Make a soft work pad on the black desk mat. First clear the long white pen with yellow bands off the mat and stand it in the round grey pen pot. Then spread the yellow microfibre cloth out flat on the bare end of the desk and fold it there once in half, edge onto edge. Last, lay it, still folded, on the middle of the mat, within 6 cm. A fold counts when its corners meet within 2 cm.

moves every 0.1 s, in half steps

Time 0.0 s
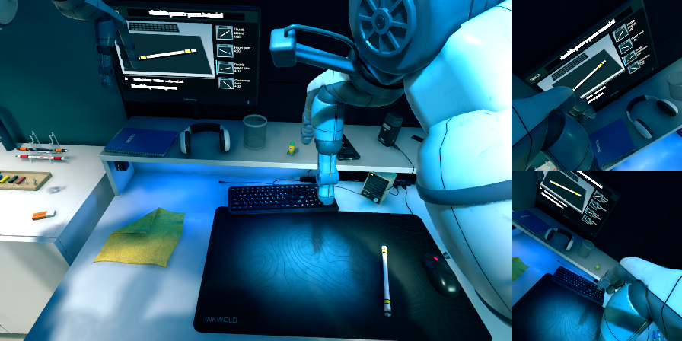C538 R522556333499600500501500600119t521486652i530630654m506630655e577576239 L417552413500600499498499400119t522514652i530370654m506370654e313538352

hold
Ri499500500m500498500
Ri497500500m500476498
Ri494500500m501446482
Ri493500499m502434454
Rm502453449
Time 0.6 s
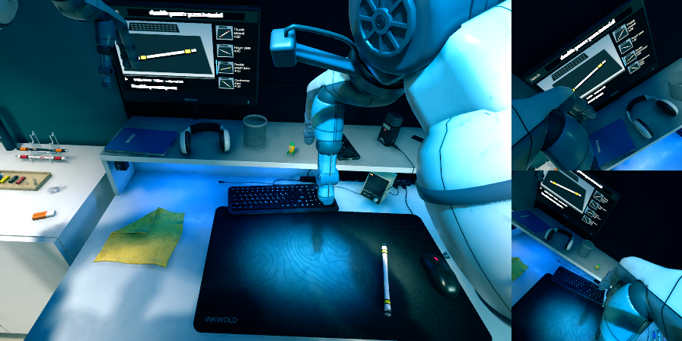C538 R522556333499600500501500600094t521486652i524628654m507574633e577576239 L417552413500600499498499400119t522514652i530370654m506370654e313538352

Rm502481464
Rm501495486
Rm500498492
Ri499499500m500500494
R501502502t500503501i499496500
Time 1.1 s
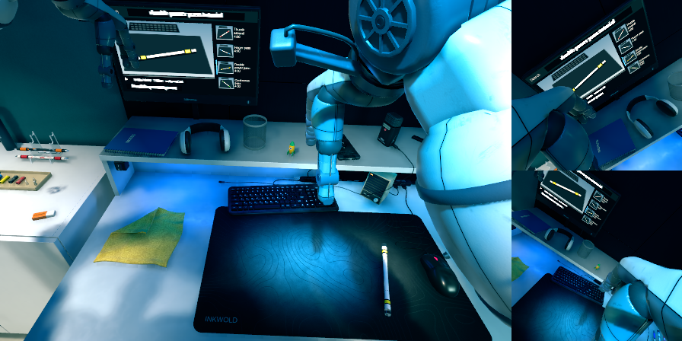C538 R522556333499600500501500600082t521486652i522624654m508554594e577576239 L417552413500600499498499400119t522514652i530370654m506370654e313538352

R503504501t500507501i500494500
R504506500t500510501i500494499
Rt500511501i500493499
Rt500510500i500492499
Rt500510500i500491500
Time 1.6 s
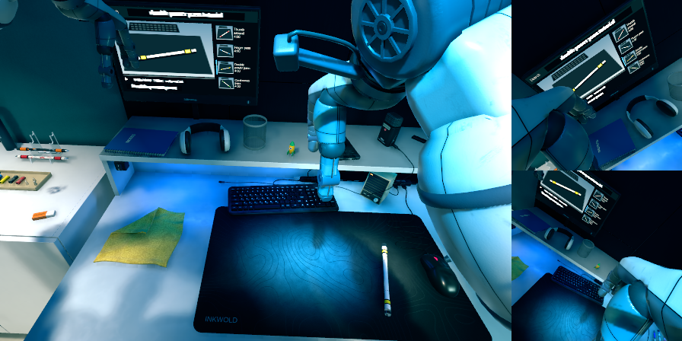C538 R522557333499600500501500600065t522498654i521613655m508555593e577576238 L417552413500600499498499400119t522514652i530370654m506370654e313538352

Rt500511500i500490496
Rt500509498i501490490
Rt500510492i502490485
R501500502t502510486i503491485
Rt502510482i502492491
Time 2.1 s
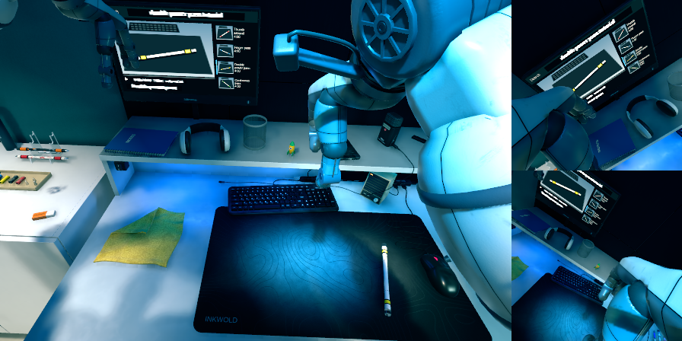C538 R522557333499600500501500600036t522518646i524593639m508555593e577576238 L417552413500600499498499400119t522514652i530370654m506370654e313538352

R501502502498498501500t502507487i502491496
R504504502t500508493i501494499
R505504504497496499500t500509499i501495500
R505504504t500504501i500499500
R505506504498496501500t500501500i500495498m500500499
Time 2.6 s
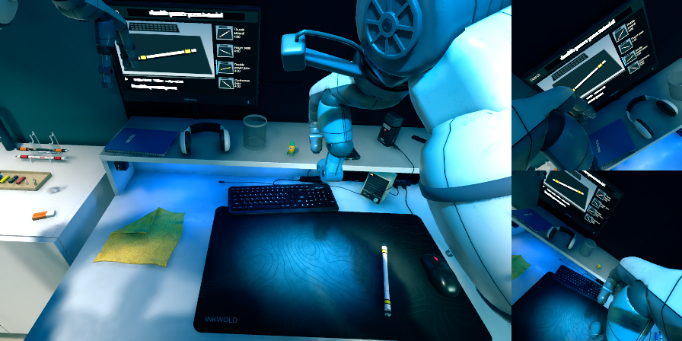C538 R523558334499600499499501600019t524530633i526584635m508555593e577576238 L417552413500600499498499400119t522514652i530370654m506370654e313538352

R506508506498496501500t500498499i500499500m500499500
R506508506497494499500t500502499i500499500m500500501
R507508508497494499500t500504500i500500501m500500501e502506508
R507508508497494502500t500504500e502506508
R510510508497494502500t501505499i501494499m500500499e502504503
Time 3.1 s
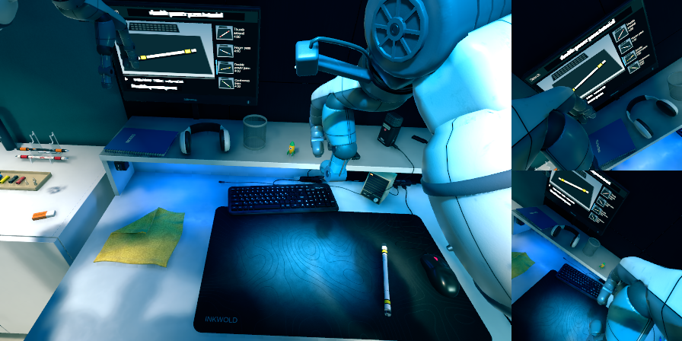C538 R525560335498600496494504600015t524533633i526582635m508554593e577577239 L417552413500600499498499400119t522514652i530370654m506370654e313538352

R510512508496492500500t501510496i502489495m500499496e502502503
R510512508496492500500t500499500i500501500m500500501e502504503
R511512510496492500500t500497501i499506502m500500501e502504503
R512514512497492502500t499496502e502504503
R512516512497490502500e502506503
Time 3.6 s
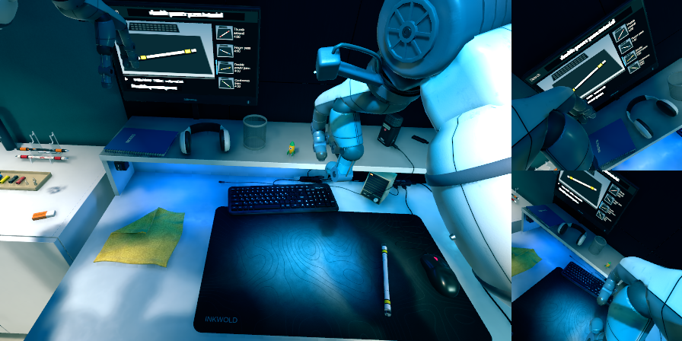C538 R528563338498600492486508599013t524534633i526582635m508554593e577578240 L417552413500600499498499400119t522514652i530370654m506370654e313538352

R513514511496490500500e500508507 Le500498500
R512516512496490500500e500506507
R513518513497488502500e499504503
R514522512495488503500e500506504
R514520512497488502500e500506507 Le501502502
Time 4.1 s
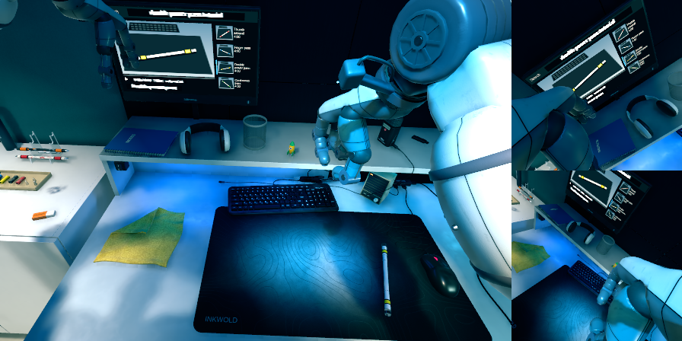C538 R531568341497599487476512596013t524535633i526582635m508554593e577580241 L417552413500600499498499400119t522514652i530370654m506370654e313538352

R514520515497488502500e497506507
R514520515497488502500e499502505
R515524514497488502500e500506507 Le500500500
R516524516497488502500e500506507
R516524516497486502500e501506509 Le500498500
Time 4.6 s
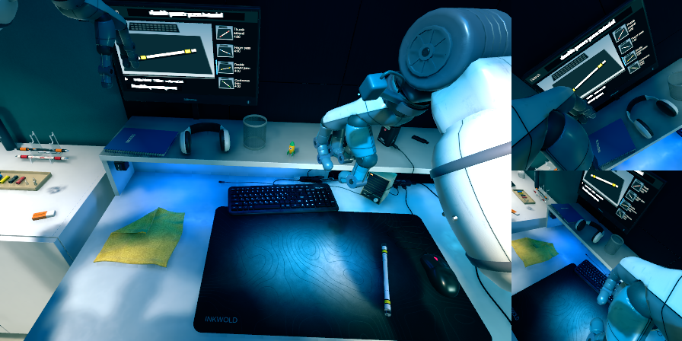C538 R535574345497599484465514592013t524535633i526582635m508554593e577581243 L417552413500600499498499400119t522514652i530370654m506370654e313538352

R516526516497486502500e499504510
R515524517498486504500e498504508
R516530516498486504500e498506508
R517528518498486504500e498506508
R517530518498486504500e498506508
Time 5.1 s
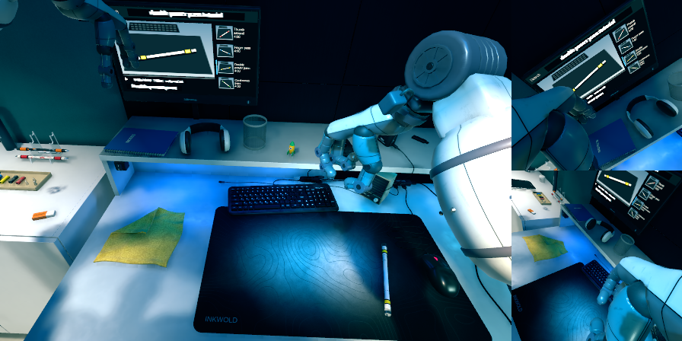C538 R540581349496598480452516586013t524535633i526582635m508554593e577582245 L417552413500600499498499400119t522514652i530370654m506370654e313538352

R517530518499486503500e498506508
R516530516499486503500e500504507
R518532515499486503500e498506508
R519534516498486504500e499506510
R518532519500488504500e500502507
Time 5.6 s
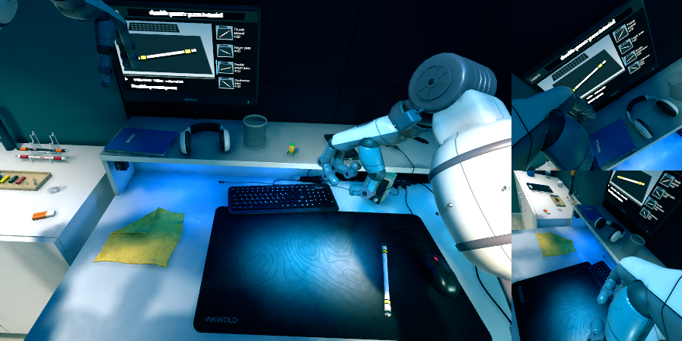C538 R545590353496598478440515579013t524535633i526582635m508554593e577583248 L417552413500600500498500400119t522514652i530370654m506370654e313538352

R519536516499488503500e500506507 Le500502500
R518534515499486503500e499508510
R518534515502486503500e500504507
R520536514502486503500e500500507
R522536513500488504500e499506510
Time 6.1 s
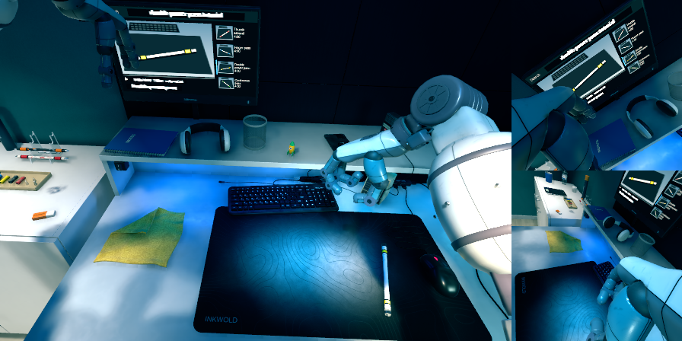C538 R550600357495597478430513571013t524535633i526582635m508554593e577584250 L417552413500600499498499400119t522514652i530370654m506370654e313538352

R520534514502488503500e499506510
R520536514502488503500e500500507
R522538513501488502500e500498507
R522536513504488502500e499504510
R521534511504490502500e500502507
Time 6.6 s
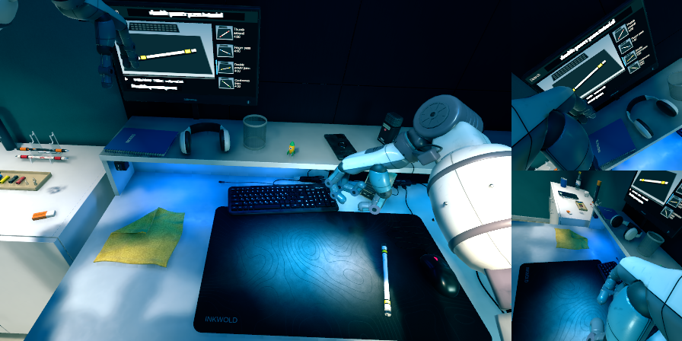C538 R555608361495598479423510563013t524535633i526582635m508554593e576585252 L417552413500600499498499400119t522514652i530370654m506370654e313538352

R521536508502490503500e500500507
R524536509504490502500e500500507
R524534509503490501500e500496507
R523536507503490501500e500496507
R525532506504490502500e499496503
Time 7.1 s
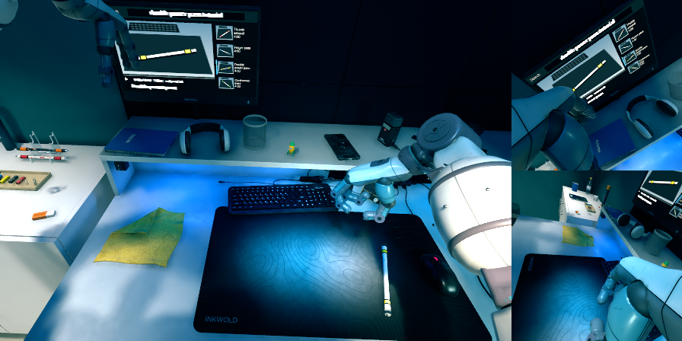C538 R562619363494598481417506555013t524535633i526582635m508554593e576585254 L417552413500600499498499400119t522514652i530370654m506370654e313538352

R524534504504492502500e500496504
R524534504504492500500e500496504
R525534503504492500500e499502503
R524532502504492500500e500500504
R526532501503492501500e499498503
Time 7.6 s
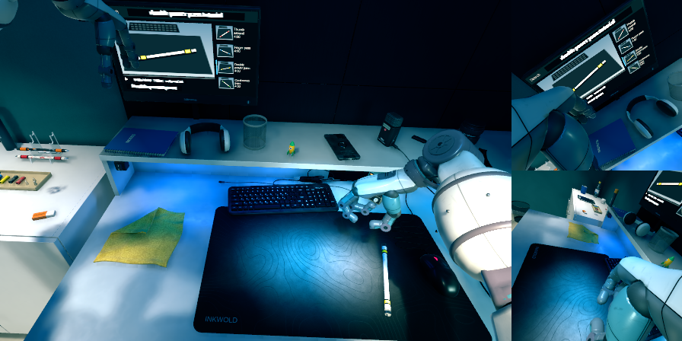C538 R569629364494599485413502548013t524535633i526582635m508554593e576585256 L417552413500600499498499400119t522514652i530370654m506370654e313538352

R526528501504494500500e500496504
R525530499504494500500e500498500
R525530499504494500500e500498500
R525528499504494500500e501496506
R524526497504494500500e500496500
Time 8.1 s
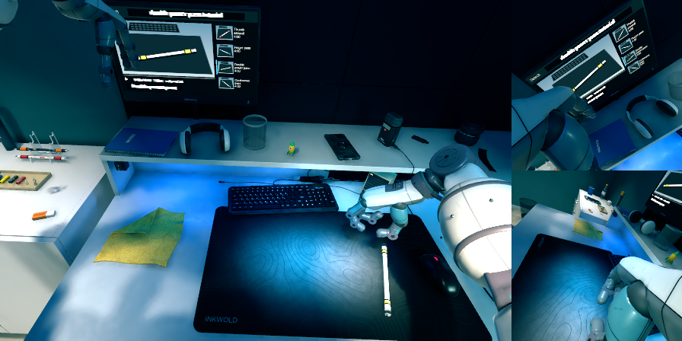C538 R576637364495599488410500543013t524535633i526582635m508554593e576584257 L417552413500600499498499400119t522514652i530370654m506370654e313538352

R526524496504494500500e501496502
R525524495504494500500e501496502
R523522496504494500500e499500503
R523522496503496498500e502498503
R525524495503496498500e501496502
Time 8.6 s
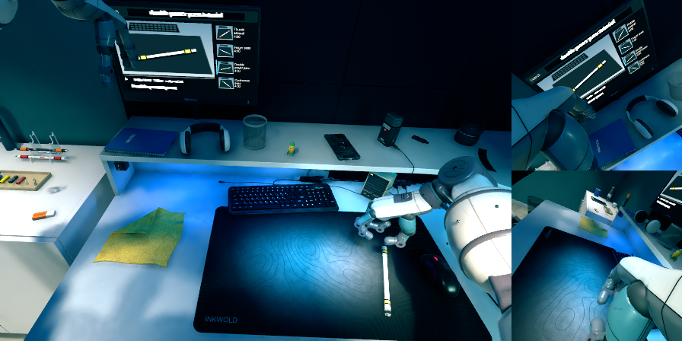C538 R583643363495600492408499538013t524535633i526582635m508554593e576583257 L417552413500600499498499400119t522514652i530370654m506370654e313538352

R525520495503496498500
R522518494503496498500
R520518495503496498500
R522516494503498498500
R519516493503498498500e502494499
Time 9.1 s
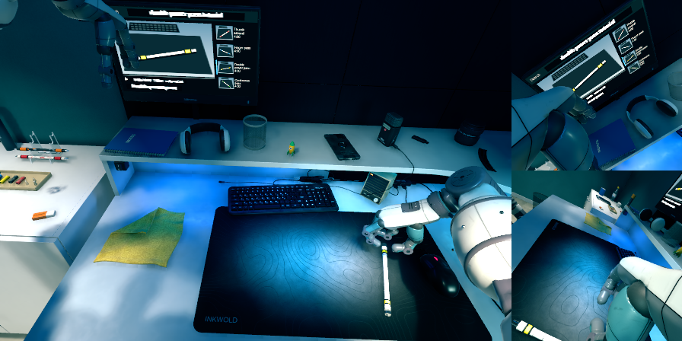C538 R589648361497600495406499535013t524535633i526582635m508554593e576584258 L417552413500600499498499400119t522514652i530370654m506370654e313538352

R519514493503496498500e502494499
R518512494e501494502
R516512492502498499500
R516510495503498498500
R515512494
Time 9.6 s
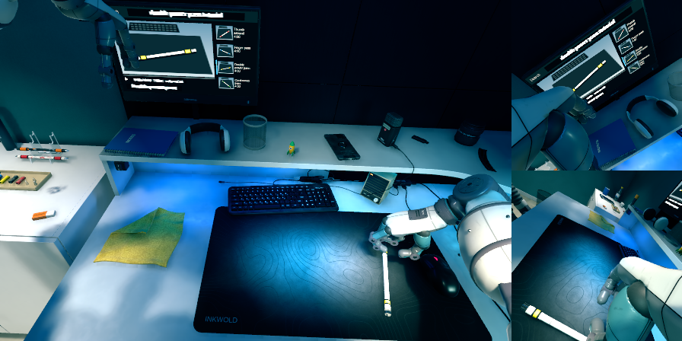C538 R594652360499600498406499533013t524535633i526582635m508554593e576582258 L417552413500600499498499400119t522514652i530370654m506370654e313538352

R513508495502498499500
R511508496502498499500
R510508497502498499500
R510506497
R508504498
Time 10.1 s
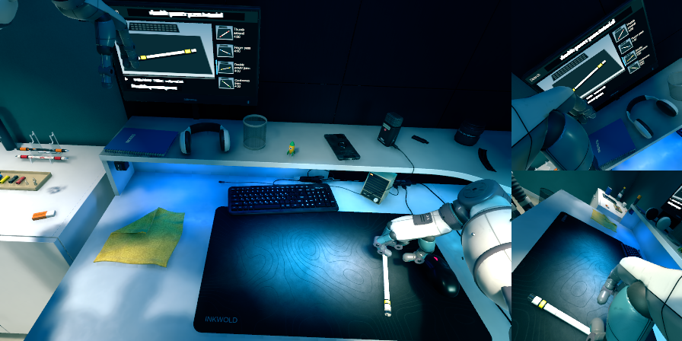C538 R597654359499600499405499532013t524535633i526582635m508554593e576583258 L417552413500600499498499400119t522514652i530370654m506370654e313538352

R505504497502498499500
R505504497
hold
hold
hold
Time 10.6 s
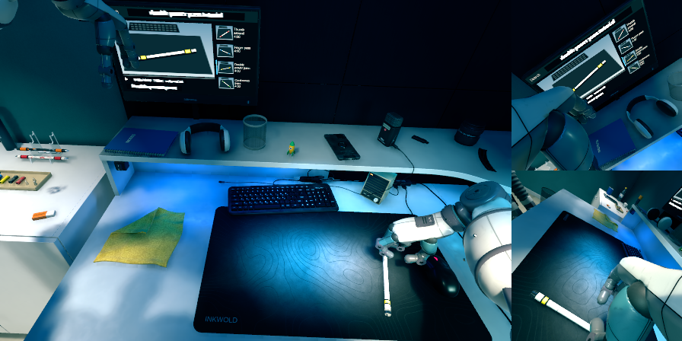C538 R598655358500600500405500531013t524535633i526582635m508554593e576583258 L417552413500600499498499400119t522514652i530370654m506370654e313538352

R499520505
R497542511
R498560515
R498564515
R497554511
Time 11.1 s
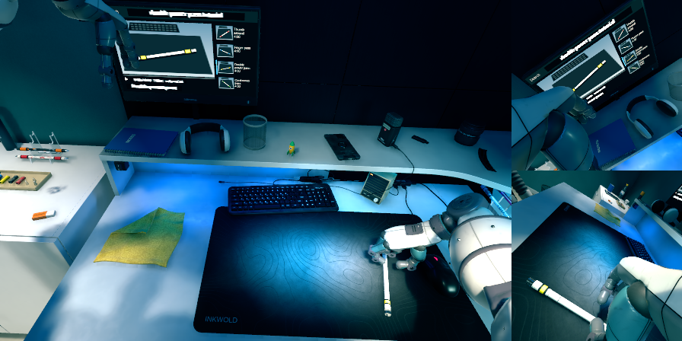C538 R598668361499600500405500531013t524535633i526582635m508554593e575586263 L418552413500600499498499400119t522514652i530370654m506370654e313538352

R498538504
R500520500
hold
R500500500
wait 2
R500502500
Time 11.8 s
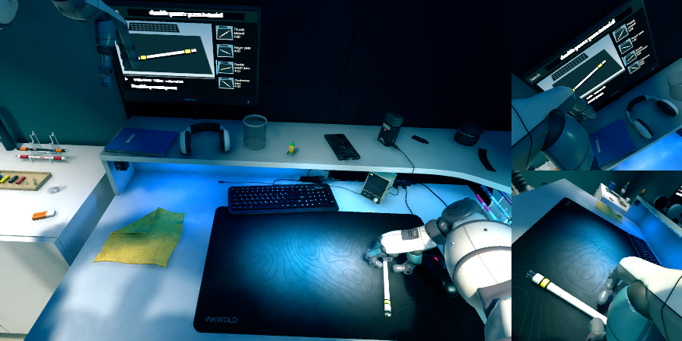C538 R598672361500600500405500531013t524535633i526582635m508554593e575588264 L417552413500600499498499400119t522514652i530370654m506370654e313538352

R500506500
R500508500
R500508500
R500506500
R500506500
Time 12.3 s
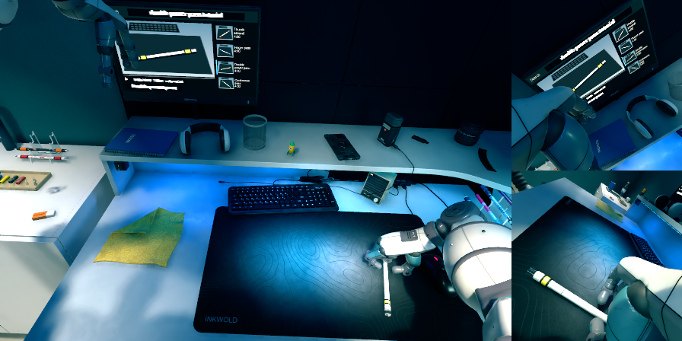C538 R598673361500600500405500531013t524535633i526582635m508554593e575588265 L417552413500600499498499400119t522514652i530370654m506370654e313538352

R500508500
R500508500
R500508500
R500506500
R500506500
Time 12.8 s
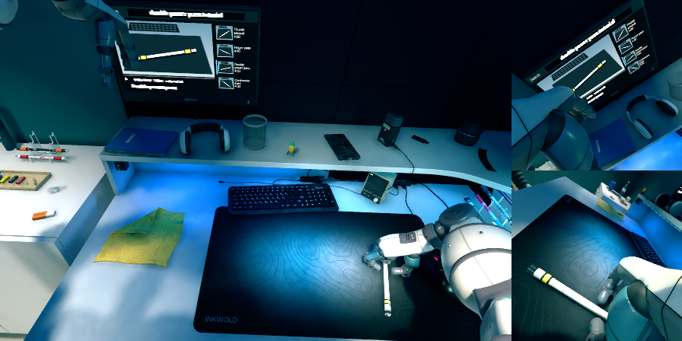C538 R598675361500600500405500531013t524535633i526582635m508554593e574589265 L417552413500600499498499400119t522514652i530370654m506370654e313538352

R500508500
R500510500
R502500499
hold
hold
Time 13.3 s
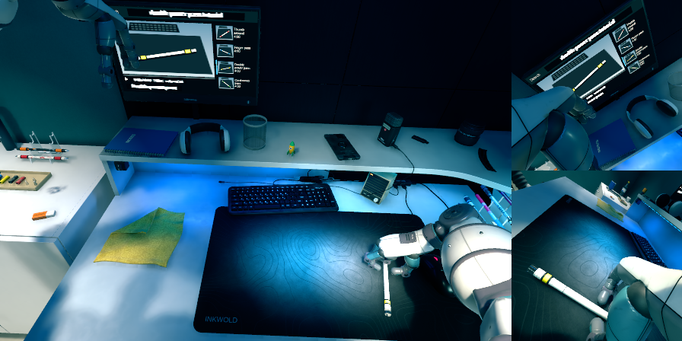C538 R598675361500600500405500531013t524534633i526582635m508554593e574589265 L417552413500600499498499400119t522514652i530370654m506370654e313538352

hold
Ri499501501
hold
Rt500503501i500498501
Rt500505500i500496500
Ri500495500
Ri500495500
Ri500495500
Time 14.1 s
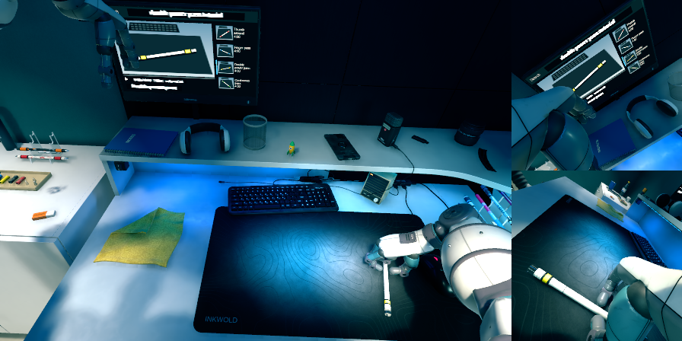C538 R598675361500600500405500531006t524539633i526577635m508554593e574589265 L417552413500600499498499400119t522514652i530370654m506370654e313538352

R500502500t500501500i500496500
Rt500502500i500496500
Rt500503500i500496500
Rt500504500i500496501
Rt500501500i500499501
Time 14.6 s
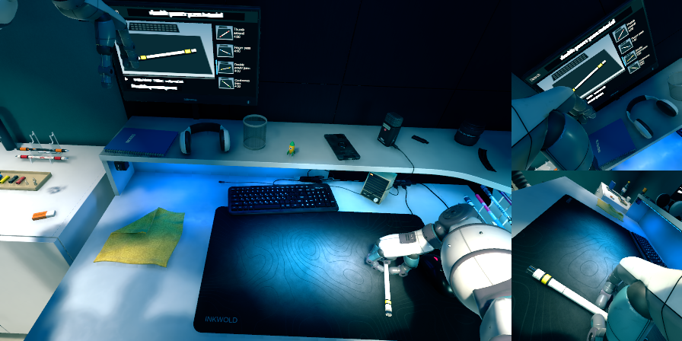C538 R597675361500600500405500531001t524542633i527571635m508554592e574589265 L417552413500600499498499400119t522514652i530370654m506370654e313538352

Rt501503498i501498498m500500499
Rt501507496i501493496m500500496
Rt502511494i502490494
Rm500500496
R500496500t502511496i502490496m500500496
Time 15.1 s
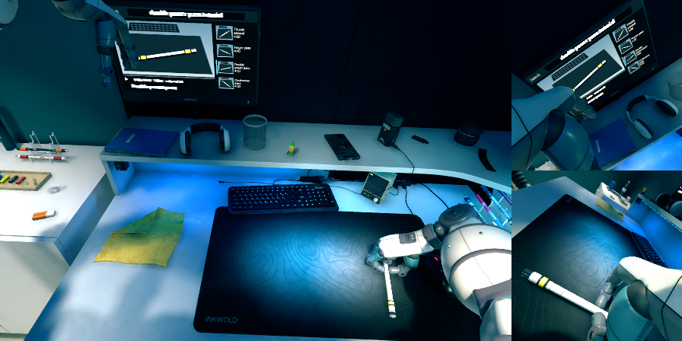C538 R598676361500600500405500531000t524544632i527570634m508554588e574589265 L417552413500600499498499400119t522514652i530370654m506370654e313538352

R500490500m500500496
R500480500i502490495m500500496
R500472500m500500496
R500466500
R500456500m500500496
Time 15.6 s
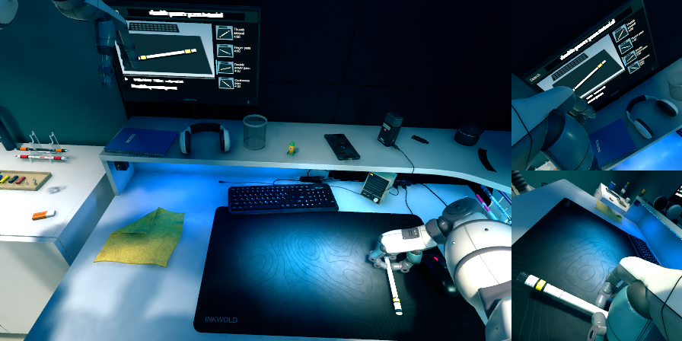C538 R598671361500600500405500531000t524544632i528570635m509554582e575588264 L417552413500600499498499400119t522514652i530370654m506370654e313538352

R500460500
R500478500
Ri501489494m500501499
hold
hold
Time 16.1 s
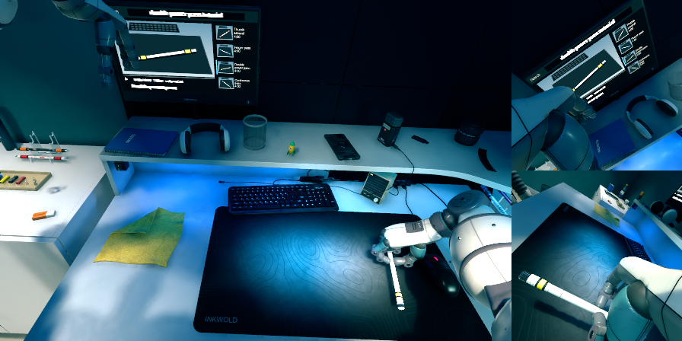C538 R598664361500600500405500531000t524544632i528570635m509555579e575586262 L417552413500600499498499400119t522514652i530370654m506370654e313538352

Lm500501500
Li498500500m500515501
Li495500500m500552485
Li493500499m502569456
Li494500499m503552446
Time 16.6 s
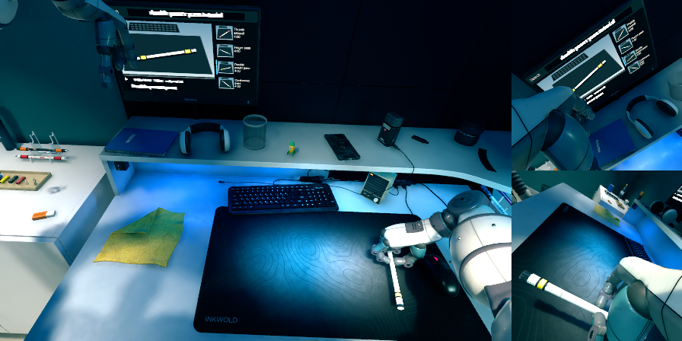C538 R598664361500600500405500531000t524544632i527570635m509555579e575586263 L417552413500600499498499400096t522514652i525371653m506424637e313538352

Lm502522461
hold
Lm500502492
Lm500500494
hold
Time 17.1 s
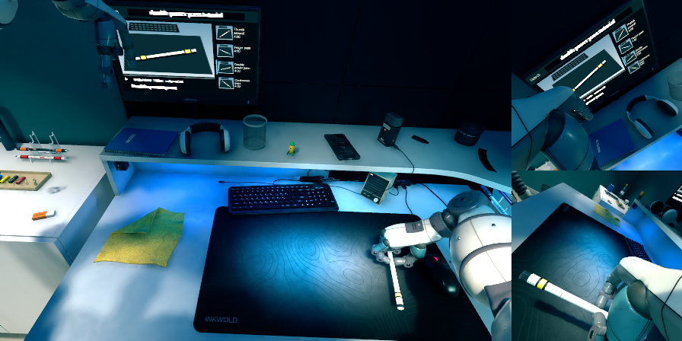C538 R598664361500600500405500531000t524544632i527570635m509555579e575586263 L417552413500600499498499400085t522514652i522371653m508446594e313538352

hold
R499476498506500499500 L494520490500506500500t500499500i500507502
R499448498511500496500 L487542478500512500500t500496501i500512502
R495418496518500494500 L475562466500516500500t500493501i500514501
R487404498523498496500 L468574458500520500500t500491501i500512500e435550488
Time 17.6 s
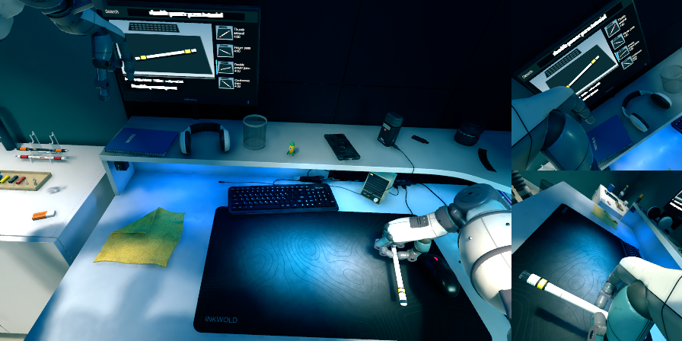C538 R597655362503600508405500531000t524544632i527570635m509555579e576582255 L415560409500600500490500400075t522510653i522383655m508445593e307544351

R479398503526498496500 L469586456500522500500t500490500i500510500e430556484
R471402510526498494500 L472590456499524498500t500489500i500510500e433560482
R461408516525498495500 L474594460497524499500t500489500i500510500e437560480
R450412521526498496500 L473594463497524499500t500489500i500510500
R444414524526498496500 L474596464500524500500t500489500i500510500
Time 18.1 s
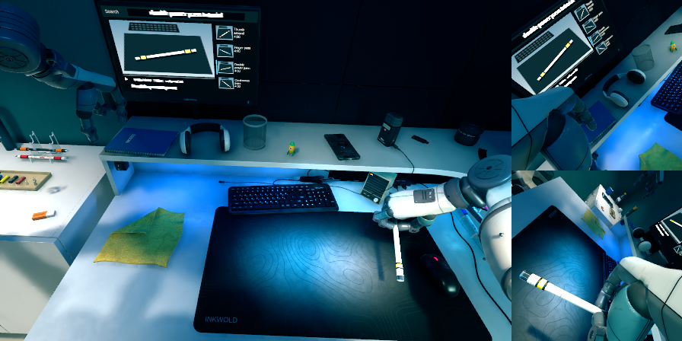C538 R588628366508595531404499529000t524544632i527570635m509555579e577575241 L407585397500600500469500405050t522493653i522399654m508445593e289560346

R444416524525498495500 L475598466500524500500t499489500i500511500
R443416525525496495500e499498475 L479598468497524499500t500489500i501511500e450558471
R443418525525496495500 L481600472497524499500t500489500i501511500e451554469
R443418525526498496500 L482600474500524500500t500490500i500504500e455554468
R443420525526498496500 L480602475500524500500t500490500i500504500
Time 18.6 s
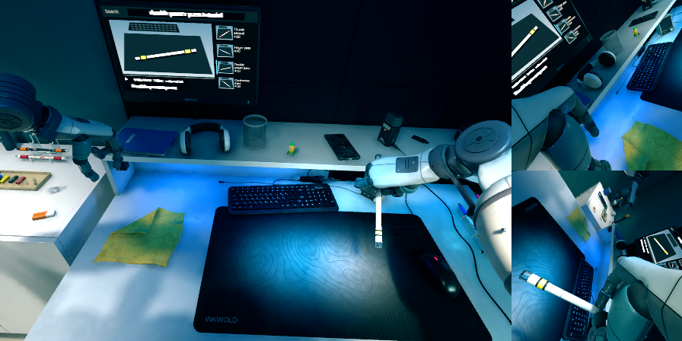C538 R573605374513585552404498526000t524544632i527570635m509555579e576574234 L401612389499600500448500415025t522476653i523415655m508446593e276576339

R443416525526498494500 L481600476499524498500t500502500i500501500
R444418527526498494500 L481598476499522498500t500494499i501510499m500500499
R443420529526498496500 L481594476500520500500t500499500i500501500m500500501e469544467
R441424533526496496500 L485584479500520500500t500495500m500500501e474534471
R439430539526496494500 L489560486500516500500t500499500i500499500
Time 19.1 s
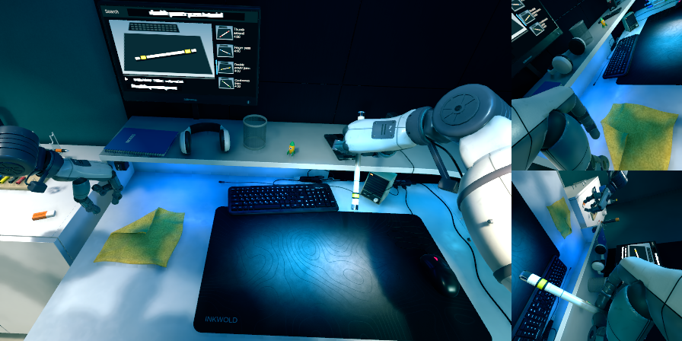C538 R559584382516571569403498525000t524544632i527570635m509555579e576573235 L397635383500600500433500426018t521470653i523419654m508446593e267589330

R437436547526498494500 L492538491500510500500t501489498i502511498m500500497
R435440555527498495500 L495518496t500499500i500499500m500500499
R435446560527498495500 Lt500498500i499500500
R434456565526498494500 Lt499503501i498493501m500500502
R434462570526498494500 Li499496501m500500501
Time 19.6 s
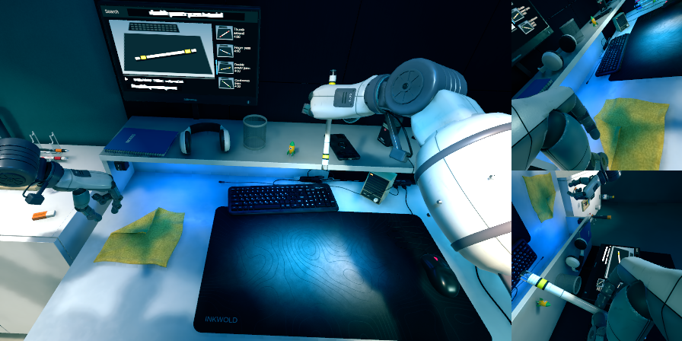C538 R540565398518550585402498522000t524544632i527570635m509555579e577575247 L395642381500600500428500430013t522466653i523420654m508446592e265592328

R433464571526498494500
R433466571526498494500
R434466572528498492500 L500500500
R435466574526498494500e489506574
R433470575526498494500e483504577
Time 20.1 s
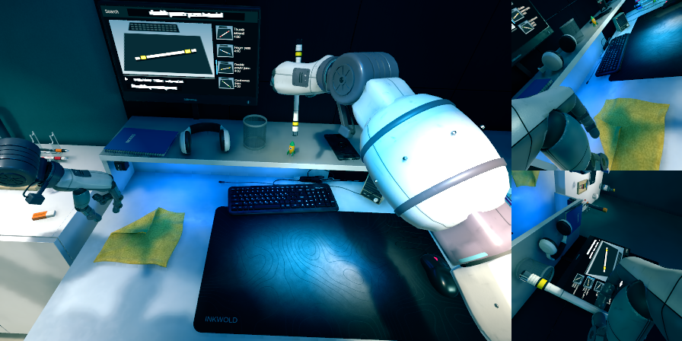C538 R523556417519529594402499520000t524544632i527570635m509555579e575578266 L395642381500600500428500430016t521467653i523417655m508446593e265592328

R431474576525498495500e482506576
R431484579519498496500
R431490579
R434498577
R438504572502502499500
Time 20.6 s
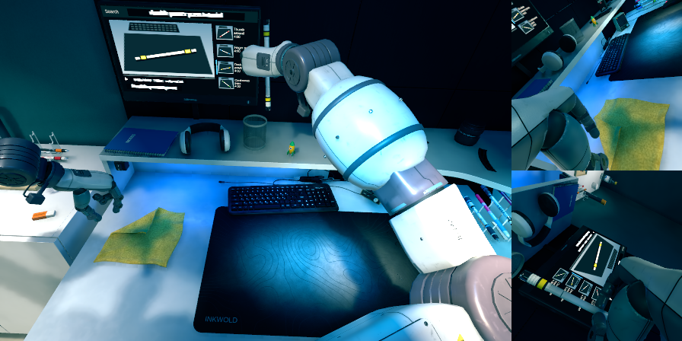C538 R503549440518515597402500518000t524544632i527570635m509555579e567579290 L395642381500600500428500430016t521467653i523417655m508446593e265592329

R451506555
R468504536
R487502517 L502500499
hold
R500502500
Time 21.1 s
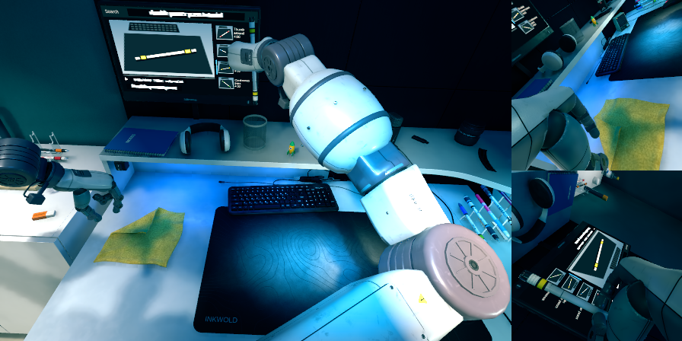C538 R495550448519514597402500519000t524544632i527570635m509555579e562580300 L395643381500600500428500430016t521467653i523417655m508446593e265592329

hold
hold
L500500500
R502510508
R503528524502500503500e498504504
R503552540505500504500e493516511
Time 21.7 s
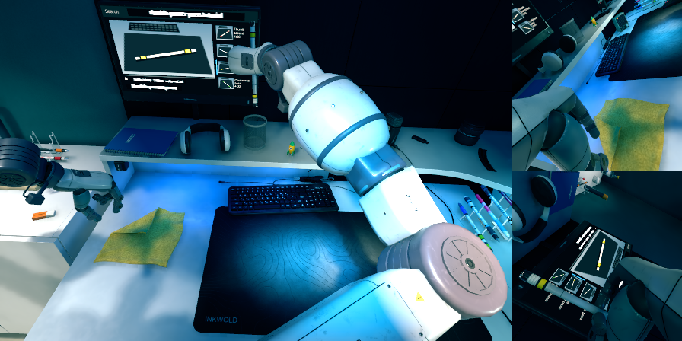C538 R496554452518513597402498519000t524544632i527570635m509555579e562581301 L395642381500600500428500430016t521467653i523417655m508446593e265592329

R507570554506500506500e488532519
R506582550505500504500e491534512
R504584530
R502578511503500501500
R501582502
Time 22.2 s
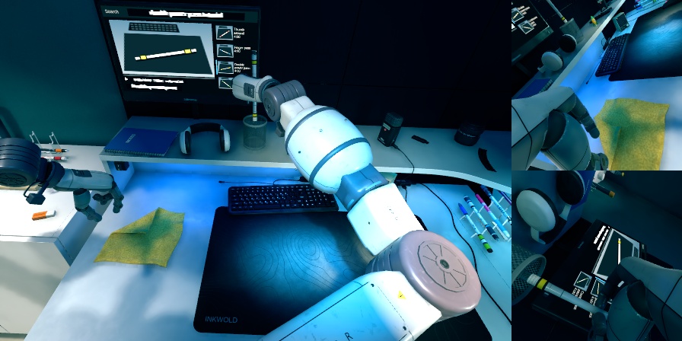C538 R497576460518511598402495519000t524544632i527570635m509555579e560589303 L395643381500600500428500430016t521467653i523417655m508446593e265592328

R502576499
R500564500
R500546500
R497532499
R499526498
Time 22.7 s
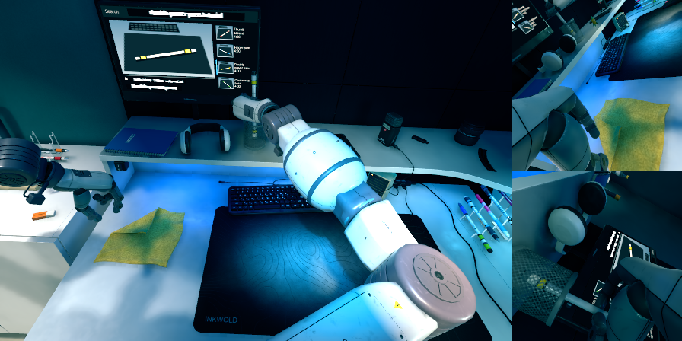C538 R497590460518510598402495519000t524544632i527570635m509555579e561595301 L395643381500600500428500430016t521467653i523417655m508446593e265592328

R500522500
R501518502
hold
Rt503510496
hold
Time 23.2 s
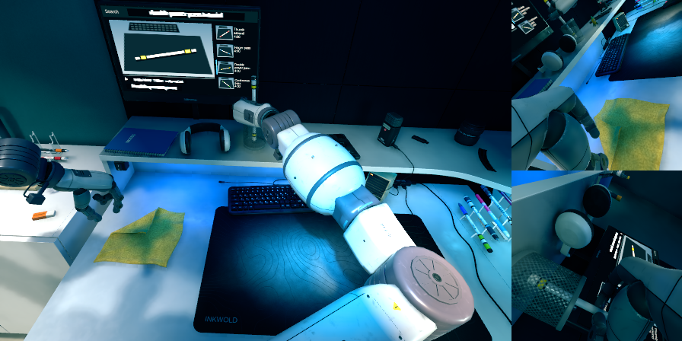C538 R497592460518511598402495519000t524544632i527570635m509555579e561596301 L395643381500600500428500430016t521467653i523417655m508446593e265592328

hold
R499500498t501505498i501494497
Rt499500500i500499500
R501500497i500501500
Rt500500499
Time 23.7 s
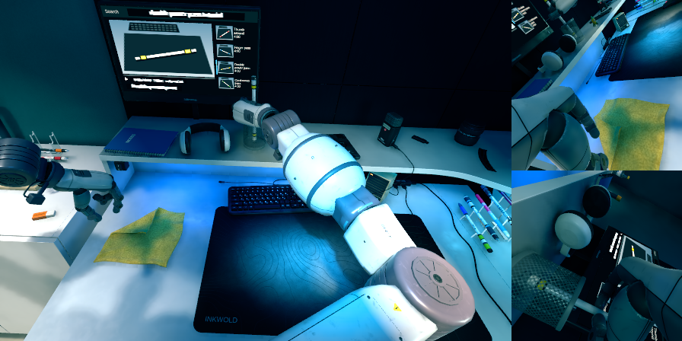C538 R497593460518511598402495519001t523542633i527571635m509555579e561596301 L395643381500600500428500430016t521467653i523417655m508446593e265592328

R500500496t501499499i500501499
hold
R499500498t500495500i499505499m500500501
R499498494t500498500i499504500m500499504
R495496473t500495501i499506501m500499506
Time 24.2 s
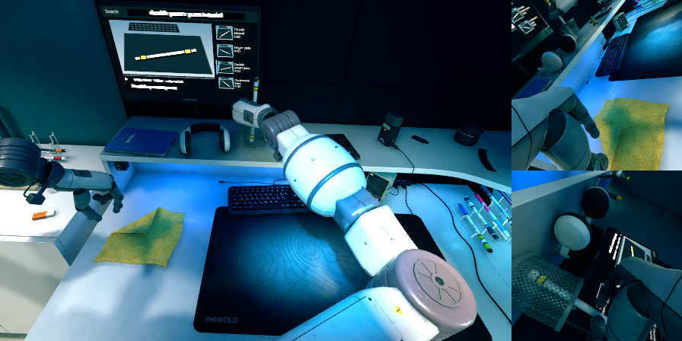C538 R496592458518511598402495519006t524539632i527576634m509555581e561597300 L395643381500600500428500430016t521467653i523417655m508446593e265592328

R493496449t500494501i499507501m500499508
R489492423500502500500t501491501i499509501m500500508
R484490403t501490502i499510500m500500507 L502500499
R481490395t500495500 L507508503505500504500
R479492394 L513516506512500512500
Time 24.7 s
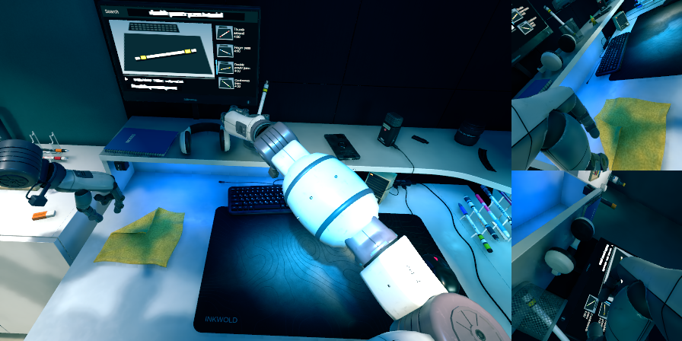C538 R492590434519511598402495519023t524528634i525588635m508554592e567601285 L396644381498600503428500430016t521467653i523417655m508446593e266592329

R478498401493502504500m500500501 L524526509518500519500
R478506413485506509500 L531532512523500523500
R478510425477508512500 L533538513527500526500
R476514433470510516500 L532538514528500527500e562512549
R475516435466512518500 L532540514528502527500e566510549
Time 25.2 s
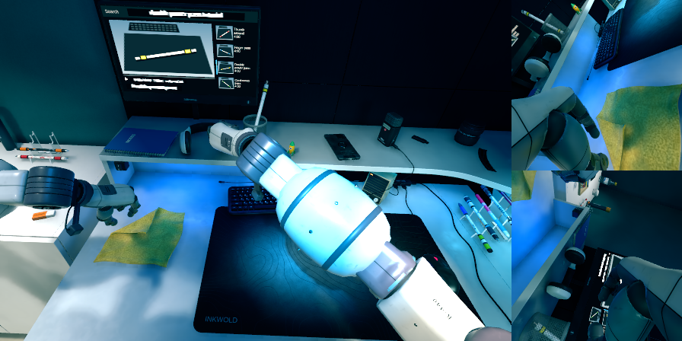C538 R486592414522528593404491526023t524528633i525589635m508554592e572597273 L402652385479595522428500431016t521467653i523417655m508446593e279595340

R475518438466512518500 L534540514528502527500
R475522443467510515500 L533540513528500527500
R475526447467510515500 L533540513527500526500
R476532452466512518500 L527540510525500522500
R474534457466512518500 L520538507521500520500e558514526
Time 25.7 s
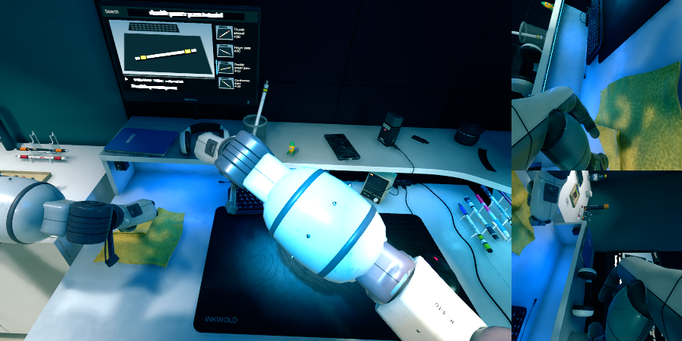C538 R479602396525561575410486541023t524528633i525589635m508554592e572596273 L410663390457578546427500431016t521467653i523417655m508446593e298601351

R474538464466510518500 L512538504513502513500
R474544469465510516500 L508538505
R475552473465512516500 L501526502
R474556480466512518500
R475560485466512518500e487516529 L500500500
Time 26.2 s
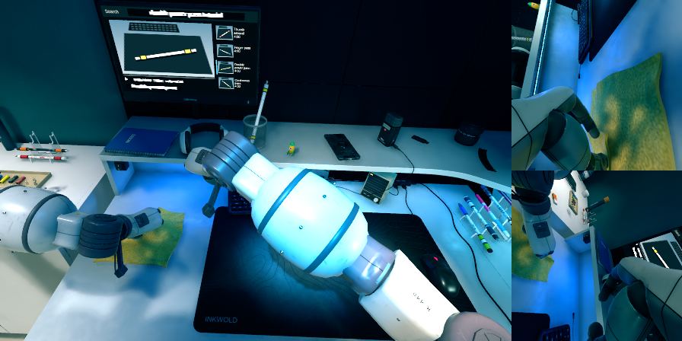C538 R472616388520584550417487555023t524528633i525589635m508554592e569600279 L411669391454574549427500432016t521467653i523417655m508446593e303604352

R476562487467510515500e485518530
R475562489467510515500
R475564489466512518500
R476564491468512517500
R478566490468512517500
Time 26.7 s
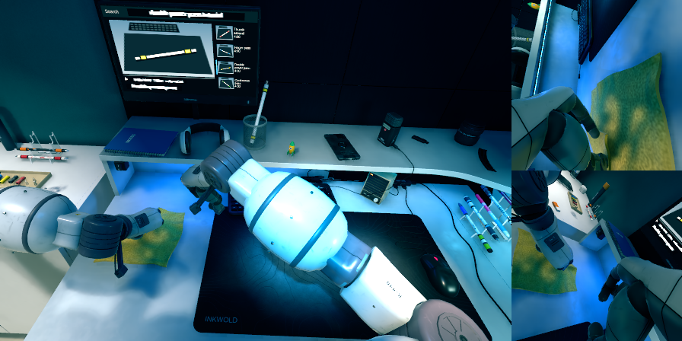C538 R465634384509598520425493566023t524528633i525589635m508554592e565607286 L411669391454574549427500432016t521467653i523417655m508446593e303604352

R479562492470510516500
R480554491473508514500
R484540493480506510500
R491524496487506505500
R496512498
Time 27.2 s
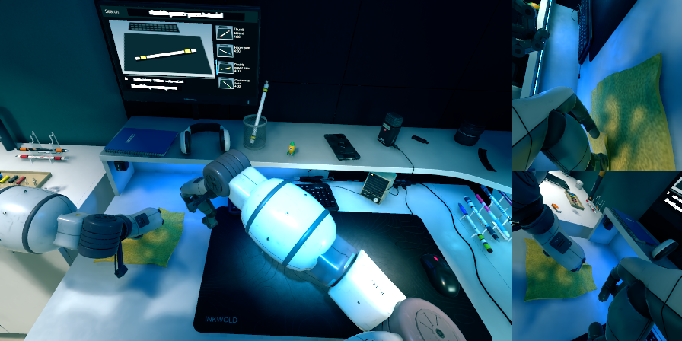C538 R460645381500600500431500572023t524528633i525589635m508554592e562614289 L411669391454574549427500432016t521467653i523417655m508446593e303604352

R499504498498500501500
hold
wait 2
Rt501497505i499504507
Rt501487515i497517516
Rt502471519i497531517
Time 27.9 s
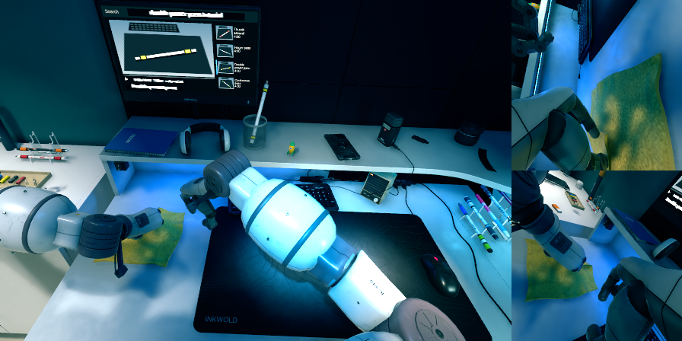C538 R460645381500600500430500572031t525523640i523596644m508554592e562614289 L411669391454574549427500432016t521467653i523417655m508446593e303604352

Rt501467513i498529510
Rt497474504i500521501
Rt496487499
Rt497494498
Rt499498499
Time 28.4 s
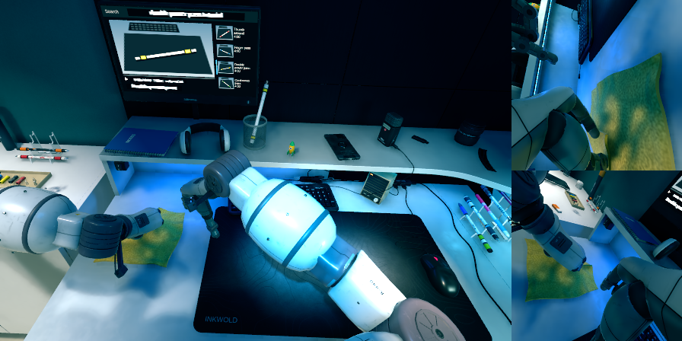C538 R460645381500600500430500572083t522488652i522629653m508554592e562614289 L411669391454574549427500432016t521467653i523417655m508446593e303604352

hold
L500502500
hold
L500504500
L500504500
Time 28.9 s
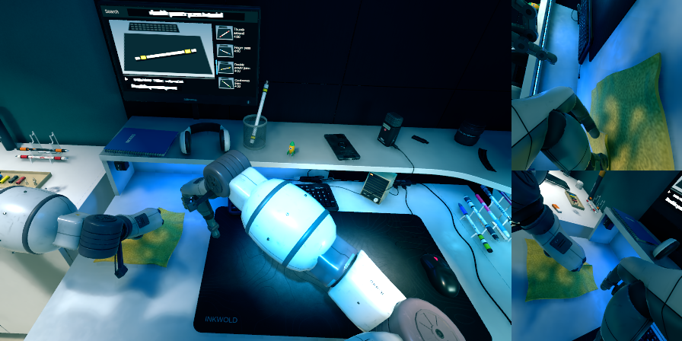C538 R460645381500600500430500572085t522487652i522629653m508554592e562614289 L411670391454574549427500432016t521467653i523417655m508446593e303605352

L500506500
hold
L500504500
L500506500
hold
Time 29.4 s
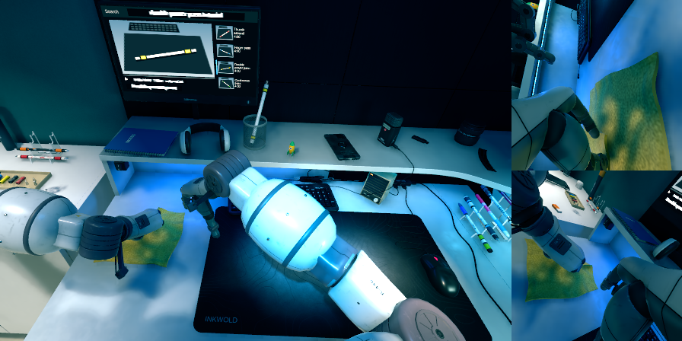C538 R460645381500600500430500572085t522487652i522629653m508554592e562614289 L411671391454574549427500432016t521467653i523417655m508446593e303605352

L500500500t501500500
hold
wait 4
L498500501
Lt501499501i500502500
L501500502t501495500i501506500
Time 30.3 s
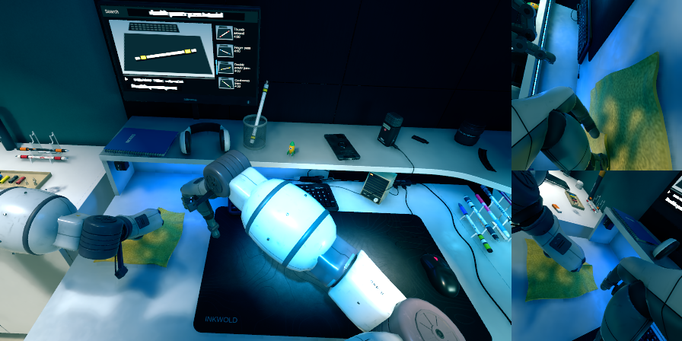C538 R460645381500600500430500572085t522487652i522629653m508554592e562614289 L411670391454574549427500432015t521467653i523417655m508446593e303605352

L501500502t500495500
Lt500494500i501506500
Lt500495500i501506500
Lt500495500i501506500
Lt500495500i501507500
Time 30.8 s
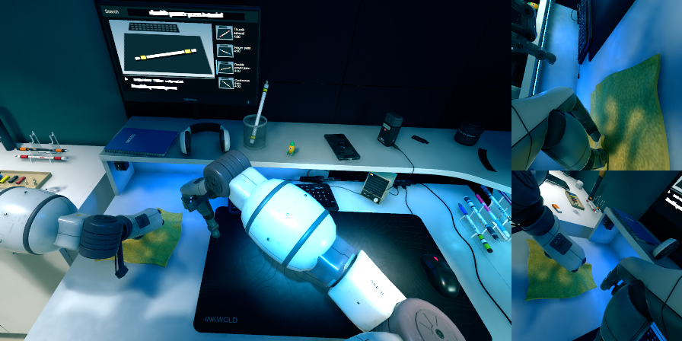C538 R460645381500600500430500572085t522487652i522629653m508554592e562614289 L411670391454574549427500432004t521460654i524425655m508446593e303605352

Lt500495500i501507500
Lt500494500i501507500
Lt500494500i501508499
Lt500494499i501509498
Lt500493499
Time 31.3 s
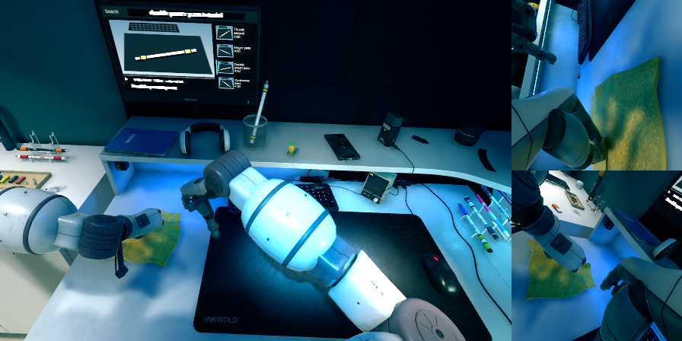C538 R460645381500600500430500572085t522487652i522629653m508554592e562614289 L411670391454574549427500432000t521455654i524432656m508446593e303605352

Lt501494498
Lt501488496i502512496m500500497
Lt502483494i503518494m500501496
Lt502481494i503519493m500500496
Lm500500496
Lm500500496
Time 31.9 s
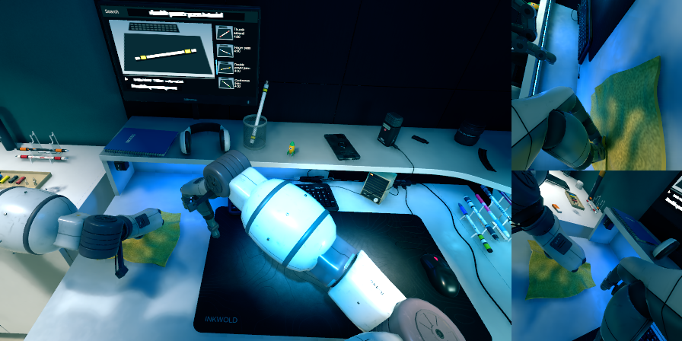C538 R460645381500600500430500572085t522487652i522629653m508554592e562614289 L411670391454574549427500432000t521454654i525433656m508446588e303605352

Lm500500496
Lm501500496
Lm501500496
Lm500500496
hold
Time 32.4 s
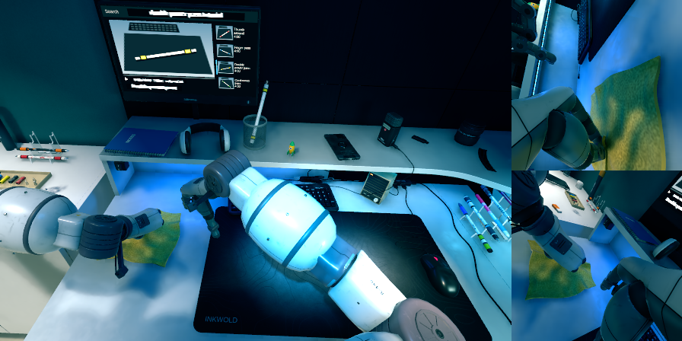C538 R460645381500600500430500572085t522487652i522629653m508554592e562614289 L411670391454574549427500432000t521454654i524433656m509446581e303605352

Lm500499498
Lm500499498
Rt500509502i500497501 L495494503498500497500
Rt500513502i500494502 L489480509492498491500m500499499
Rt499514501i499491502 L481468518485498486500
Rt499512500i499489501 L469460530479498480500
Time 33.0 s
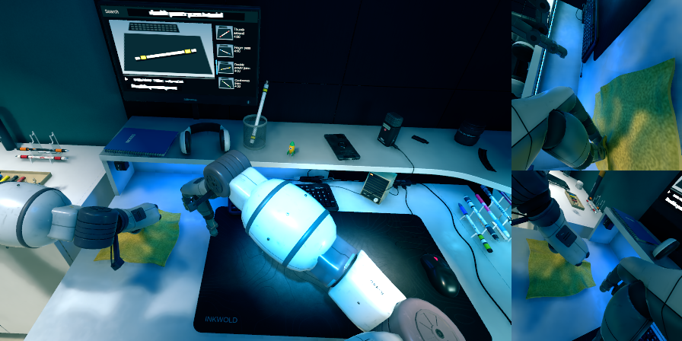C538 R460645381500600500430500572069t522499654i522623655m508554592e562614289 L409667392458580544427500431000t521453654i525433656m509444578e298603350

Rt500510500i500489500 L473466528482498481500
Rt500510500i500491500 L485484514491500489500
Rt500510500i500491500 L498498504
Rt500511500i500490500
Rt500510500i500491500
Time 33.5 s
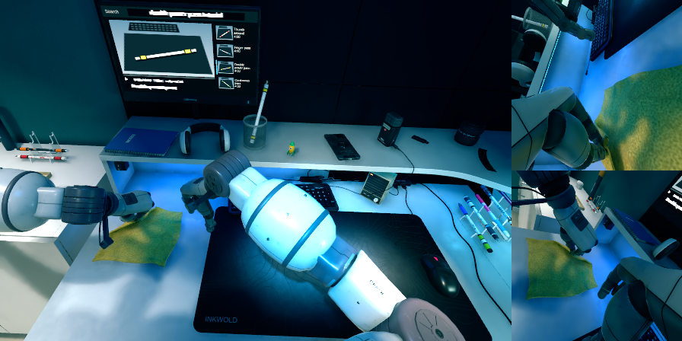C538 R460645381500600500430500572044t521515653i521606655m508554592e562614289 L406663396465586537428500431000t521453654i525433656m509444578e291601347

Rt500509500i500491500
Rt500508500i500491500 L499500498
Rt500507500i501490500
Rt500502500i500494500 L500500500
Rt500502500i501494500
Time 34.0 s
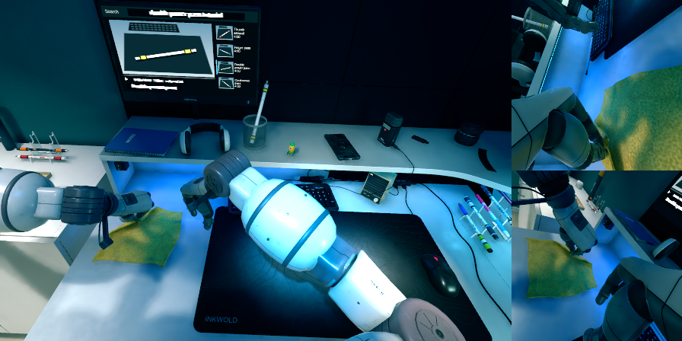C538 R460645381500600500430500572026t521526654i522592655m509554592e562614289 L406663396465586537428501431000t521453654i525433656m509444578e291601347

Rt501504499i501493499 L498498504499500498500e498490501
Rt500501500i500497500 L488494512494500494500
L477492521489500490500
L469490530484498484500
L463492539479498480500
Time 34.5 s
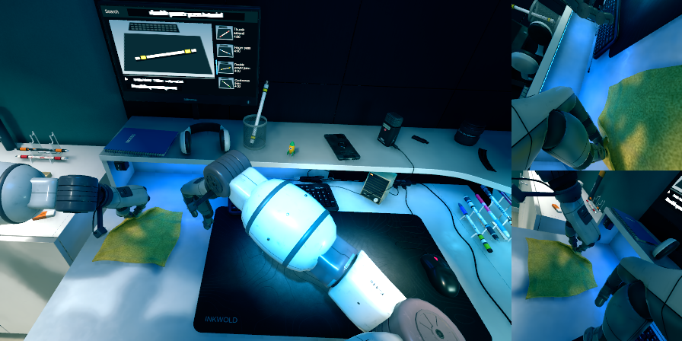C538 R460645381500600500430500572023t521527653i522588655m509554592e562614289 L402661400471591530428500430000t521453654i525433656m509444578e285598344

L459502541478498478500
L461514540478498478500
L465526535479498477500e467504473
L471532529480500479500
L477528521486500485500
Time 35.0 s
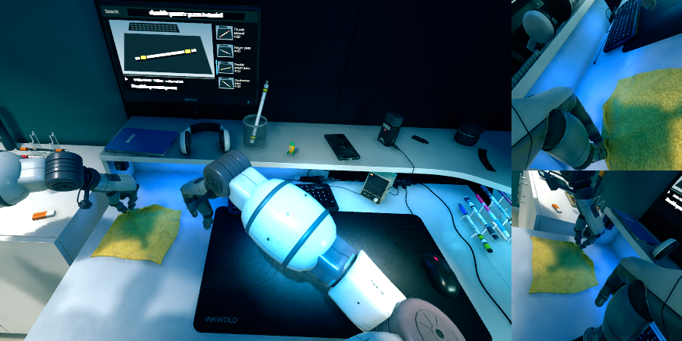C538 R460645381500600500430500572023t521527654i522588655m509554592e562614289 L394666409489599510430499429000t521453654i525433656m509444578e276598337

L485518514491498489500t502483495i503518494
L490508511t501491497i501509497m500501504
L494504506t501505499i499491500m500501507
L496502505t500512499i498486499m500501512
L496500505t500513499i498482498m500500508
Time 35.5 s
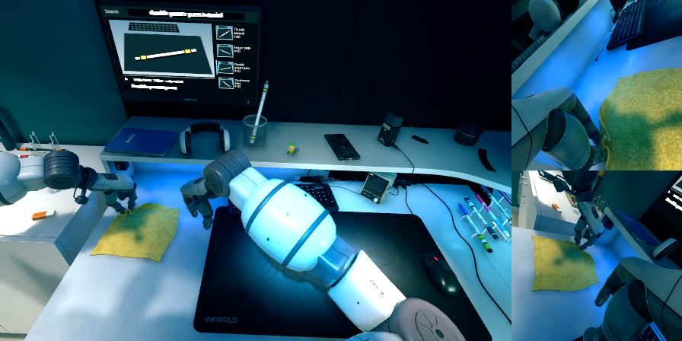C538 R460645381500600500430500572023t521527654i522588655m509554592e562614289 L391668411494600506430500428001t521458653i524427655m509445586e275600335

L496500505t500510500i499488499m500500503
L494496506t500498500i500501500m500500503
L491478505t500499500i500502500
L487458498t500502500i499498500
L480448475499502498500t500508500i499492500
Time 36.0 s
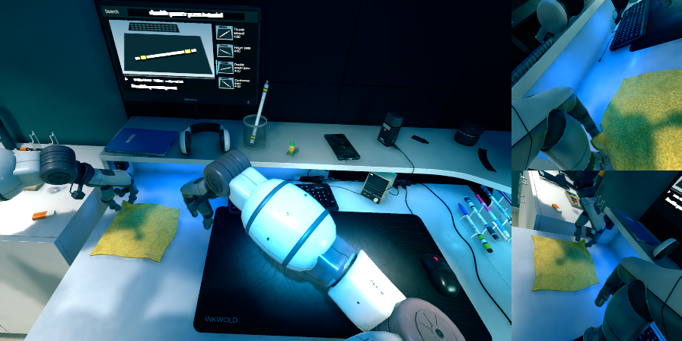C538 R460645381500600500430500572023t521527654i522588655m509554592e562614289 L389664412494600506430500428013t521465653i523418654m509445592e273598335

L470448450495502496500e456470466
L462454432494502494500e445472451
L460460426494502494500e444474445
L464464428493502497500
L471470436493502497500
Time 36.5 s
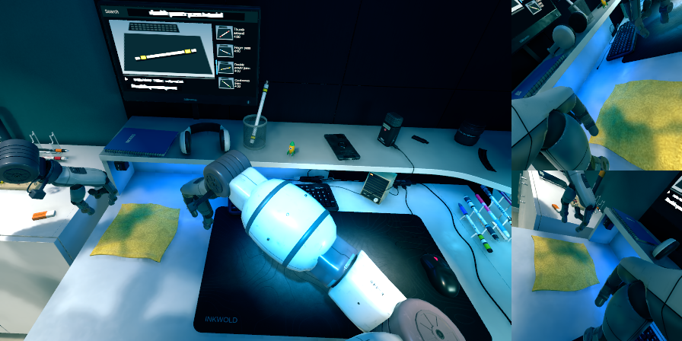C538 R460645381500600500430500572023t521527654i522588655m509554592e562614289 L381652397498600503429501430023t521472653i522412655m509445593e260591322

L478478452493502497500
L483486468
L492494486
L498498497
hold
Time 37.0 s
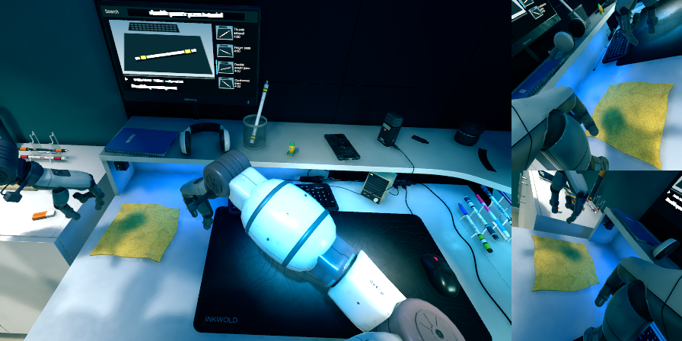C538 R460645381500600500430500572023t521527654i522588655m509554592e562614289 L376648387500600500428500430023t521472653i522412655m509445593e255590316

hold
R482508513 L507508512
R464520529500502500500 L514518527499502498500
R445534549 L521532543
R433538559500502500500 L526538555500502500500
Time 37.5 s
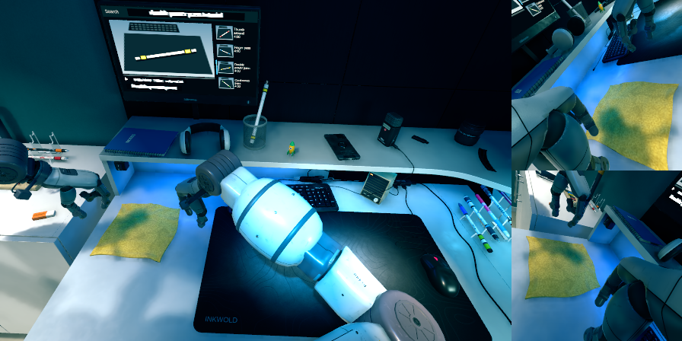C538 R453649387500600499431500572023t521527654i522588655m509554592e556620297 L379651393500600499428500431023t521472653i522412655m509445593e258592321

R423542562 L530542561500504500500e541514545
R421542563502504499500 L532542562502504499500
R421542563 L530542559
R423542562503504501500 L525542553503502501500
R436542552 L519540540
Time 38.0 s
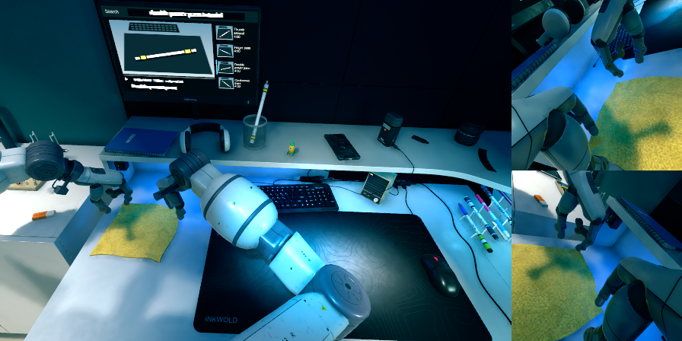C538 R433661404500600498433501574023t521527654i522588655m509554592e537632316 L387663409500600499426499433023t521472653i522412655m509445593e270597332

R453544538e456522528 L513538525502502499500
R473542521 L506534510
R489538509 L501528502
R498524501 L500518500
hold
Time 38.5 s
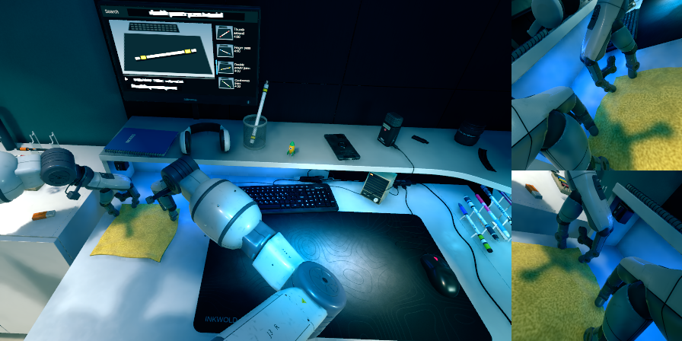C538 R426670409500600500433500574023t521527654i522587655m509554592e530636319 L389670412500600500425500434023t521472653i522412654m509445593e273601334

Ri500501500
R501508502
hold
Lt501500500
Ri500502500 Li500499501
Rt500501499 L498508501
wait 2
R500506500t500501500i500499500 Lt500499500i500502500
Rt500500501i499500500 L500508500t500498500i500503500
R498508501t500505499i500495499m500500499 L502508499t500493499i501508498m500500498
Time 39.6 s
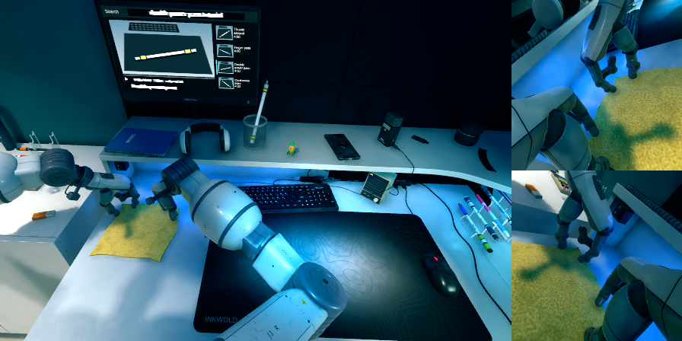C538 R426670409500600500433499575022t521528653i522588654m509554592e530636319 L389670412501600501425501434022t522471653i522413655m509445593e273601334

R496506500t501511498i502489498m500500496 L503508498t501488498i502513497m500501496
R496506500t501514497i502487497 L504508500t501487497i502514497
R496506500i501490498m500500496 L504506500m500500496
Rt501507499i501493499m500500496 Lt500494499i501507499m500500496
R497504499i500494500m500500496 L502506499t500496500i501505499m500500496
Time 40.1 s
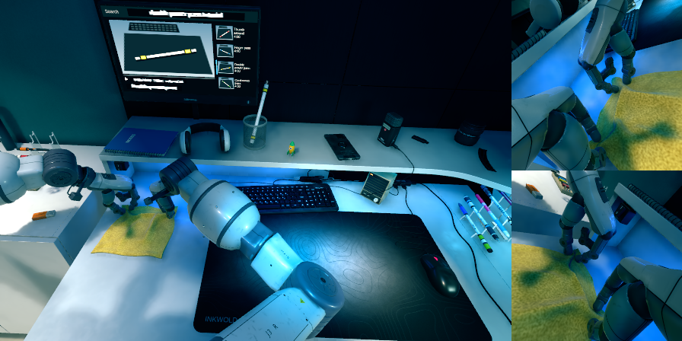C538 R424671409500600500433500574002t522542650i524576652m509554587e529637320 L391671412501600500425501434000t523457650i524427652m509446587e274602334

R496506500t500504500i501494499m500500496 L504506500t500496500i501505499m500500496
Rt500504500i501494499m500500496 Lt500496499i501505499m500500496
R498506501t500505499i501494499m500500496 L504508500t500496499i500505499m500500496
R496506500m500501497 Lt500496499
Rt500505499i500495499m500501498 L503508498t500495499i501504499m500499498
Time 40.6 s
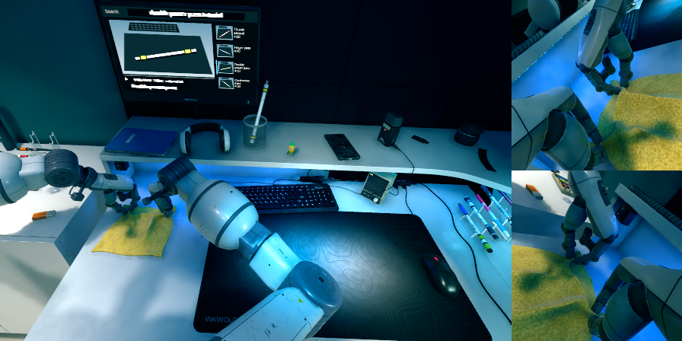C538 R423671409500600500433500574000t522546650i525569652m509554580e528637320 L392671412501600500425501434000t523454650i525432652m509446581e275602335

R498506501m500502498 Li501504499m500499498
Rt500506499i501495499m500501499 Lm500498498
Lt500495499i500505499m500499499
Rt500507499i501494499
R500504500 L501504497t500494499
R500486493t500508498i501493498 L498488489498498501500i501506499
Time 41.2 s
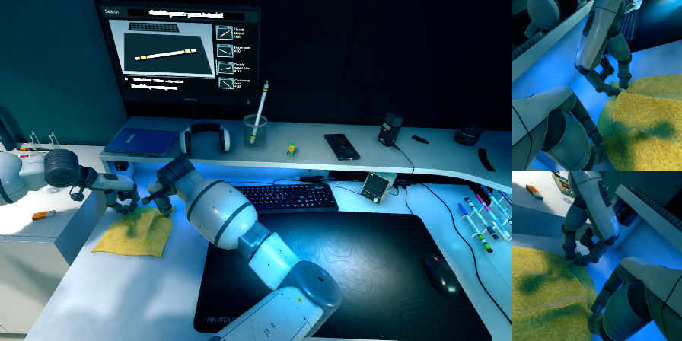C538 R423670409500600500433500574000t522546652i525569653m509556579e528637321 L392671411500600500425500434000t522454651i525432652m509444578e275602335

R501464483t500509497i501492497 L499466479t500493498
R500434472500498500500i501491497 L499434468500496500500t500492498i501507498
R500414465500496500500 L499414459500496500500i501507498e480458491
R499404463499496498500 L497406460498496501500t501491498
R500402469499496498500 L499404463498496501500i502508497
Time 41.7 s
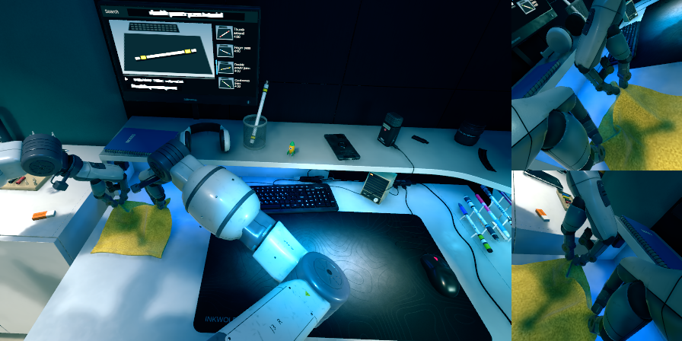C538 R422650401500600500431500573000t522546652i525569653m509556579e531631322 L391651402500600500428500431000t522453652i525433653m509444578e270594332

R498402478e504454523 L498402473t501491497i502509497
R499400479e504452526 L499402479t501491497
R500408472e503458521 L501408474i501509497
R500430461e506470510 L501424462
R500476449e514490492 L501470448
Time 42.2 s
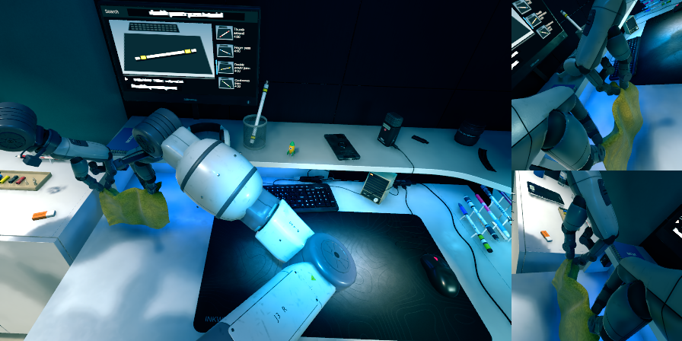C538 R422628393500600501431500572000t522546652i525569653m509556579e533620327 L391628394500600500428500431000t522453652i525433653m509444578e267584330

R499522436 L501520436t501490497i501509497
R499548433 L499548433e479516477
R499552436 L499552433e478518476
R499552436 L499552433e485520479
R499552433 L499552433e485522479
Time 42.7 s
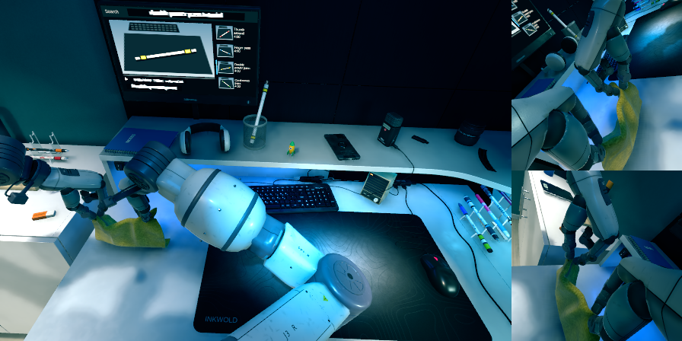C538 R422640375500600500431500572000t522546652i525569653m509556579e539626318 L391640375500600500428500431000t521453652i525433654m509444578e261587325

R499552433 L499552433
R499552436 L500552434
R498550438 L499550436
R500548442 L500548437
R499538452 L501538451e492518486
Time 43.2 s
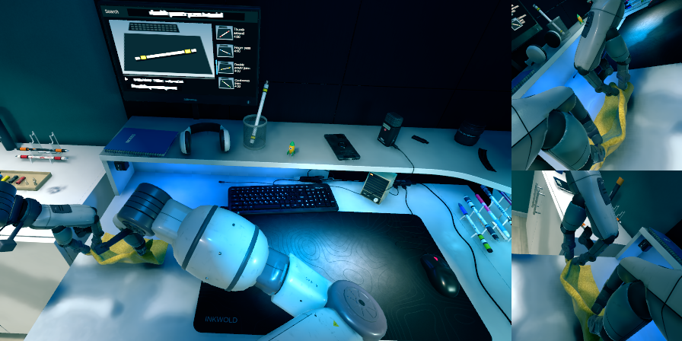C538 R422654357500600500431500572000t522546652i525569653m509556579e544632306 L391654358500600500428500431000t521453652i525433654m509444578e257595319

R501528467 L499526468e498510492
R500514484 L500514484i502510497e498504497
R500504496
hold
Lt501489497i501510496
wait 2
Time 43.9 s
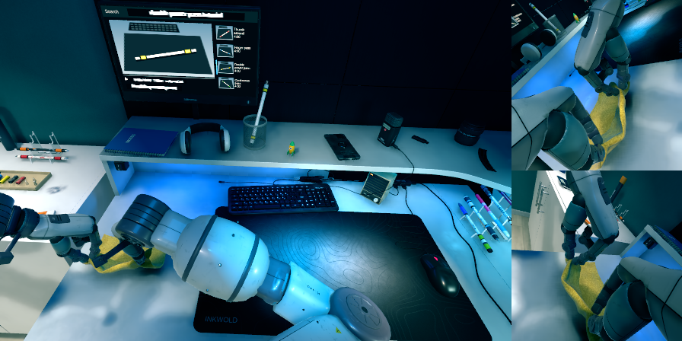C538 R422656354500600499431501572000t522546652i525569653m509556579e545634304 L390656355500600499428499431000t521452652i525433654m509444578e257597318

hold
Li502511496
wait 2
R498500513504500500500 L498500513504500500500
R498502532512500500500 L496502533512500500500t502489497
R498504550518500499500 L493504551517500501500
R500508566523500500500 L494508564522500501500
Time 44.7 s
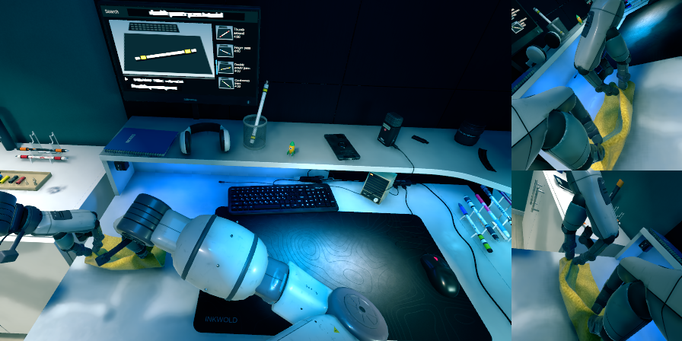C538 R421656361501600507431496572000t522547652i525569653m509556579e544635304 L390656361499600507428504431000t521452652i525433654m509444578e257598317

R502516569523500500500e499506494 L494516569525498499500i502512496e502516499
R501522564523500500500 L497522565525500499500
R501522553521500499500 L499520552521500499500t502489496
R501518537516500500500 L499518538516500500500
R501510521510500501500 L499510522t502488496
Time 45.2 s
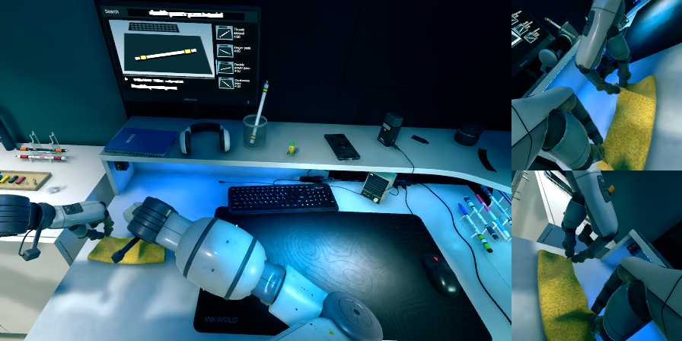C538 R422661376501597524431484570000t522547651i525569653m509556579e543638303 L389661377500597524428516432000t521452652i525433654m509444578e258602317

L500504507504500500500
hold
hold
hold
hold
hold
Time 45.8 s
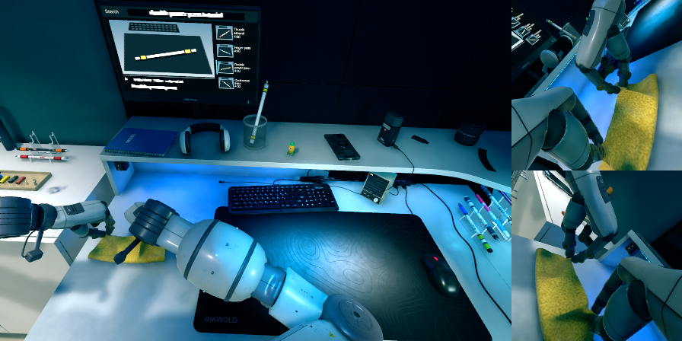C538 R422661378501596527431481570000t522547651i525569653m509556579e543638302 L389661379500596527428519433000t521452652i525433654m509444578e258603317

hold
hold
Li502512496
Lt502491497
hold
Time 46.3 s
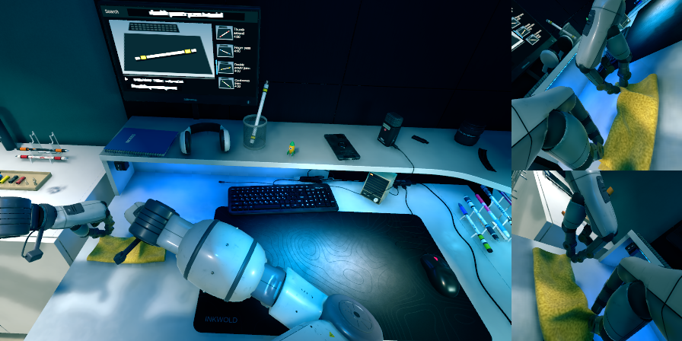C538 R422661378501596527431481570000t522547651i525569653m509556579e543638302 L389661379500596527428519433000t521450652i526435654m509444578e258603317

Lt501502501i499499501m499502515
Lt501500502i500501501
Lt501499501i500502500
Lt501496500i501505499m500499503
Lm500499499
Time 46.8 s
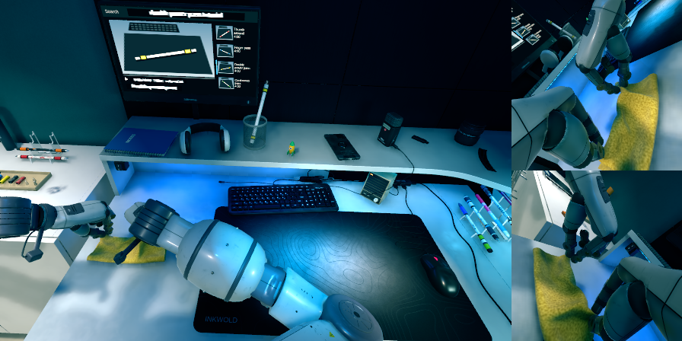C538 R422661378501596527431481570000t522547651i525569653m509556579e543638302 L389661379500596527428519433000t520451654i525435655m508446593e258603317

R500510500 L500510500t501496499m500500497
R500520500 L499520503t501497499i500502499m500500496
R500516500 L499516503t502490497i501510497m500500496
L500506500t502484495i502515495m501500496
R500500500 Lt503482494i503515494m501500496
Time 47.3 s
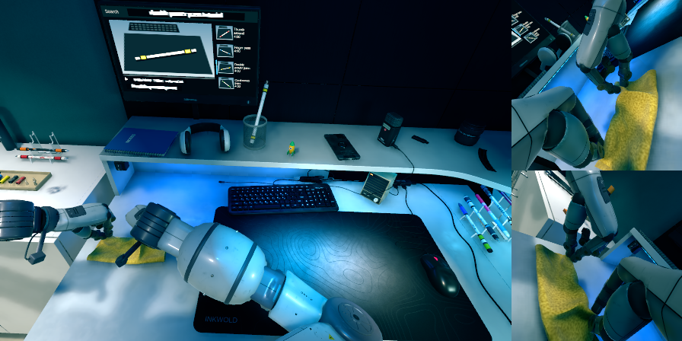C538 R422664378501596527431481570000t522547651i525569653m509556579e543639301 L389664379500596527428519433000t520451654i525438654m509446587e258605317

L500500500
R500510500 L498502504t503489496i501507497m500500499
R500520500503500501500 L496506505502500499500t502503499i498489502m499500504
R502518499t500504499i501496499m500500502 L495510503t501516500i497482500m499500507
R503508498t499494501i499506501m500496505 L497510502t501517501i497481501m500500507
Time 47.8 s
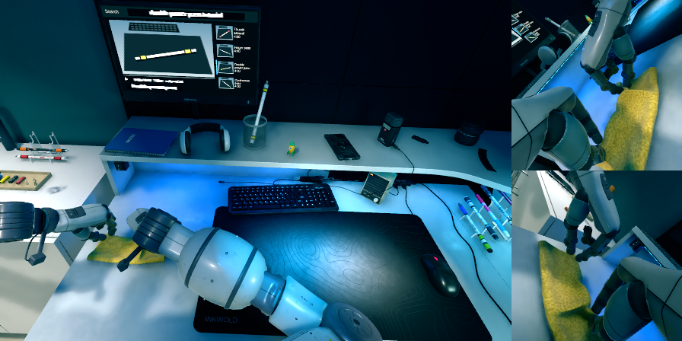C538 R422667378501596528431480569000t522546652i525570654m509556580e543641300 L388666380500596528428520433003t521459653i524425655m508446591e258605316

R507502500t499487501i498513501m500499511 Lt500512500i498488499
R507502500t499486502i498514501m500500507 L498502501
R507502500t500491501i499509501m500500504
R506500499m500500503 L500496500
R504500500 L498476501493500500500t500503500i500497500
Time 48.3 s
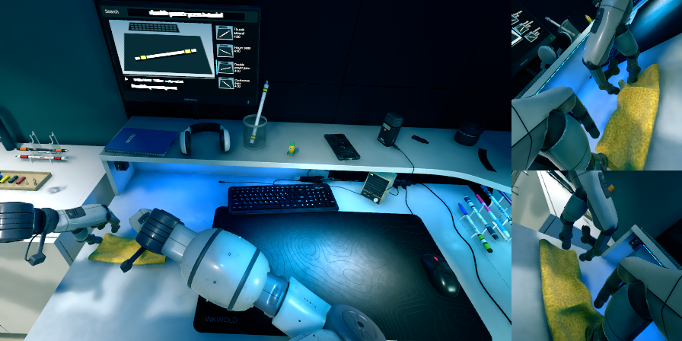C538 R424667378501596528431480570015t521533653i523584655m509554590e544640298 L388666380500596527428519433015t521467653i523417654m509446593e258606316

R505498501500498500500i500499500m500500503 L494452501487500498500
R505484501495492499500t500497500i500501500m500501503 L466438502481500500500
R504464500490486499500 L434436500475500501500e462428467
R517450497486480497500t500498500 L416440499475502501500e458430453
R535448493484474496500 L416448499477500500500e459446447
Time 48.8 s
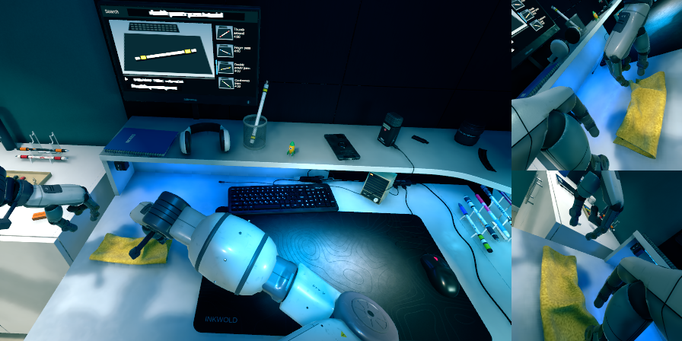C538 R427660377500598521422486562019t521531653i523585655m509555593e548633301 L374650379500600509428507431019t521469653i523415654m509446593e251591310

R557452489479470496500 L432460499479500501500e470464457
R570458488477470497500 L453474500484500500500e481476472
R572462487477470497500 L475486501
R567466488479472496500
R554474489485478498500 L498500501
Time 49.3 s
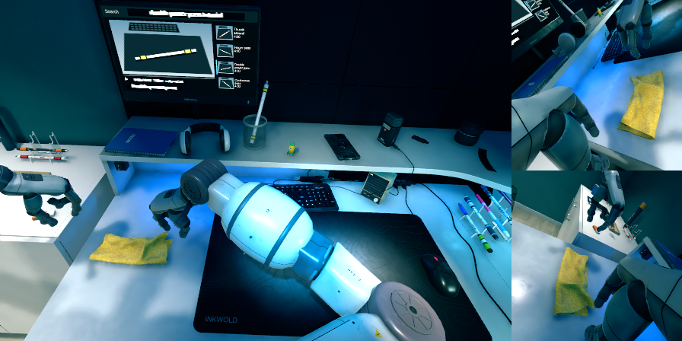C538 R444649373499600504409498540019t521531653i523585655m509555593e558616297 L365645379500600500428501431019t521470653i523415654m509446593e246586303

R535482493488486500500
R519490496493492500500
hold
L498500501
hold
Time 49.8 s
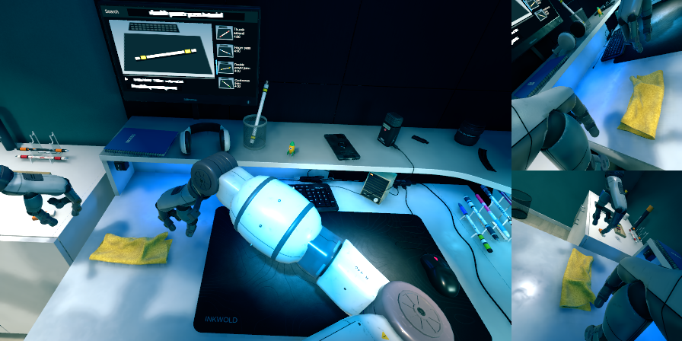C538 R447648372499600500407499536019t521531653i523585655m509555593e559613296 L365645379500600500428500431019t521470653i523415654m509446593e246586303

hold
hold
R486508504499504498500t500501500i500498499 L514508496500492500500t500498500i500502500
R469516507499510498500t500505500i500494499m500499498 L529518494500482500500t500497500i500501500m500500499
R452524510500514500500t500501500i500499500m500499500 L544530492500474500500t500493499i500506499m500500497
R442528512503516501500t500502500i500499500 L557536489500466500500t500499500i500501500m499500500
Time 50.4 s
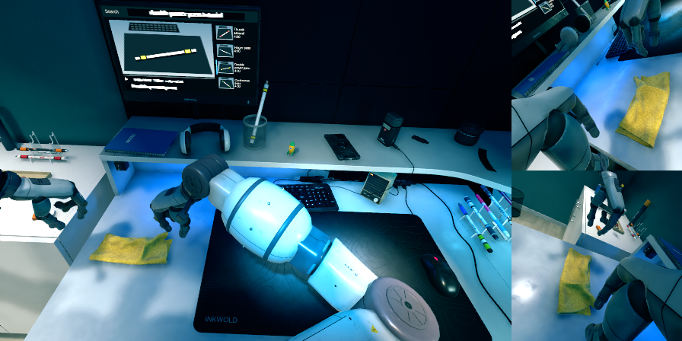C538 R441651374500600499409500541014t521533653i523581654m509554592e556617300 L371649378500600500437500423015t521466653i523417654m509446592e249588308

R434532511503518501500t500499500i500502500e464530538 L562538486500462500500t500497500i500503500m499500500
R432534511500520500500 L562536486502462499500t500502501i500498501m500500502
R443534511500518500500 L560536487503464501500e555538565
R456536508503514501500 L554538489503466501500e558538561
R474538504 L542542491501476502500e546536545
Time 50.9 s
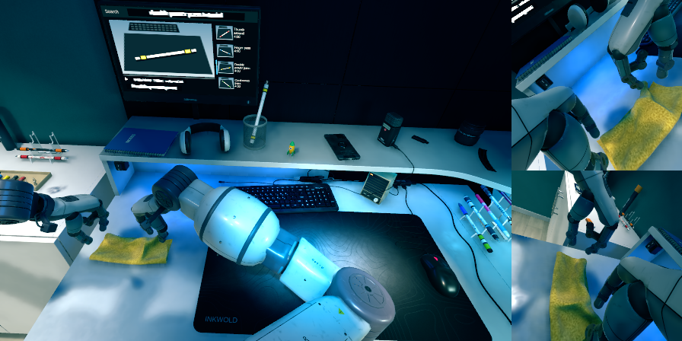C538 R427659376500600499416501554015t521533653i523583654m509554593e546625309 L385658374501600500464500407015t521466653i523417655m509446593e263598324

R487538501 L526546494500488500500t500501500e530534524
R494534501 L512544497500494500500e517530509
R498530501 L503540498e507522500
R500516500 L500526500
hold
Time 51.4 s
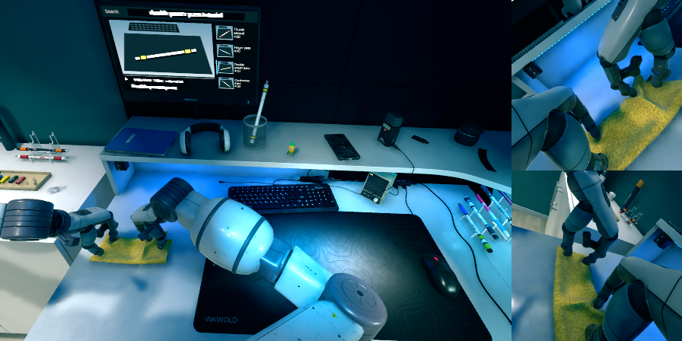C538 R424668377500600500417500556015t521533653i523583654m509554593e544629308 L390669373500600500473500404016t521467653i523417655m509446593e267605327

hold
R502502499
Li499500500
Ri499500501
Rt500502500 Lt500498500i500502500
R500502500t500501500 L500502500t500497499i500503499
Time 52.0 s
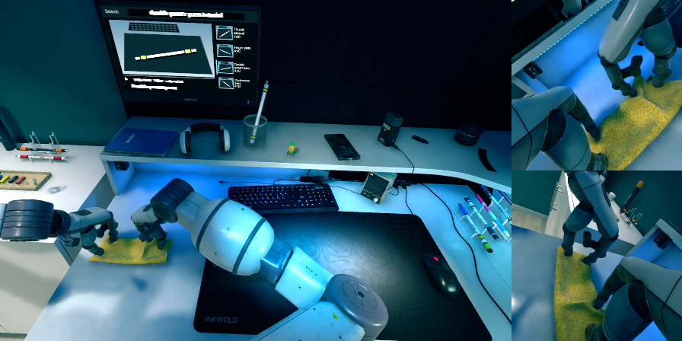C538 R424668377500600501417500556015t521533653i523583655m509554593e544629308 L390669373500600500472500404015t521467653i523417655m509446593e267605327

R498504501t500507499i501494498m500500499 L500504500t501491498i501509498m500500497
Rt501512498i502488497m500500496 Lt501487497i502513497m500501496
Rt501515497i502486496 Lt501488497i502512497m500501496
Rm500500496 Lm500500496
Rt500507498i501494498m500500496 Lt500494499i500505499m500500496
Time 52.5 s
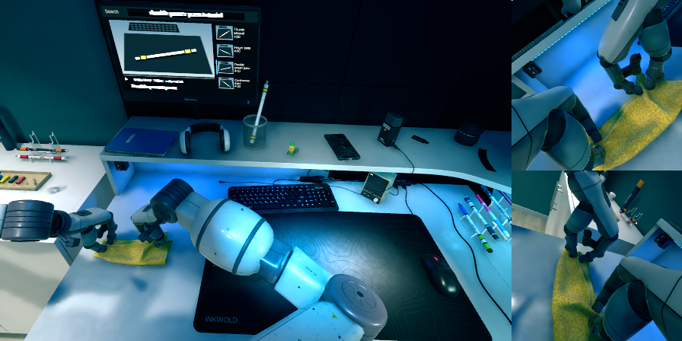C538 R424668377500600500417500556000t522547651i525571652m509554588e544629308 L390670373500600500473500404000t522455651i525429652m509446587e267605327

Ri501495499m500500496 Lm500500496
Rm500500496 Li501505499m500500496
Rt500505499i501494499m500500496 Lt500493498i501507498m500500496
Ri501493499m500500496 Lm500500496
Rt500506498i501493498m500500496
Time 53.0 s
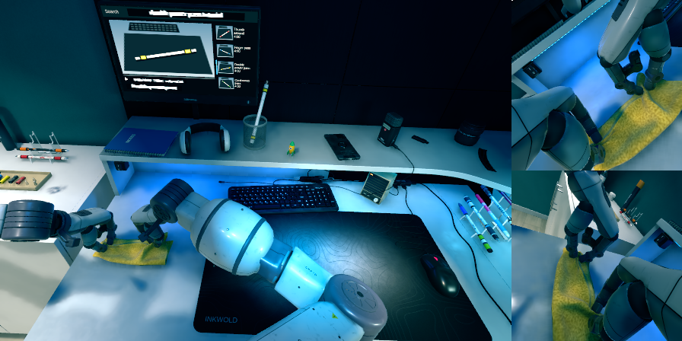C538 R424668377500600500417500556000t522547651i525570653m509554582e544629308 L390669373500600500473500404000t522454651i525430653m509446581e267605327

Rt500508498i501492498m500501497 Li501507498m500499498
Lm500499498
Rm500501499 Lt500492498m500498498
Rt500509497i501492497m500501499 Li501507498
Ri501491497
Li501508498
Lt500491498
hold
Lt501490497i502509497
Li502510497
Lt501490497
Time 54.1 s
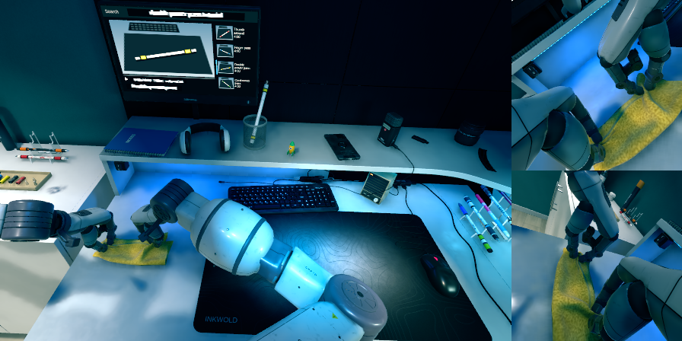C538 R424668377500600500417500556000t522547652i525569653m509556579e544629308 L390669373500600500473500404000t522453652i525430654m509444578e267605327

R503498498 L499496498507500500500
R505492492 L500490496514500501500
R506486487 L498484492522500501500i501510497
R507486484 L498478492528500500500t500489497
R507490484 L498478492528500500500i501511496
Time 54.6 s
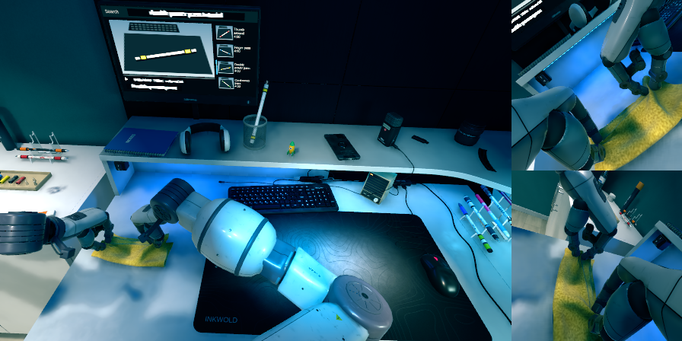C538 R425666374500600501417499556000t522547652i525569653m509556579e546628307 L389666373500599515473514405000t522453652i525430654m509444578e266607325

R505496485 L499484494523500500500e495510491
R504500491 L500492496514500501500t501489496i502512496e496502498
hold
hold
hold
hold
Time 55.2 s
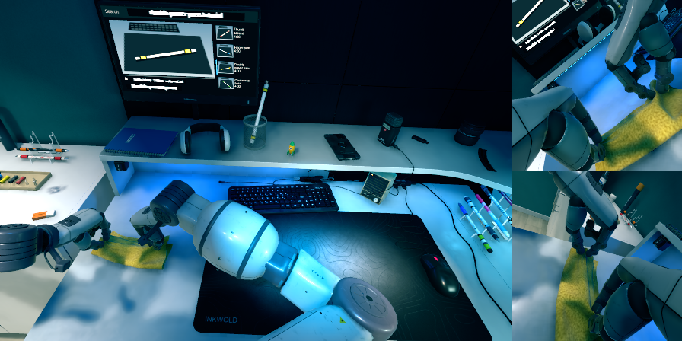C538 R426665372500600500417500556000t522547652i525570653m509556579e547628305 L389664372500597526472525407000t522453652i524430654m509444578e265608324

R500500500500502500500 L500500500507502500500
R498502497500506500500 L500500500514502501500
R497502495500508500500 L499500498522504501500
R496500493500508500500 L501500497527504502500
R496500493500508500500 L501502497530506503500
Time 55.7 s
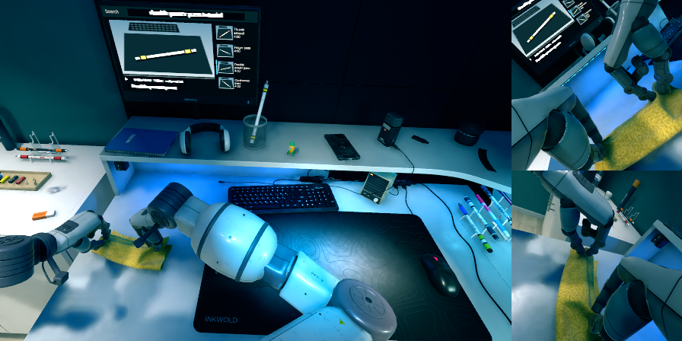C538 R425666371500600500420499560000t522547652i525569653m509556579e547629305 L389663373501592540470538413000t522452652i524430654m509444578e265612322

R498502492500508500500 L502502499533506504500e496524486
R497502495500508500500t501509497 L500504500532506502500
R497502495500506500500 L502502499527504502500
R497500495500504500500 L501502497520504502500
R498500497500504500500 L502502499514502501500
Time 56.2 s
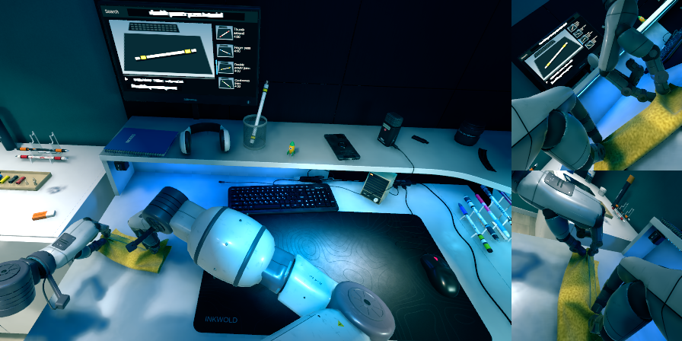C538 R424666369499600500424499565000t522547652i525569653m509556579e547630305 L390663373501579562465558427000t522452652i524429655m509444578e264618318

hold
L500500500503500501500
L498500501
hold
hold
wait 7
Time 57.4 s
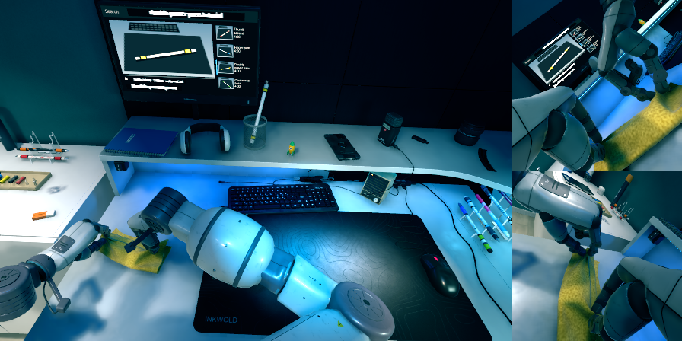C538 R424666369499600500425499566000t522547652i525569653m509556579e546630305 L390663373501577564465560429000t522452652i524429655m509444578e264619317

R498512497 L507486500e505490513
R497522495 L513472502
R501518497 L515472514
L514478524
R500500500 L512488528
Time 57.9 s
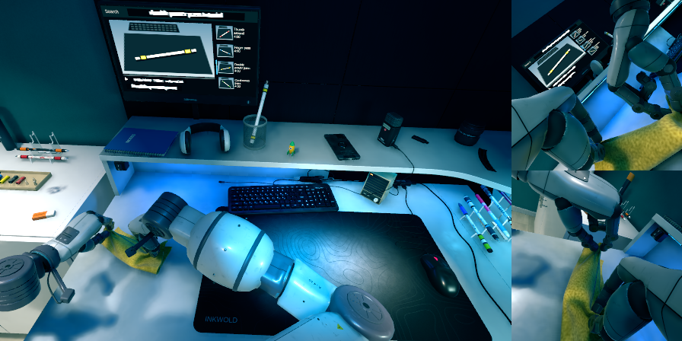C538 R424669369499600500425499566000t522547652i525569653m509556579e546631304 L393658376501577564465560429000t522452652i524429655m509444578e266617321

L508494528
L503498517
hold
L500500500
hold
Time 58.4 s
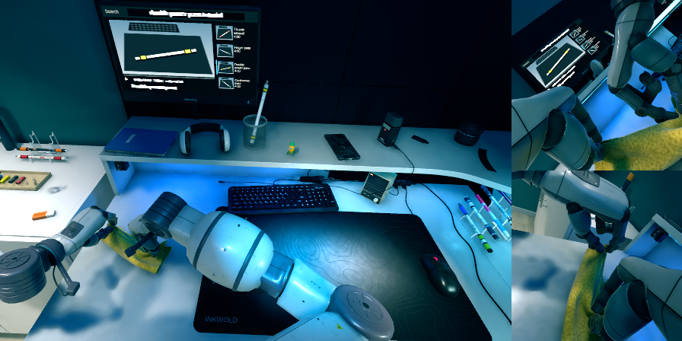C538 R424669369499600500425499566000t522547652i525569653m509556579e546631304 L394657380501577564465560429000t522452652i524429655m509444578e268617323

R501500502 L500500504
R502492508 L501498518e502490508
R503484517 L502494531e502484511
R504478523 L501494537497500499500e501484509
R505476525 L499498529493502497500e497486502
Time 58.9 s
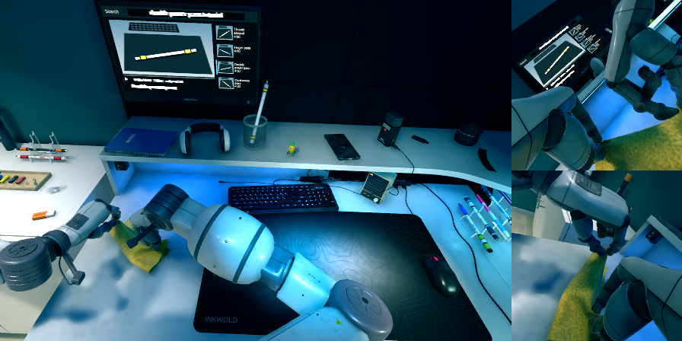C538 R424665373499600500425499566000t522547652i525569653m509556579e546630305 L394656386501578563465559428000t522452652i524429655m509444578e268615324

R504476523 L493508509488502496500e490486494
R503476521 L491514489480502493500
R499490505 L490518480477502493500
R496508489 L489520478477504493500
R493516481 L489520478477504493500
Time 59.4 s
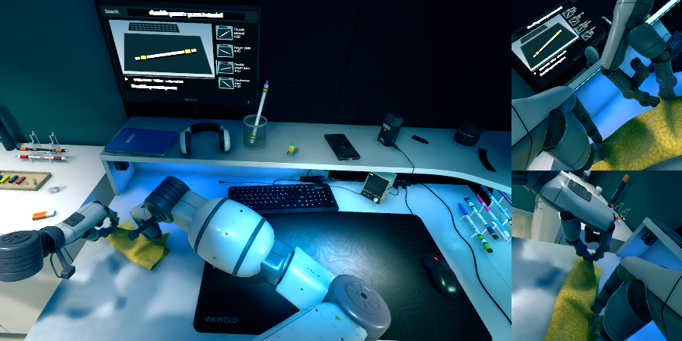C538 R424663374499600500425500566000t522547652i525569653m509556579e545629307 L392661382507588548466547419000t522452652i524430654m509444578e264611321

R495516480 L490520480477502493500
R494516482 L492516484481502495500
R495514484 L494510490486502497500e490484494
R497508490 L497506495
L499502498497500499500
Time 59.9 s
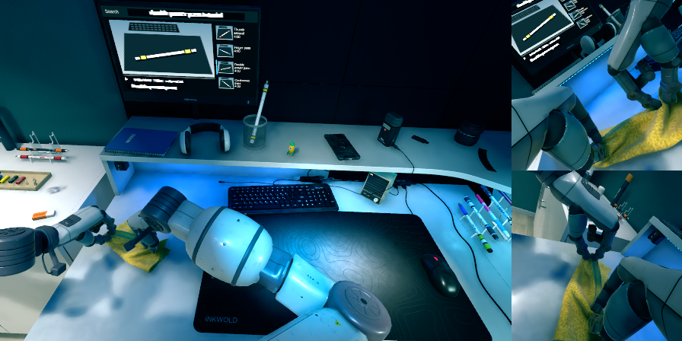C538 R423666370499600500425499566000t522547652i525569653m509556579e545631305 L391665378511593536466538414000t522452652i524430654m509444578e261609319

R500500500
hold
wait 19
R496494481 L496496481492504502500
R490486464 L494494462485508506500
R488486453 L492494451482508509500
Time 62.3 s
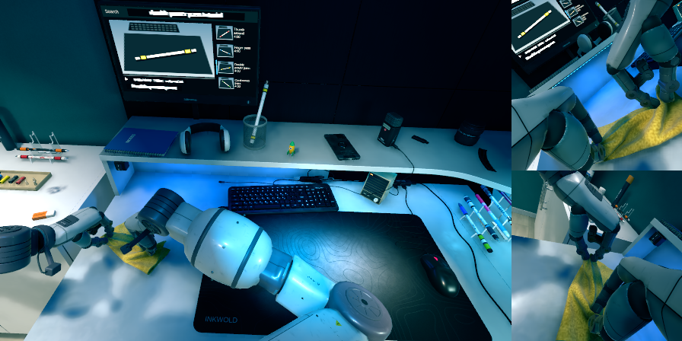C538 R422665367499600500425499566000t522547652i525569653m509556579e546631305 L390664374510595531463532413000t522453652i524430654m509444578e260606318

R489490451e507496496 L493500449479508508500e490470499
R492496456 L494504455481508507500e493472500
R495500464 L495508464485506506500
R496502477499500498500 L497506479490504503500
R499502491
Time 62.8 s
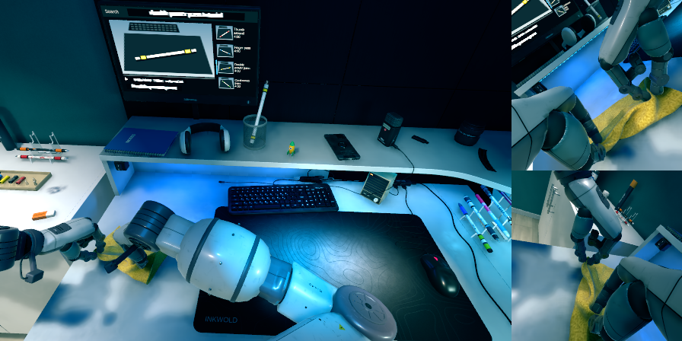C538 R420664356500600500425500566000t522547652i525569653m509556579e547631303 L388665363506598517457518412000t522453652i524430654m509444578e258602317

L500500500498500501500
hold
hold
hold
hold
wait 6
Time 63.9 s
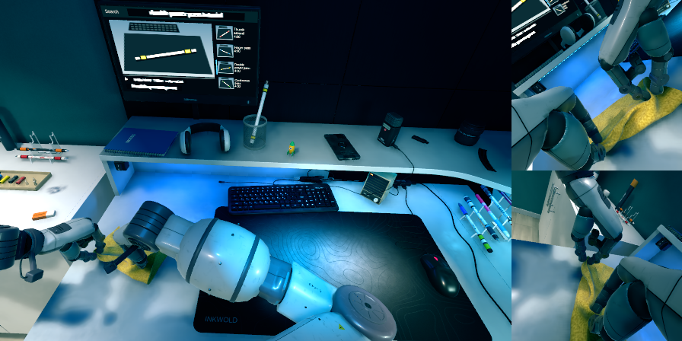C538 R420664356500600500425500566000t522547652i525569653m509556579e547631303 L388665363505598517456517412000t522453652i524430654m509444578e258601318

L501502502494502501500
L503506501489506504500
L502508499485510506500
L500510500481510507500
L500508500482508506500
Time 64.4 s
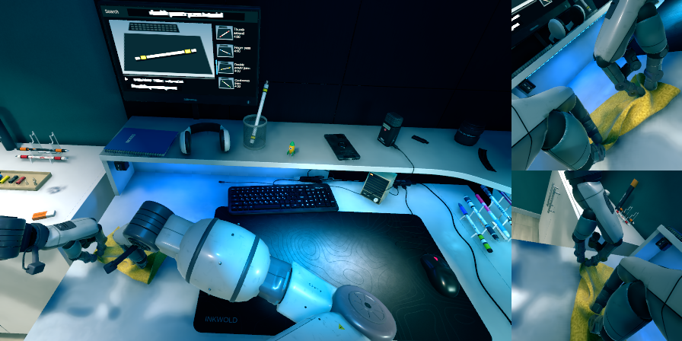C538 R420664356500600500425500566000t522547652i525569653m509556579e547631303 L388667362502600506451506413000t522453652i524430654m509444578e259598320

L502504499488506503500i502511496
Lt500495499i501505498m500500502
Lt499506501i499494500m500502508
Lt499514501i498487501m500503510
Lt499515501i498486501m500501510
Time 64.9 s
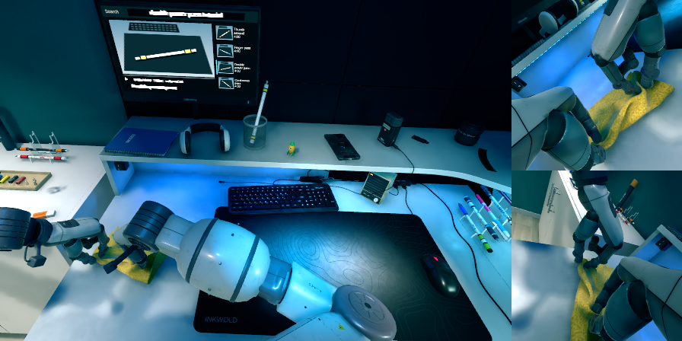C538 R420664356500600500425500566000t522547652i525569653m509556579e547631303 L388668362501600500448501414002t522458653i524425654m509446586e260597321

Li499491500
Lt500503500i500497500m500500503
Lm500500502
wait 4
L499500498
hold
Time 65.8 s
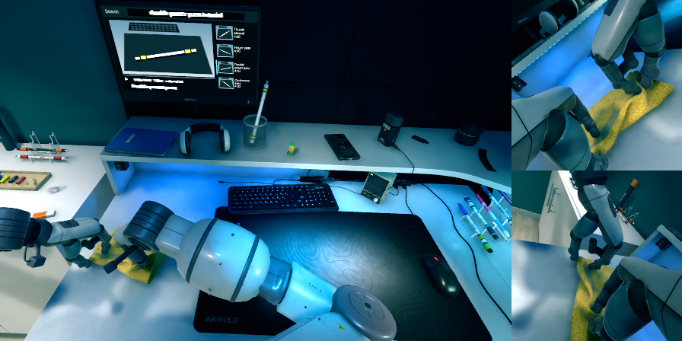C538 R420664356500600500425500566000t522547652i525569653m509556579e547631303 L388668362501600500449501414016t521467653i523416655m509446592e260597321

L499498498500502500500t500501500
L500490500500508500500e497484499
L500478500500514500500
L498468501498524501500
L495462503498530501500
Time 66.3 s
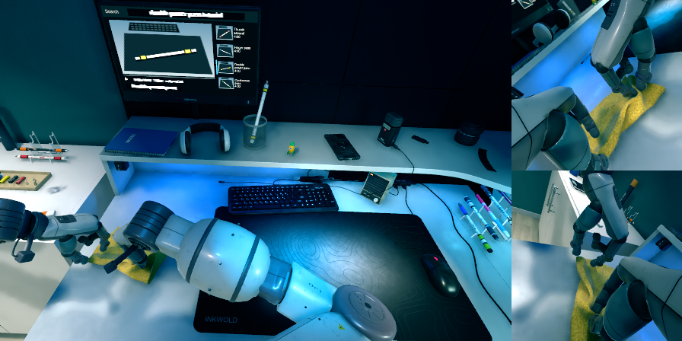C538 R420664356500600500425500566000t522547652i525569653m509556579e547631303 L388662362500600500437500422017t521468653i523416655m509446592e258592320

L488462507500530500500
L483466510500528500500
L484474512500522500500
L489482509499516498500e491474489
L493492504e496486493
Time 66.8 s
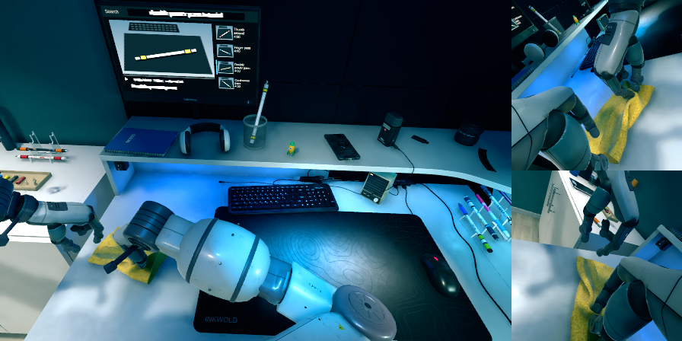C538 R420664356500600500425500566000t522547652i525569653m509556579e547631303 L384655364500600501422501437017t521468653i523416655m509446592e254584315

hold
L500500500498500501500
hold
hold
hold
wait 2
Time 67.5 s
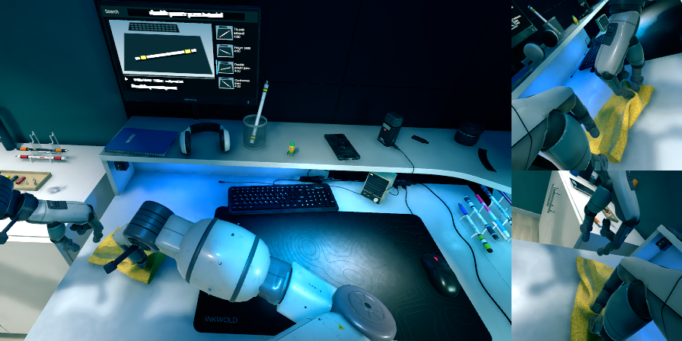C538 R420664356500600500425500566000t522547652i525569653m509556579e547631303 L384655364500600500422500437017t521468653i523416655m509446592e254584315

hold
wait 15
L513518506500498500500t500499500i500502500
L527534514500494500500t500495499i500506499m500500499
L534546517500492500500t500499500i500502500m500499500
L528550516502494499500i500499500
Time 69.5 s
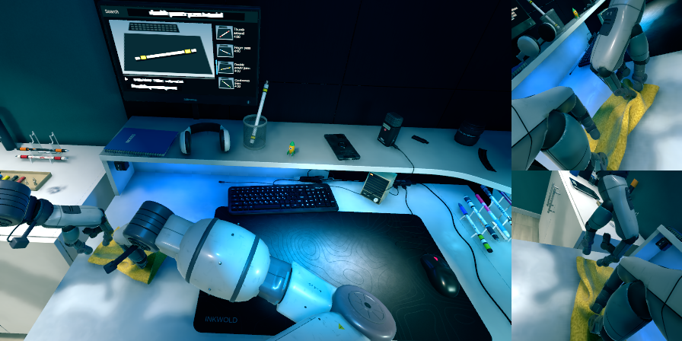C538 R420664356500600500425500566000t522547652i525569653m509556579e547631303 L390663367500600499425500434013t521466653i523419655m509446592e258588321

L517546509t500501500e517524518
L505538501
L502522499
hold
Lt500500501
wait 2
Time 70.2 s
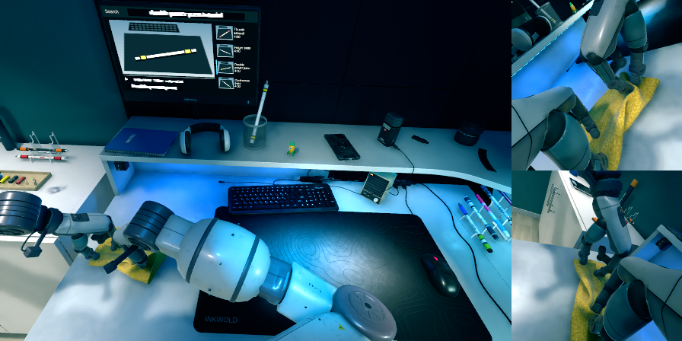C538 R420664356500600500425500566000t522547652i525569653m509556579e547631303 L391669367500600500425501434014t521466654i523418655m509445592e261592323

hold
hold
Li499500500
hold
hold
hold
Lt501500499
hold
hold
Lt500501500
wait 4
L500502500t500498500i500503500
Lt500499500i500502500
L500502500t500493499i501507498m500501498
Lt501488498i502512497m500501496
Lt501487497i502512497
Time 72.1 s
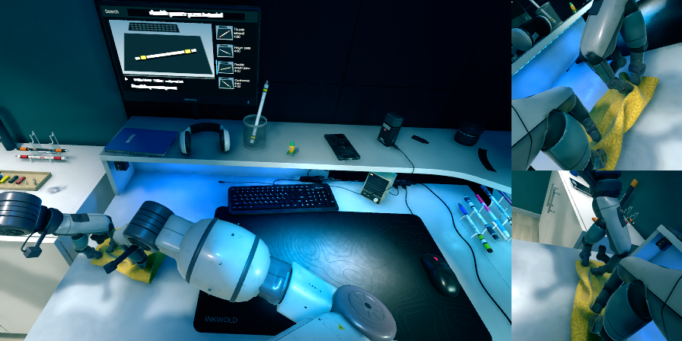C538 R420664356500600500425500566000t522547652i525569653m509556579e547631303 L391669367500600500425501434004t522460652i524425653m509446590e261593323

Li501509498m500500496
Lt500494499i501506499m500500496
Lt500495499m500500496
Lt500493498i501506498m500500496
L501498502t500492498i501507498m500500496
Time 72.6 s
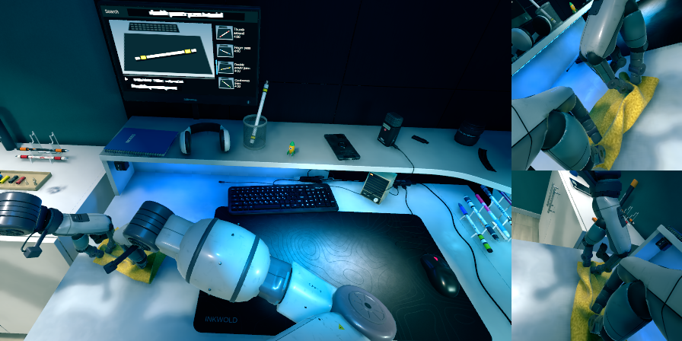C538 R420664356500600500425500566000t522547652i525569653m509556579e547631303 L391669367500600500425501434000t522454651i525431653m509446584e261593323

L501486502m500500496
L500472504
L503466505i501508498m500499498
L502468503t500492498m500499498
L501482502t501491498m500499498
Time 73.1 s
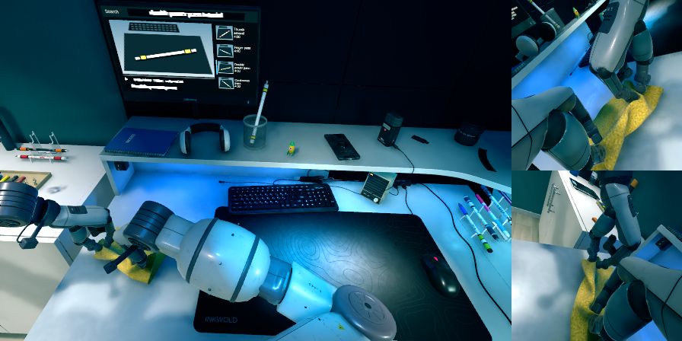C538 R420664356500600500425500566000t522547652i525569653m509556579e547631303 L392662368501600500425501433000t522454652i525432653m509445579e260590323

Li502509497m500499499
Lt501490497
hold
Li501510497
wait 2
R499498503 L499498503t501489497
R497492511500506500500 L497490514500506500500
R496484521500514500500 L494482525500512500500i502510496
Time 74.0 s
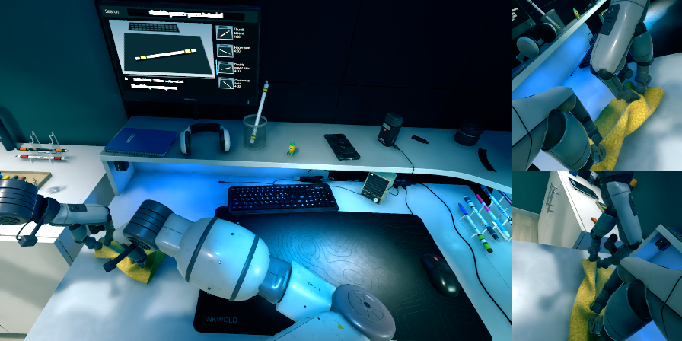C538 R420663357500600500426500567000t522547652i525569653m509556579e546631304 L391661370500600500424501435000t522454652i525432654m509444578e260589323

R498482532500522500500 L495484535498518501500i502511496e505474509
R500484539501528502500 L499492545498522501500e512474516
R507496543501528502500 L507502547500522500500e517486520
R510506540500526500500 L512510544500520500500t500489496e522496524
R509510530502520499500 L512512535500516500500e521496523
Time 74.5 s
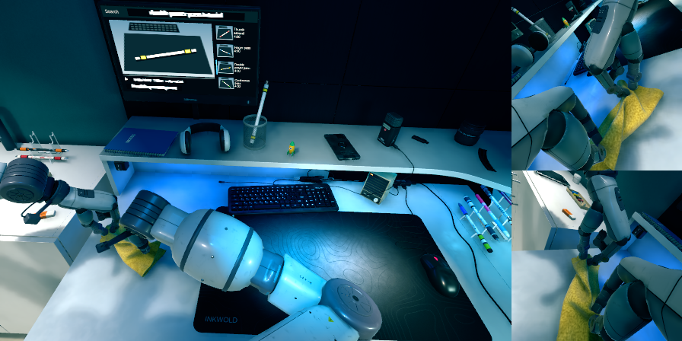C538 R421661366499600500441500581000t522547652i525569653m509556579e542633308 L392660380500600500414500448000t523454652i525432654m509444578e264584328

R507510519502514499500 L508510525500512500500
R504506511 L504506514
R502502503
hold
hold
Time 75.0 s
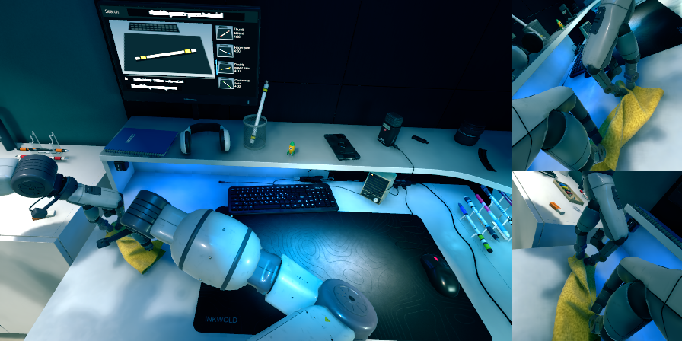C538 R422662370500600500448500586000t521547652i525569653m509556579e541634308 L393662385500600500411500455000t523454652i525432654m509444578e266584330

L500500500
hold
hold
R501490509500498500500 L500488500500498500500
R502472522500494500500 L498470501500494500500
R503454536500490500500 L495448503500490500500
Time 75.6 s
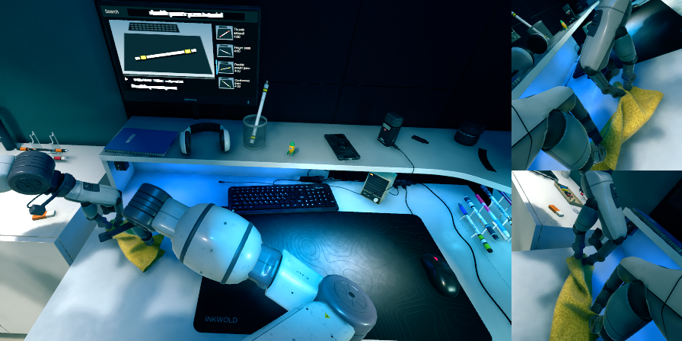C538 R422658373500600500446500584000t521547652i525569653m509556579e541633310 L393657385500600500412500452000t523454652i525432654m509444578e266583330

R503442547500486500500 L494430506500488500500
R501432553500484500500 L493422509500486500500e494460494
R501430553500482500500 L495422515500484500500e495458496
R503426552498482501500 L496420524500482500500e503460501
R503424547498484501500 L497424530500484500500
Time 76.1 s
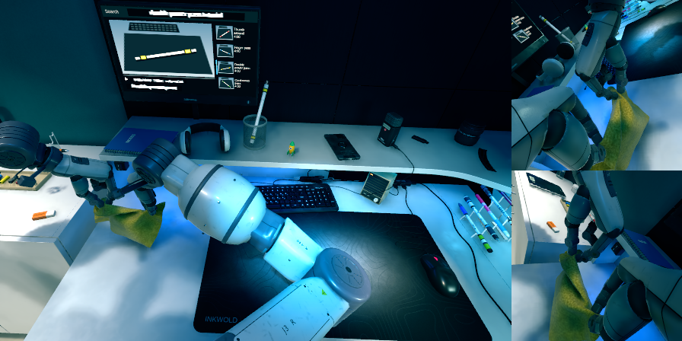C538 R423640387500600500433500575000t522547652i525569653m509556579e538623319 L392636389500600500420500440000t522454652i525432654m509444578e265573328

R501424544500484500500 L500428535500484500500
R499428540500484500500 L500434535500484500500
R500440535500486500500 L500444531500488500500
R501456525500490500500 L502460522500492500500e509476507
R501474513e496482512 L500476512
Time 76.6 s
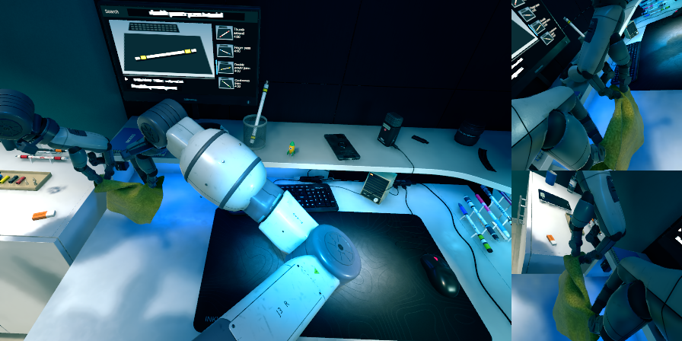C538 R423624396500600500425500566000t522547652i525569653m509556579e534615328 L392622397500600500427500431000t522454652i525432654m509444578e267566330

R500488504500498500500 L499490505500498500500
hold
hold
hold
hold
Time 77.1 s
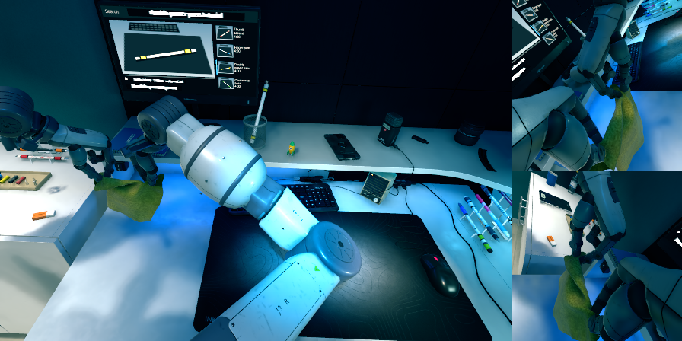C538 R423623397500600500424500566000t522547652i525569653m509556579e534614329 L392621397500600500428500431000t522454652i525432654m509444578e268565330

hold
hold
hold
hold
hold
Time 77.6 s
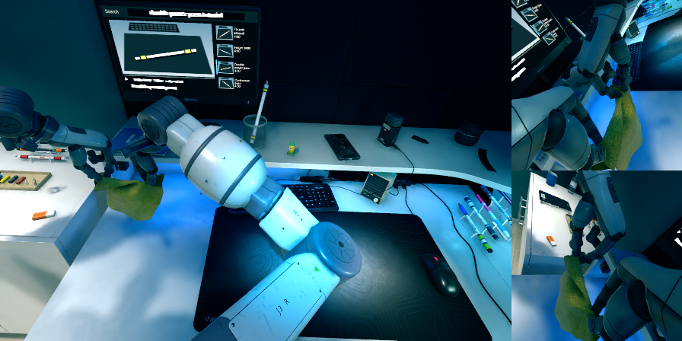C538 R423623397500600500424500566000t522547652i525569653m509556579e534614328 L392621397500600500428500431000t522454652i525432654m509444578e268565330

hold
hold
hold
hold
hold
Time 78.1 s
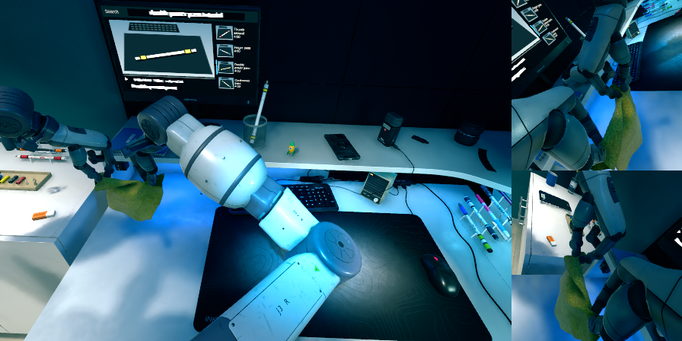C538 R423623396500600500424500566000t522547652i525569653m509556579e534614328 L392621397500600500428500431000t522454652i525432654m509444578e268565330

hold
hold
hold
hold
hold
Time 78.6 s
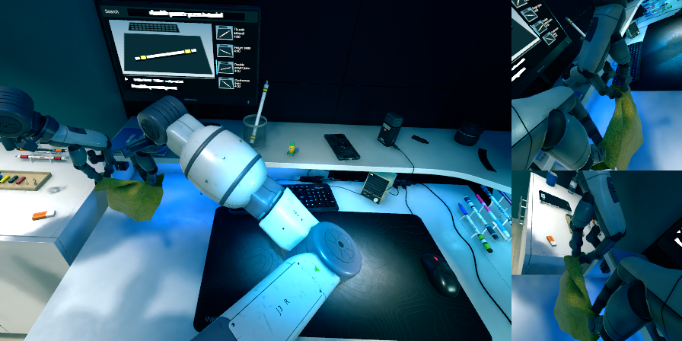C538 R423623396500600500424500566000t522547652i525569653m509556579e534614328 L392621397501600500428500431000t522454652i525432654m509444578e268565330

hold
hold
hold
hold
hold
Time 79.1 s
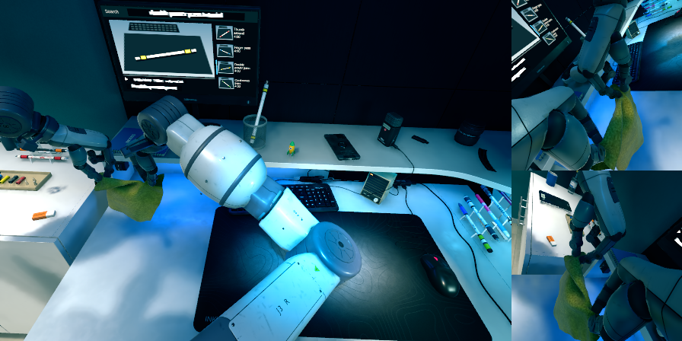C538 R423623396500600500424500566000t522547652i525569653m509556579e534614328 L392621397501600500428500431000t522454652i525432654m509444578e268565330

hold
hold
hold
hold
R500502504 L502502503
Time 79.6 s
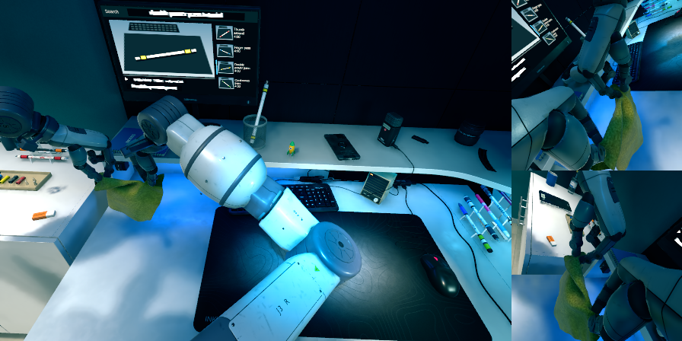C538 R423623396500600500424500566000t522547652i525569653m509556579e534614328 L392621397500600500428500431000t522454652i525432654m509444578e268565330

R502506522 L501508521
R501512537 L500518535
R499534514 L500540516
R499556479 L500560481
R501560451 L500564453e486522488
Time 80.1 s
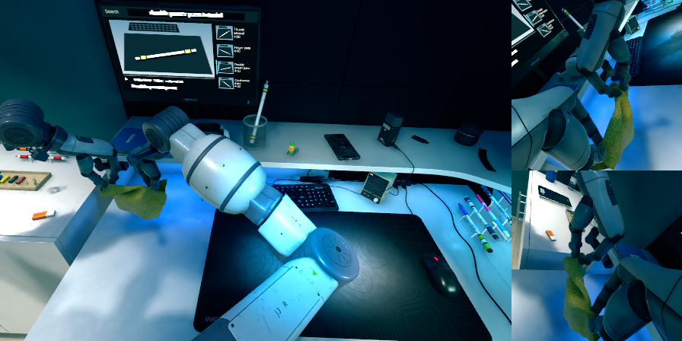C538 R423632398500600500425500566000t522547652i525569653m509556579e534617327 L392631398500600499428500431000t522454652i525432654m509444578e268570332

R499556440 L500558442
R498556438 L500558437
R501558439 L499560440
R501556439 L499558440
R500556437e526518461 L500556437e486524485
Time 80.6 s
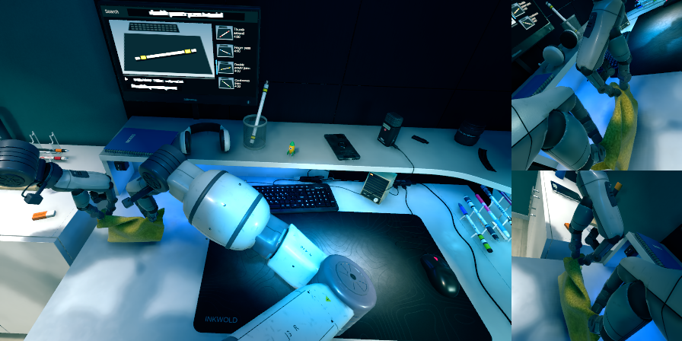C538 R423647381500600500425500566000t522547652i525569653m509556579e540625316 L392647382501600500428500431000t522454652i525432654m509444578e263577327

R500554437 L501556436
R501554439 L501556436
R499554440500500500500 L500556437
R499550440 L499554440
R499544440 L500546442e494526490
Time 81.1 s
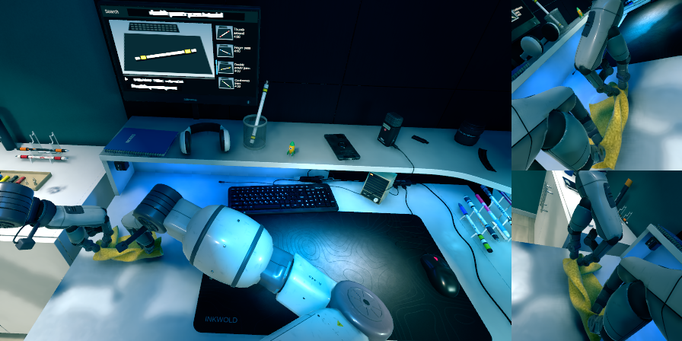C538 R423661364500600501425499566000t522547652i525569653m509556579e546630305 L392662364501600500428500431000t522454652i525432654m509444578e260586323

R499536447 L500536446e494522490
R499528456 L501528455e495520491
R500522465 L499522463e495516491
R501514478t500503499i500497499m500500502 L497514479t500495498i500504498m500500502
R504504491t500492501i499508501m500499506 L495504491t500507500i499492500m500501505
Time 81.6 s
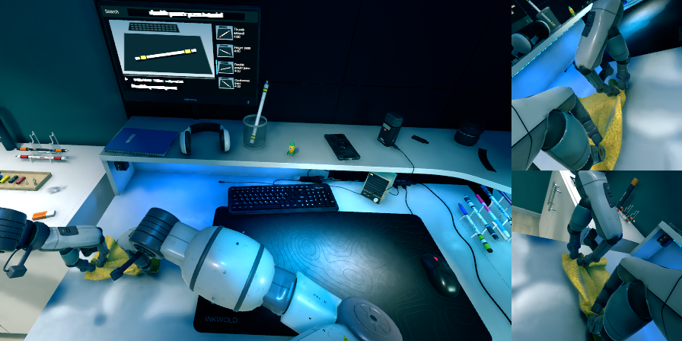C538 R423667354500600501425499566000t522546652i525570653m509556580e549633298 L391667355501600500428500431000t522454652i525431654m509444580e259591321

R505500497t499485501i498515501m500497510 L495502496t500515501i498484501m499502511
R505500497t499484501i498516501m499499511 L495500496t500516501i498483501m500501507
R504500495t500490501i499509501 L496500498t500510501i499490501
R504500495m500500503 L496500498m500500503
R505500497m500500502 L495500496
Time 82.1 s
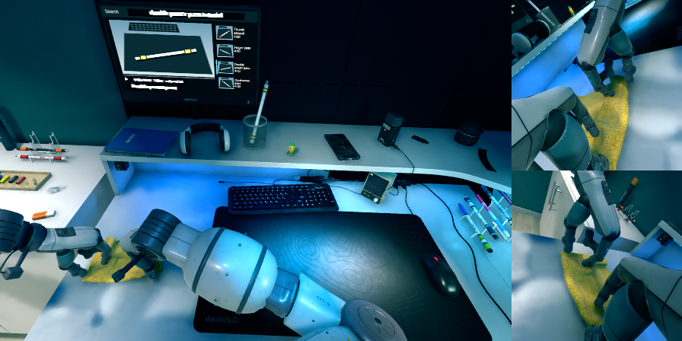C538 R424667353500600500425500566019t521530653i523586655m509554592e550632297 L390667354501600500428500431019t522470653i523414655m509446589e257591319

R503496498 L495498496
R502474499t500499500i500501500m500501501 L496480498501498502500t500501500i500499500m500500503
R505450504500498500500 L495458503501496502500
R527440526500494500500 L482442517500496500500e485462486
R550444549500494500500 L466440532500494500500t500501500i499499500e477458474
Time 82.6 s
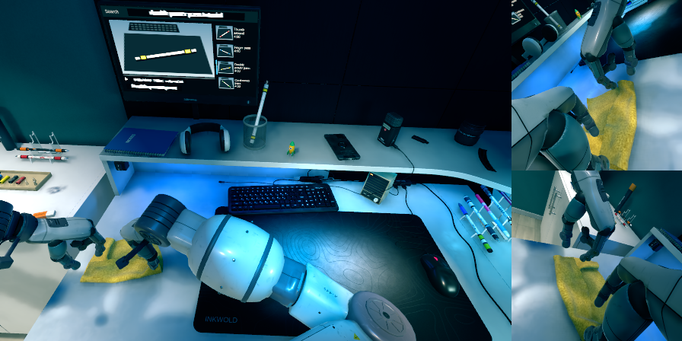C538 R428657357500600501423499564021t521529653i523587655m509554593e552627298 L387658356500600500430500429021t522471653i523413655m509446593e255587317

R568454567500494500500 L448448545500494500500e468464458
R574464572497494499500 L437460554500494500500e468466454
R572468574497494499500 L436466557500494500500e472476456
R566472568500494500500 L442470551498494501500e479484466
R550478552 L458478539e487488478
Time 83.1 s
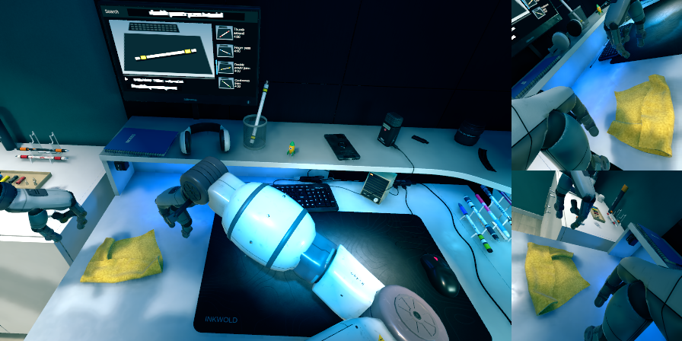C538 R447648375500600500419500559021t521529653i523587655m509554593e558616296 L371648370500600500434500425021t521471653i522413655m509446593e248579307

R534486533500498500500 L471484526500498500500e491490485
R517494518 L487490513
hold
hold
hold
R481508500500498500500 L510508501505500497500
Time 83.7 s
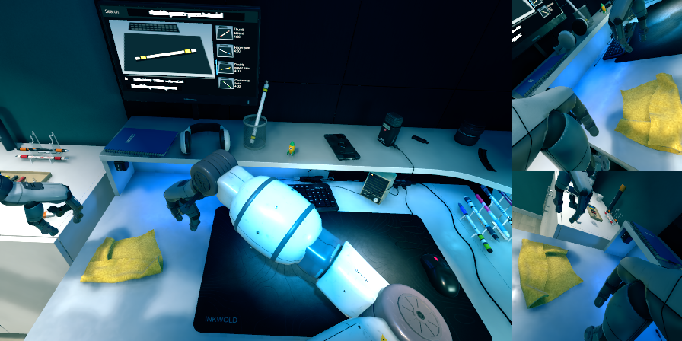C538 R450646379500600500419500559021t521529653i523587655m509554593e559615296 L369646372500600500434500425021t521471653i522413655m509446593e247577305

R461518500500494500500 L521518504511500491500
R439530504500492500500e465528539 L532528507515500486500
R423538504500490500500e455532550 L539534507520500483500
R414540505500488500500 L545538506524500481500
R413540503500486500500 L548538506524500478500
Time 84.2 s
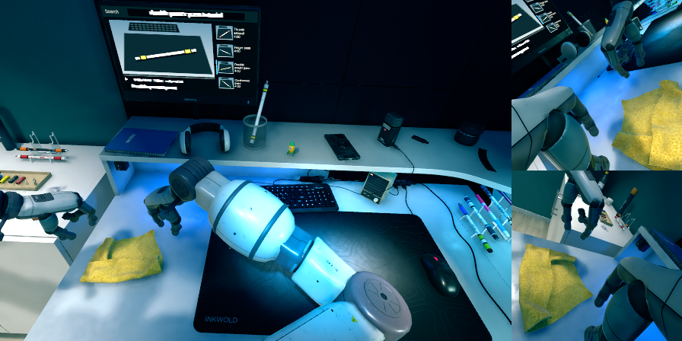C538 R433655379500600500415500552021t521529653i523587655m509554593e549623307 L378654374512598515435519426022t521471653i522412655m509446593e248586306

R416540504502488499500 L543536505523500479500
R425542503502490499500 L534538503520500483500
R444542501500492500500 L526538501513500487500
R468542501501494502500 L520538502508500493500
R486540499 L514536501
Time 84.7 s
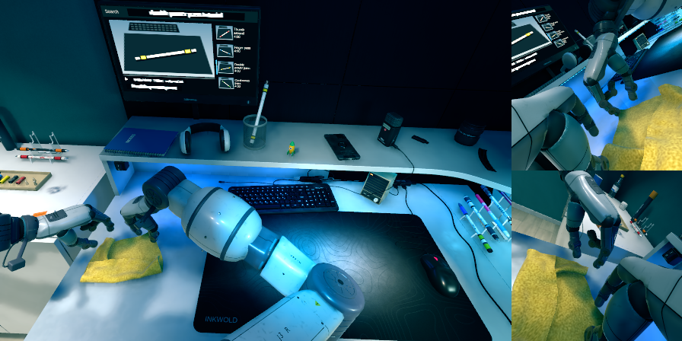C538 R416666380500600500410500544021t521529653i523587655m509554593e537632315 L387663376525593528439537430022t521471653i522412655m509446593e250601306

R497536499 L509532499
R500520500 L503520501
hold
R502508499i499501500
hold
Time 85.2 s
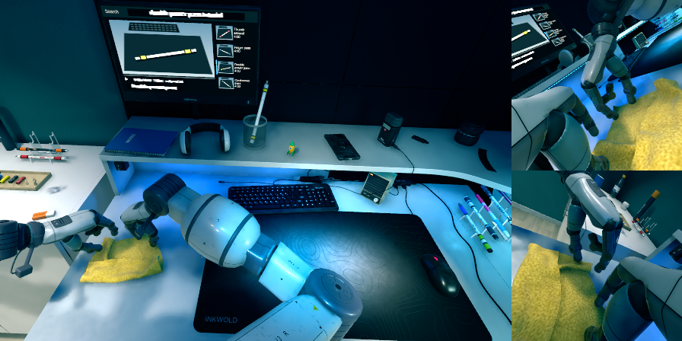C538 R415670380500600501410499544021t521529653i522587655m509554593e536634314 L389668376525593528439538430021t521471653i522412655m509446593e251604306

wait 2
R503506501t500502500i500498500 Lt500501500
Rt500503499i500497499
Rt501509498i501491498m500500497
R503506501t501513497i502487497m500499496
Rt501512498i501488498m500500496
R502506499i501493499m500500496
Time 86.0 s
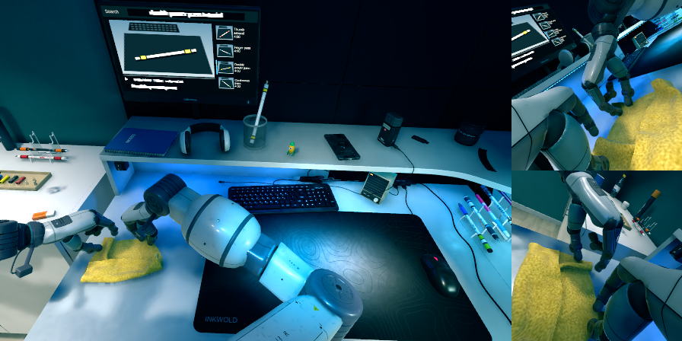C538 R416670380500600500410499544003t522541651i524575652m509554589e536635314 L389668376525593528439538430021t521471653i522412655m509446593e251604306

Rt501505499i501495499m500500496
R502504499t500505499m500500496 Lt500502501
R503506501t500502500i500499500m500500496
Rt500499501i500502501m500500496
Rt500496502i499504502m500500496
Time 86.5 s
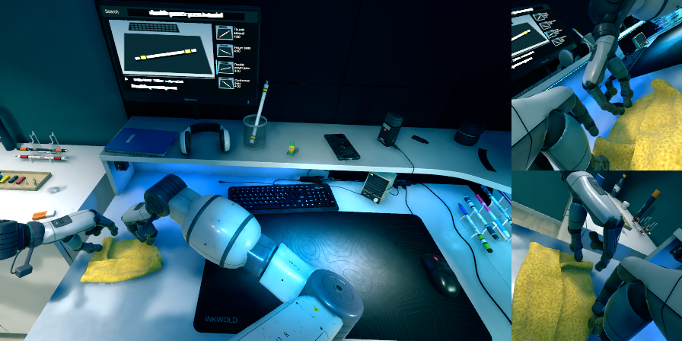C538 R416671380500600501410499544000t522546650i525571652m509554582e537635314 L389667376525593528439538430021t521471654i522412655m509446593e251604306

Rt499495502i499504502m500501497
Rt499497501i499502501m500501500
R502508499t500501500i500499500m500501500 Lt500502500
Rt500502500i500498500
R504508500t501506499i501494499
R504506500t501508498i501493498m500500499
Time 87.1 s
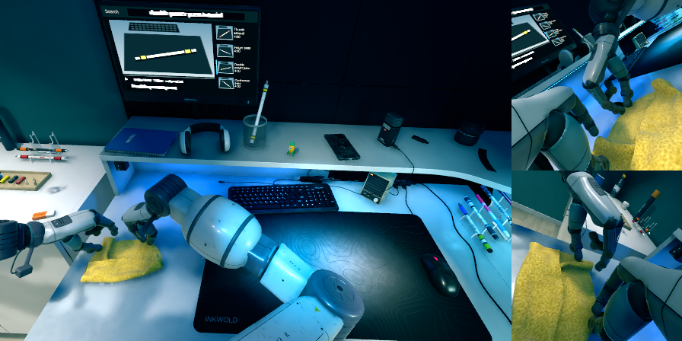C538 R416670380500600501410499544000t522547651i525569652m509556580e537634314 L389668376525593528439538430021t521471653i522412655m509446593e251604306

Ri501493498
R502506499t500505499m500500499
R503506498t500504499
Rt500504499i500496499
Rm500500499 Lt499503500
Ri501495499
Rt501504499
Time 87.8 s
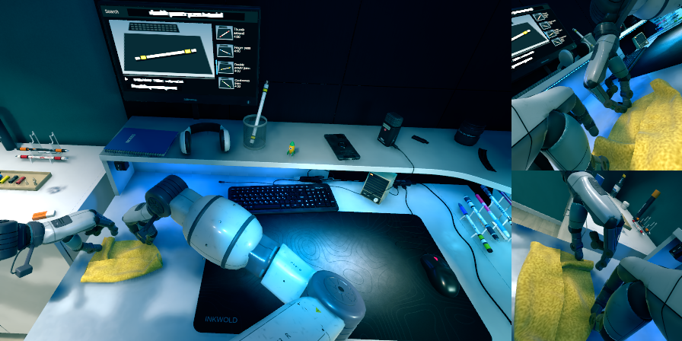C538 R417671379500600501410499544000t522551650i525566652m509556578e537634313 L389668376525593528439538430022t521471653i522412655m509446593e251604306

hold
Lt500502500
R506506499499502498500t500498500i500501500m500500502
R510506497499506498500t499487502i498513502m500499509
R512506497500508500500t499479503i497520502m500500509
R514506496500508500500t500479503i497521503m500499511
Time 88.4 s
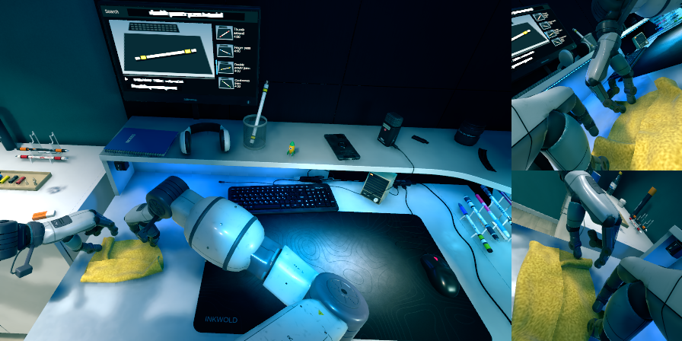C538 R418670379500600501412499547003t522541652i524574653m509555586e538634312 L389668376525593528439538430022t521471653i522412655m509446593e251604306

R516508495499508498500t500483502i497518502
R517508497499510498500t500487501i498513501
R517510497499510498500i498510500
R517510497499510498500i499506500
R519510496499510498500t500501500i499503500 Lt500502501e502494503
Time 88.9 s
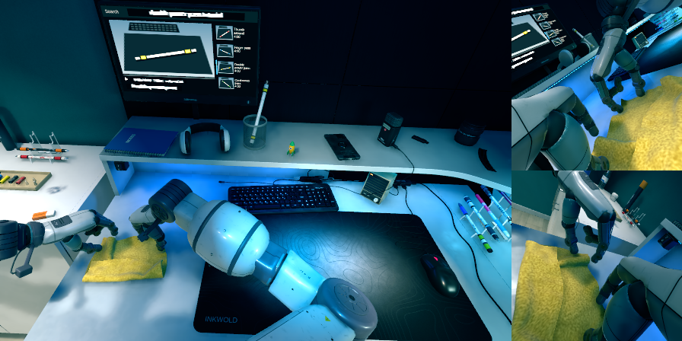C538 R422670378500600501416500555028t521525653i521593654m509554592e541634309 L389668376525593528439538430022t521471653i522412655m509446593e251604306

R519510496499510498500t501509499i501493499m500500499
R519508496499510498500t501514498i502486498m500500496
R516508495499510498500t500515498i502483498
R512508497497508499500t500511498m500500496
R508506498m500500496
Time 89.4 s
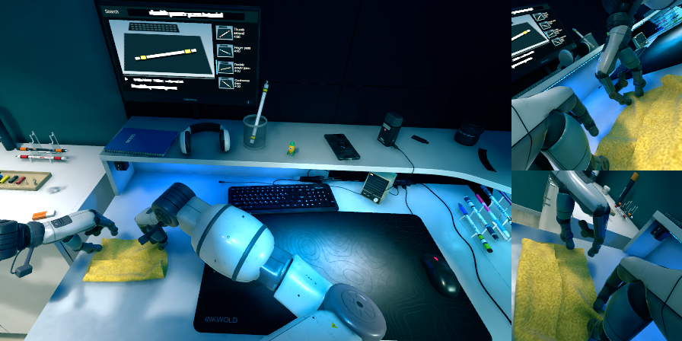C538 R426670377500600500421500561002t522543651i524577652m509554588e544633305 L389668376525593528439538430021t521471653i522412655m509446593e251603307

R506506499500502500500t500501500i500500501m500500496 Lt500503500
Rt500498501i500502501m500500496
Rt499497501i499503501m500500496
Rt499497502i499503501m500501497
Rt499497501i499504501m500501499 L501502502498500501500t501505501i500499500
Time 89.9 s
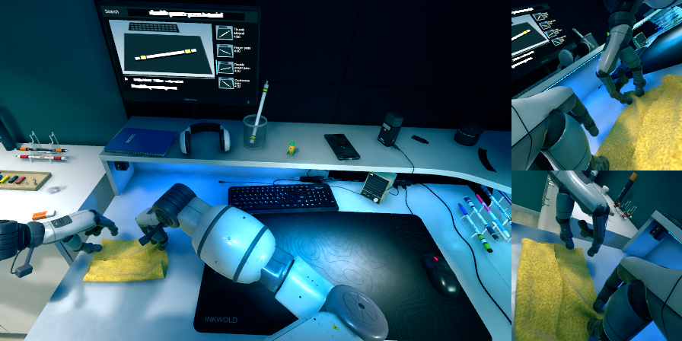C538 R426670376500600500421500562004t522542652i524578653m509555582e545633305 L389668376525593528439537430022t521471653i522412655m509446593e251603307

R501500502499502498500t500494501i499506501m500500502 L503496501494502506500i500498500
R501494502t500488501i499509501 L505492501488504512500t501506501
R500490500t500486501i499510501m499500509 L507490500485504514500t500504500
R499488498t500489501i499508501m499499509 L506490499485504514500t500500499
R498490497i499504501m500500507 L505494497485506514500t500498500
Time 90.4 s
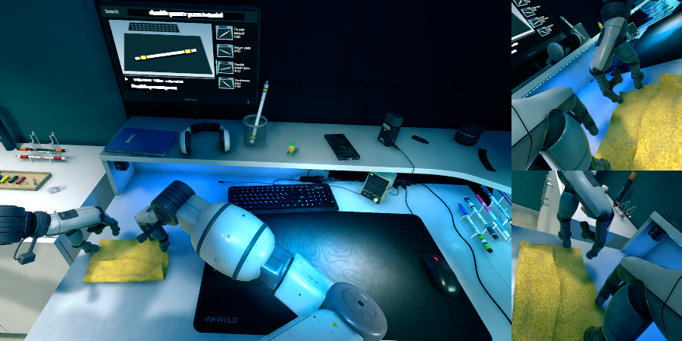C538 R426668376500600500422501562024t521527653i522590655m508554591e544633306 L389666375515597517434523429027t522476653i522411655m509446593e254596313

R495494496500502500500 L505498497485506514500t500497500
R495500496 L506504499485504514500
R494504494 L506508499485504514500
R494510494 L504512500483504515500e524470537
R497514495 L504514500485504514500e529474536
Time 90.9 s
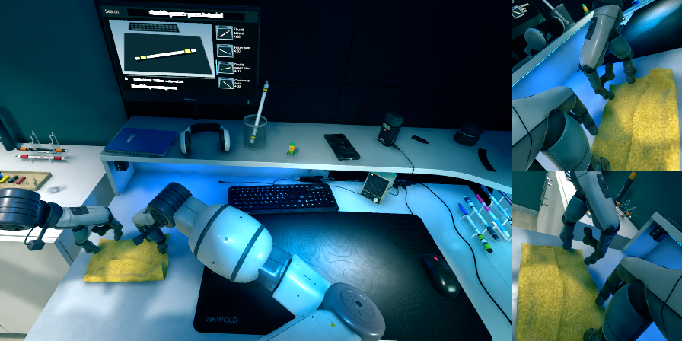C538 R425669375500600500422501563026t521526653i522591655m509554592e544633306 L390668374503600503429504430025t522474654i522411655m509446593e260589323

R499514498 L503516501492502510500e519488524
R500512500i500499499 L502512499
R499512498 L499510498
R500512500 L500506500
R500512500 L501506502
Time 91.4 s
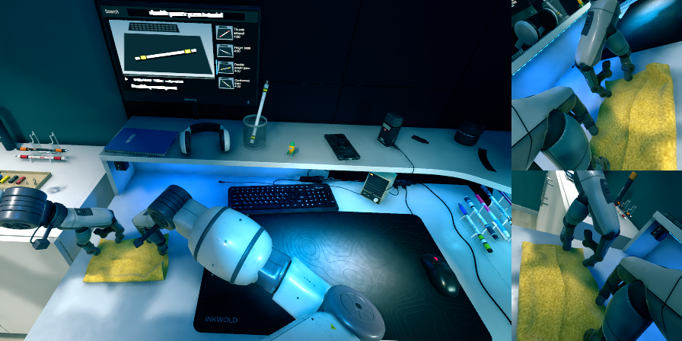C538 R424670375500600500422500563027t521525653i522590654m509554592e544634305 L390670374500600500428500431024t522473653i522411655m509446593e262588326

Rt500501500
Rt500503500i500499500 Lt500500499
Rt501507499i501495500m500500498
Rt501511498i501492499m500499496
Rt501511498i501490499 Lt499501500
R502508499t501506499i501494499m500500496 L499506503
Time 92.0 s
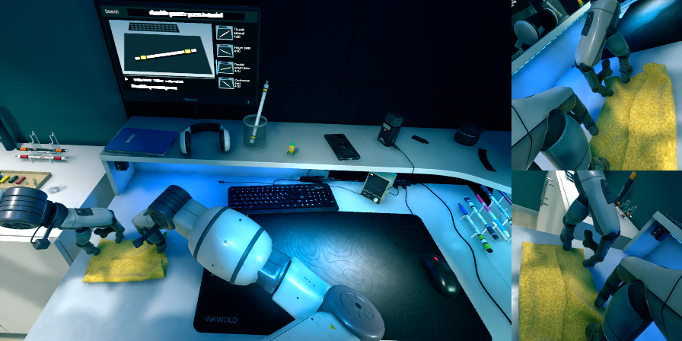C538 R424670375500600500422500563013t522535652i523584654m509553589e543634305 L390670374500600500428500431025t521474653i522411655m509446593e263588326

Rt500501500i500498500m500500496
Rt500498501m500500496 L498506501t500500501
Ri500501500m500500497 Li499500500
Rt500497501i500501501m500501498 L498508501i500502500
R500506500t500497501m500501501 L501508502t500499500
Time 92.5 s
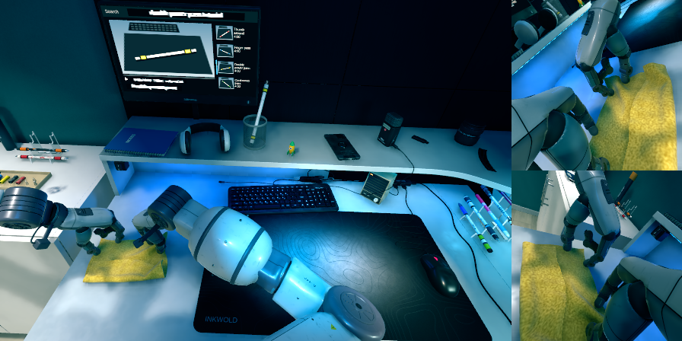C538 R424670375500600500422500563014t522535652i523584654m509554583e544634305 L390670374500600500428500430025t521473653i522411655m509446593e262588326

R498508501i500502501m499500509 L503508501t500494499i501507499m500500499
R497508502 L503508501t501488498i501512498m500500496
R496508500t500504500i500497500m500500505 L503506501t502485497i502514497
R496508500t501509498i501491498m500501497 L504506502t502487498i502512498m500500496
R496506500t501513497i501488497m500500496 L504506502t501491498i501508498m500500496
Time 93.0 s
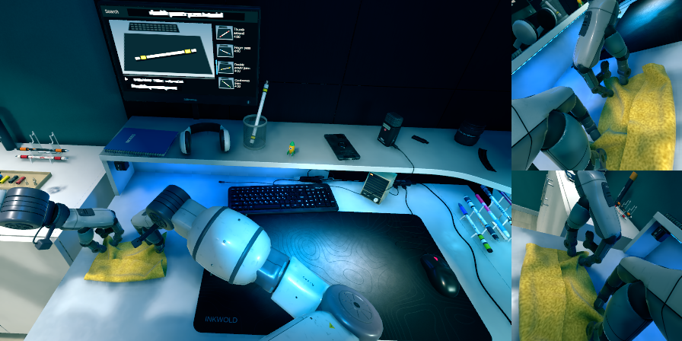C538 R423670375500600500422500563008t522539652i523579653m508554589e543635306 L391671374500600500428500431002t522458651i524426652m509446588e263588327

R496506500t501511497i502489497m500500496 L504504500t500494499i501505499m500500496
R497506499i501493499m500500496 L504504500t500496499i501505499m500500496
R497504499m500500496 L503506501t500497500m500500496
R496504498t500503500i500496500m500500496 L503506501t500497500i500505499m500500496
R495506499t500504500i500496499m500500496 L503504501t500496500m500500496
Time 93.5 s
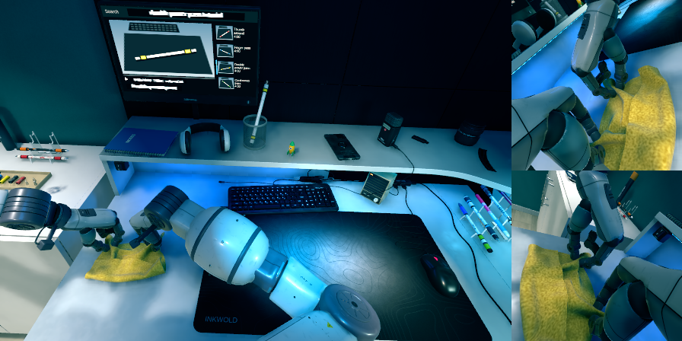C538 R422671374500600500422500563000t522547650i525571652m509554583e542635306 L392671374500600500428500431000t522454650i525430652m509446581e264589327

Ri501496499m500500496 L503506501t500496499i500505499m500499497
R496506500t501505499i501496499m500501497 L504506500t501495499i501505499
R496508500t501505499i501495499 L504506500i501506499m500498499
Rm500502499 Lt501494499m500499499
Rt500506499 Li501506498
Ri500495499 Lt501493498i501507498
hold
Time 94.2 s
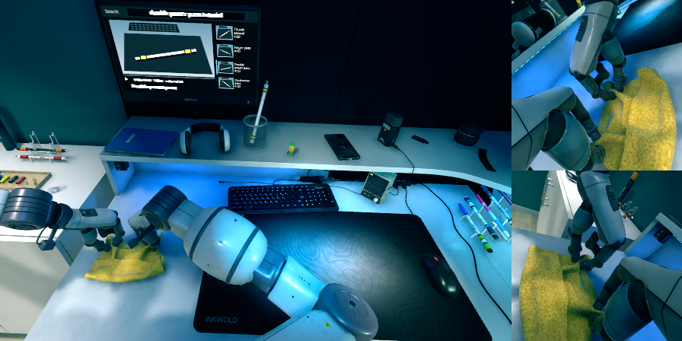C538 R421670374500600500422500563000t522547651i525570653m509556579e541636307 L393671374500600501428500430000t522454651i525431653m509444578e265589328

R500504500500502500500t501507498i501494498 L501504502
R502486508500504500500t501508498i501493498 L503486510
R505462516500508500500 L504460519t500492498
R507432524500512500500 L506430529e505456509
R509410527500514500500i501492498 L508412533i501508498e509446511
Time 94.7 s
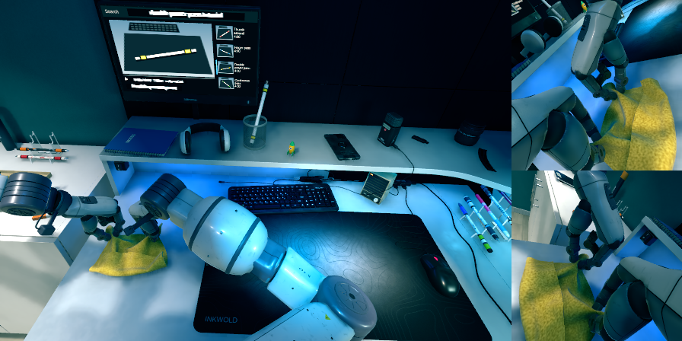C538 R423660378500600500427500568000t522548651i524571653m509556579e541633309 L394660378500600501428500430000t522454651i525430653m509444578e265584329

R511402533500512500500t501508498 L510404536497502499500e509442511
R512404539500510500500 L511406542t501492498e515446514
R513408546t501509497i501491497 L511406549t501491498i502509497e518446515
R513408548t501510497 L512408551t501490497
R512414547 L514414547
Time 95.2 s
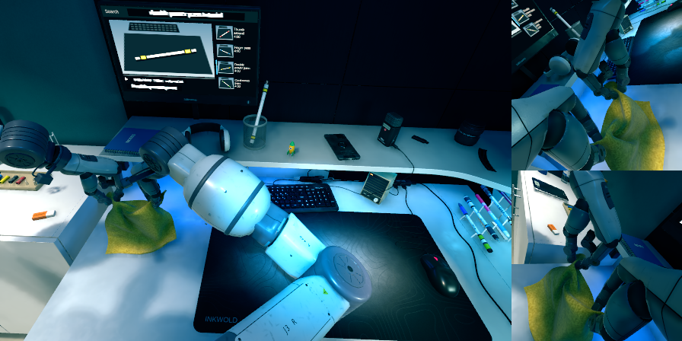C538 R426634390500600500431500572000t521548652i524570654m509556579e538622320 L397635391500600499428500431000t522454652i525431654m509444578e269570333

R512422544 L512422544i501510497
R509440534 L509438534
R506458522 L506460522e512478509
R503480510 L503480512t501489497e508484502
R502494503
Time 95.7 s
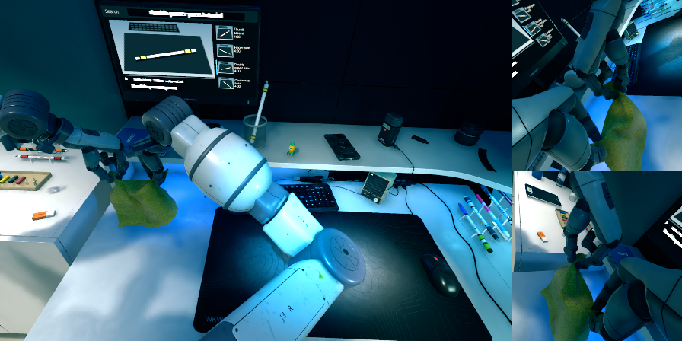C538 R428623396500600500431500572000t521548652i524570654m509556579e536616326 L399623397500600499428500431000t522454652i525431654m509444578e273563335

hold
Li502511496
L500500500
hold
hold
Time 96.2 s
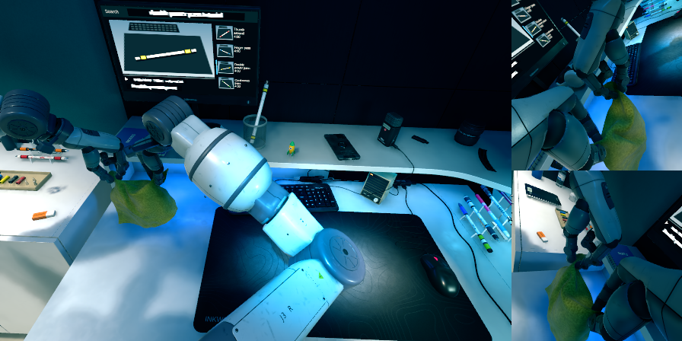C538 R428622397500600500431500572000t521548652i524570654m509556579e536616326 L399623397500600499428500431000t522454652i525431654m509444578e273563335

hold
hold
hold
hold
hold
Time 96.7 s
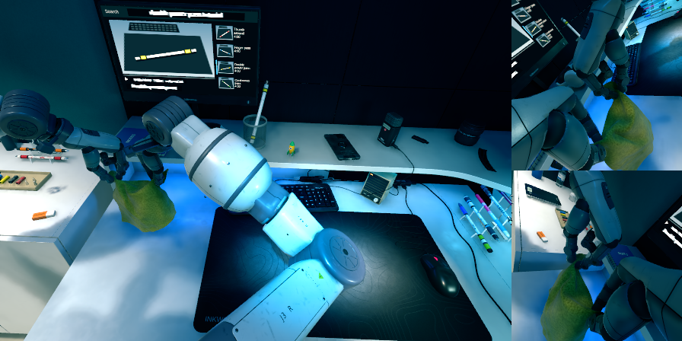C538 R428623397500600500431500572000t521548652i524570654m509556579e536616326 L399623397500600499428500431000t522454652i525431654m509444578e273563335

hold
hold
hold
hold
hold
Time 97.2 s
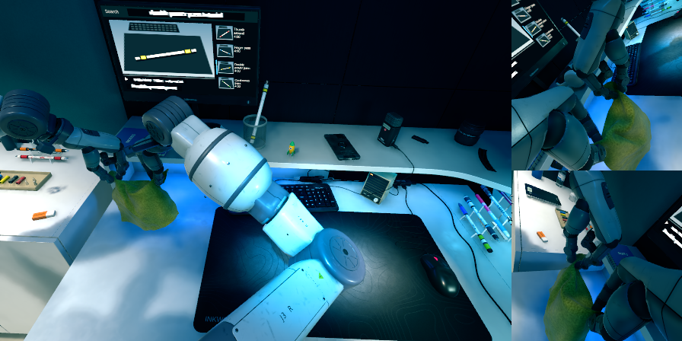C538 R428623397500600500431500572000t521548652i524570654m509556579e536616326 L399623397500600499428500431000t522454652i525431654m509444578e273563335

hold
hold
hold
hold
hold
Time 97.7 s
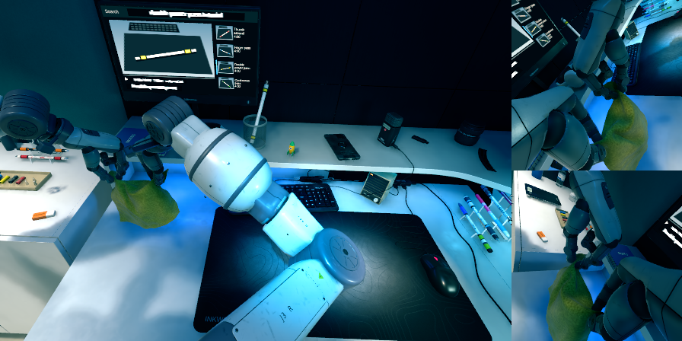C538 R428623397500600500431500572000t521548652i524570654m509556579e536616326 L399623397500600499428500431000t522454652i525431654m509444578e273563335

hold
hold
hold
hold
hold
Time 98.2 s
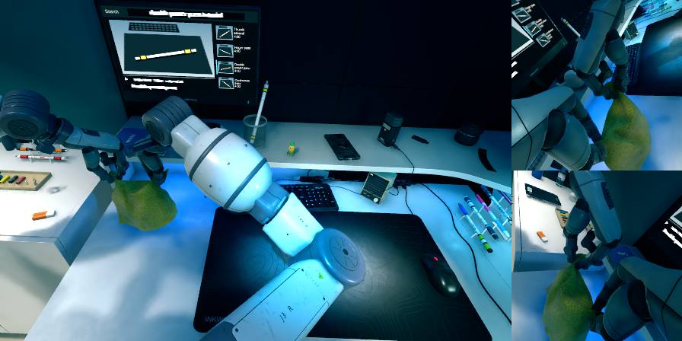C538 R428623397500600500431500572000t521548652i524570654m509556579e536616326 L399623397500600499428500431000t522454652i525431654m509444578e273563335

hold
hold
hold
hold
hold
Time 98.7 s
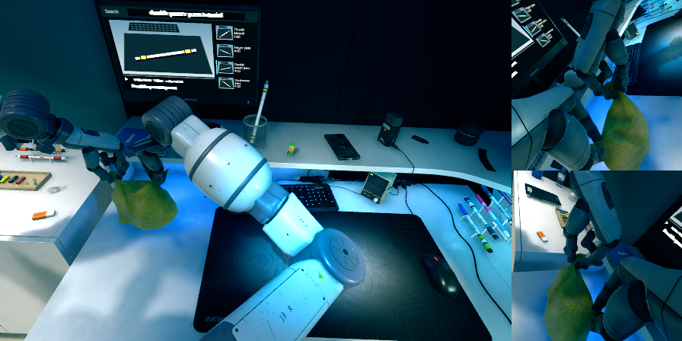C538 R428623397500600500431500572000t521548652i524570654m509556579e536616326 L399623397500600499428500431000t522454652i525431654m509444578e273563335

hold
hold
hold
hold
hold
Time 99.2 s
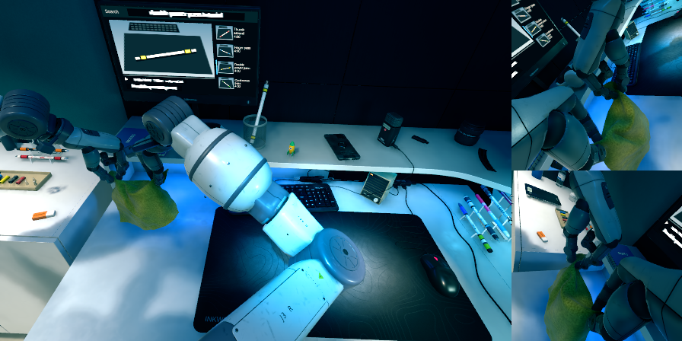C538 R428623397500600500431500572000t521548652i524570654m509556579e536616326 L399623397500600499428500431000t522454652i525431654m509444578e273563335

hold
hold
hold
hold
hold
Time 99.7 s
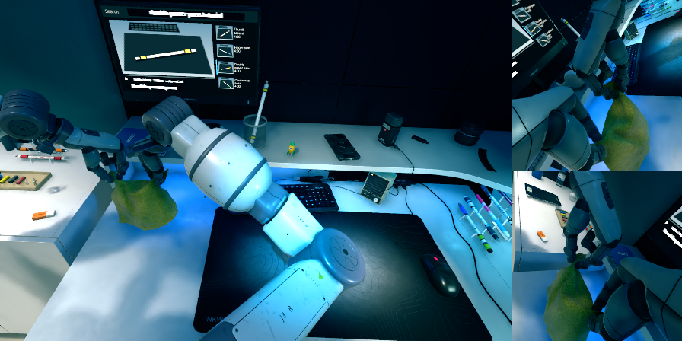C538 R428623397500600500431500572000t521548652i524570654m509556579e536616326 L399623397500600499428500431000t522454652i525431654m509444578e273563335

hold
hold
hold
hold
R500518484 L500516484
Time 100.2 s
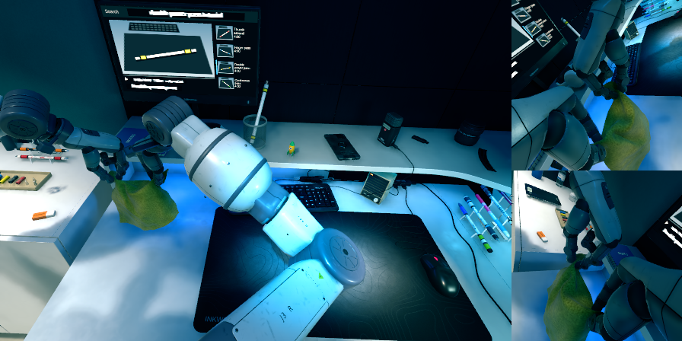C538 R428623396500600500431500572000t521548652i524571654m509556579e536616326 L399623397500600499428500431000t522454652i525431654m509444578e273563335

R498534466 L500534465
R500548449e526518466 L500548449
R500552442 L499552440
R499554436 L500552434
R499550433 L499552433e486518488
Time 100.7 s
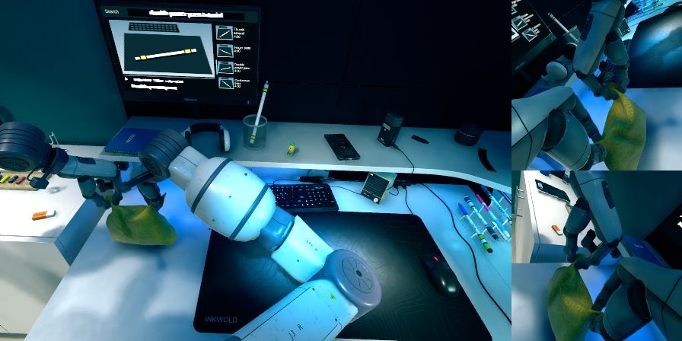C538 R428636381500600500431500572000t521548652i524570654m509556579e542621317 L399636382500600499428500431000t522454652i525431654m509444578e269569333

R498550431 L498550431
R498548431 L500548430
R498548431 L500548430
R498548431 L498546431e489530490
R499548433 L499546433e490528492
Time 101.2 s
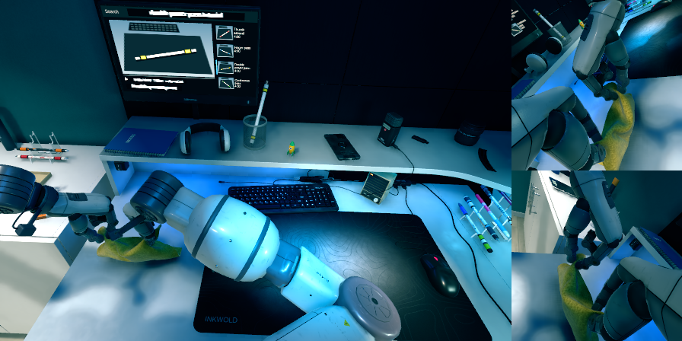C538 R427649362500600500431500572000t521548652i524570654m509556579e548626305 L399649363500600499428500431000t522454652i525431654m509444578e265576329

R500544434 L500544434e494528494
R500534449 L500534449e494526494
R498524466 L500524465e498520497
R500512484 L500512484e500506500
hold
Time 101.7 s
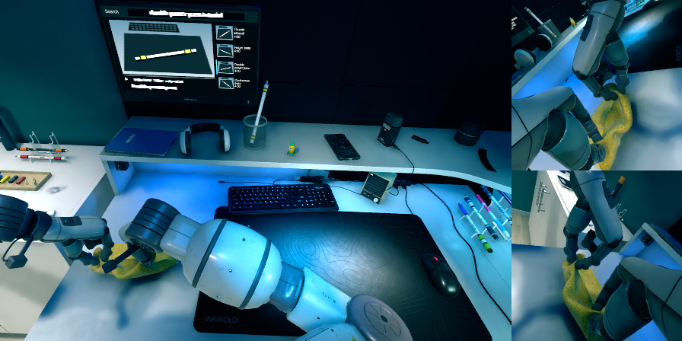C538 R427656352500600500431500572000t521548652i524570654m509556579e551629298 L398656353500600499428500431000t522454652i525431654m509444578e264582328

R500500500 L500500500
hold
hold
R501502502 L499504503
R505516516500492500500 L503516517500502500500
R507528531500486500500 L507528531500504500500
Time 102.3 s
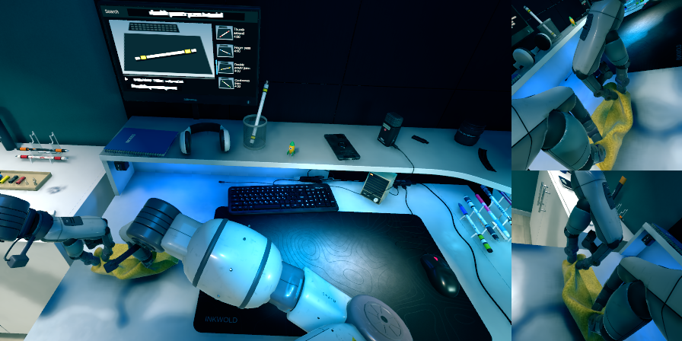C538 R427656352500600500430500572000t521548652i524570654m509556579e551629298 L398657353500600499427500431000t522454652i525431654m509444578e265583329

R507528540500484500500 L509526539500504500500
R506518538498486501500 L506518538500504500500
R504508523500492500500 L504508523
hold
L499498498502500499500
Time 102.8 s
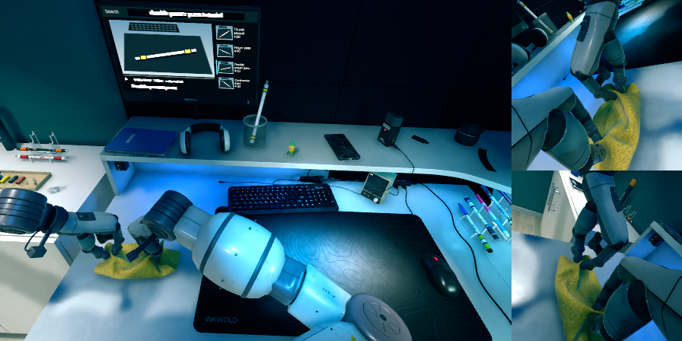C538 R429662361501600500423501563000t522548652i524571654m509556579e551629298 L400662361500600499425499433000t522454652i525431654m509444578e267584331

hold
hold
hold
R501500502 L501502502
R504504502500506500500 L503504510500502500500e506494506
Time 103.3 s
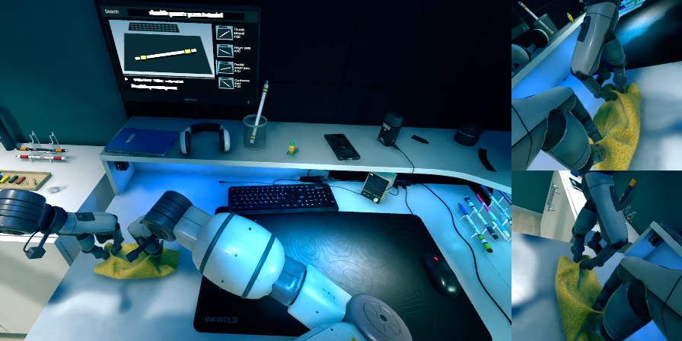C538 R429662361500600500423500564000t522548652i524571654m509556579e551629298 L400662361500600499425500433000t522454652i525431654m509444578e267585330

R506510506501514502500 L506508518e511494510
R508516509501520502500e502504492 L507512524500504500500
R510520513500524500500 L508518525500504500500
R509520511500526500500 L507520524500504500500
R506520510500524500500 L504520519500504500500
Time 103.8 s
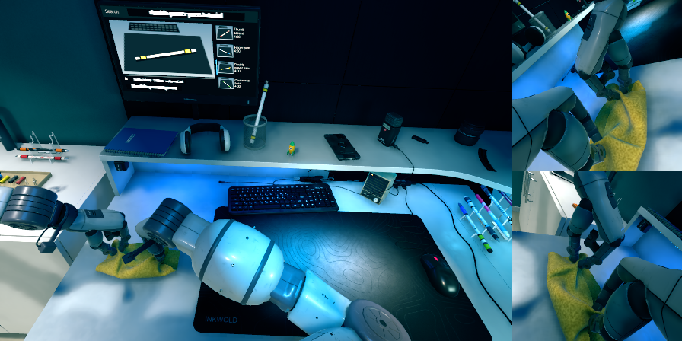C538 R431666363500600499436500577000t521548652i524570654m509556579e551632296 L402665367500600499423500436000t522454652i525431654m509444578e270585333

R502516508502520499500 L503518512
R500512504502514499500 L502516511502502499500
hold
R501504502
L500500500
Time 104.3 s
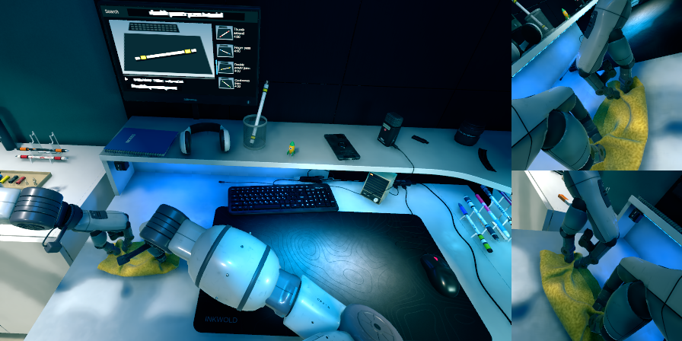C538 R431668364500600500445500583000t521548652i524570654m509556579e549634296 L402669369500600500422500437000t522454652i525431654m509444578e270587334

hold
hold
Rt501502499i500497499m500500502 Lt500496498i501504498m500500502
R502500499t501489501i499509501m500497506 Lt499509500i498491500m500501509
Rt500480501i497518501m500499508 Lt499517501i497482501m500500509
Rt500479501i498518501m500499511 Lt499519501i497481501m499501510
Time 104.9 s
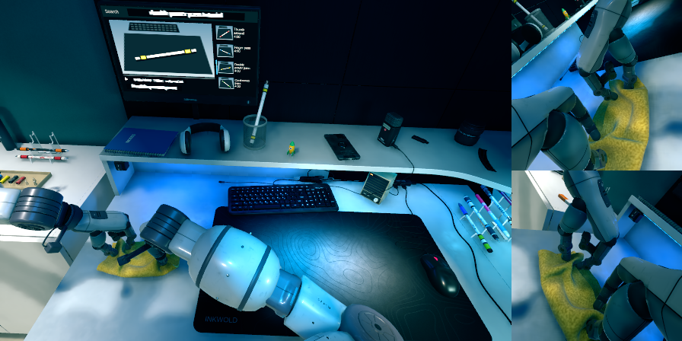C538 R432668364500600500444500583014t521535653i523583655m509554586e550634295 L402669369501600500422500437013t521465653i523418655m509445587e270587334

Rt500483500 Lt500512501i499489501
Rt500494500i499504500m500499504 L498500501t500504500m500501504
Rt500500501m500500502 Lm500500502
hold
Rt500502500
hold
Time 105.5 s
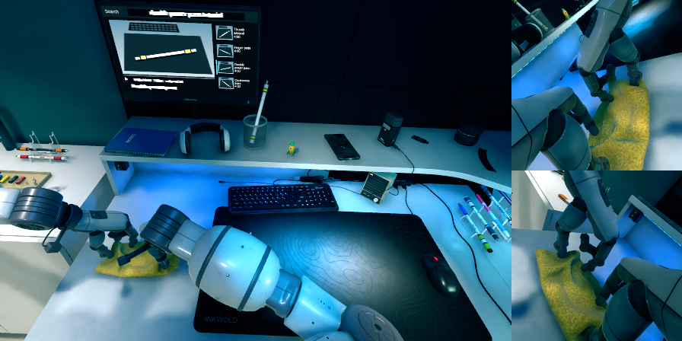C538 R432668364500600500444500583025t521526653i522590655m509554593e550634295 L402669369501600500422500437024t521472653i523411655m508446592e270587334

R501500502 L498500501
R504500502 L497500502
R507502503 L496500500
R508502502 L494500501
R507500503i500499500 L494500501
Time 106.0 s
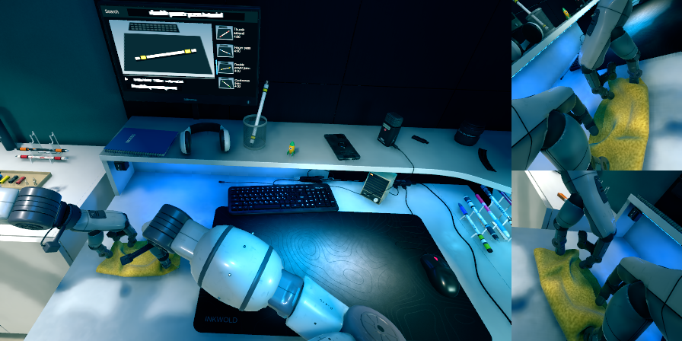C538 R433669365500600500444500583025t522527653i522590655m509554593e550634295 L401669370501600500422500437023t521472653i523411655m508446592e270587333

R505500501 L494500501
R507500503 L494502501
R507500503 L495502503
R507500503 L495500503
R507498500 L495496503
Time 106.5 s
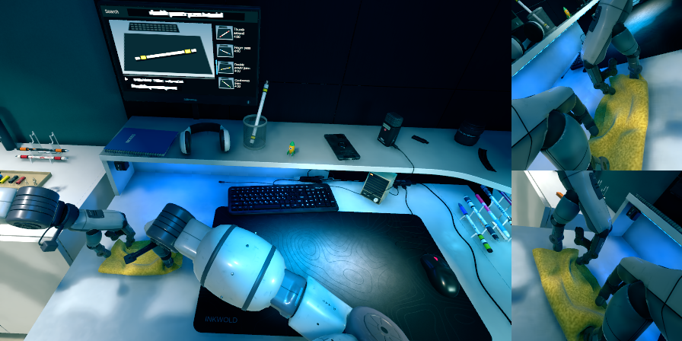C538 R435669365500600500444500583024t522527653i522589655m509554593e551633294 L400669370501600500422500437023t521472653i523411655m508446592e268586332

R504478500 L496480500
R504458500500498500500 L495462499e495470496
R513452502500490500500 L478448499498498501500
R525458503500482500500 L455444499498496501500
R533470504499474498500 L433452498500494500500
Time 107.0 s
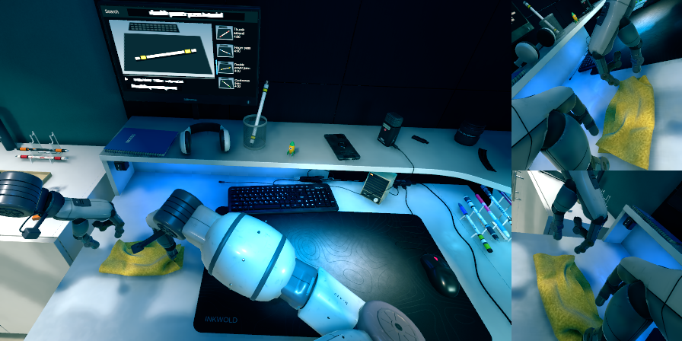C538 R438660366500600500439500579024t522527653i522589655m509554593e555627294 L394658370500600499423500436023t521472653i523411655m508446592e264579327

R538478505497468499500 L422460498500492500500e447474434
R541482506498466501500 L423466500498492501500
R544484507498466501500 L433470501498494501500
R544486507498466501500 L451478499
R542484508498466501500 L467486499500498500500
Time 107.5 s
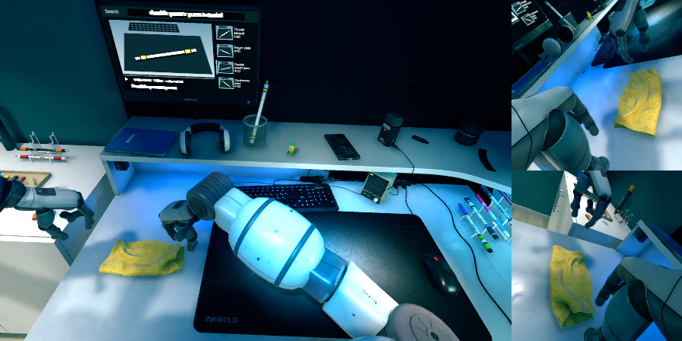C538 R450654367500600500416500554024t522527653i522589655m509554593e562616288 L375649370501600500427500432023t521472653i523411655m508446592e250575311

R539484507498468501500 L481494500
R535486505498474501500 L494500501499498503500
R525492503497480499500
R518496503499488498500
R508498502500494500500 L500500500
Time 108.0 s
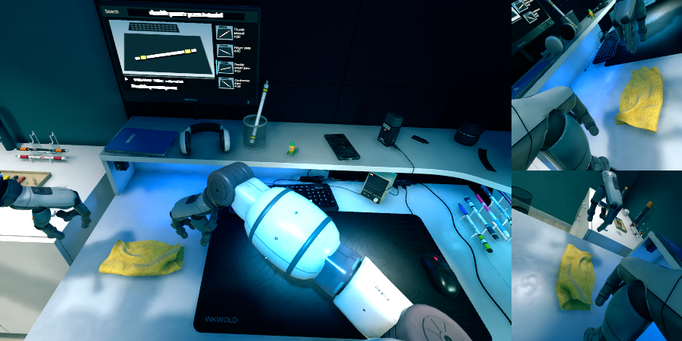C538 R457651368500600500407500537024t522527653i522589655m509554593e564613286 L374649370500600500428499431023t521472653i523411655m508446592e249575309

hold
hold
hold
R486506499499508498500t500498500i500502500 L518506499500508500500t500499500i500503499
R469510495500518500500t500496500i500504500e496504509 L538514498500518500500t500496501i500506500e521498532
R455516492500528500500 L557524498500528500500t500496500i500505500e533496550
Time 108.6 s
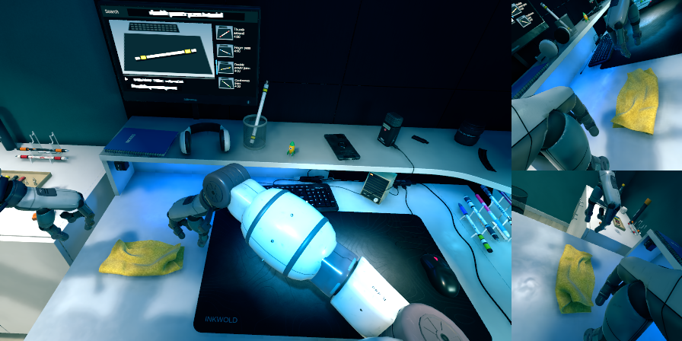C538 R455652368500600499408500540026t521526653i522590655m509554593e563613287 L376650370500600500425500434022t521472653i523413655m508446592e252575312

R445518491502534499500 L571528497499534498500t500499500i500501500e543502560
R437520489502536499500 L577530496499536498500t500495499i500505499m500500499e554506568
R439522488503536501500 L577532496500536500500t500499500i500501500m500500501e557504568
R447524490503532501500 L572532496500536500500t500499500
R463528492501526502500 L563532497501532497500m500500501
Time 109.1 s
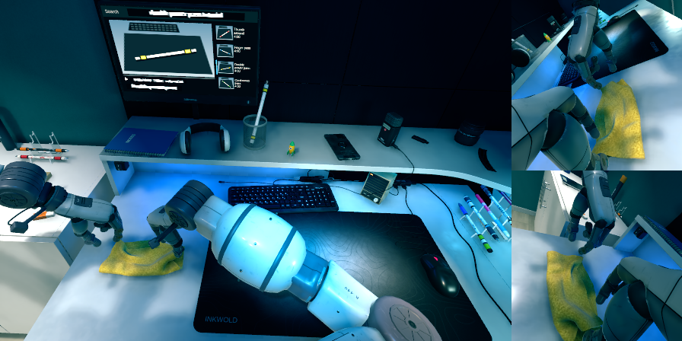C538 R439658365500600499427501568030t521523653i522593655m509554593e557622294 L397658369499600499407499464015t522467653i523417655m508446593e266576330

R476538496501516502500 L545538497501522497500
R488548496 L524544497
R493548497 L509546499500502500500
R499542498 L502540499e509516507
R500524500 L500524500
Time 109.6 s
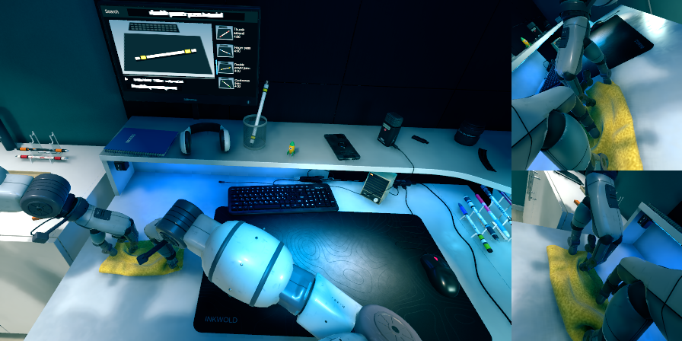C538 R436669364500600500432500573030t521523653i522593655m509554593e554629292 L404670368500600499403500474015t522467653i523417655m508446593e273582336

hold
Ri499500500
Li500499500
Rt500497501i499501500 Lt500502501i500497500
Rt500494501i499505500 Lt500503501i499496500
R503504501t500496500i499503500 L498504501
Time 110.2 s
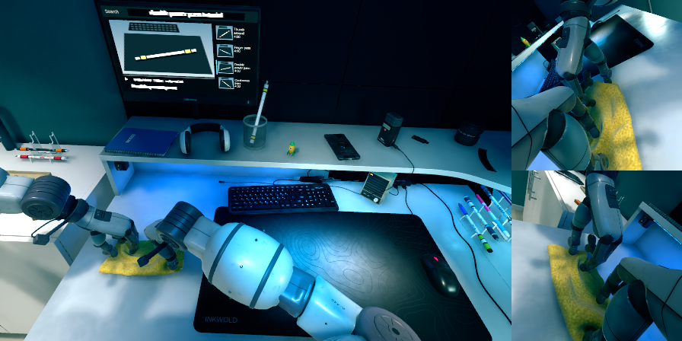C538 R436669364500600500432500573033t521521653i521595655m509554593e554629292 L404670368500600500403500474016t521467653i523416654m508446593e273581336

R503504498499502498500t501493500i500507500 L497504502t500506500i499494500
R502504496500504500500t501495500i500503500 Lt500505500i499495500
R501504495500506500500t501492500i500506500 L497504502t500509500i499492500
R503504493t500494500i500504500 L497504502i499494501
R503504493500504500500t500490500i500507500 L495504503t500511500i499492500
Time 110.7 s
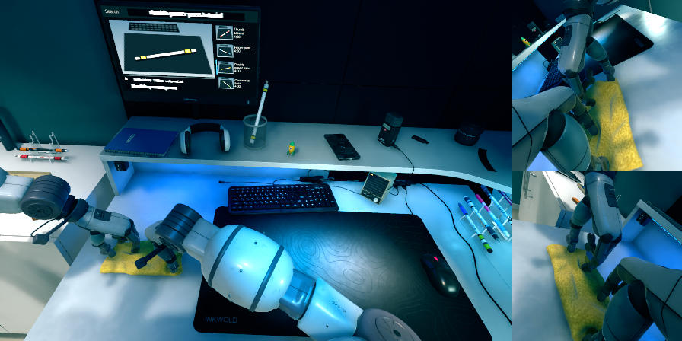C538 R436669363500600500434500575041t522516653i521600654m509554593e555629291 L404670368500600500403500474024t522472653i522410655m508446593e272581336

R501504495500506500500t500493500i500505500
R501504495t500491500i500508500 L497504502t500509500i499493500
R501504495500504500500t500489500i500511500 L497502502t500505501
R504504495500504500500t500488500i500511500 L497502502t500495500i500501500m500500499
R502500496499504498500t500490499 L497498502t500487499i501509499m500500496
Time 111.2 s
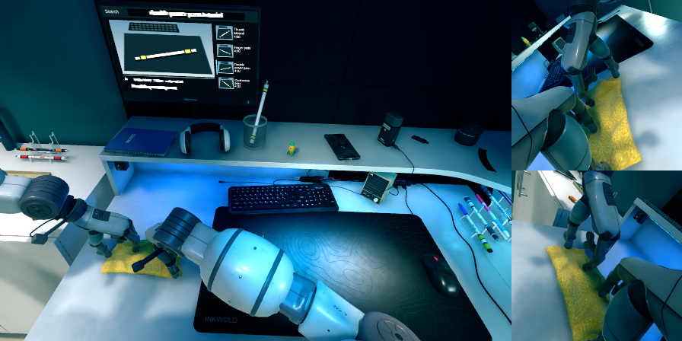C538 R437670361500600500438500578059t522504653i521612655m509554593e555629290 L403670369500600500403500474032t522478653i521406654m508446592e272582335

R503482498t500498500i500503500 L497478502t501482497i502515498
R503462501t500510500i501492500m500500498 L494456501500498500500t501486498m500500496
R510452501500490500500t500517500i501485500m500499496 L472444500500488500500m500500496
R522456501498480501500t500502500i500499500m500501500 L447444497500478500500t499511502i498490502m500500503e456470454
R531468505498472501500t500499500i500502500m500501502 L427450499500470500500i498489502m500500503e441474437
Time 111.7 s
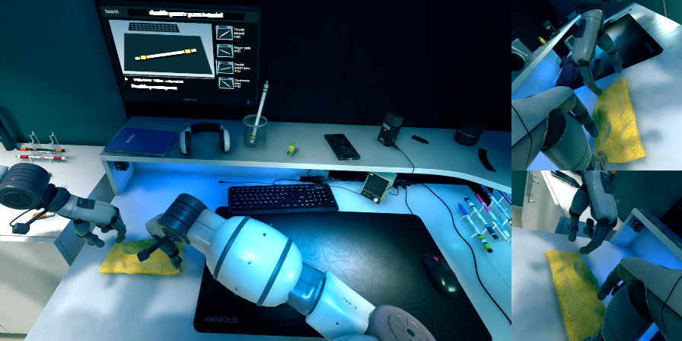C538 R440660362500600500431500572048t521511653i522606655m509554591e558624290 L395658369501600500407501463019t522468652i522413654m509446589e265576329

R534478506498466501500t499500500i499500500 L420460499498466501500e436484429
R535482507498466501500t500507500i500493500m500500501 L420466499498466501500m500500503e440490427
R537482508500466500500t500510500i500490500 L428466501500468500500e450490432
R536484506499466498500t500511500i500489500 L444476501500476500500
R536484506497466499500t500510500i500489500 L464484498499484503500
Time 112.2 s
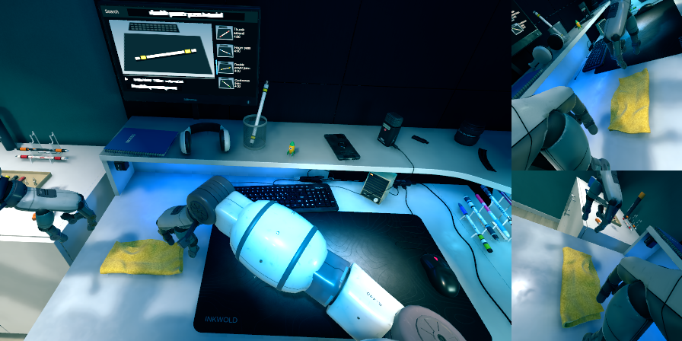C538 R450655363501600501412500547033t521521653i521595655m509555593e563614286 L376649369501600500421501439028t521475653i522408654m509446593e251574311

R535486507498468501500t500509500i501490500 L482494501499492503500
R530488508498472501500t500502500i500495500
R522490506498480501500t500502500i500496500 L500500500
R514494503497488499500t500503500i500498500
R507498500499494498500t501504499i501494499m500500499
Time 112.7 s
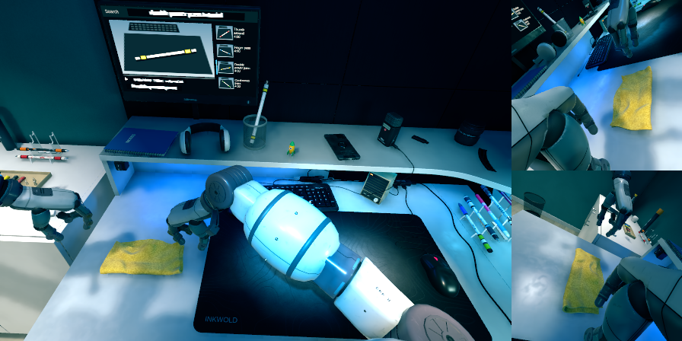C538 R456652365500600500404500529023t521527653i522587655m509555593e564612285 L375649369500600500422500437028t521475653i522408654m509446593e250574309

Rt500501500i500499500m499500500
R500500500t500501500i500499500
Ri500502500m500500501
R497502499i500501500
R486510499500494500500t500502500i500498500
R471518501500486500500t500505499i500494499m500500498e482516529
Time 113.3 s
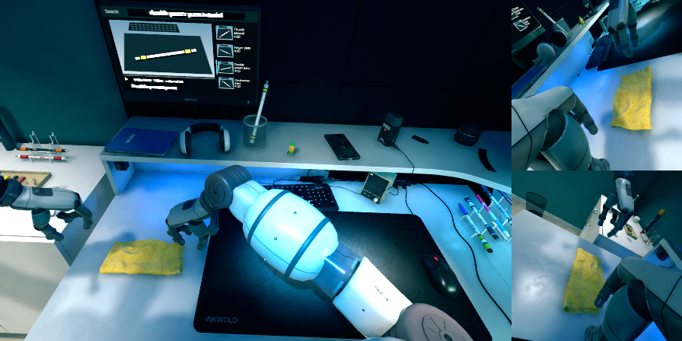C538 R455653365500600500404500528020t521530653i523586655m508554593e563613287 L375649369500600500422500438028t521475653i522408654m509446593e250573309

R452526505500478500500t500501500i500499500m500500499
R440534505500474500500i500502500
R435538504500472500500m500500501
R437538503499472498500
R453536503500480500500
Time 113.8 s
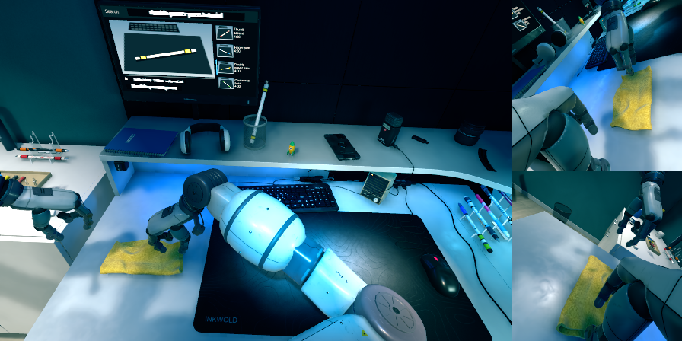C538 R439662366500600500400500503018t521531653i523585654m509554593e553623301 L375649369500600500422500438028t521475653i522408654m509446593e250574309

R471536501500488500500
R487536501500494500500
R495532499 L500500500
R500520500
hold
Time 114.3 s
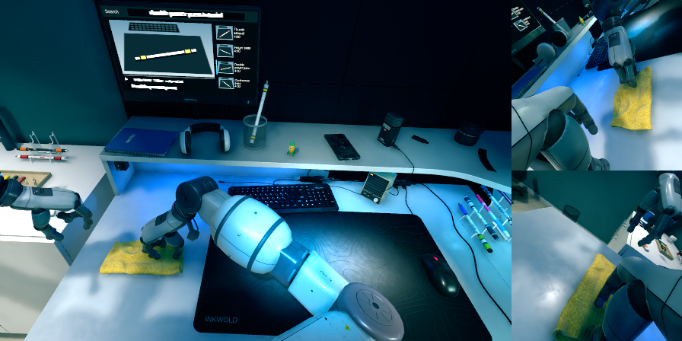C538 R435670366500600500400500497018t521531653i523584654m509554593e549628303 L375649369500600500422500438028t521475653i522408654m509446593e250574309

Ri499501501
hold
Ri499502501
R500506500
Rt500502500i500499500
Rt500503500i500497500
R500506500t501508498i501492498m500500497
Rt501513497i502487497m500499496
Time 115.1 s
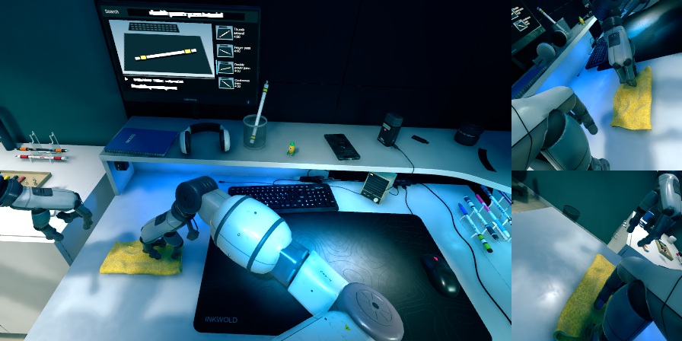C538 R435669366500600500400500497014t521534653i523581655m509554592e549628303 L375649369500600500422500438028t521475653i522408654m509446593e250574309

Rt501512497i502488497m500500496
R500504500i501492498m500500496
Rt501506499i501494499m500500496
Rt501506499m500500496
R500504500m500500496
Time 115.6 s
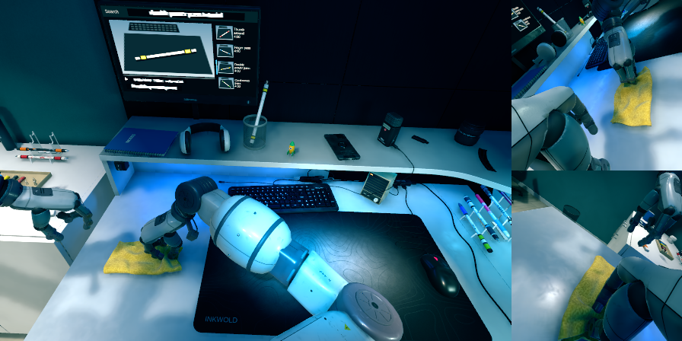C538 R435670366500600500400500497000t522542651i525571653m509554585e549628303 L375649369500600500422500438028t521475653i522408654m509446593e250574309

Rt500504500i500498500m500500496
R502506499t500501500i500500501m500500496
Rt500500501i499502501m500501497
Rm500501499
R500504500t500499501i499503501m500500502
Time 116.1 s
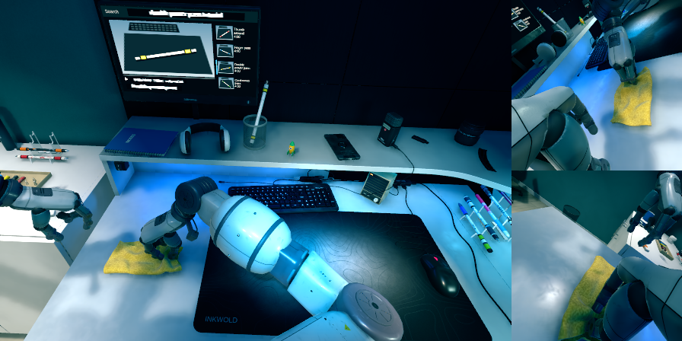C538 R435670366500600500400500497001t521542652i524571653m509555580e549628303 L375649369500600500422500438028t521475653i522408654m509446593e250574309

Ri499504502m500499513
R500506500t501501500i500502501
R500506500t501507499i501495499m500500505
Rt501511497i501491497m500500496
R500506500t501511497i501491497m500500496
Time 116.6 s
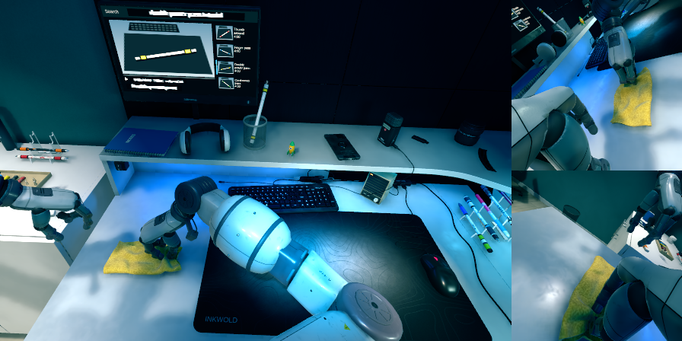C538 R434670366500600500400500497000t521544652i525570653m509554588e549628303 L375649369500600500422500438028t521475653i522408654m509446593e250574309

Rt501511497i501491497m500500496
R497504499m500500496
Rt501511497m500500496
R497506499m500500496
R500506500i502491497m500500496
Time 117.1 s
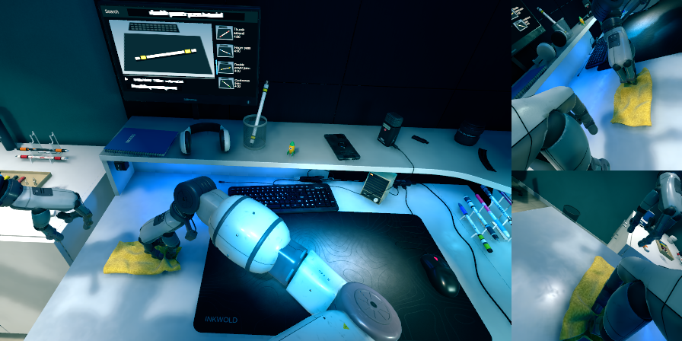C538 R434670366500600500400500497000t521545652i525569653m509554582e548628303 L375649369500600500422500438028t521475653i522408654m509446593e250574309

hold
Rt502511496m500501497
Ri501491497
R503498501m500501499
R509484499
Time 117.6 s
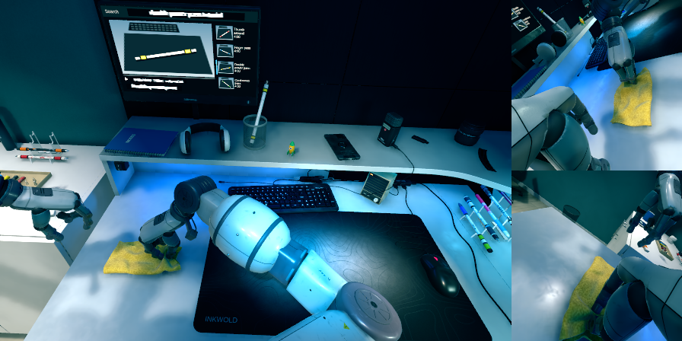C538 R434669366500600500400500497000t521546652i525569653m509555579e548628303 L375649369500600500422500438028t521475653i522408654m509446593e250574309

R516470500
R518462499t502511497
R516464500
R509478499
hold
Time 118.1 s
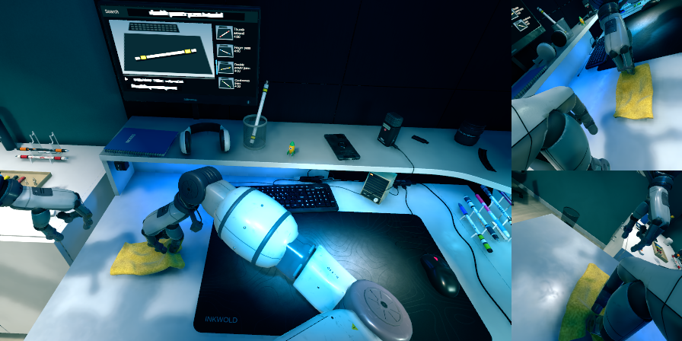C538 R438661366500600500400500497000t521546652i525569653m509555579e551624303 L375649369500600500422500438028t521475653i522408654m509446593e250574309

R500500500
hold
R503498501
R519494500
R538488501
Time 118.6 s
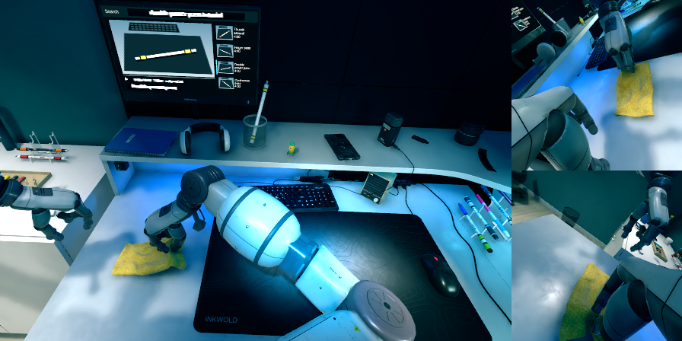C538 R441661366500600500400500497000t521546652i525569653m509555579e552624302 L375649369500600500422500438028t521475653i522408654m509446593e250574309

R554484500
R561480501
R552484501
R536488502
R519496500
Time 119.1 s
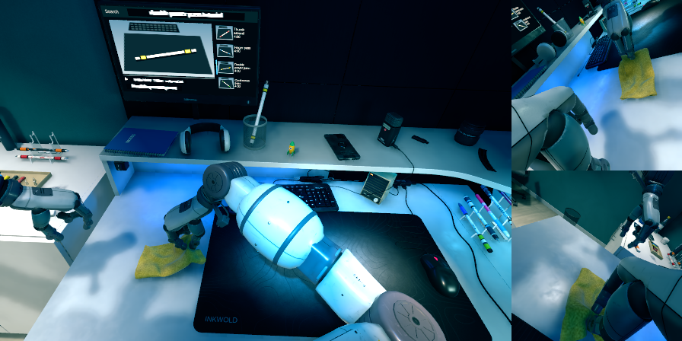C538 R453656366500600500400500497000t521546652i525569653m509555579e558618294 L375649369500600500422500438028t521475653i522408654m509446593e250574309

hold
hold
hold
hold
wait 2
R519498500501500497500
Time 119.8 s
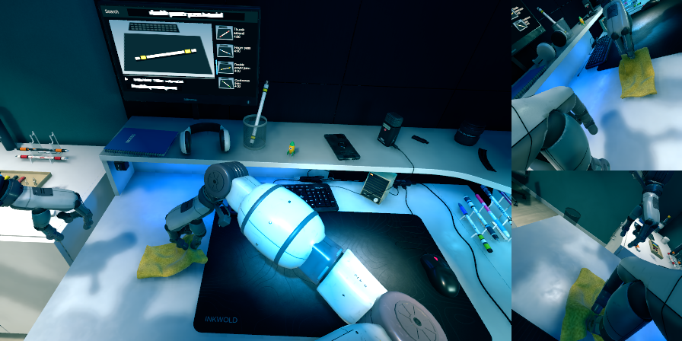C538 R454657366500600500400500497000t521546652i525569653m509555579e558618294 L375649369500600500422500438028t521475653i522408654m509446593e250574309

R545498501500500493500e516476484
R571498502500500488500e524466474
R589500500500500484500e527464467
R600500500499502482500
R606500502499502482500
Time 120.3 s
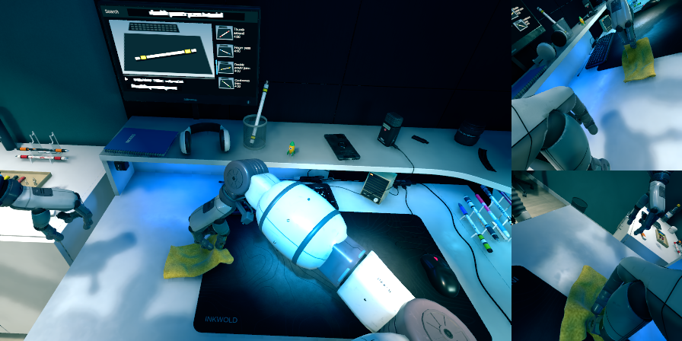C538 R471656366510599500401510497000t521546652i525569653m509555579e565610286 L375649369500600500422500438028t521475653i522408654m509446593e250574309

R606500502500500481500
R606498502499500479500
R606498502499502479500
R606500502500502481500
R605500500500500481500e517466466
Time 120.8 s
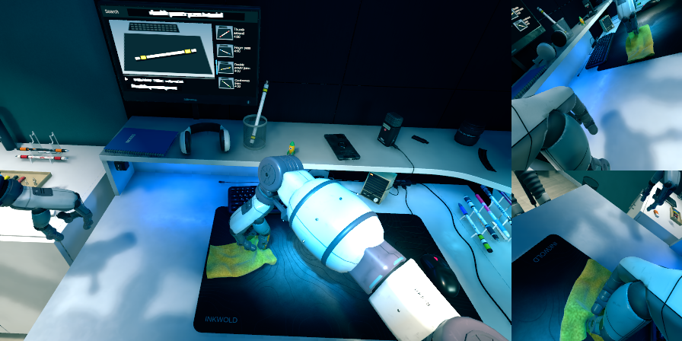C538 R504656367528596500404528499000t521546652i525569653m509555579e570602276 L375649369500600500422500438028t521475653i522408654m509446593e250574309

R606498502499500479500e514468473
R606498502499500479500
R604500503499502479500
R606500502500502481500
R606500502500500481500
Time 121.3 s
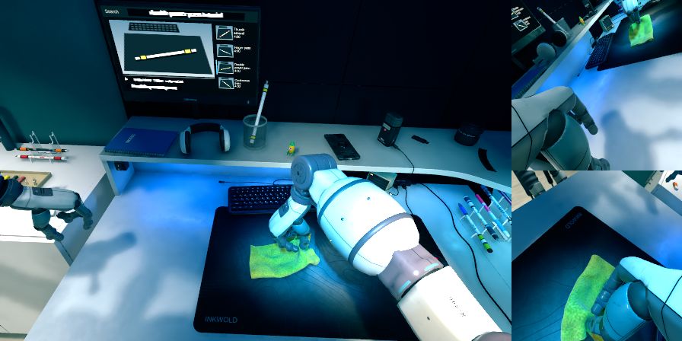C538 R531656367543590500410543499000t521546652i525568653m509555579e573595269 L375649369500600500422500438028t521475653i522408654m509446593e250574309

R606500502499500479500
R603504501500500481500
R597512503501500486500
R588520503500500488500
R568522504
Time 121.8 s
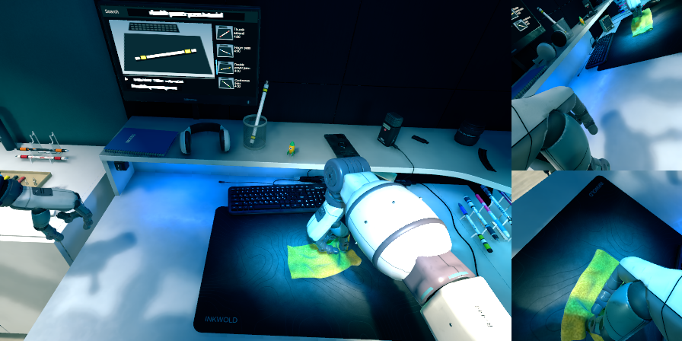C538 R562658367556583499417556499000t521546652i525568653m509555579e574592264 L375649369500600500422500438028t521475653i522408654m509446593e250574309

R546520503
R523512500
hold
hold
R498500501
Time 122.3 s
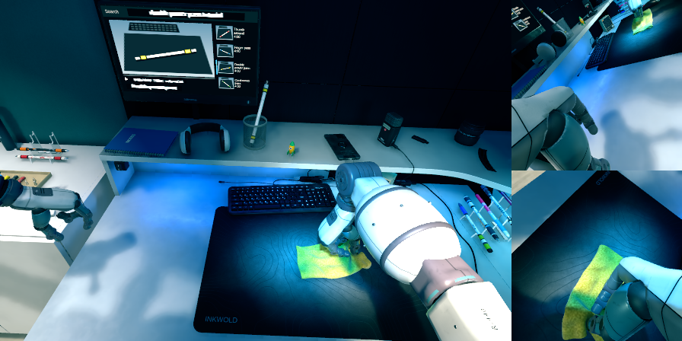C538 R568661367557582500418557499000t521546652i525568653m509555579e574592263 L375649369500600500422500438028t521475653i522408654m509446593e250574309

hold
hold
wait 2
R512510497
R524522493
R519530489
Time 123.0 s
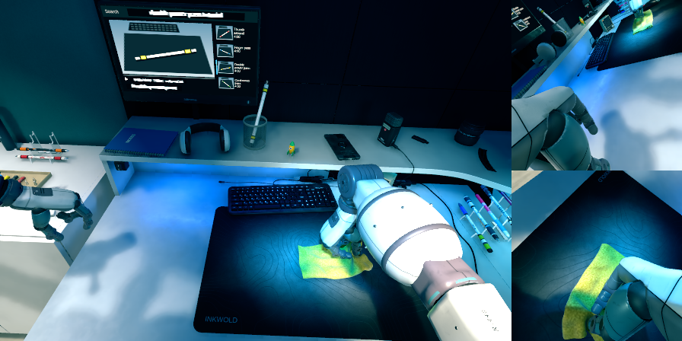C538 R571663367557582500418557499000t521546652i525568653m509555579e575592263 L375649369500600500422500438028t521475653i522408654m509446593e250574309

R506530487
R501520490
hold
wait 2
Rt502509497i501494498m500500501
R503498501t501499499i500503500m500498504
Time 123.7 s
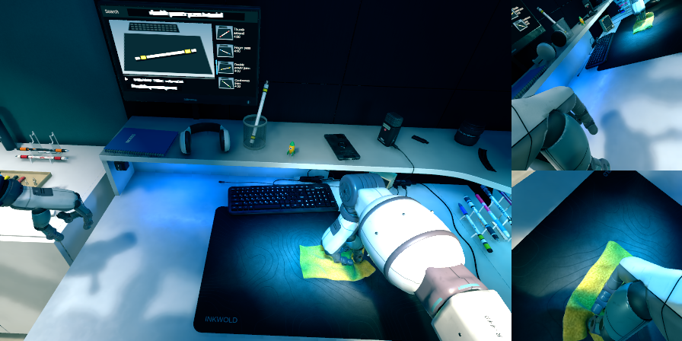C538 R572667365557582500418557499000t521546652i525568653m509555579e575591261 L375649369500600500422500438028t521475653i522408654m509446593e250574309

R504498500t500489501i498513502m500499507
R504498500t501485501i498516501m500500512
R504496500t500486501i498514501
R505496501t500493500i498511500
R505498501t500498500i499509501m499500502
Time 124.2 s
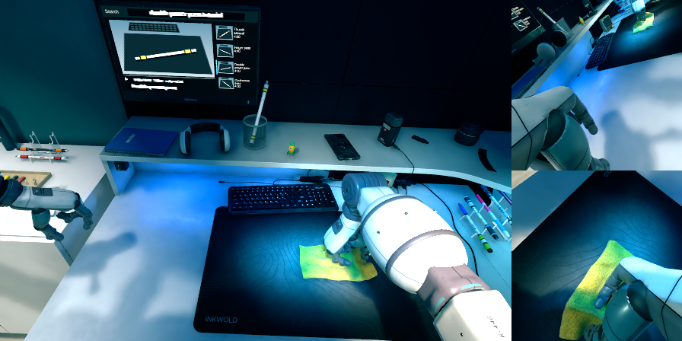C538 R573666365557582500418557499017t521531653i523582654m509554592e575591261 L375649369500600500422500438028t521475653i522408654m509446593e250574309

R505498501i499507501
R507498500i499506501
R507494500t500501500
R507476500
R509458499501502502500i499501500
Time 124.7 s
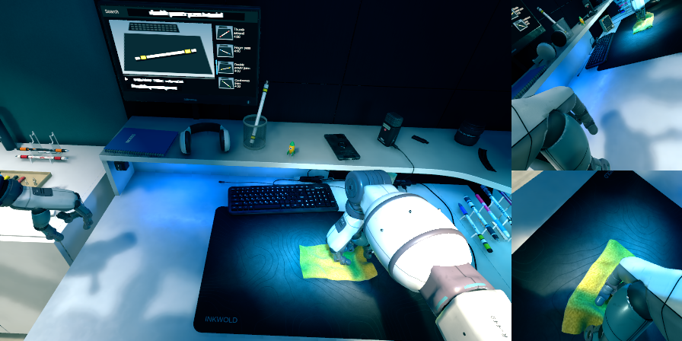C538 R575663365557582500418557499021t521531653i522590655m508554593e575590261 L375649369500600500422500438028t521475653i522408654m509446593e250574309

R520452498502506511500i500497500
R534456494502510520500i500496500
R544468492505512527500i501496500
R550480491505514532500
R552484490503514533500i500498500
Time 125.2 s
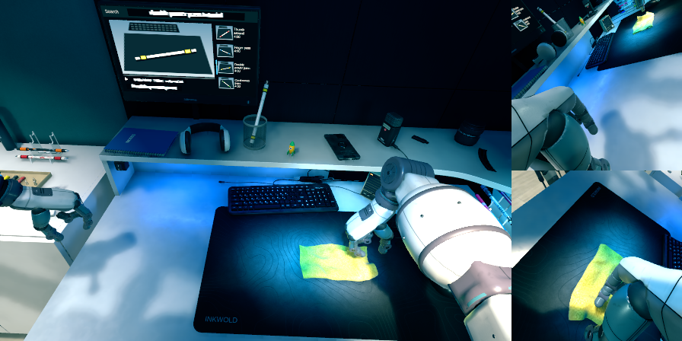C538 R583654363540592498409540509019t521531653i523586655m508554593e576586257 L375649369500600500422500438028t521475653i522408654m509446593e249574309

R550484491503514533500
R550482491505514532500
R550482491505514532500
R548484490504514530500e498502508
R542490491504512526500
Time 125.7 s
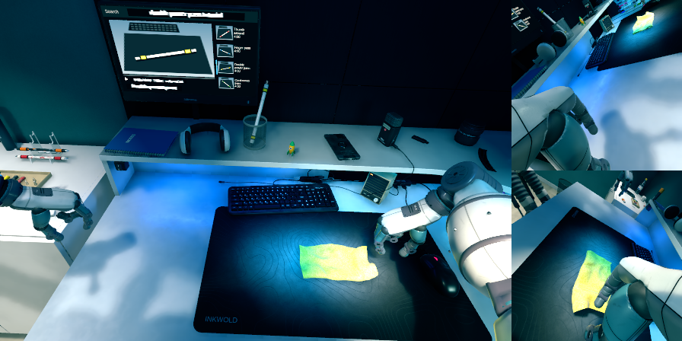C538 R595649361510600499403510523018t521531653i523585655m508554593e576586258 L375649369500600500422500438028t521475653i522408654m509446593e250574309

R531492493501508518500
R519496496500506512500
R509498499
hold
R500500500
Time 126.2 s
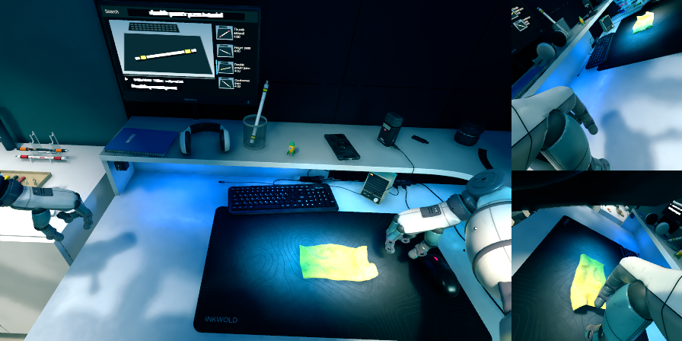C538 R600648360500600500404500528018t521531653i523585655m508554593e575588260 L375649369500600500422500438028t521475653i522408654m509446593e250574309

R500498500500500500500
R500500500t500501500i500498500
R501508502501502506500i500496499
R502514503505504513500t500506499i501492498m500500498
R504524507508506521500t500499500i500499500m501500500
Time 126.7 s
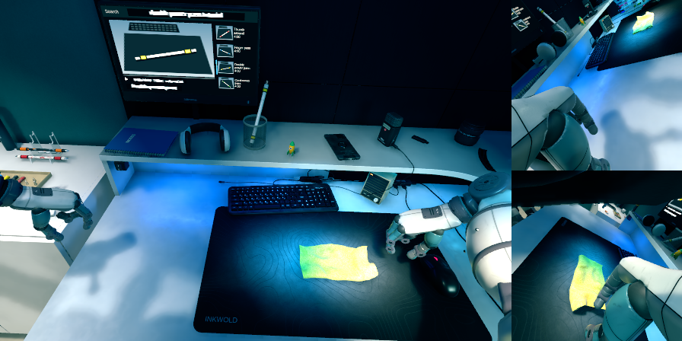C538 R600649360495600502404495529015t522533653i523581654m508554592e575589261 L375649369500600500422500438028t521475653i522408654m509446593e250574309

R504530507509508527500t500503500i500497500m501500500
R505536509511508531500t500499501i500503501m500500501
R505536509511508531500i500502500
R503538510511508531500
R504536507511508531500
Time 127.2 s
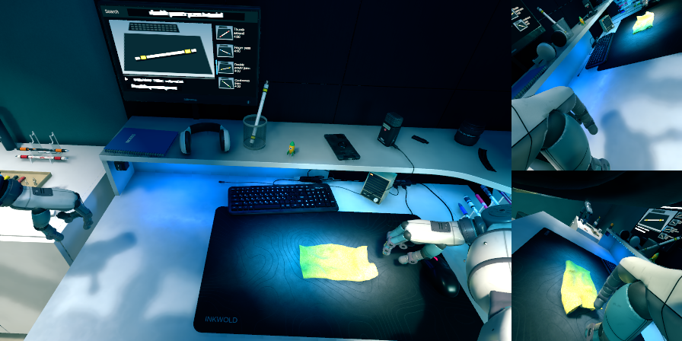C538 R600657363468594513412466534015t521533654i523582655m509554592e573599269 L375649369500600500422500438028t521475653i522408654m509446593e250574309

R504534507510508529500
R502532508508508525500
R501524506507506519500
R500516504504502511500
hold
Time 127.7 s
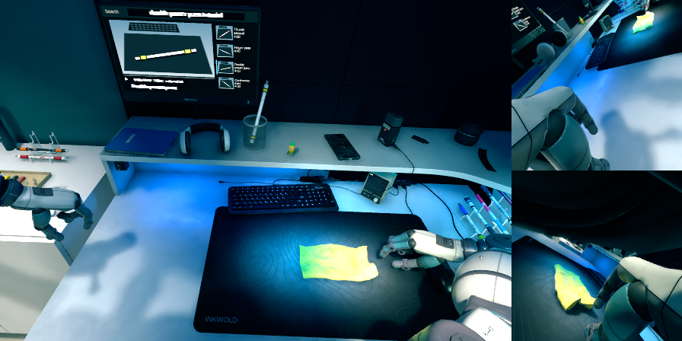C538 R600664365451584523424446535015t521533654i523583655m508554592e567609280 L375649369500600500422500438028t521475653i522408654m509446593e250574309

R498502501498500501500
hold
R500500500500500500500
R500498500t500498499i499502500
R499480503499496494500t500495500i499505500
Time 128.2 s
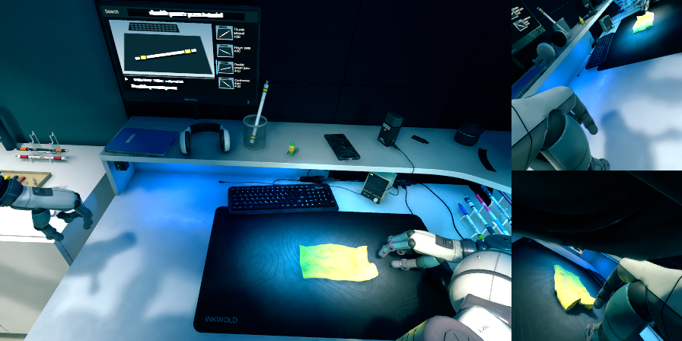C538 R600664365450584523424445536015t521533653i523583655m508554592e567609280 L375649369500600500422500438028t521475653i522408654m509446593e250574309

R498458508496490486500t500495500i499505500
R489442513497486479500e517456485
R476440519495482475500e516452484
R458454523494480474500e514460477
R438478528495480473500e514474477
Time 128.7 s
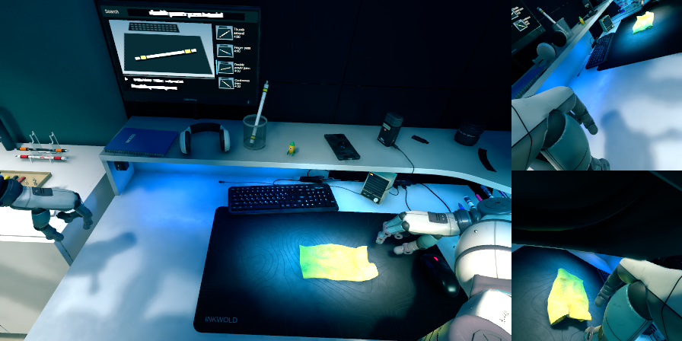C538 R595652369465593513411463526023t521528653i522588655m508554592e570599276 L375649369500600500422500438028t521475653i522408654m509446593e250574309

R422494530495480473500e510480478
R414504531495480473500e506486487
R408508529494478474500e501490497
R410508528494480474500e498498508
R420512527495482475500e495504515
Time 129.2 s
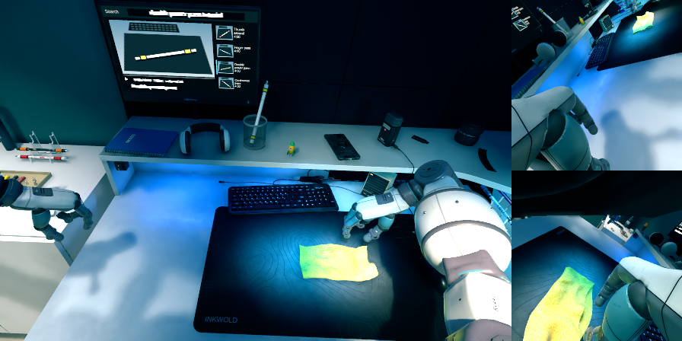C538 R573653376489599502401489509023t521528653i522588655m508554592e572596274 L375649369500600500422500438028t521475653i522408654m509446593e250574309

R436520522497484479500
R455530515497488488500
R472538508
R485546502
R493546500
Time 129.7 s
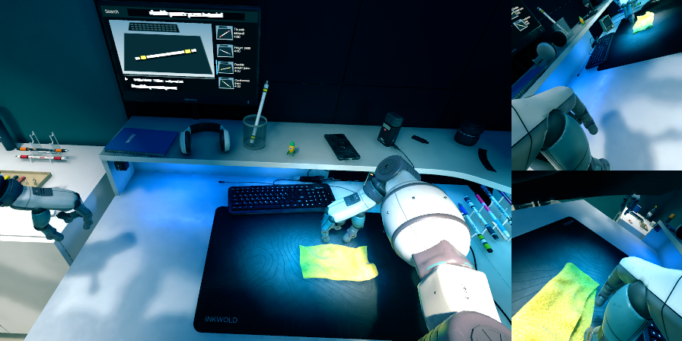C538 R562662380500600499400500500023t521528653i522588655m508554592e570599277 L375649369500600500422500438028t521475653i522408654m509446593e250574309

R495544499
R496536500
R499522498
hold
hold
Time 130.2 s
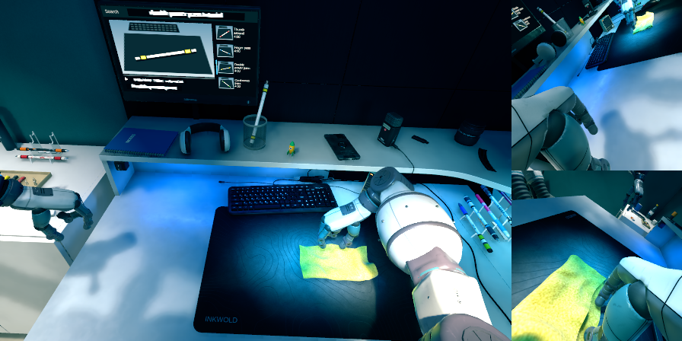C538 R562669380499600499400499500023t521528653i522588655m508554592e570602277 L375649369500600500422500438028t521475653i522408654m509446593e250574309

hold
R500504500
R499506498
R496504498
R492504498
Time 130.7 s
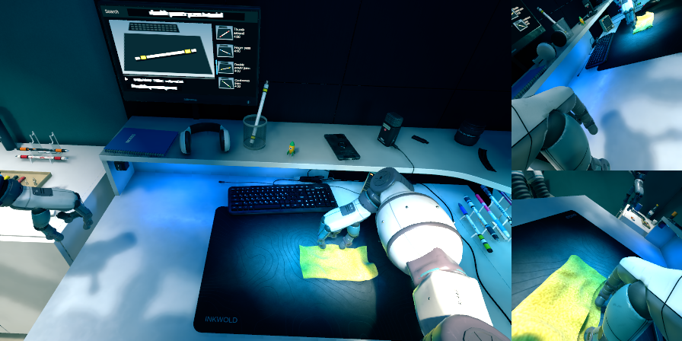C538 R561670379499600500400499500023t521527653i522588654m508554592e570602277 L375649369500600500422500438028t521475653i522408654m509446593e250574309

R486504499
R483504499i500502501
R480504498
R478504499500500500500
R481504500i499503500
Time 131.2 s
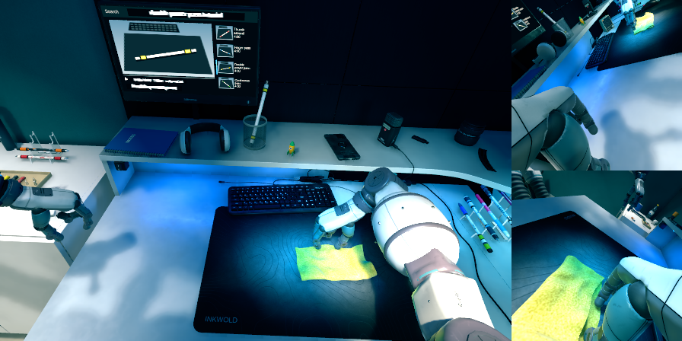C538 R557670379500600500400500500023t521527653i523587655m508554592e570601276 L375649369500600500422500438028t521475653i522408654m509446593e250574309

R486504499
R490504499
R496504500t501502499i499503500
hold
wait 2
Ri500501500
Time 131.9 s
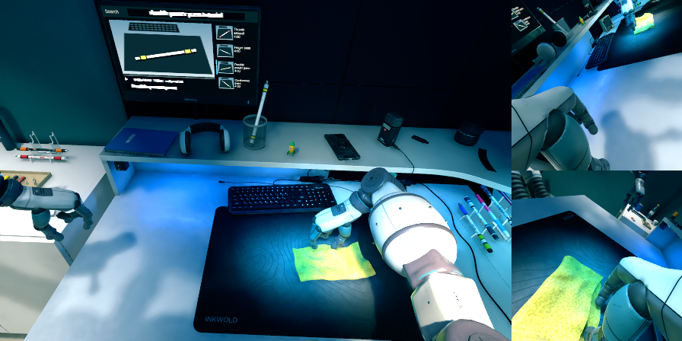C538 R555670379500600500400500500022t522528652i522588655m508554592e570601275 L375649369500600500422500438028t521475653i522408654m509446593e250574309

Rt500503500i500496500m500500499
Rt500507499i501492499m500500496
Rt500508499i501491498
Ri501494499m500500496
Rt500501500i500499500m500500496
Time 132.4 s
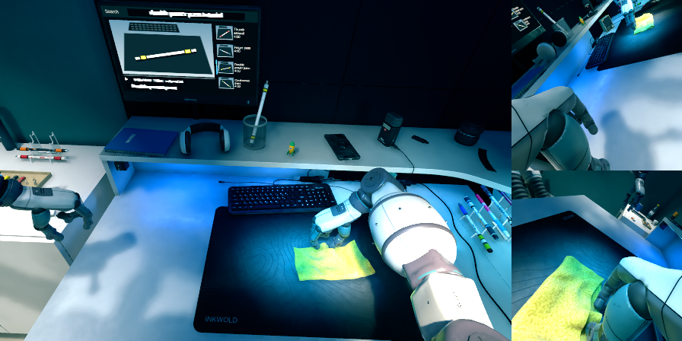C538 R555670379500600500400500500012t522535652i523581653m509554588e570601275 L375649369500600500422500438028t521475653i522408654m509446593e250574309

Rt500499501i500501501m500500496
Rt500498501i500502501m500500497
R500488500t500503500i500497500
R501466502t501509498i501491498m500501498e503484498
R508440502t501508498i501492498m500501497e504476500
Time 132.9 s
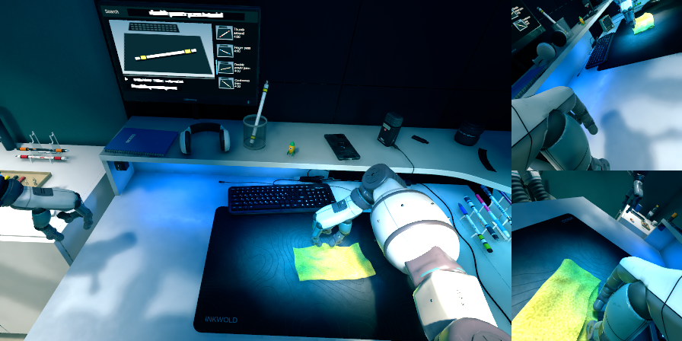C538 R555665379500600500400500500004t522540651i524575653m509555583e571600275 L375649369500600500422500438028t521475653i522408654m509446593e250574309

R520422502502502503500t499495501i499506501m500500505
R540434497502508511500m500500505
R535470496t499492502m500500505
R515498498m500500503
Rm500500503
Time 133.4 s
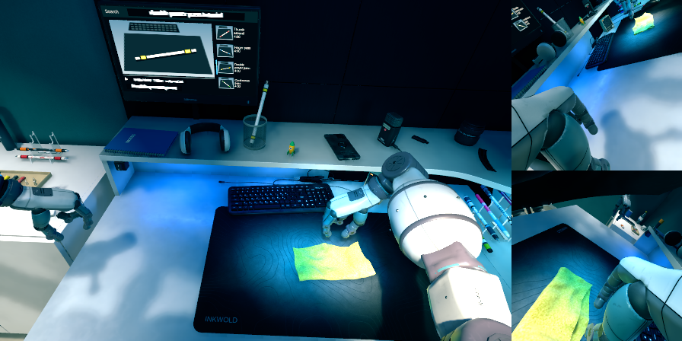C538 R561654379495600501400495504016t521533653i523583654m509554589e571597274 L375649369500600500422500438028t521475653i522408654m509446593e250574309

R498500501500500500500m500500503
Rm500500503
R500500500
Rm500500502
R502500499
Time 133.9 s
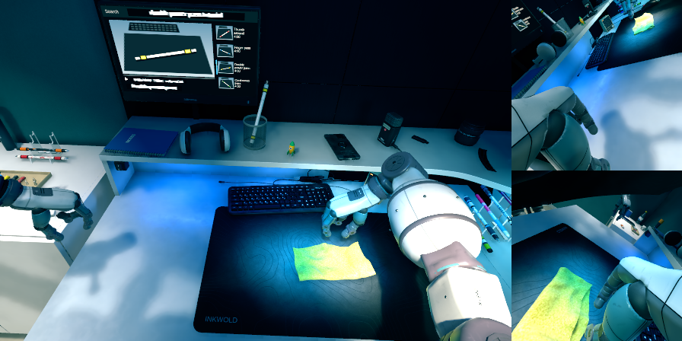C538 R561654379495600501400495504016t521532653i523584654m509554592e571597274 L375649369500600500422500438028t521475653i522408654m509446593e250574309

R518496499500502504500
R542494496502506511500
R570494496501510518500
R590492495503514524500
R597496495504516526500
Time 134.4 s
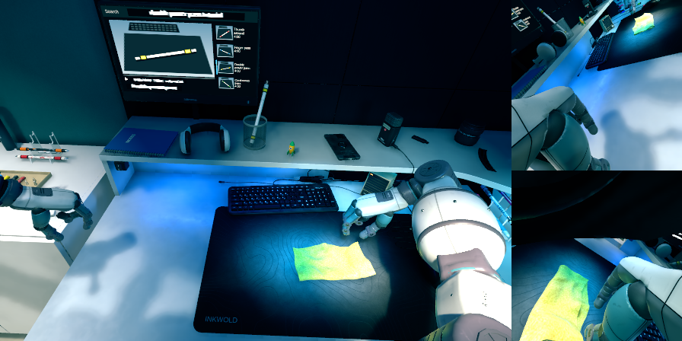C538 R575652378482598503402482511016t521533653i523584654m509554593e570598277 L375649369500600500422500438028t521475653i522408654m509446593e250574309

R599500494504516526500
R582518493503514524500
R561540494502514522500
R541552494501512518500
R524548497501510513500
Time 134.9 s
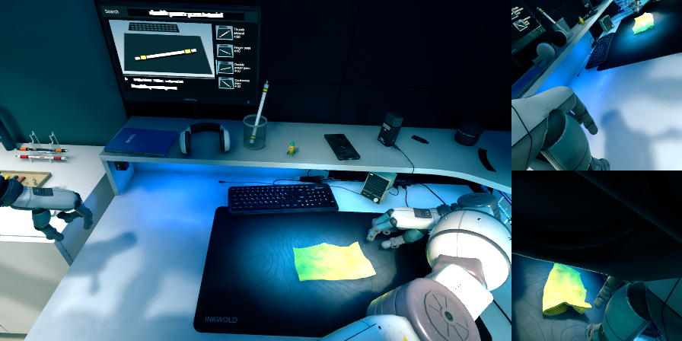C538 R594660376460591512412458523016t521533653i523584654m509554593e563605294 L375649369500600500422500438028t521475653i522408654m509446593e250574309

R511536498500506507500
hold
R500502500
hold
R500500500500500500500
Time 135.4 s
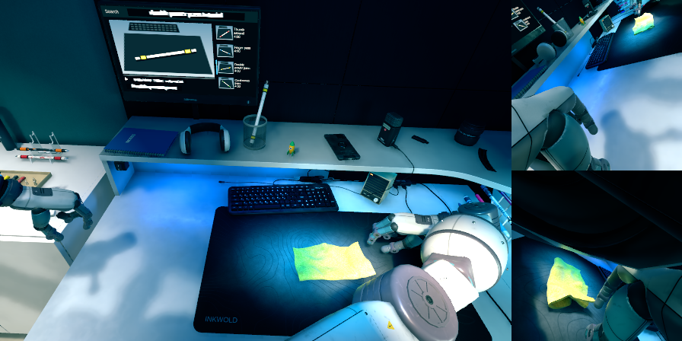C538 R595663376458590512414456525016t521533653i523584654m509554593e559606300 L375649369500600500422500438028t521475653i522408654m509446593e250574309

hold
hold
R498500485e526502450
R490500468
R486500457500500500500
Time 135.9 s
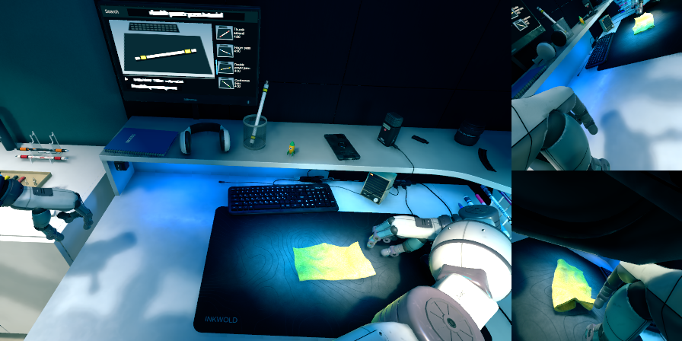C538 R593663372458590512413457525016t521533653i523584654m509554593e564606290 L375649369500600500422500438028t521475653i522408654m509446593e250574309

R478500455 L502498499
R469506456
R460512473
R455516487t500502500
R457512498t500501500
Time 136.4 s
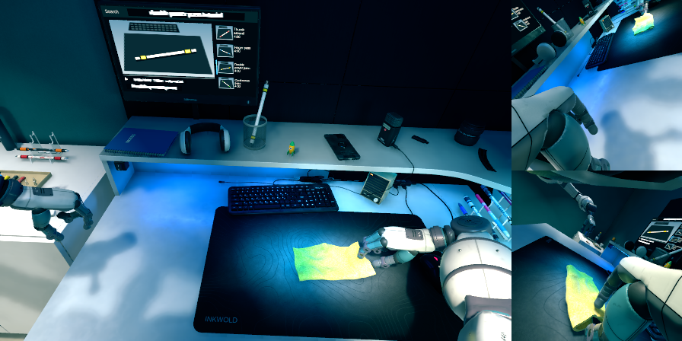C538 R584666365459590512413457525015t521533653i523584654m509554593e572603268 L375649369500600500422500438028t521475653i522408654m509446593e250574309

R463506501t500504499i500497499m500500499 L498500501
R478502502t500501500i500500501m499500500
Rt500501500i500497500
Rt500503500m500500499 L502500499
Rt501510498i501490498m501500496
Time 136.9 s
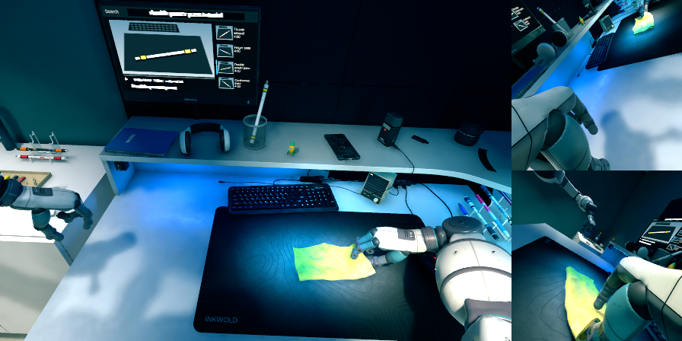C538 R580666365458590512414456525010t521537653i523581654m508554592e573602265 L375649369500600500422500438028t521475653i522408654m509446593e250574309

R500500500t500499500i500500501m500500501
Rt500501500i500499500m500500501
Rt500504500i501495499m500500498
hold
Rt500503499i500497499m500500496
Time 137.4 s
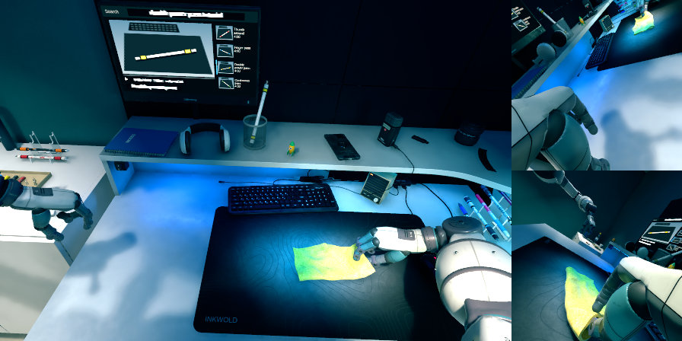C538 R580666365458590512414456525000t522543652i524573653m509554589e573602265 L375649369500600500422500438028t521475653i522408654m509446593e250574309

Rm500500496
Rt500499501i500502501m500500496
Rt500502500i500498500
R500496500t501507498i501493498m500500498
R497494499t501511497i502489497m500501497
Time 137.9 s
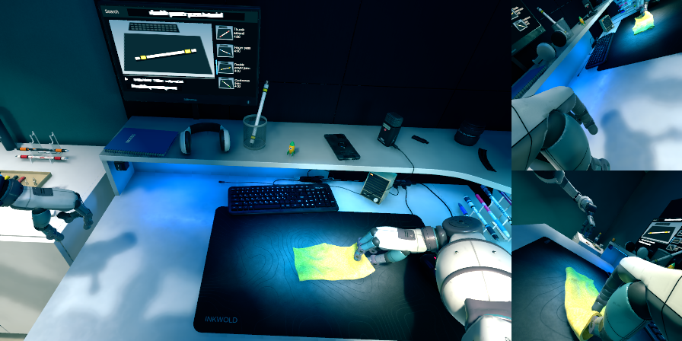C538 R580665365458590512414456525000t523547651i525570652m509554584e573602265 L375649369500600500422500438028t521475653i522408654m509446593e250574309

R497492499i501492498m500500497
R497492499m500500497
R497492499t500507498i501493498m500501497
R499494498t500508498
hold
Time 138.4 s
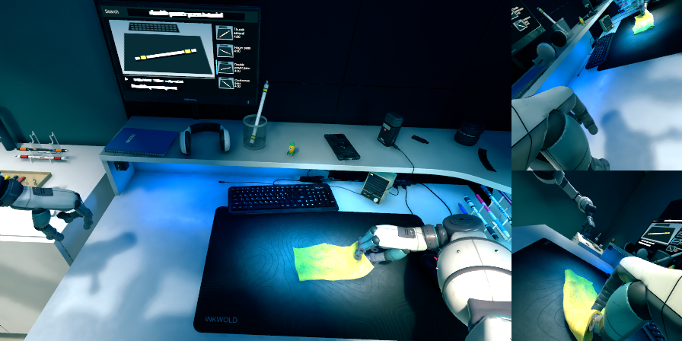C538 R579664365458590512414456525000t523548652i525569653m509556579e573600264 L375649369500600500422500438028t521475653i522408654m509446593e250574309

R500498500i501492497
Rt500509497
R498494501
R496484500
R492474498
R490468499
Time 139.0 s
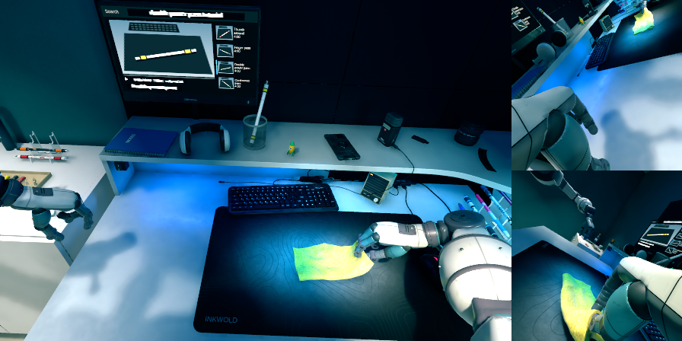C538 R578660365458590512414456525000t523548652i525569653m509556579e574598263 L375649369500600500422500438028t521475653i522408654m509446593e250574309

R488470500
R491478501
R494486501
hold
hold
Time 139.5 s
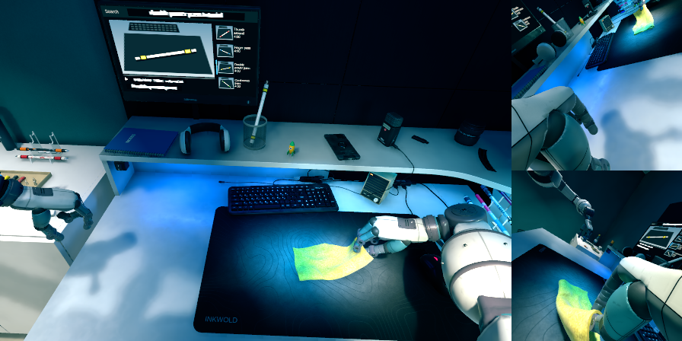C538 R576655365458590512414456525000t523548652i525569653m509556579e574596261 L375649369500600500422500438028t521475653i522408654m509446593e250574309

hold
hold
R499500498
hold
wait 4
R511512491
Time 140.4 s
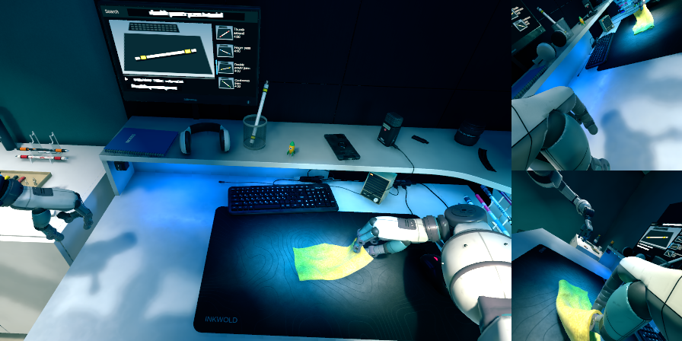C538 R576655365458590512414456525000t523548652i525569653m509556579e574595260 L375649369500600500422500438028t521475653i522408654m509446593e250574309

R519524482
R524532481 L500500500
R525534487e496510509
R521532497e494516517
R517530506e492522521
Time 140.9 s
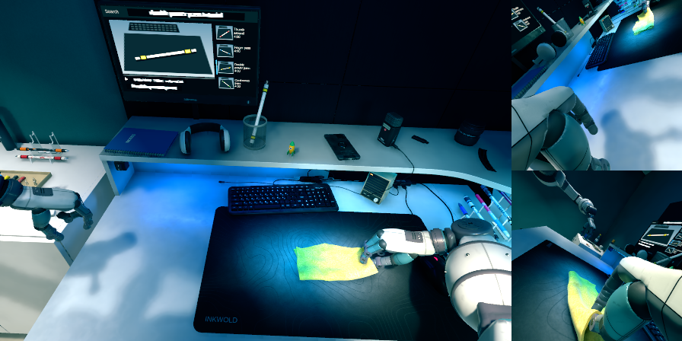C538 R582664361457590512414456525000t523548652i525569653m509556579e574598262 L375649369500600500422500438028t521475653i522408654m509446593e250574309

R512526512
R508520514t500508497
Rt500503499i501496499m500500502
R502502503t499494501i499505501m500496506
R504496500t499488502i498512502m500499511
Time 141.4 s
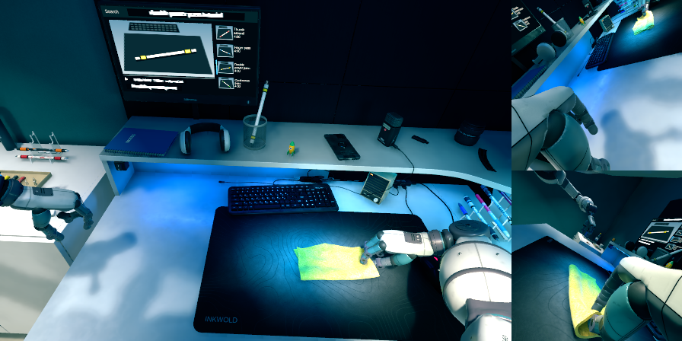C538 R584667364458590512414456525000t522545652i524571654m509553583e572603267 L375649369500600500422500438028t521475653i522408654m509446593e250574309

R504496500t499487502i498512502
R506496499m500501506
R509496499t500499500i500499500
R521496499t500498500i500501500m500500502
R533494501t500497500i500502500
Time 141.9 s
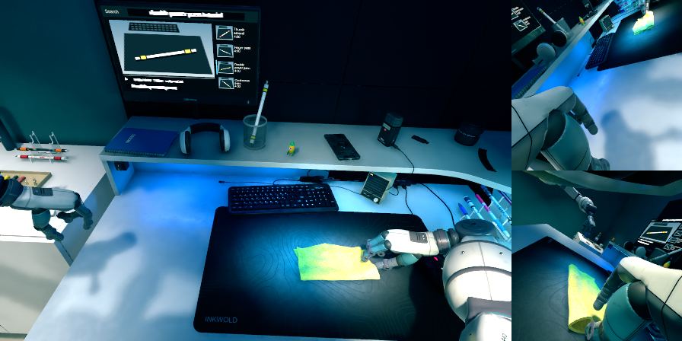C538 R587666363458590512414456525011t521536653i523580655m509554592e572603269 L375649369500600500422500438028t521475653i522408654m509446593e250574309

R538488505499500498500t500497500
R537482511498500492500
R535468519496498486500
R532456525494498482500
R524460525495500484500
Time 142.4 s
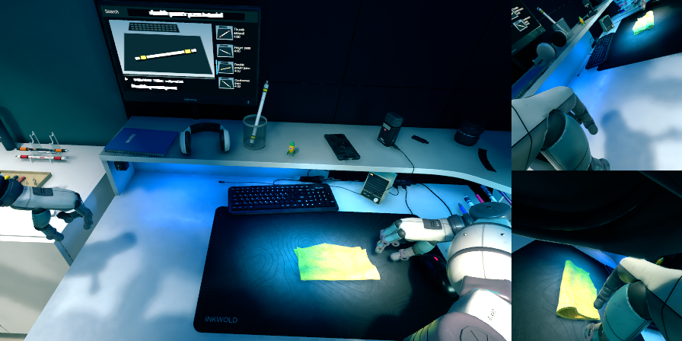C538 R598658368466594510410465525015t521533653i523583655m509554592e569603279 L375649369500600500422500438028t521475653i522408654m509446593e250574309

R517472518496500489500
R511486510
hold
R500500500501500497500
hold
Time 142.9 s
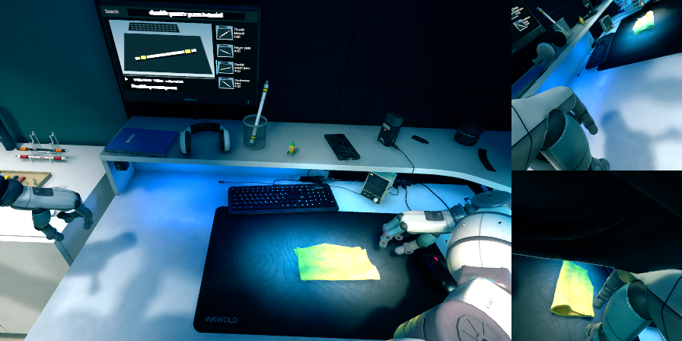C538 R600656369470595508408469526015t521533653i523583655m509554592e568601283 L375649369500600500422500438028t521475653i522408654m509446593e250574309

hold
R485500502500496496500
R467500503498492489500t500497500i499504500
R448496503497486483500t500493500i499507500e517476455
R437496503497482479500t500490500i499510500
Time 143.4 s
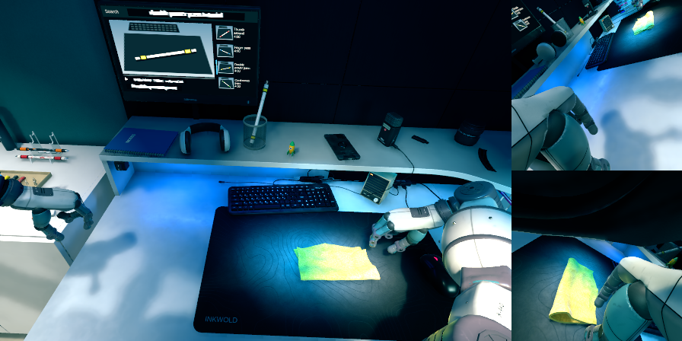C538 R592656370479598504404479519022t521528653i522588655m509554592e571599276 L375649369500600500422500438028t521475653i522408654m509446593e250574309

R429496503497480476500t500489500i499511499
R429500505497480476500t500491500i499509499
R439506504498480478500
R451512504499484482500i500502500
R464520503498490489500
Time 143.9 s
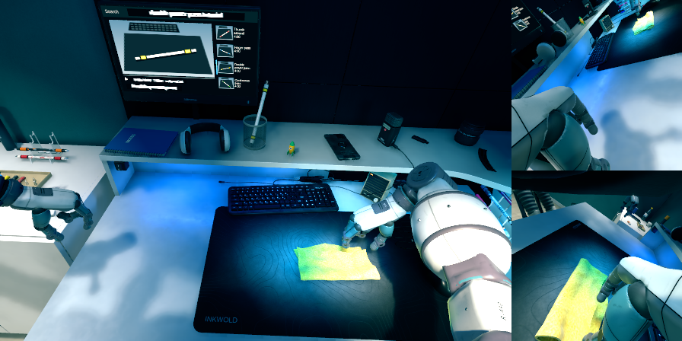C538 R576657371500600501400500502038t521518653i521598654m509554592e573595270 L375649369500600500422500438028t521475653i522408654m509446593e250574309

R473530502
R482538501
R488540500
R490538499
R491532501
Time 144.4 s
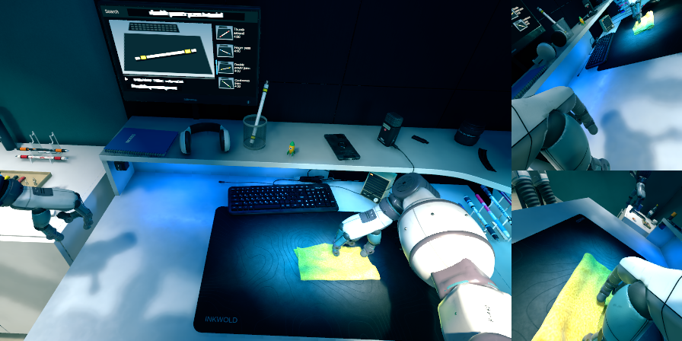C538 R572667371500600500400500502038t521518653i521598655m509554592e572597270 L375649369500600500422500438028t521475653i522408654m509446593e250574309

R496520500
hold
hold
R498502504500498500500
R497502507500496500500
R494500510500494500500
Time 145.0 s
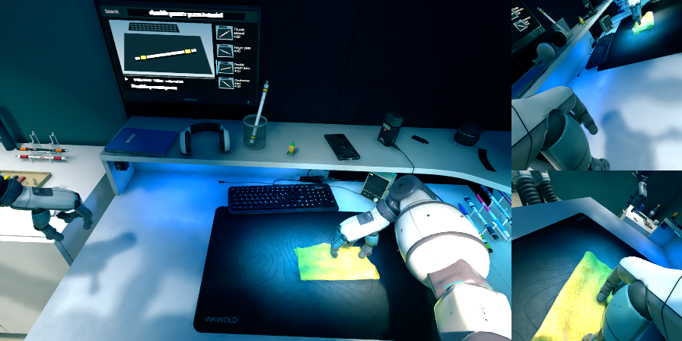C538 R571669371500600500400500500038t522517654i522598654m509554592e572598271 L375649369500600500422500438028t521475653i522408654m509446593e250574309

R493500511500492500500
R494502513500492500500t500501499
R496502512500492500500
hold
Rt499500500
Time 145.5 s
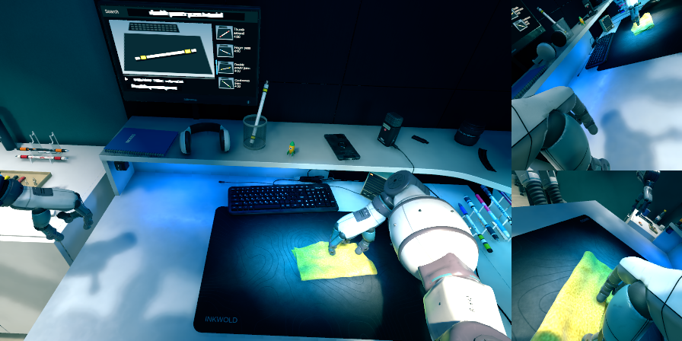C538 R570669374500600500400500494038t522518653i522598655m509554592e571601275 L375649369500600500422500438028t521475653i522408654m509446593e250574309

hold
Ri499501500
R500498500t499500500
R500478500
R502456499500502500500e506478494
R506456494500512500500
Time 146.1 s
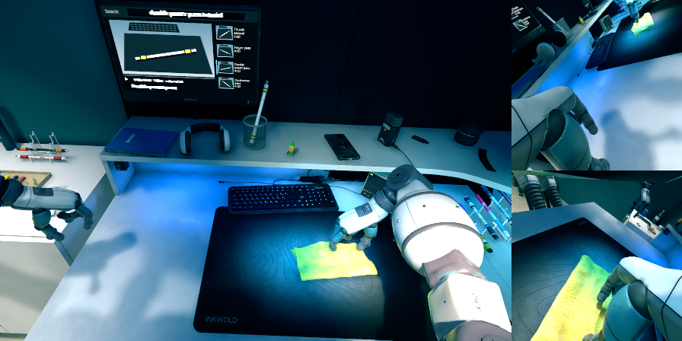C538 R570663374500600500400500495038t521518653i521599655m509554592e571598274 L375649369500600500422500438028t521475653i522408654m509446593e250574309

R510468489500522500500
R513484487500530500500
R514494489501536502500t500502500i500498500
R514498489501536502500t500505500i500495500
R513500487501536502500
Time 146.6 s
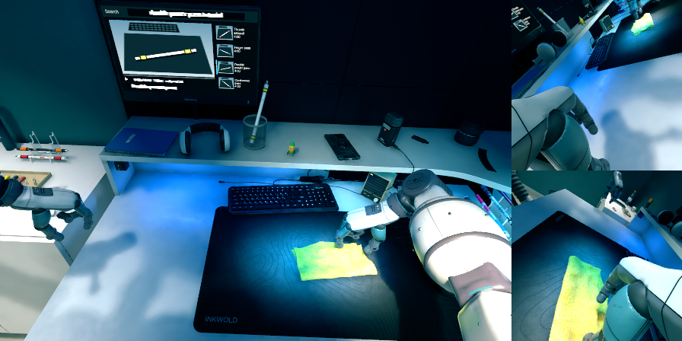C538 R574659371500600500403500525034t521521653i521596655m509554592e574592264 L375649369500600500422500438028t521475653i522408654m509446593e250574309

R513500487500536500500t500504500i500496500
R515500486500536500500i500497500
R515502486503536501500t500499500i500499500
R515502486503536501500t501500500i500498500
R515500486502536499500t501505500i501493499m500500499
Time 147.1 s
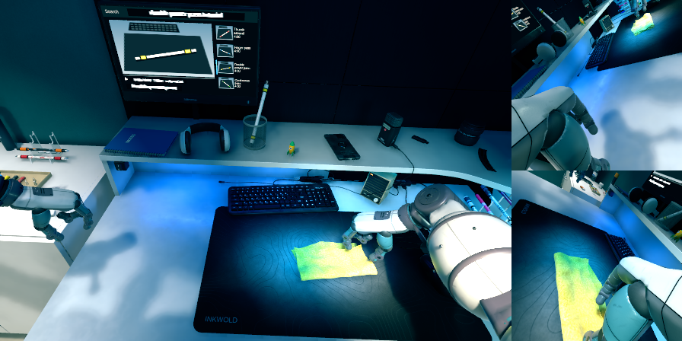C538 R578660367500600499418500557030t521523653i522592655m509554592e576582252 L375649369500600500422500438028t521475653i522408654m509446593e250574309

R513500487502536499500t500500501i500499500m500500501
R513500487501536502500t500500501i500502500
R515502486501536502500
R514502489502534499500
R513500490502528499500
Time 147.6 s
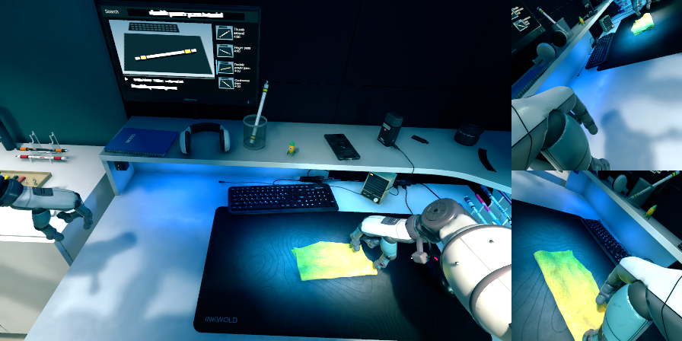C538 R581660364500600500440500580029t521524654i522592654m509554593e577572242 L375649369500600500422500438028t521475653i522408654m509446593e250574309

R509500492502520499500
R504502495500512500500
R501516502
R500530507
R497532511
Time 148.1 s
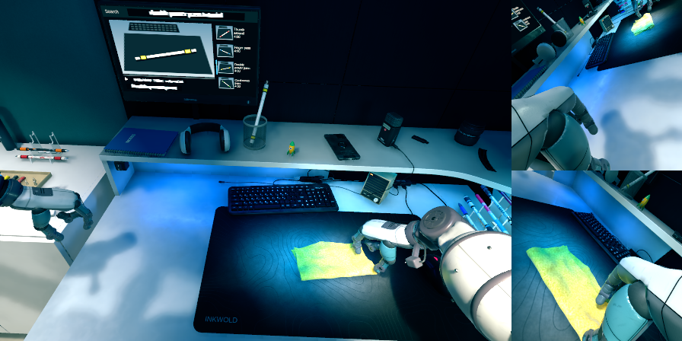C538 R582664364500600499447500585029t522524654i522592654m509554593e576570241 L375649369500600500422500438028t521475653i522408654m509446593e250574309

R497526511502500499500
R497518511
R497514511
R496512512
R496512512
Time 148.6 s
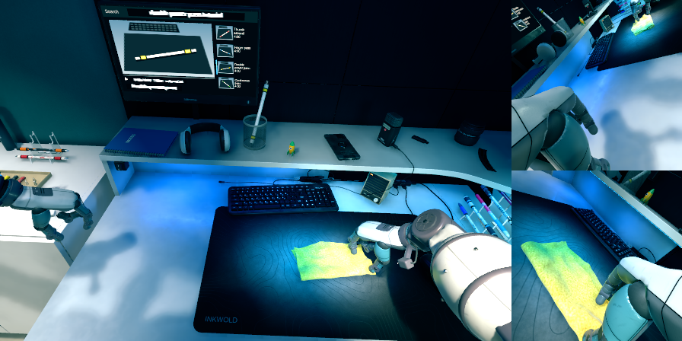C538 R581668367500600500447500585029t521524654i522592654m509554593e577574244 L375649369500600500422500438028t521475653i522408654m509446593e250574309

hold
Rt500500499
R500502500
R501504502
Rt499498500i499503501
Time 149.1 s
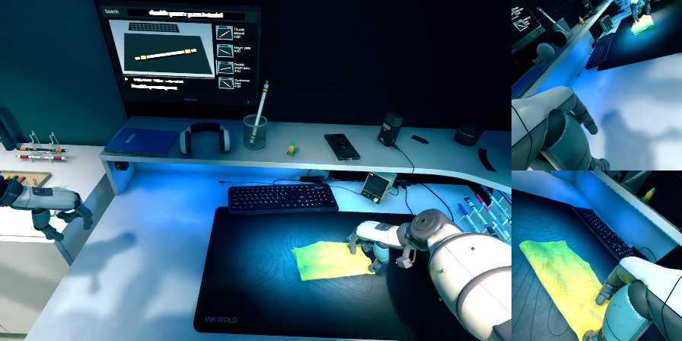C538 R581669368500600500447500585029t522523653i522592654m509554593e577575245 L375649369500600500422500438028t521475653i522408654m509446593e250574309

Rt500497500i499506500
R499502503i499505500
R498504504t499494500i499508500
R498504504t499496500i499505500
R499502505t499493500i499508500
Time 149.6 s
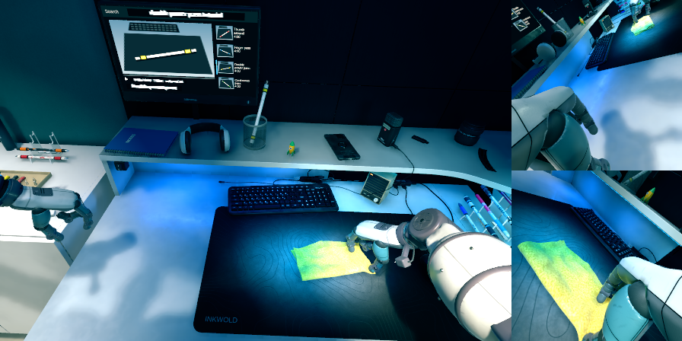C538 R581669368500600500447500585037t521519653i521597655m509554593e577576245 L375649369500600500422500438028t521475653i522408654m509446593e250574309

R497502507t500492500i500509500
R497504507t500492500i500509500
R496504505
hold
R498498501t500501500i500502500
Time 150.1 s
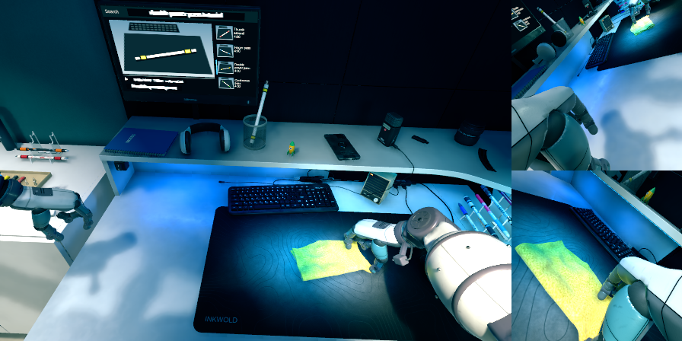C538 R580669369500600500447500585048t521511653i521604655m509554593e577577246 L375649369500600500422500438028t521475653i522408654m509446593e250574309

R501478502t501508500i501494500m500500498
R504456500t501514500i501488500m500499496
R518446499501490502500t501516499i502485499
R533448501503480505500t500497500i500503500m500500502
R547460505504472507500
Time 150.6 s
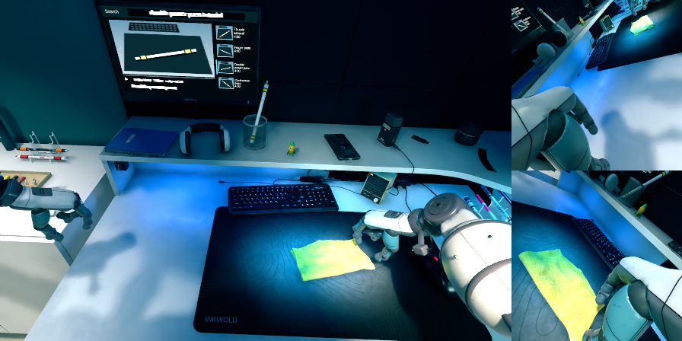C538 R584658369499600502441498581028t522524653i523593654m509554590e577576246 L375649369500600500422500438028t521475653i522408654m509446593e250574309

R554472505505468509500
R558474503507466508500
R558474503506466506500
R553474503504468507500
R547478505504470507500e486544574
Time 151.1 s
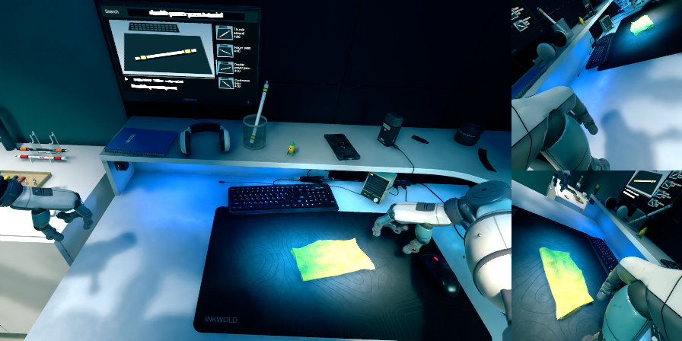C538 R600650371490599507418488556042t522515653i522601655m509554593e576588258 L375649369500600500422500438028t521475653i522408654m509446593e250574309

R537486503502478503500
R523490503501486502500
R509496499498492501500
hold
R500500500
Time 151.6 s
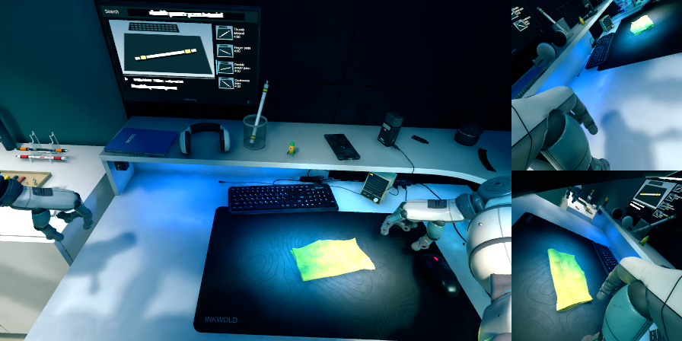C538 R604648371487599507413486548042t522515653i522601655m509554593e573592269 L375649369500600500422500438028t521475653i522408654m509446593e250574309

hold
hold
hold
hold
hold
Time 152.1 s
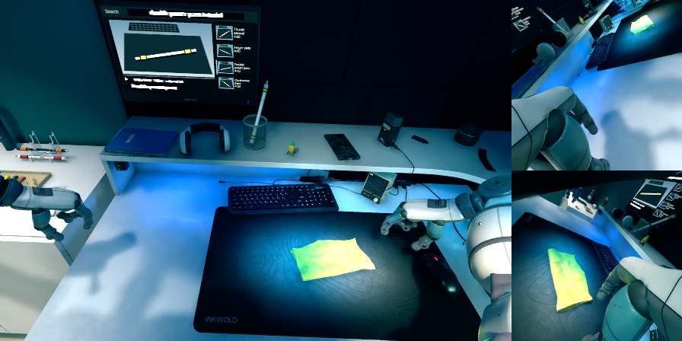C538 R604648371488599507413486548042t522515653i522601655m509554593e573592269 L375649369500600500422500438028t521475653i522408654m509446593e250574309

hold
hold
hold
hold
hold
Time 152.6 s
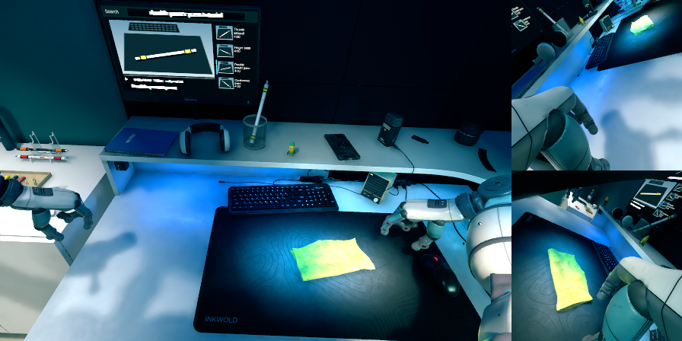C538 R604648371488599507413486548042t522515653i522601655m509554593e573592269 L375649369500600500422500438028t521475653i522408654m509446593e250574309

done
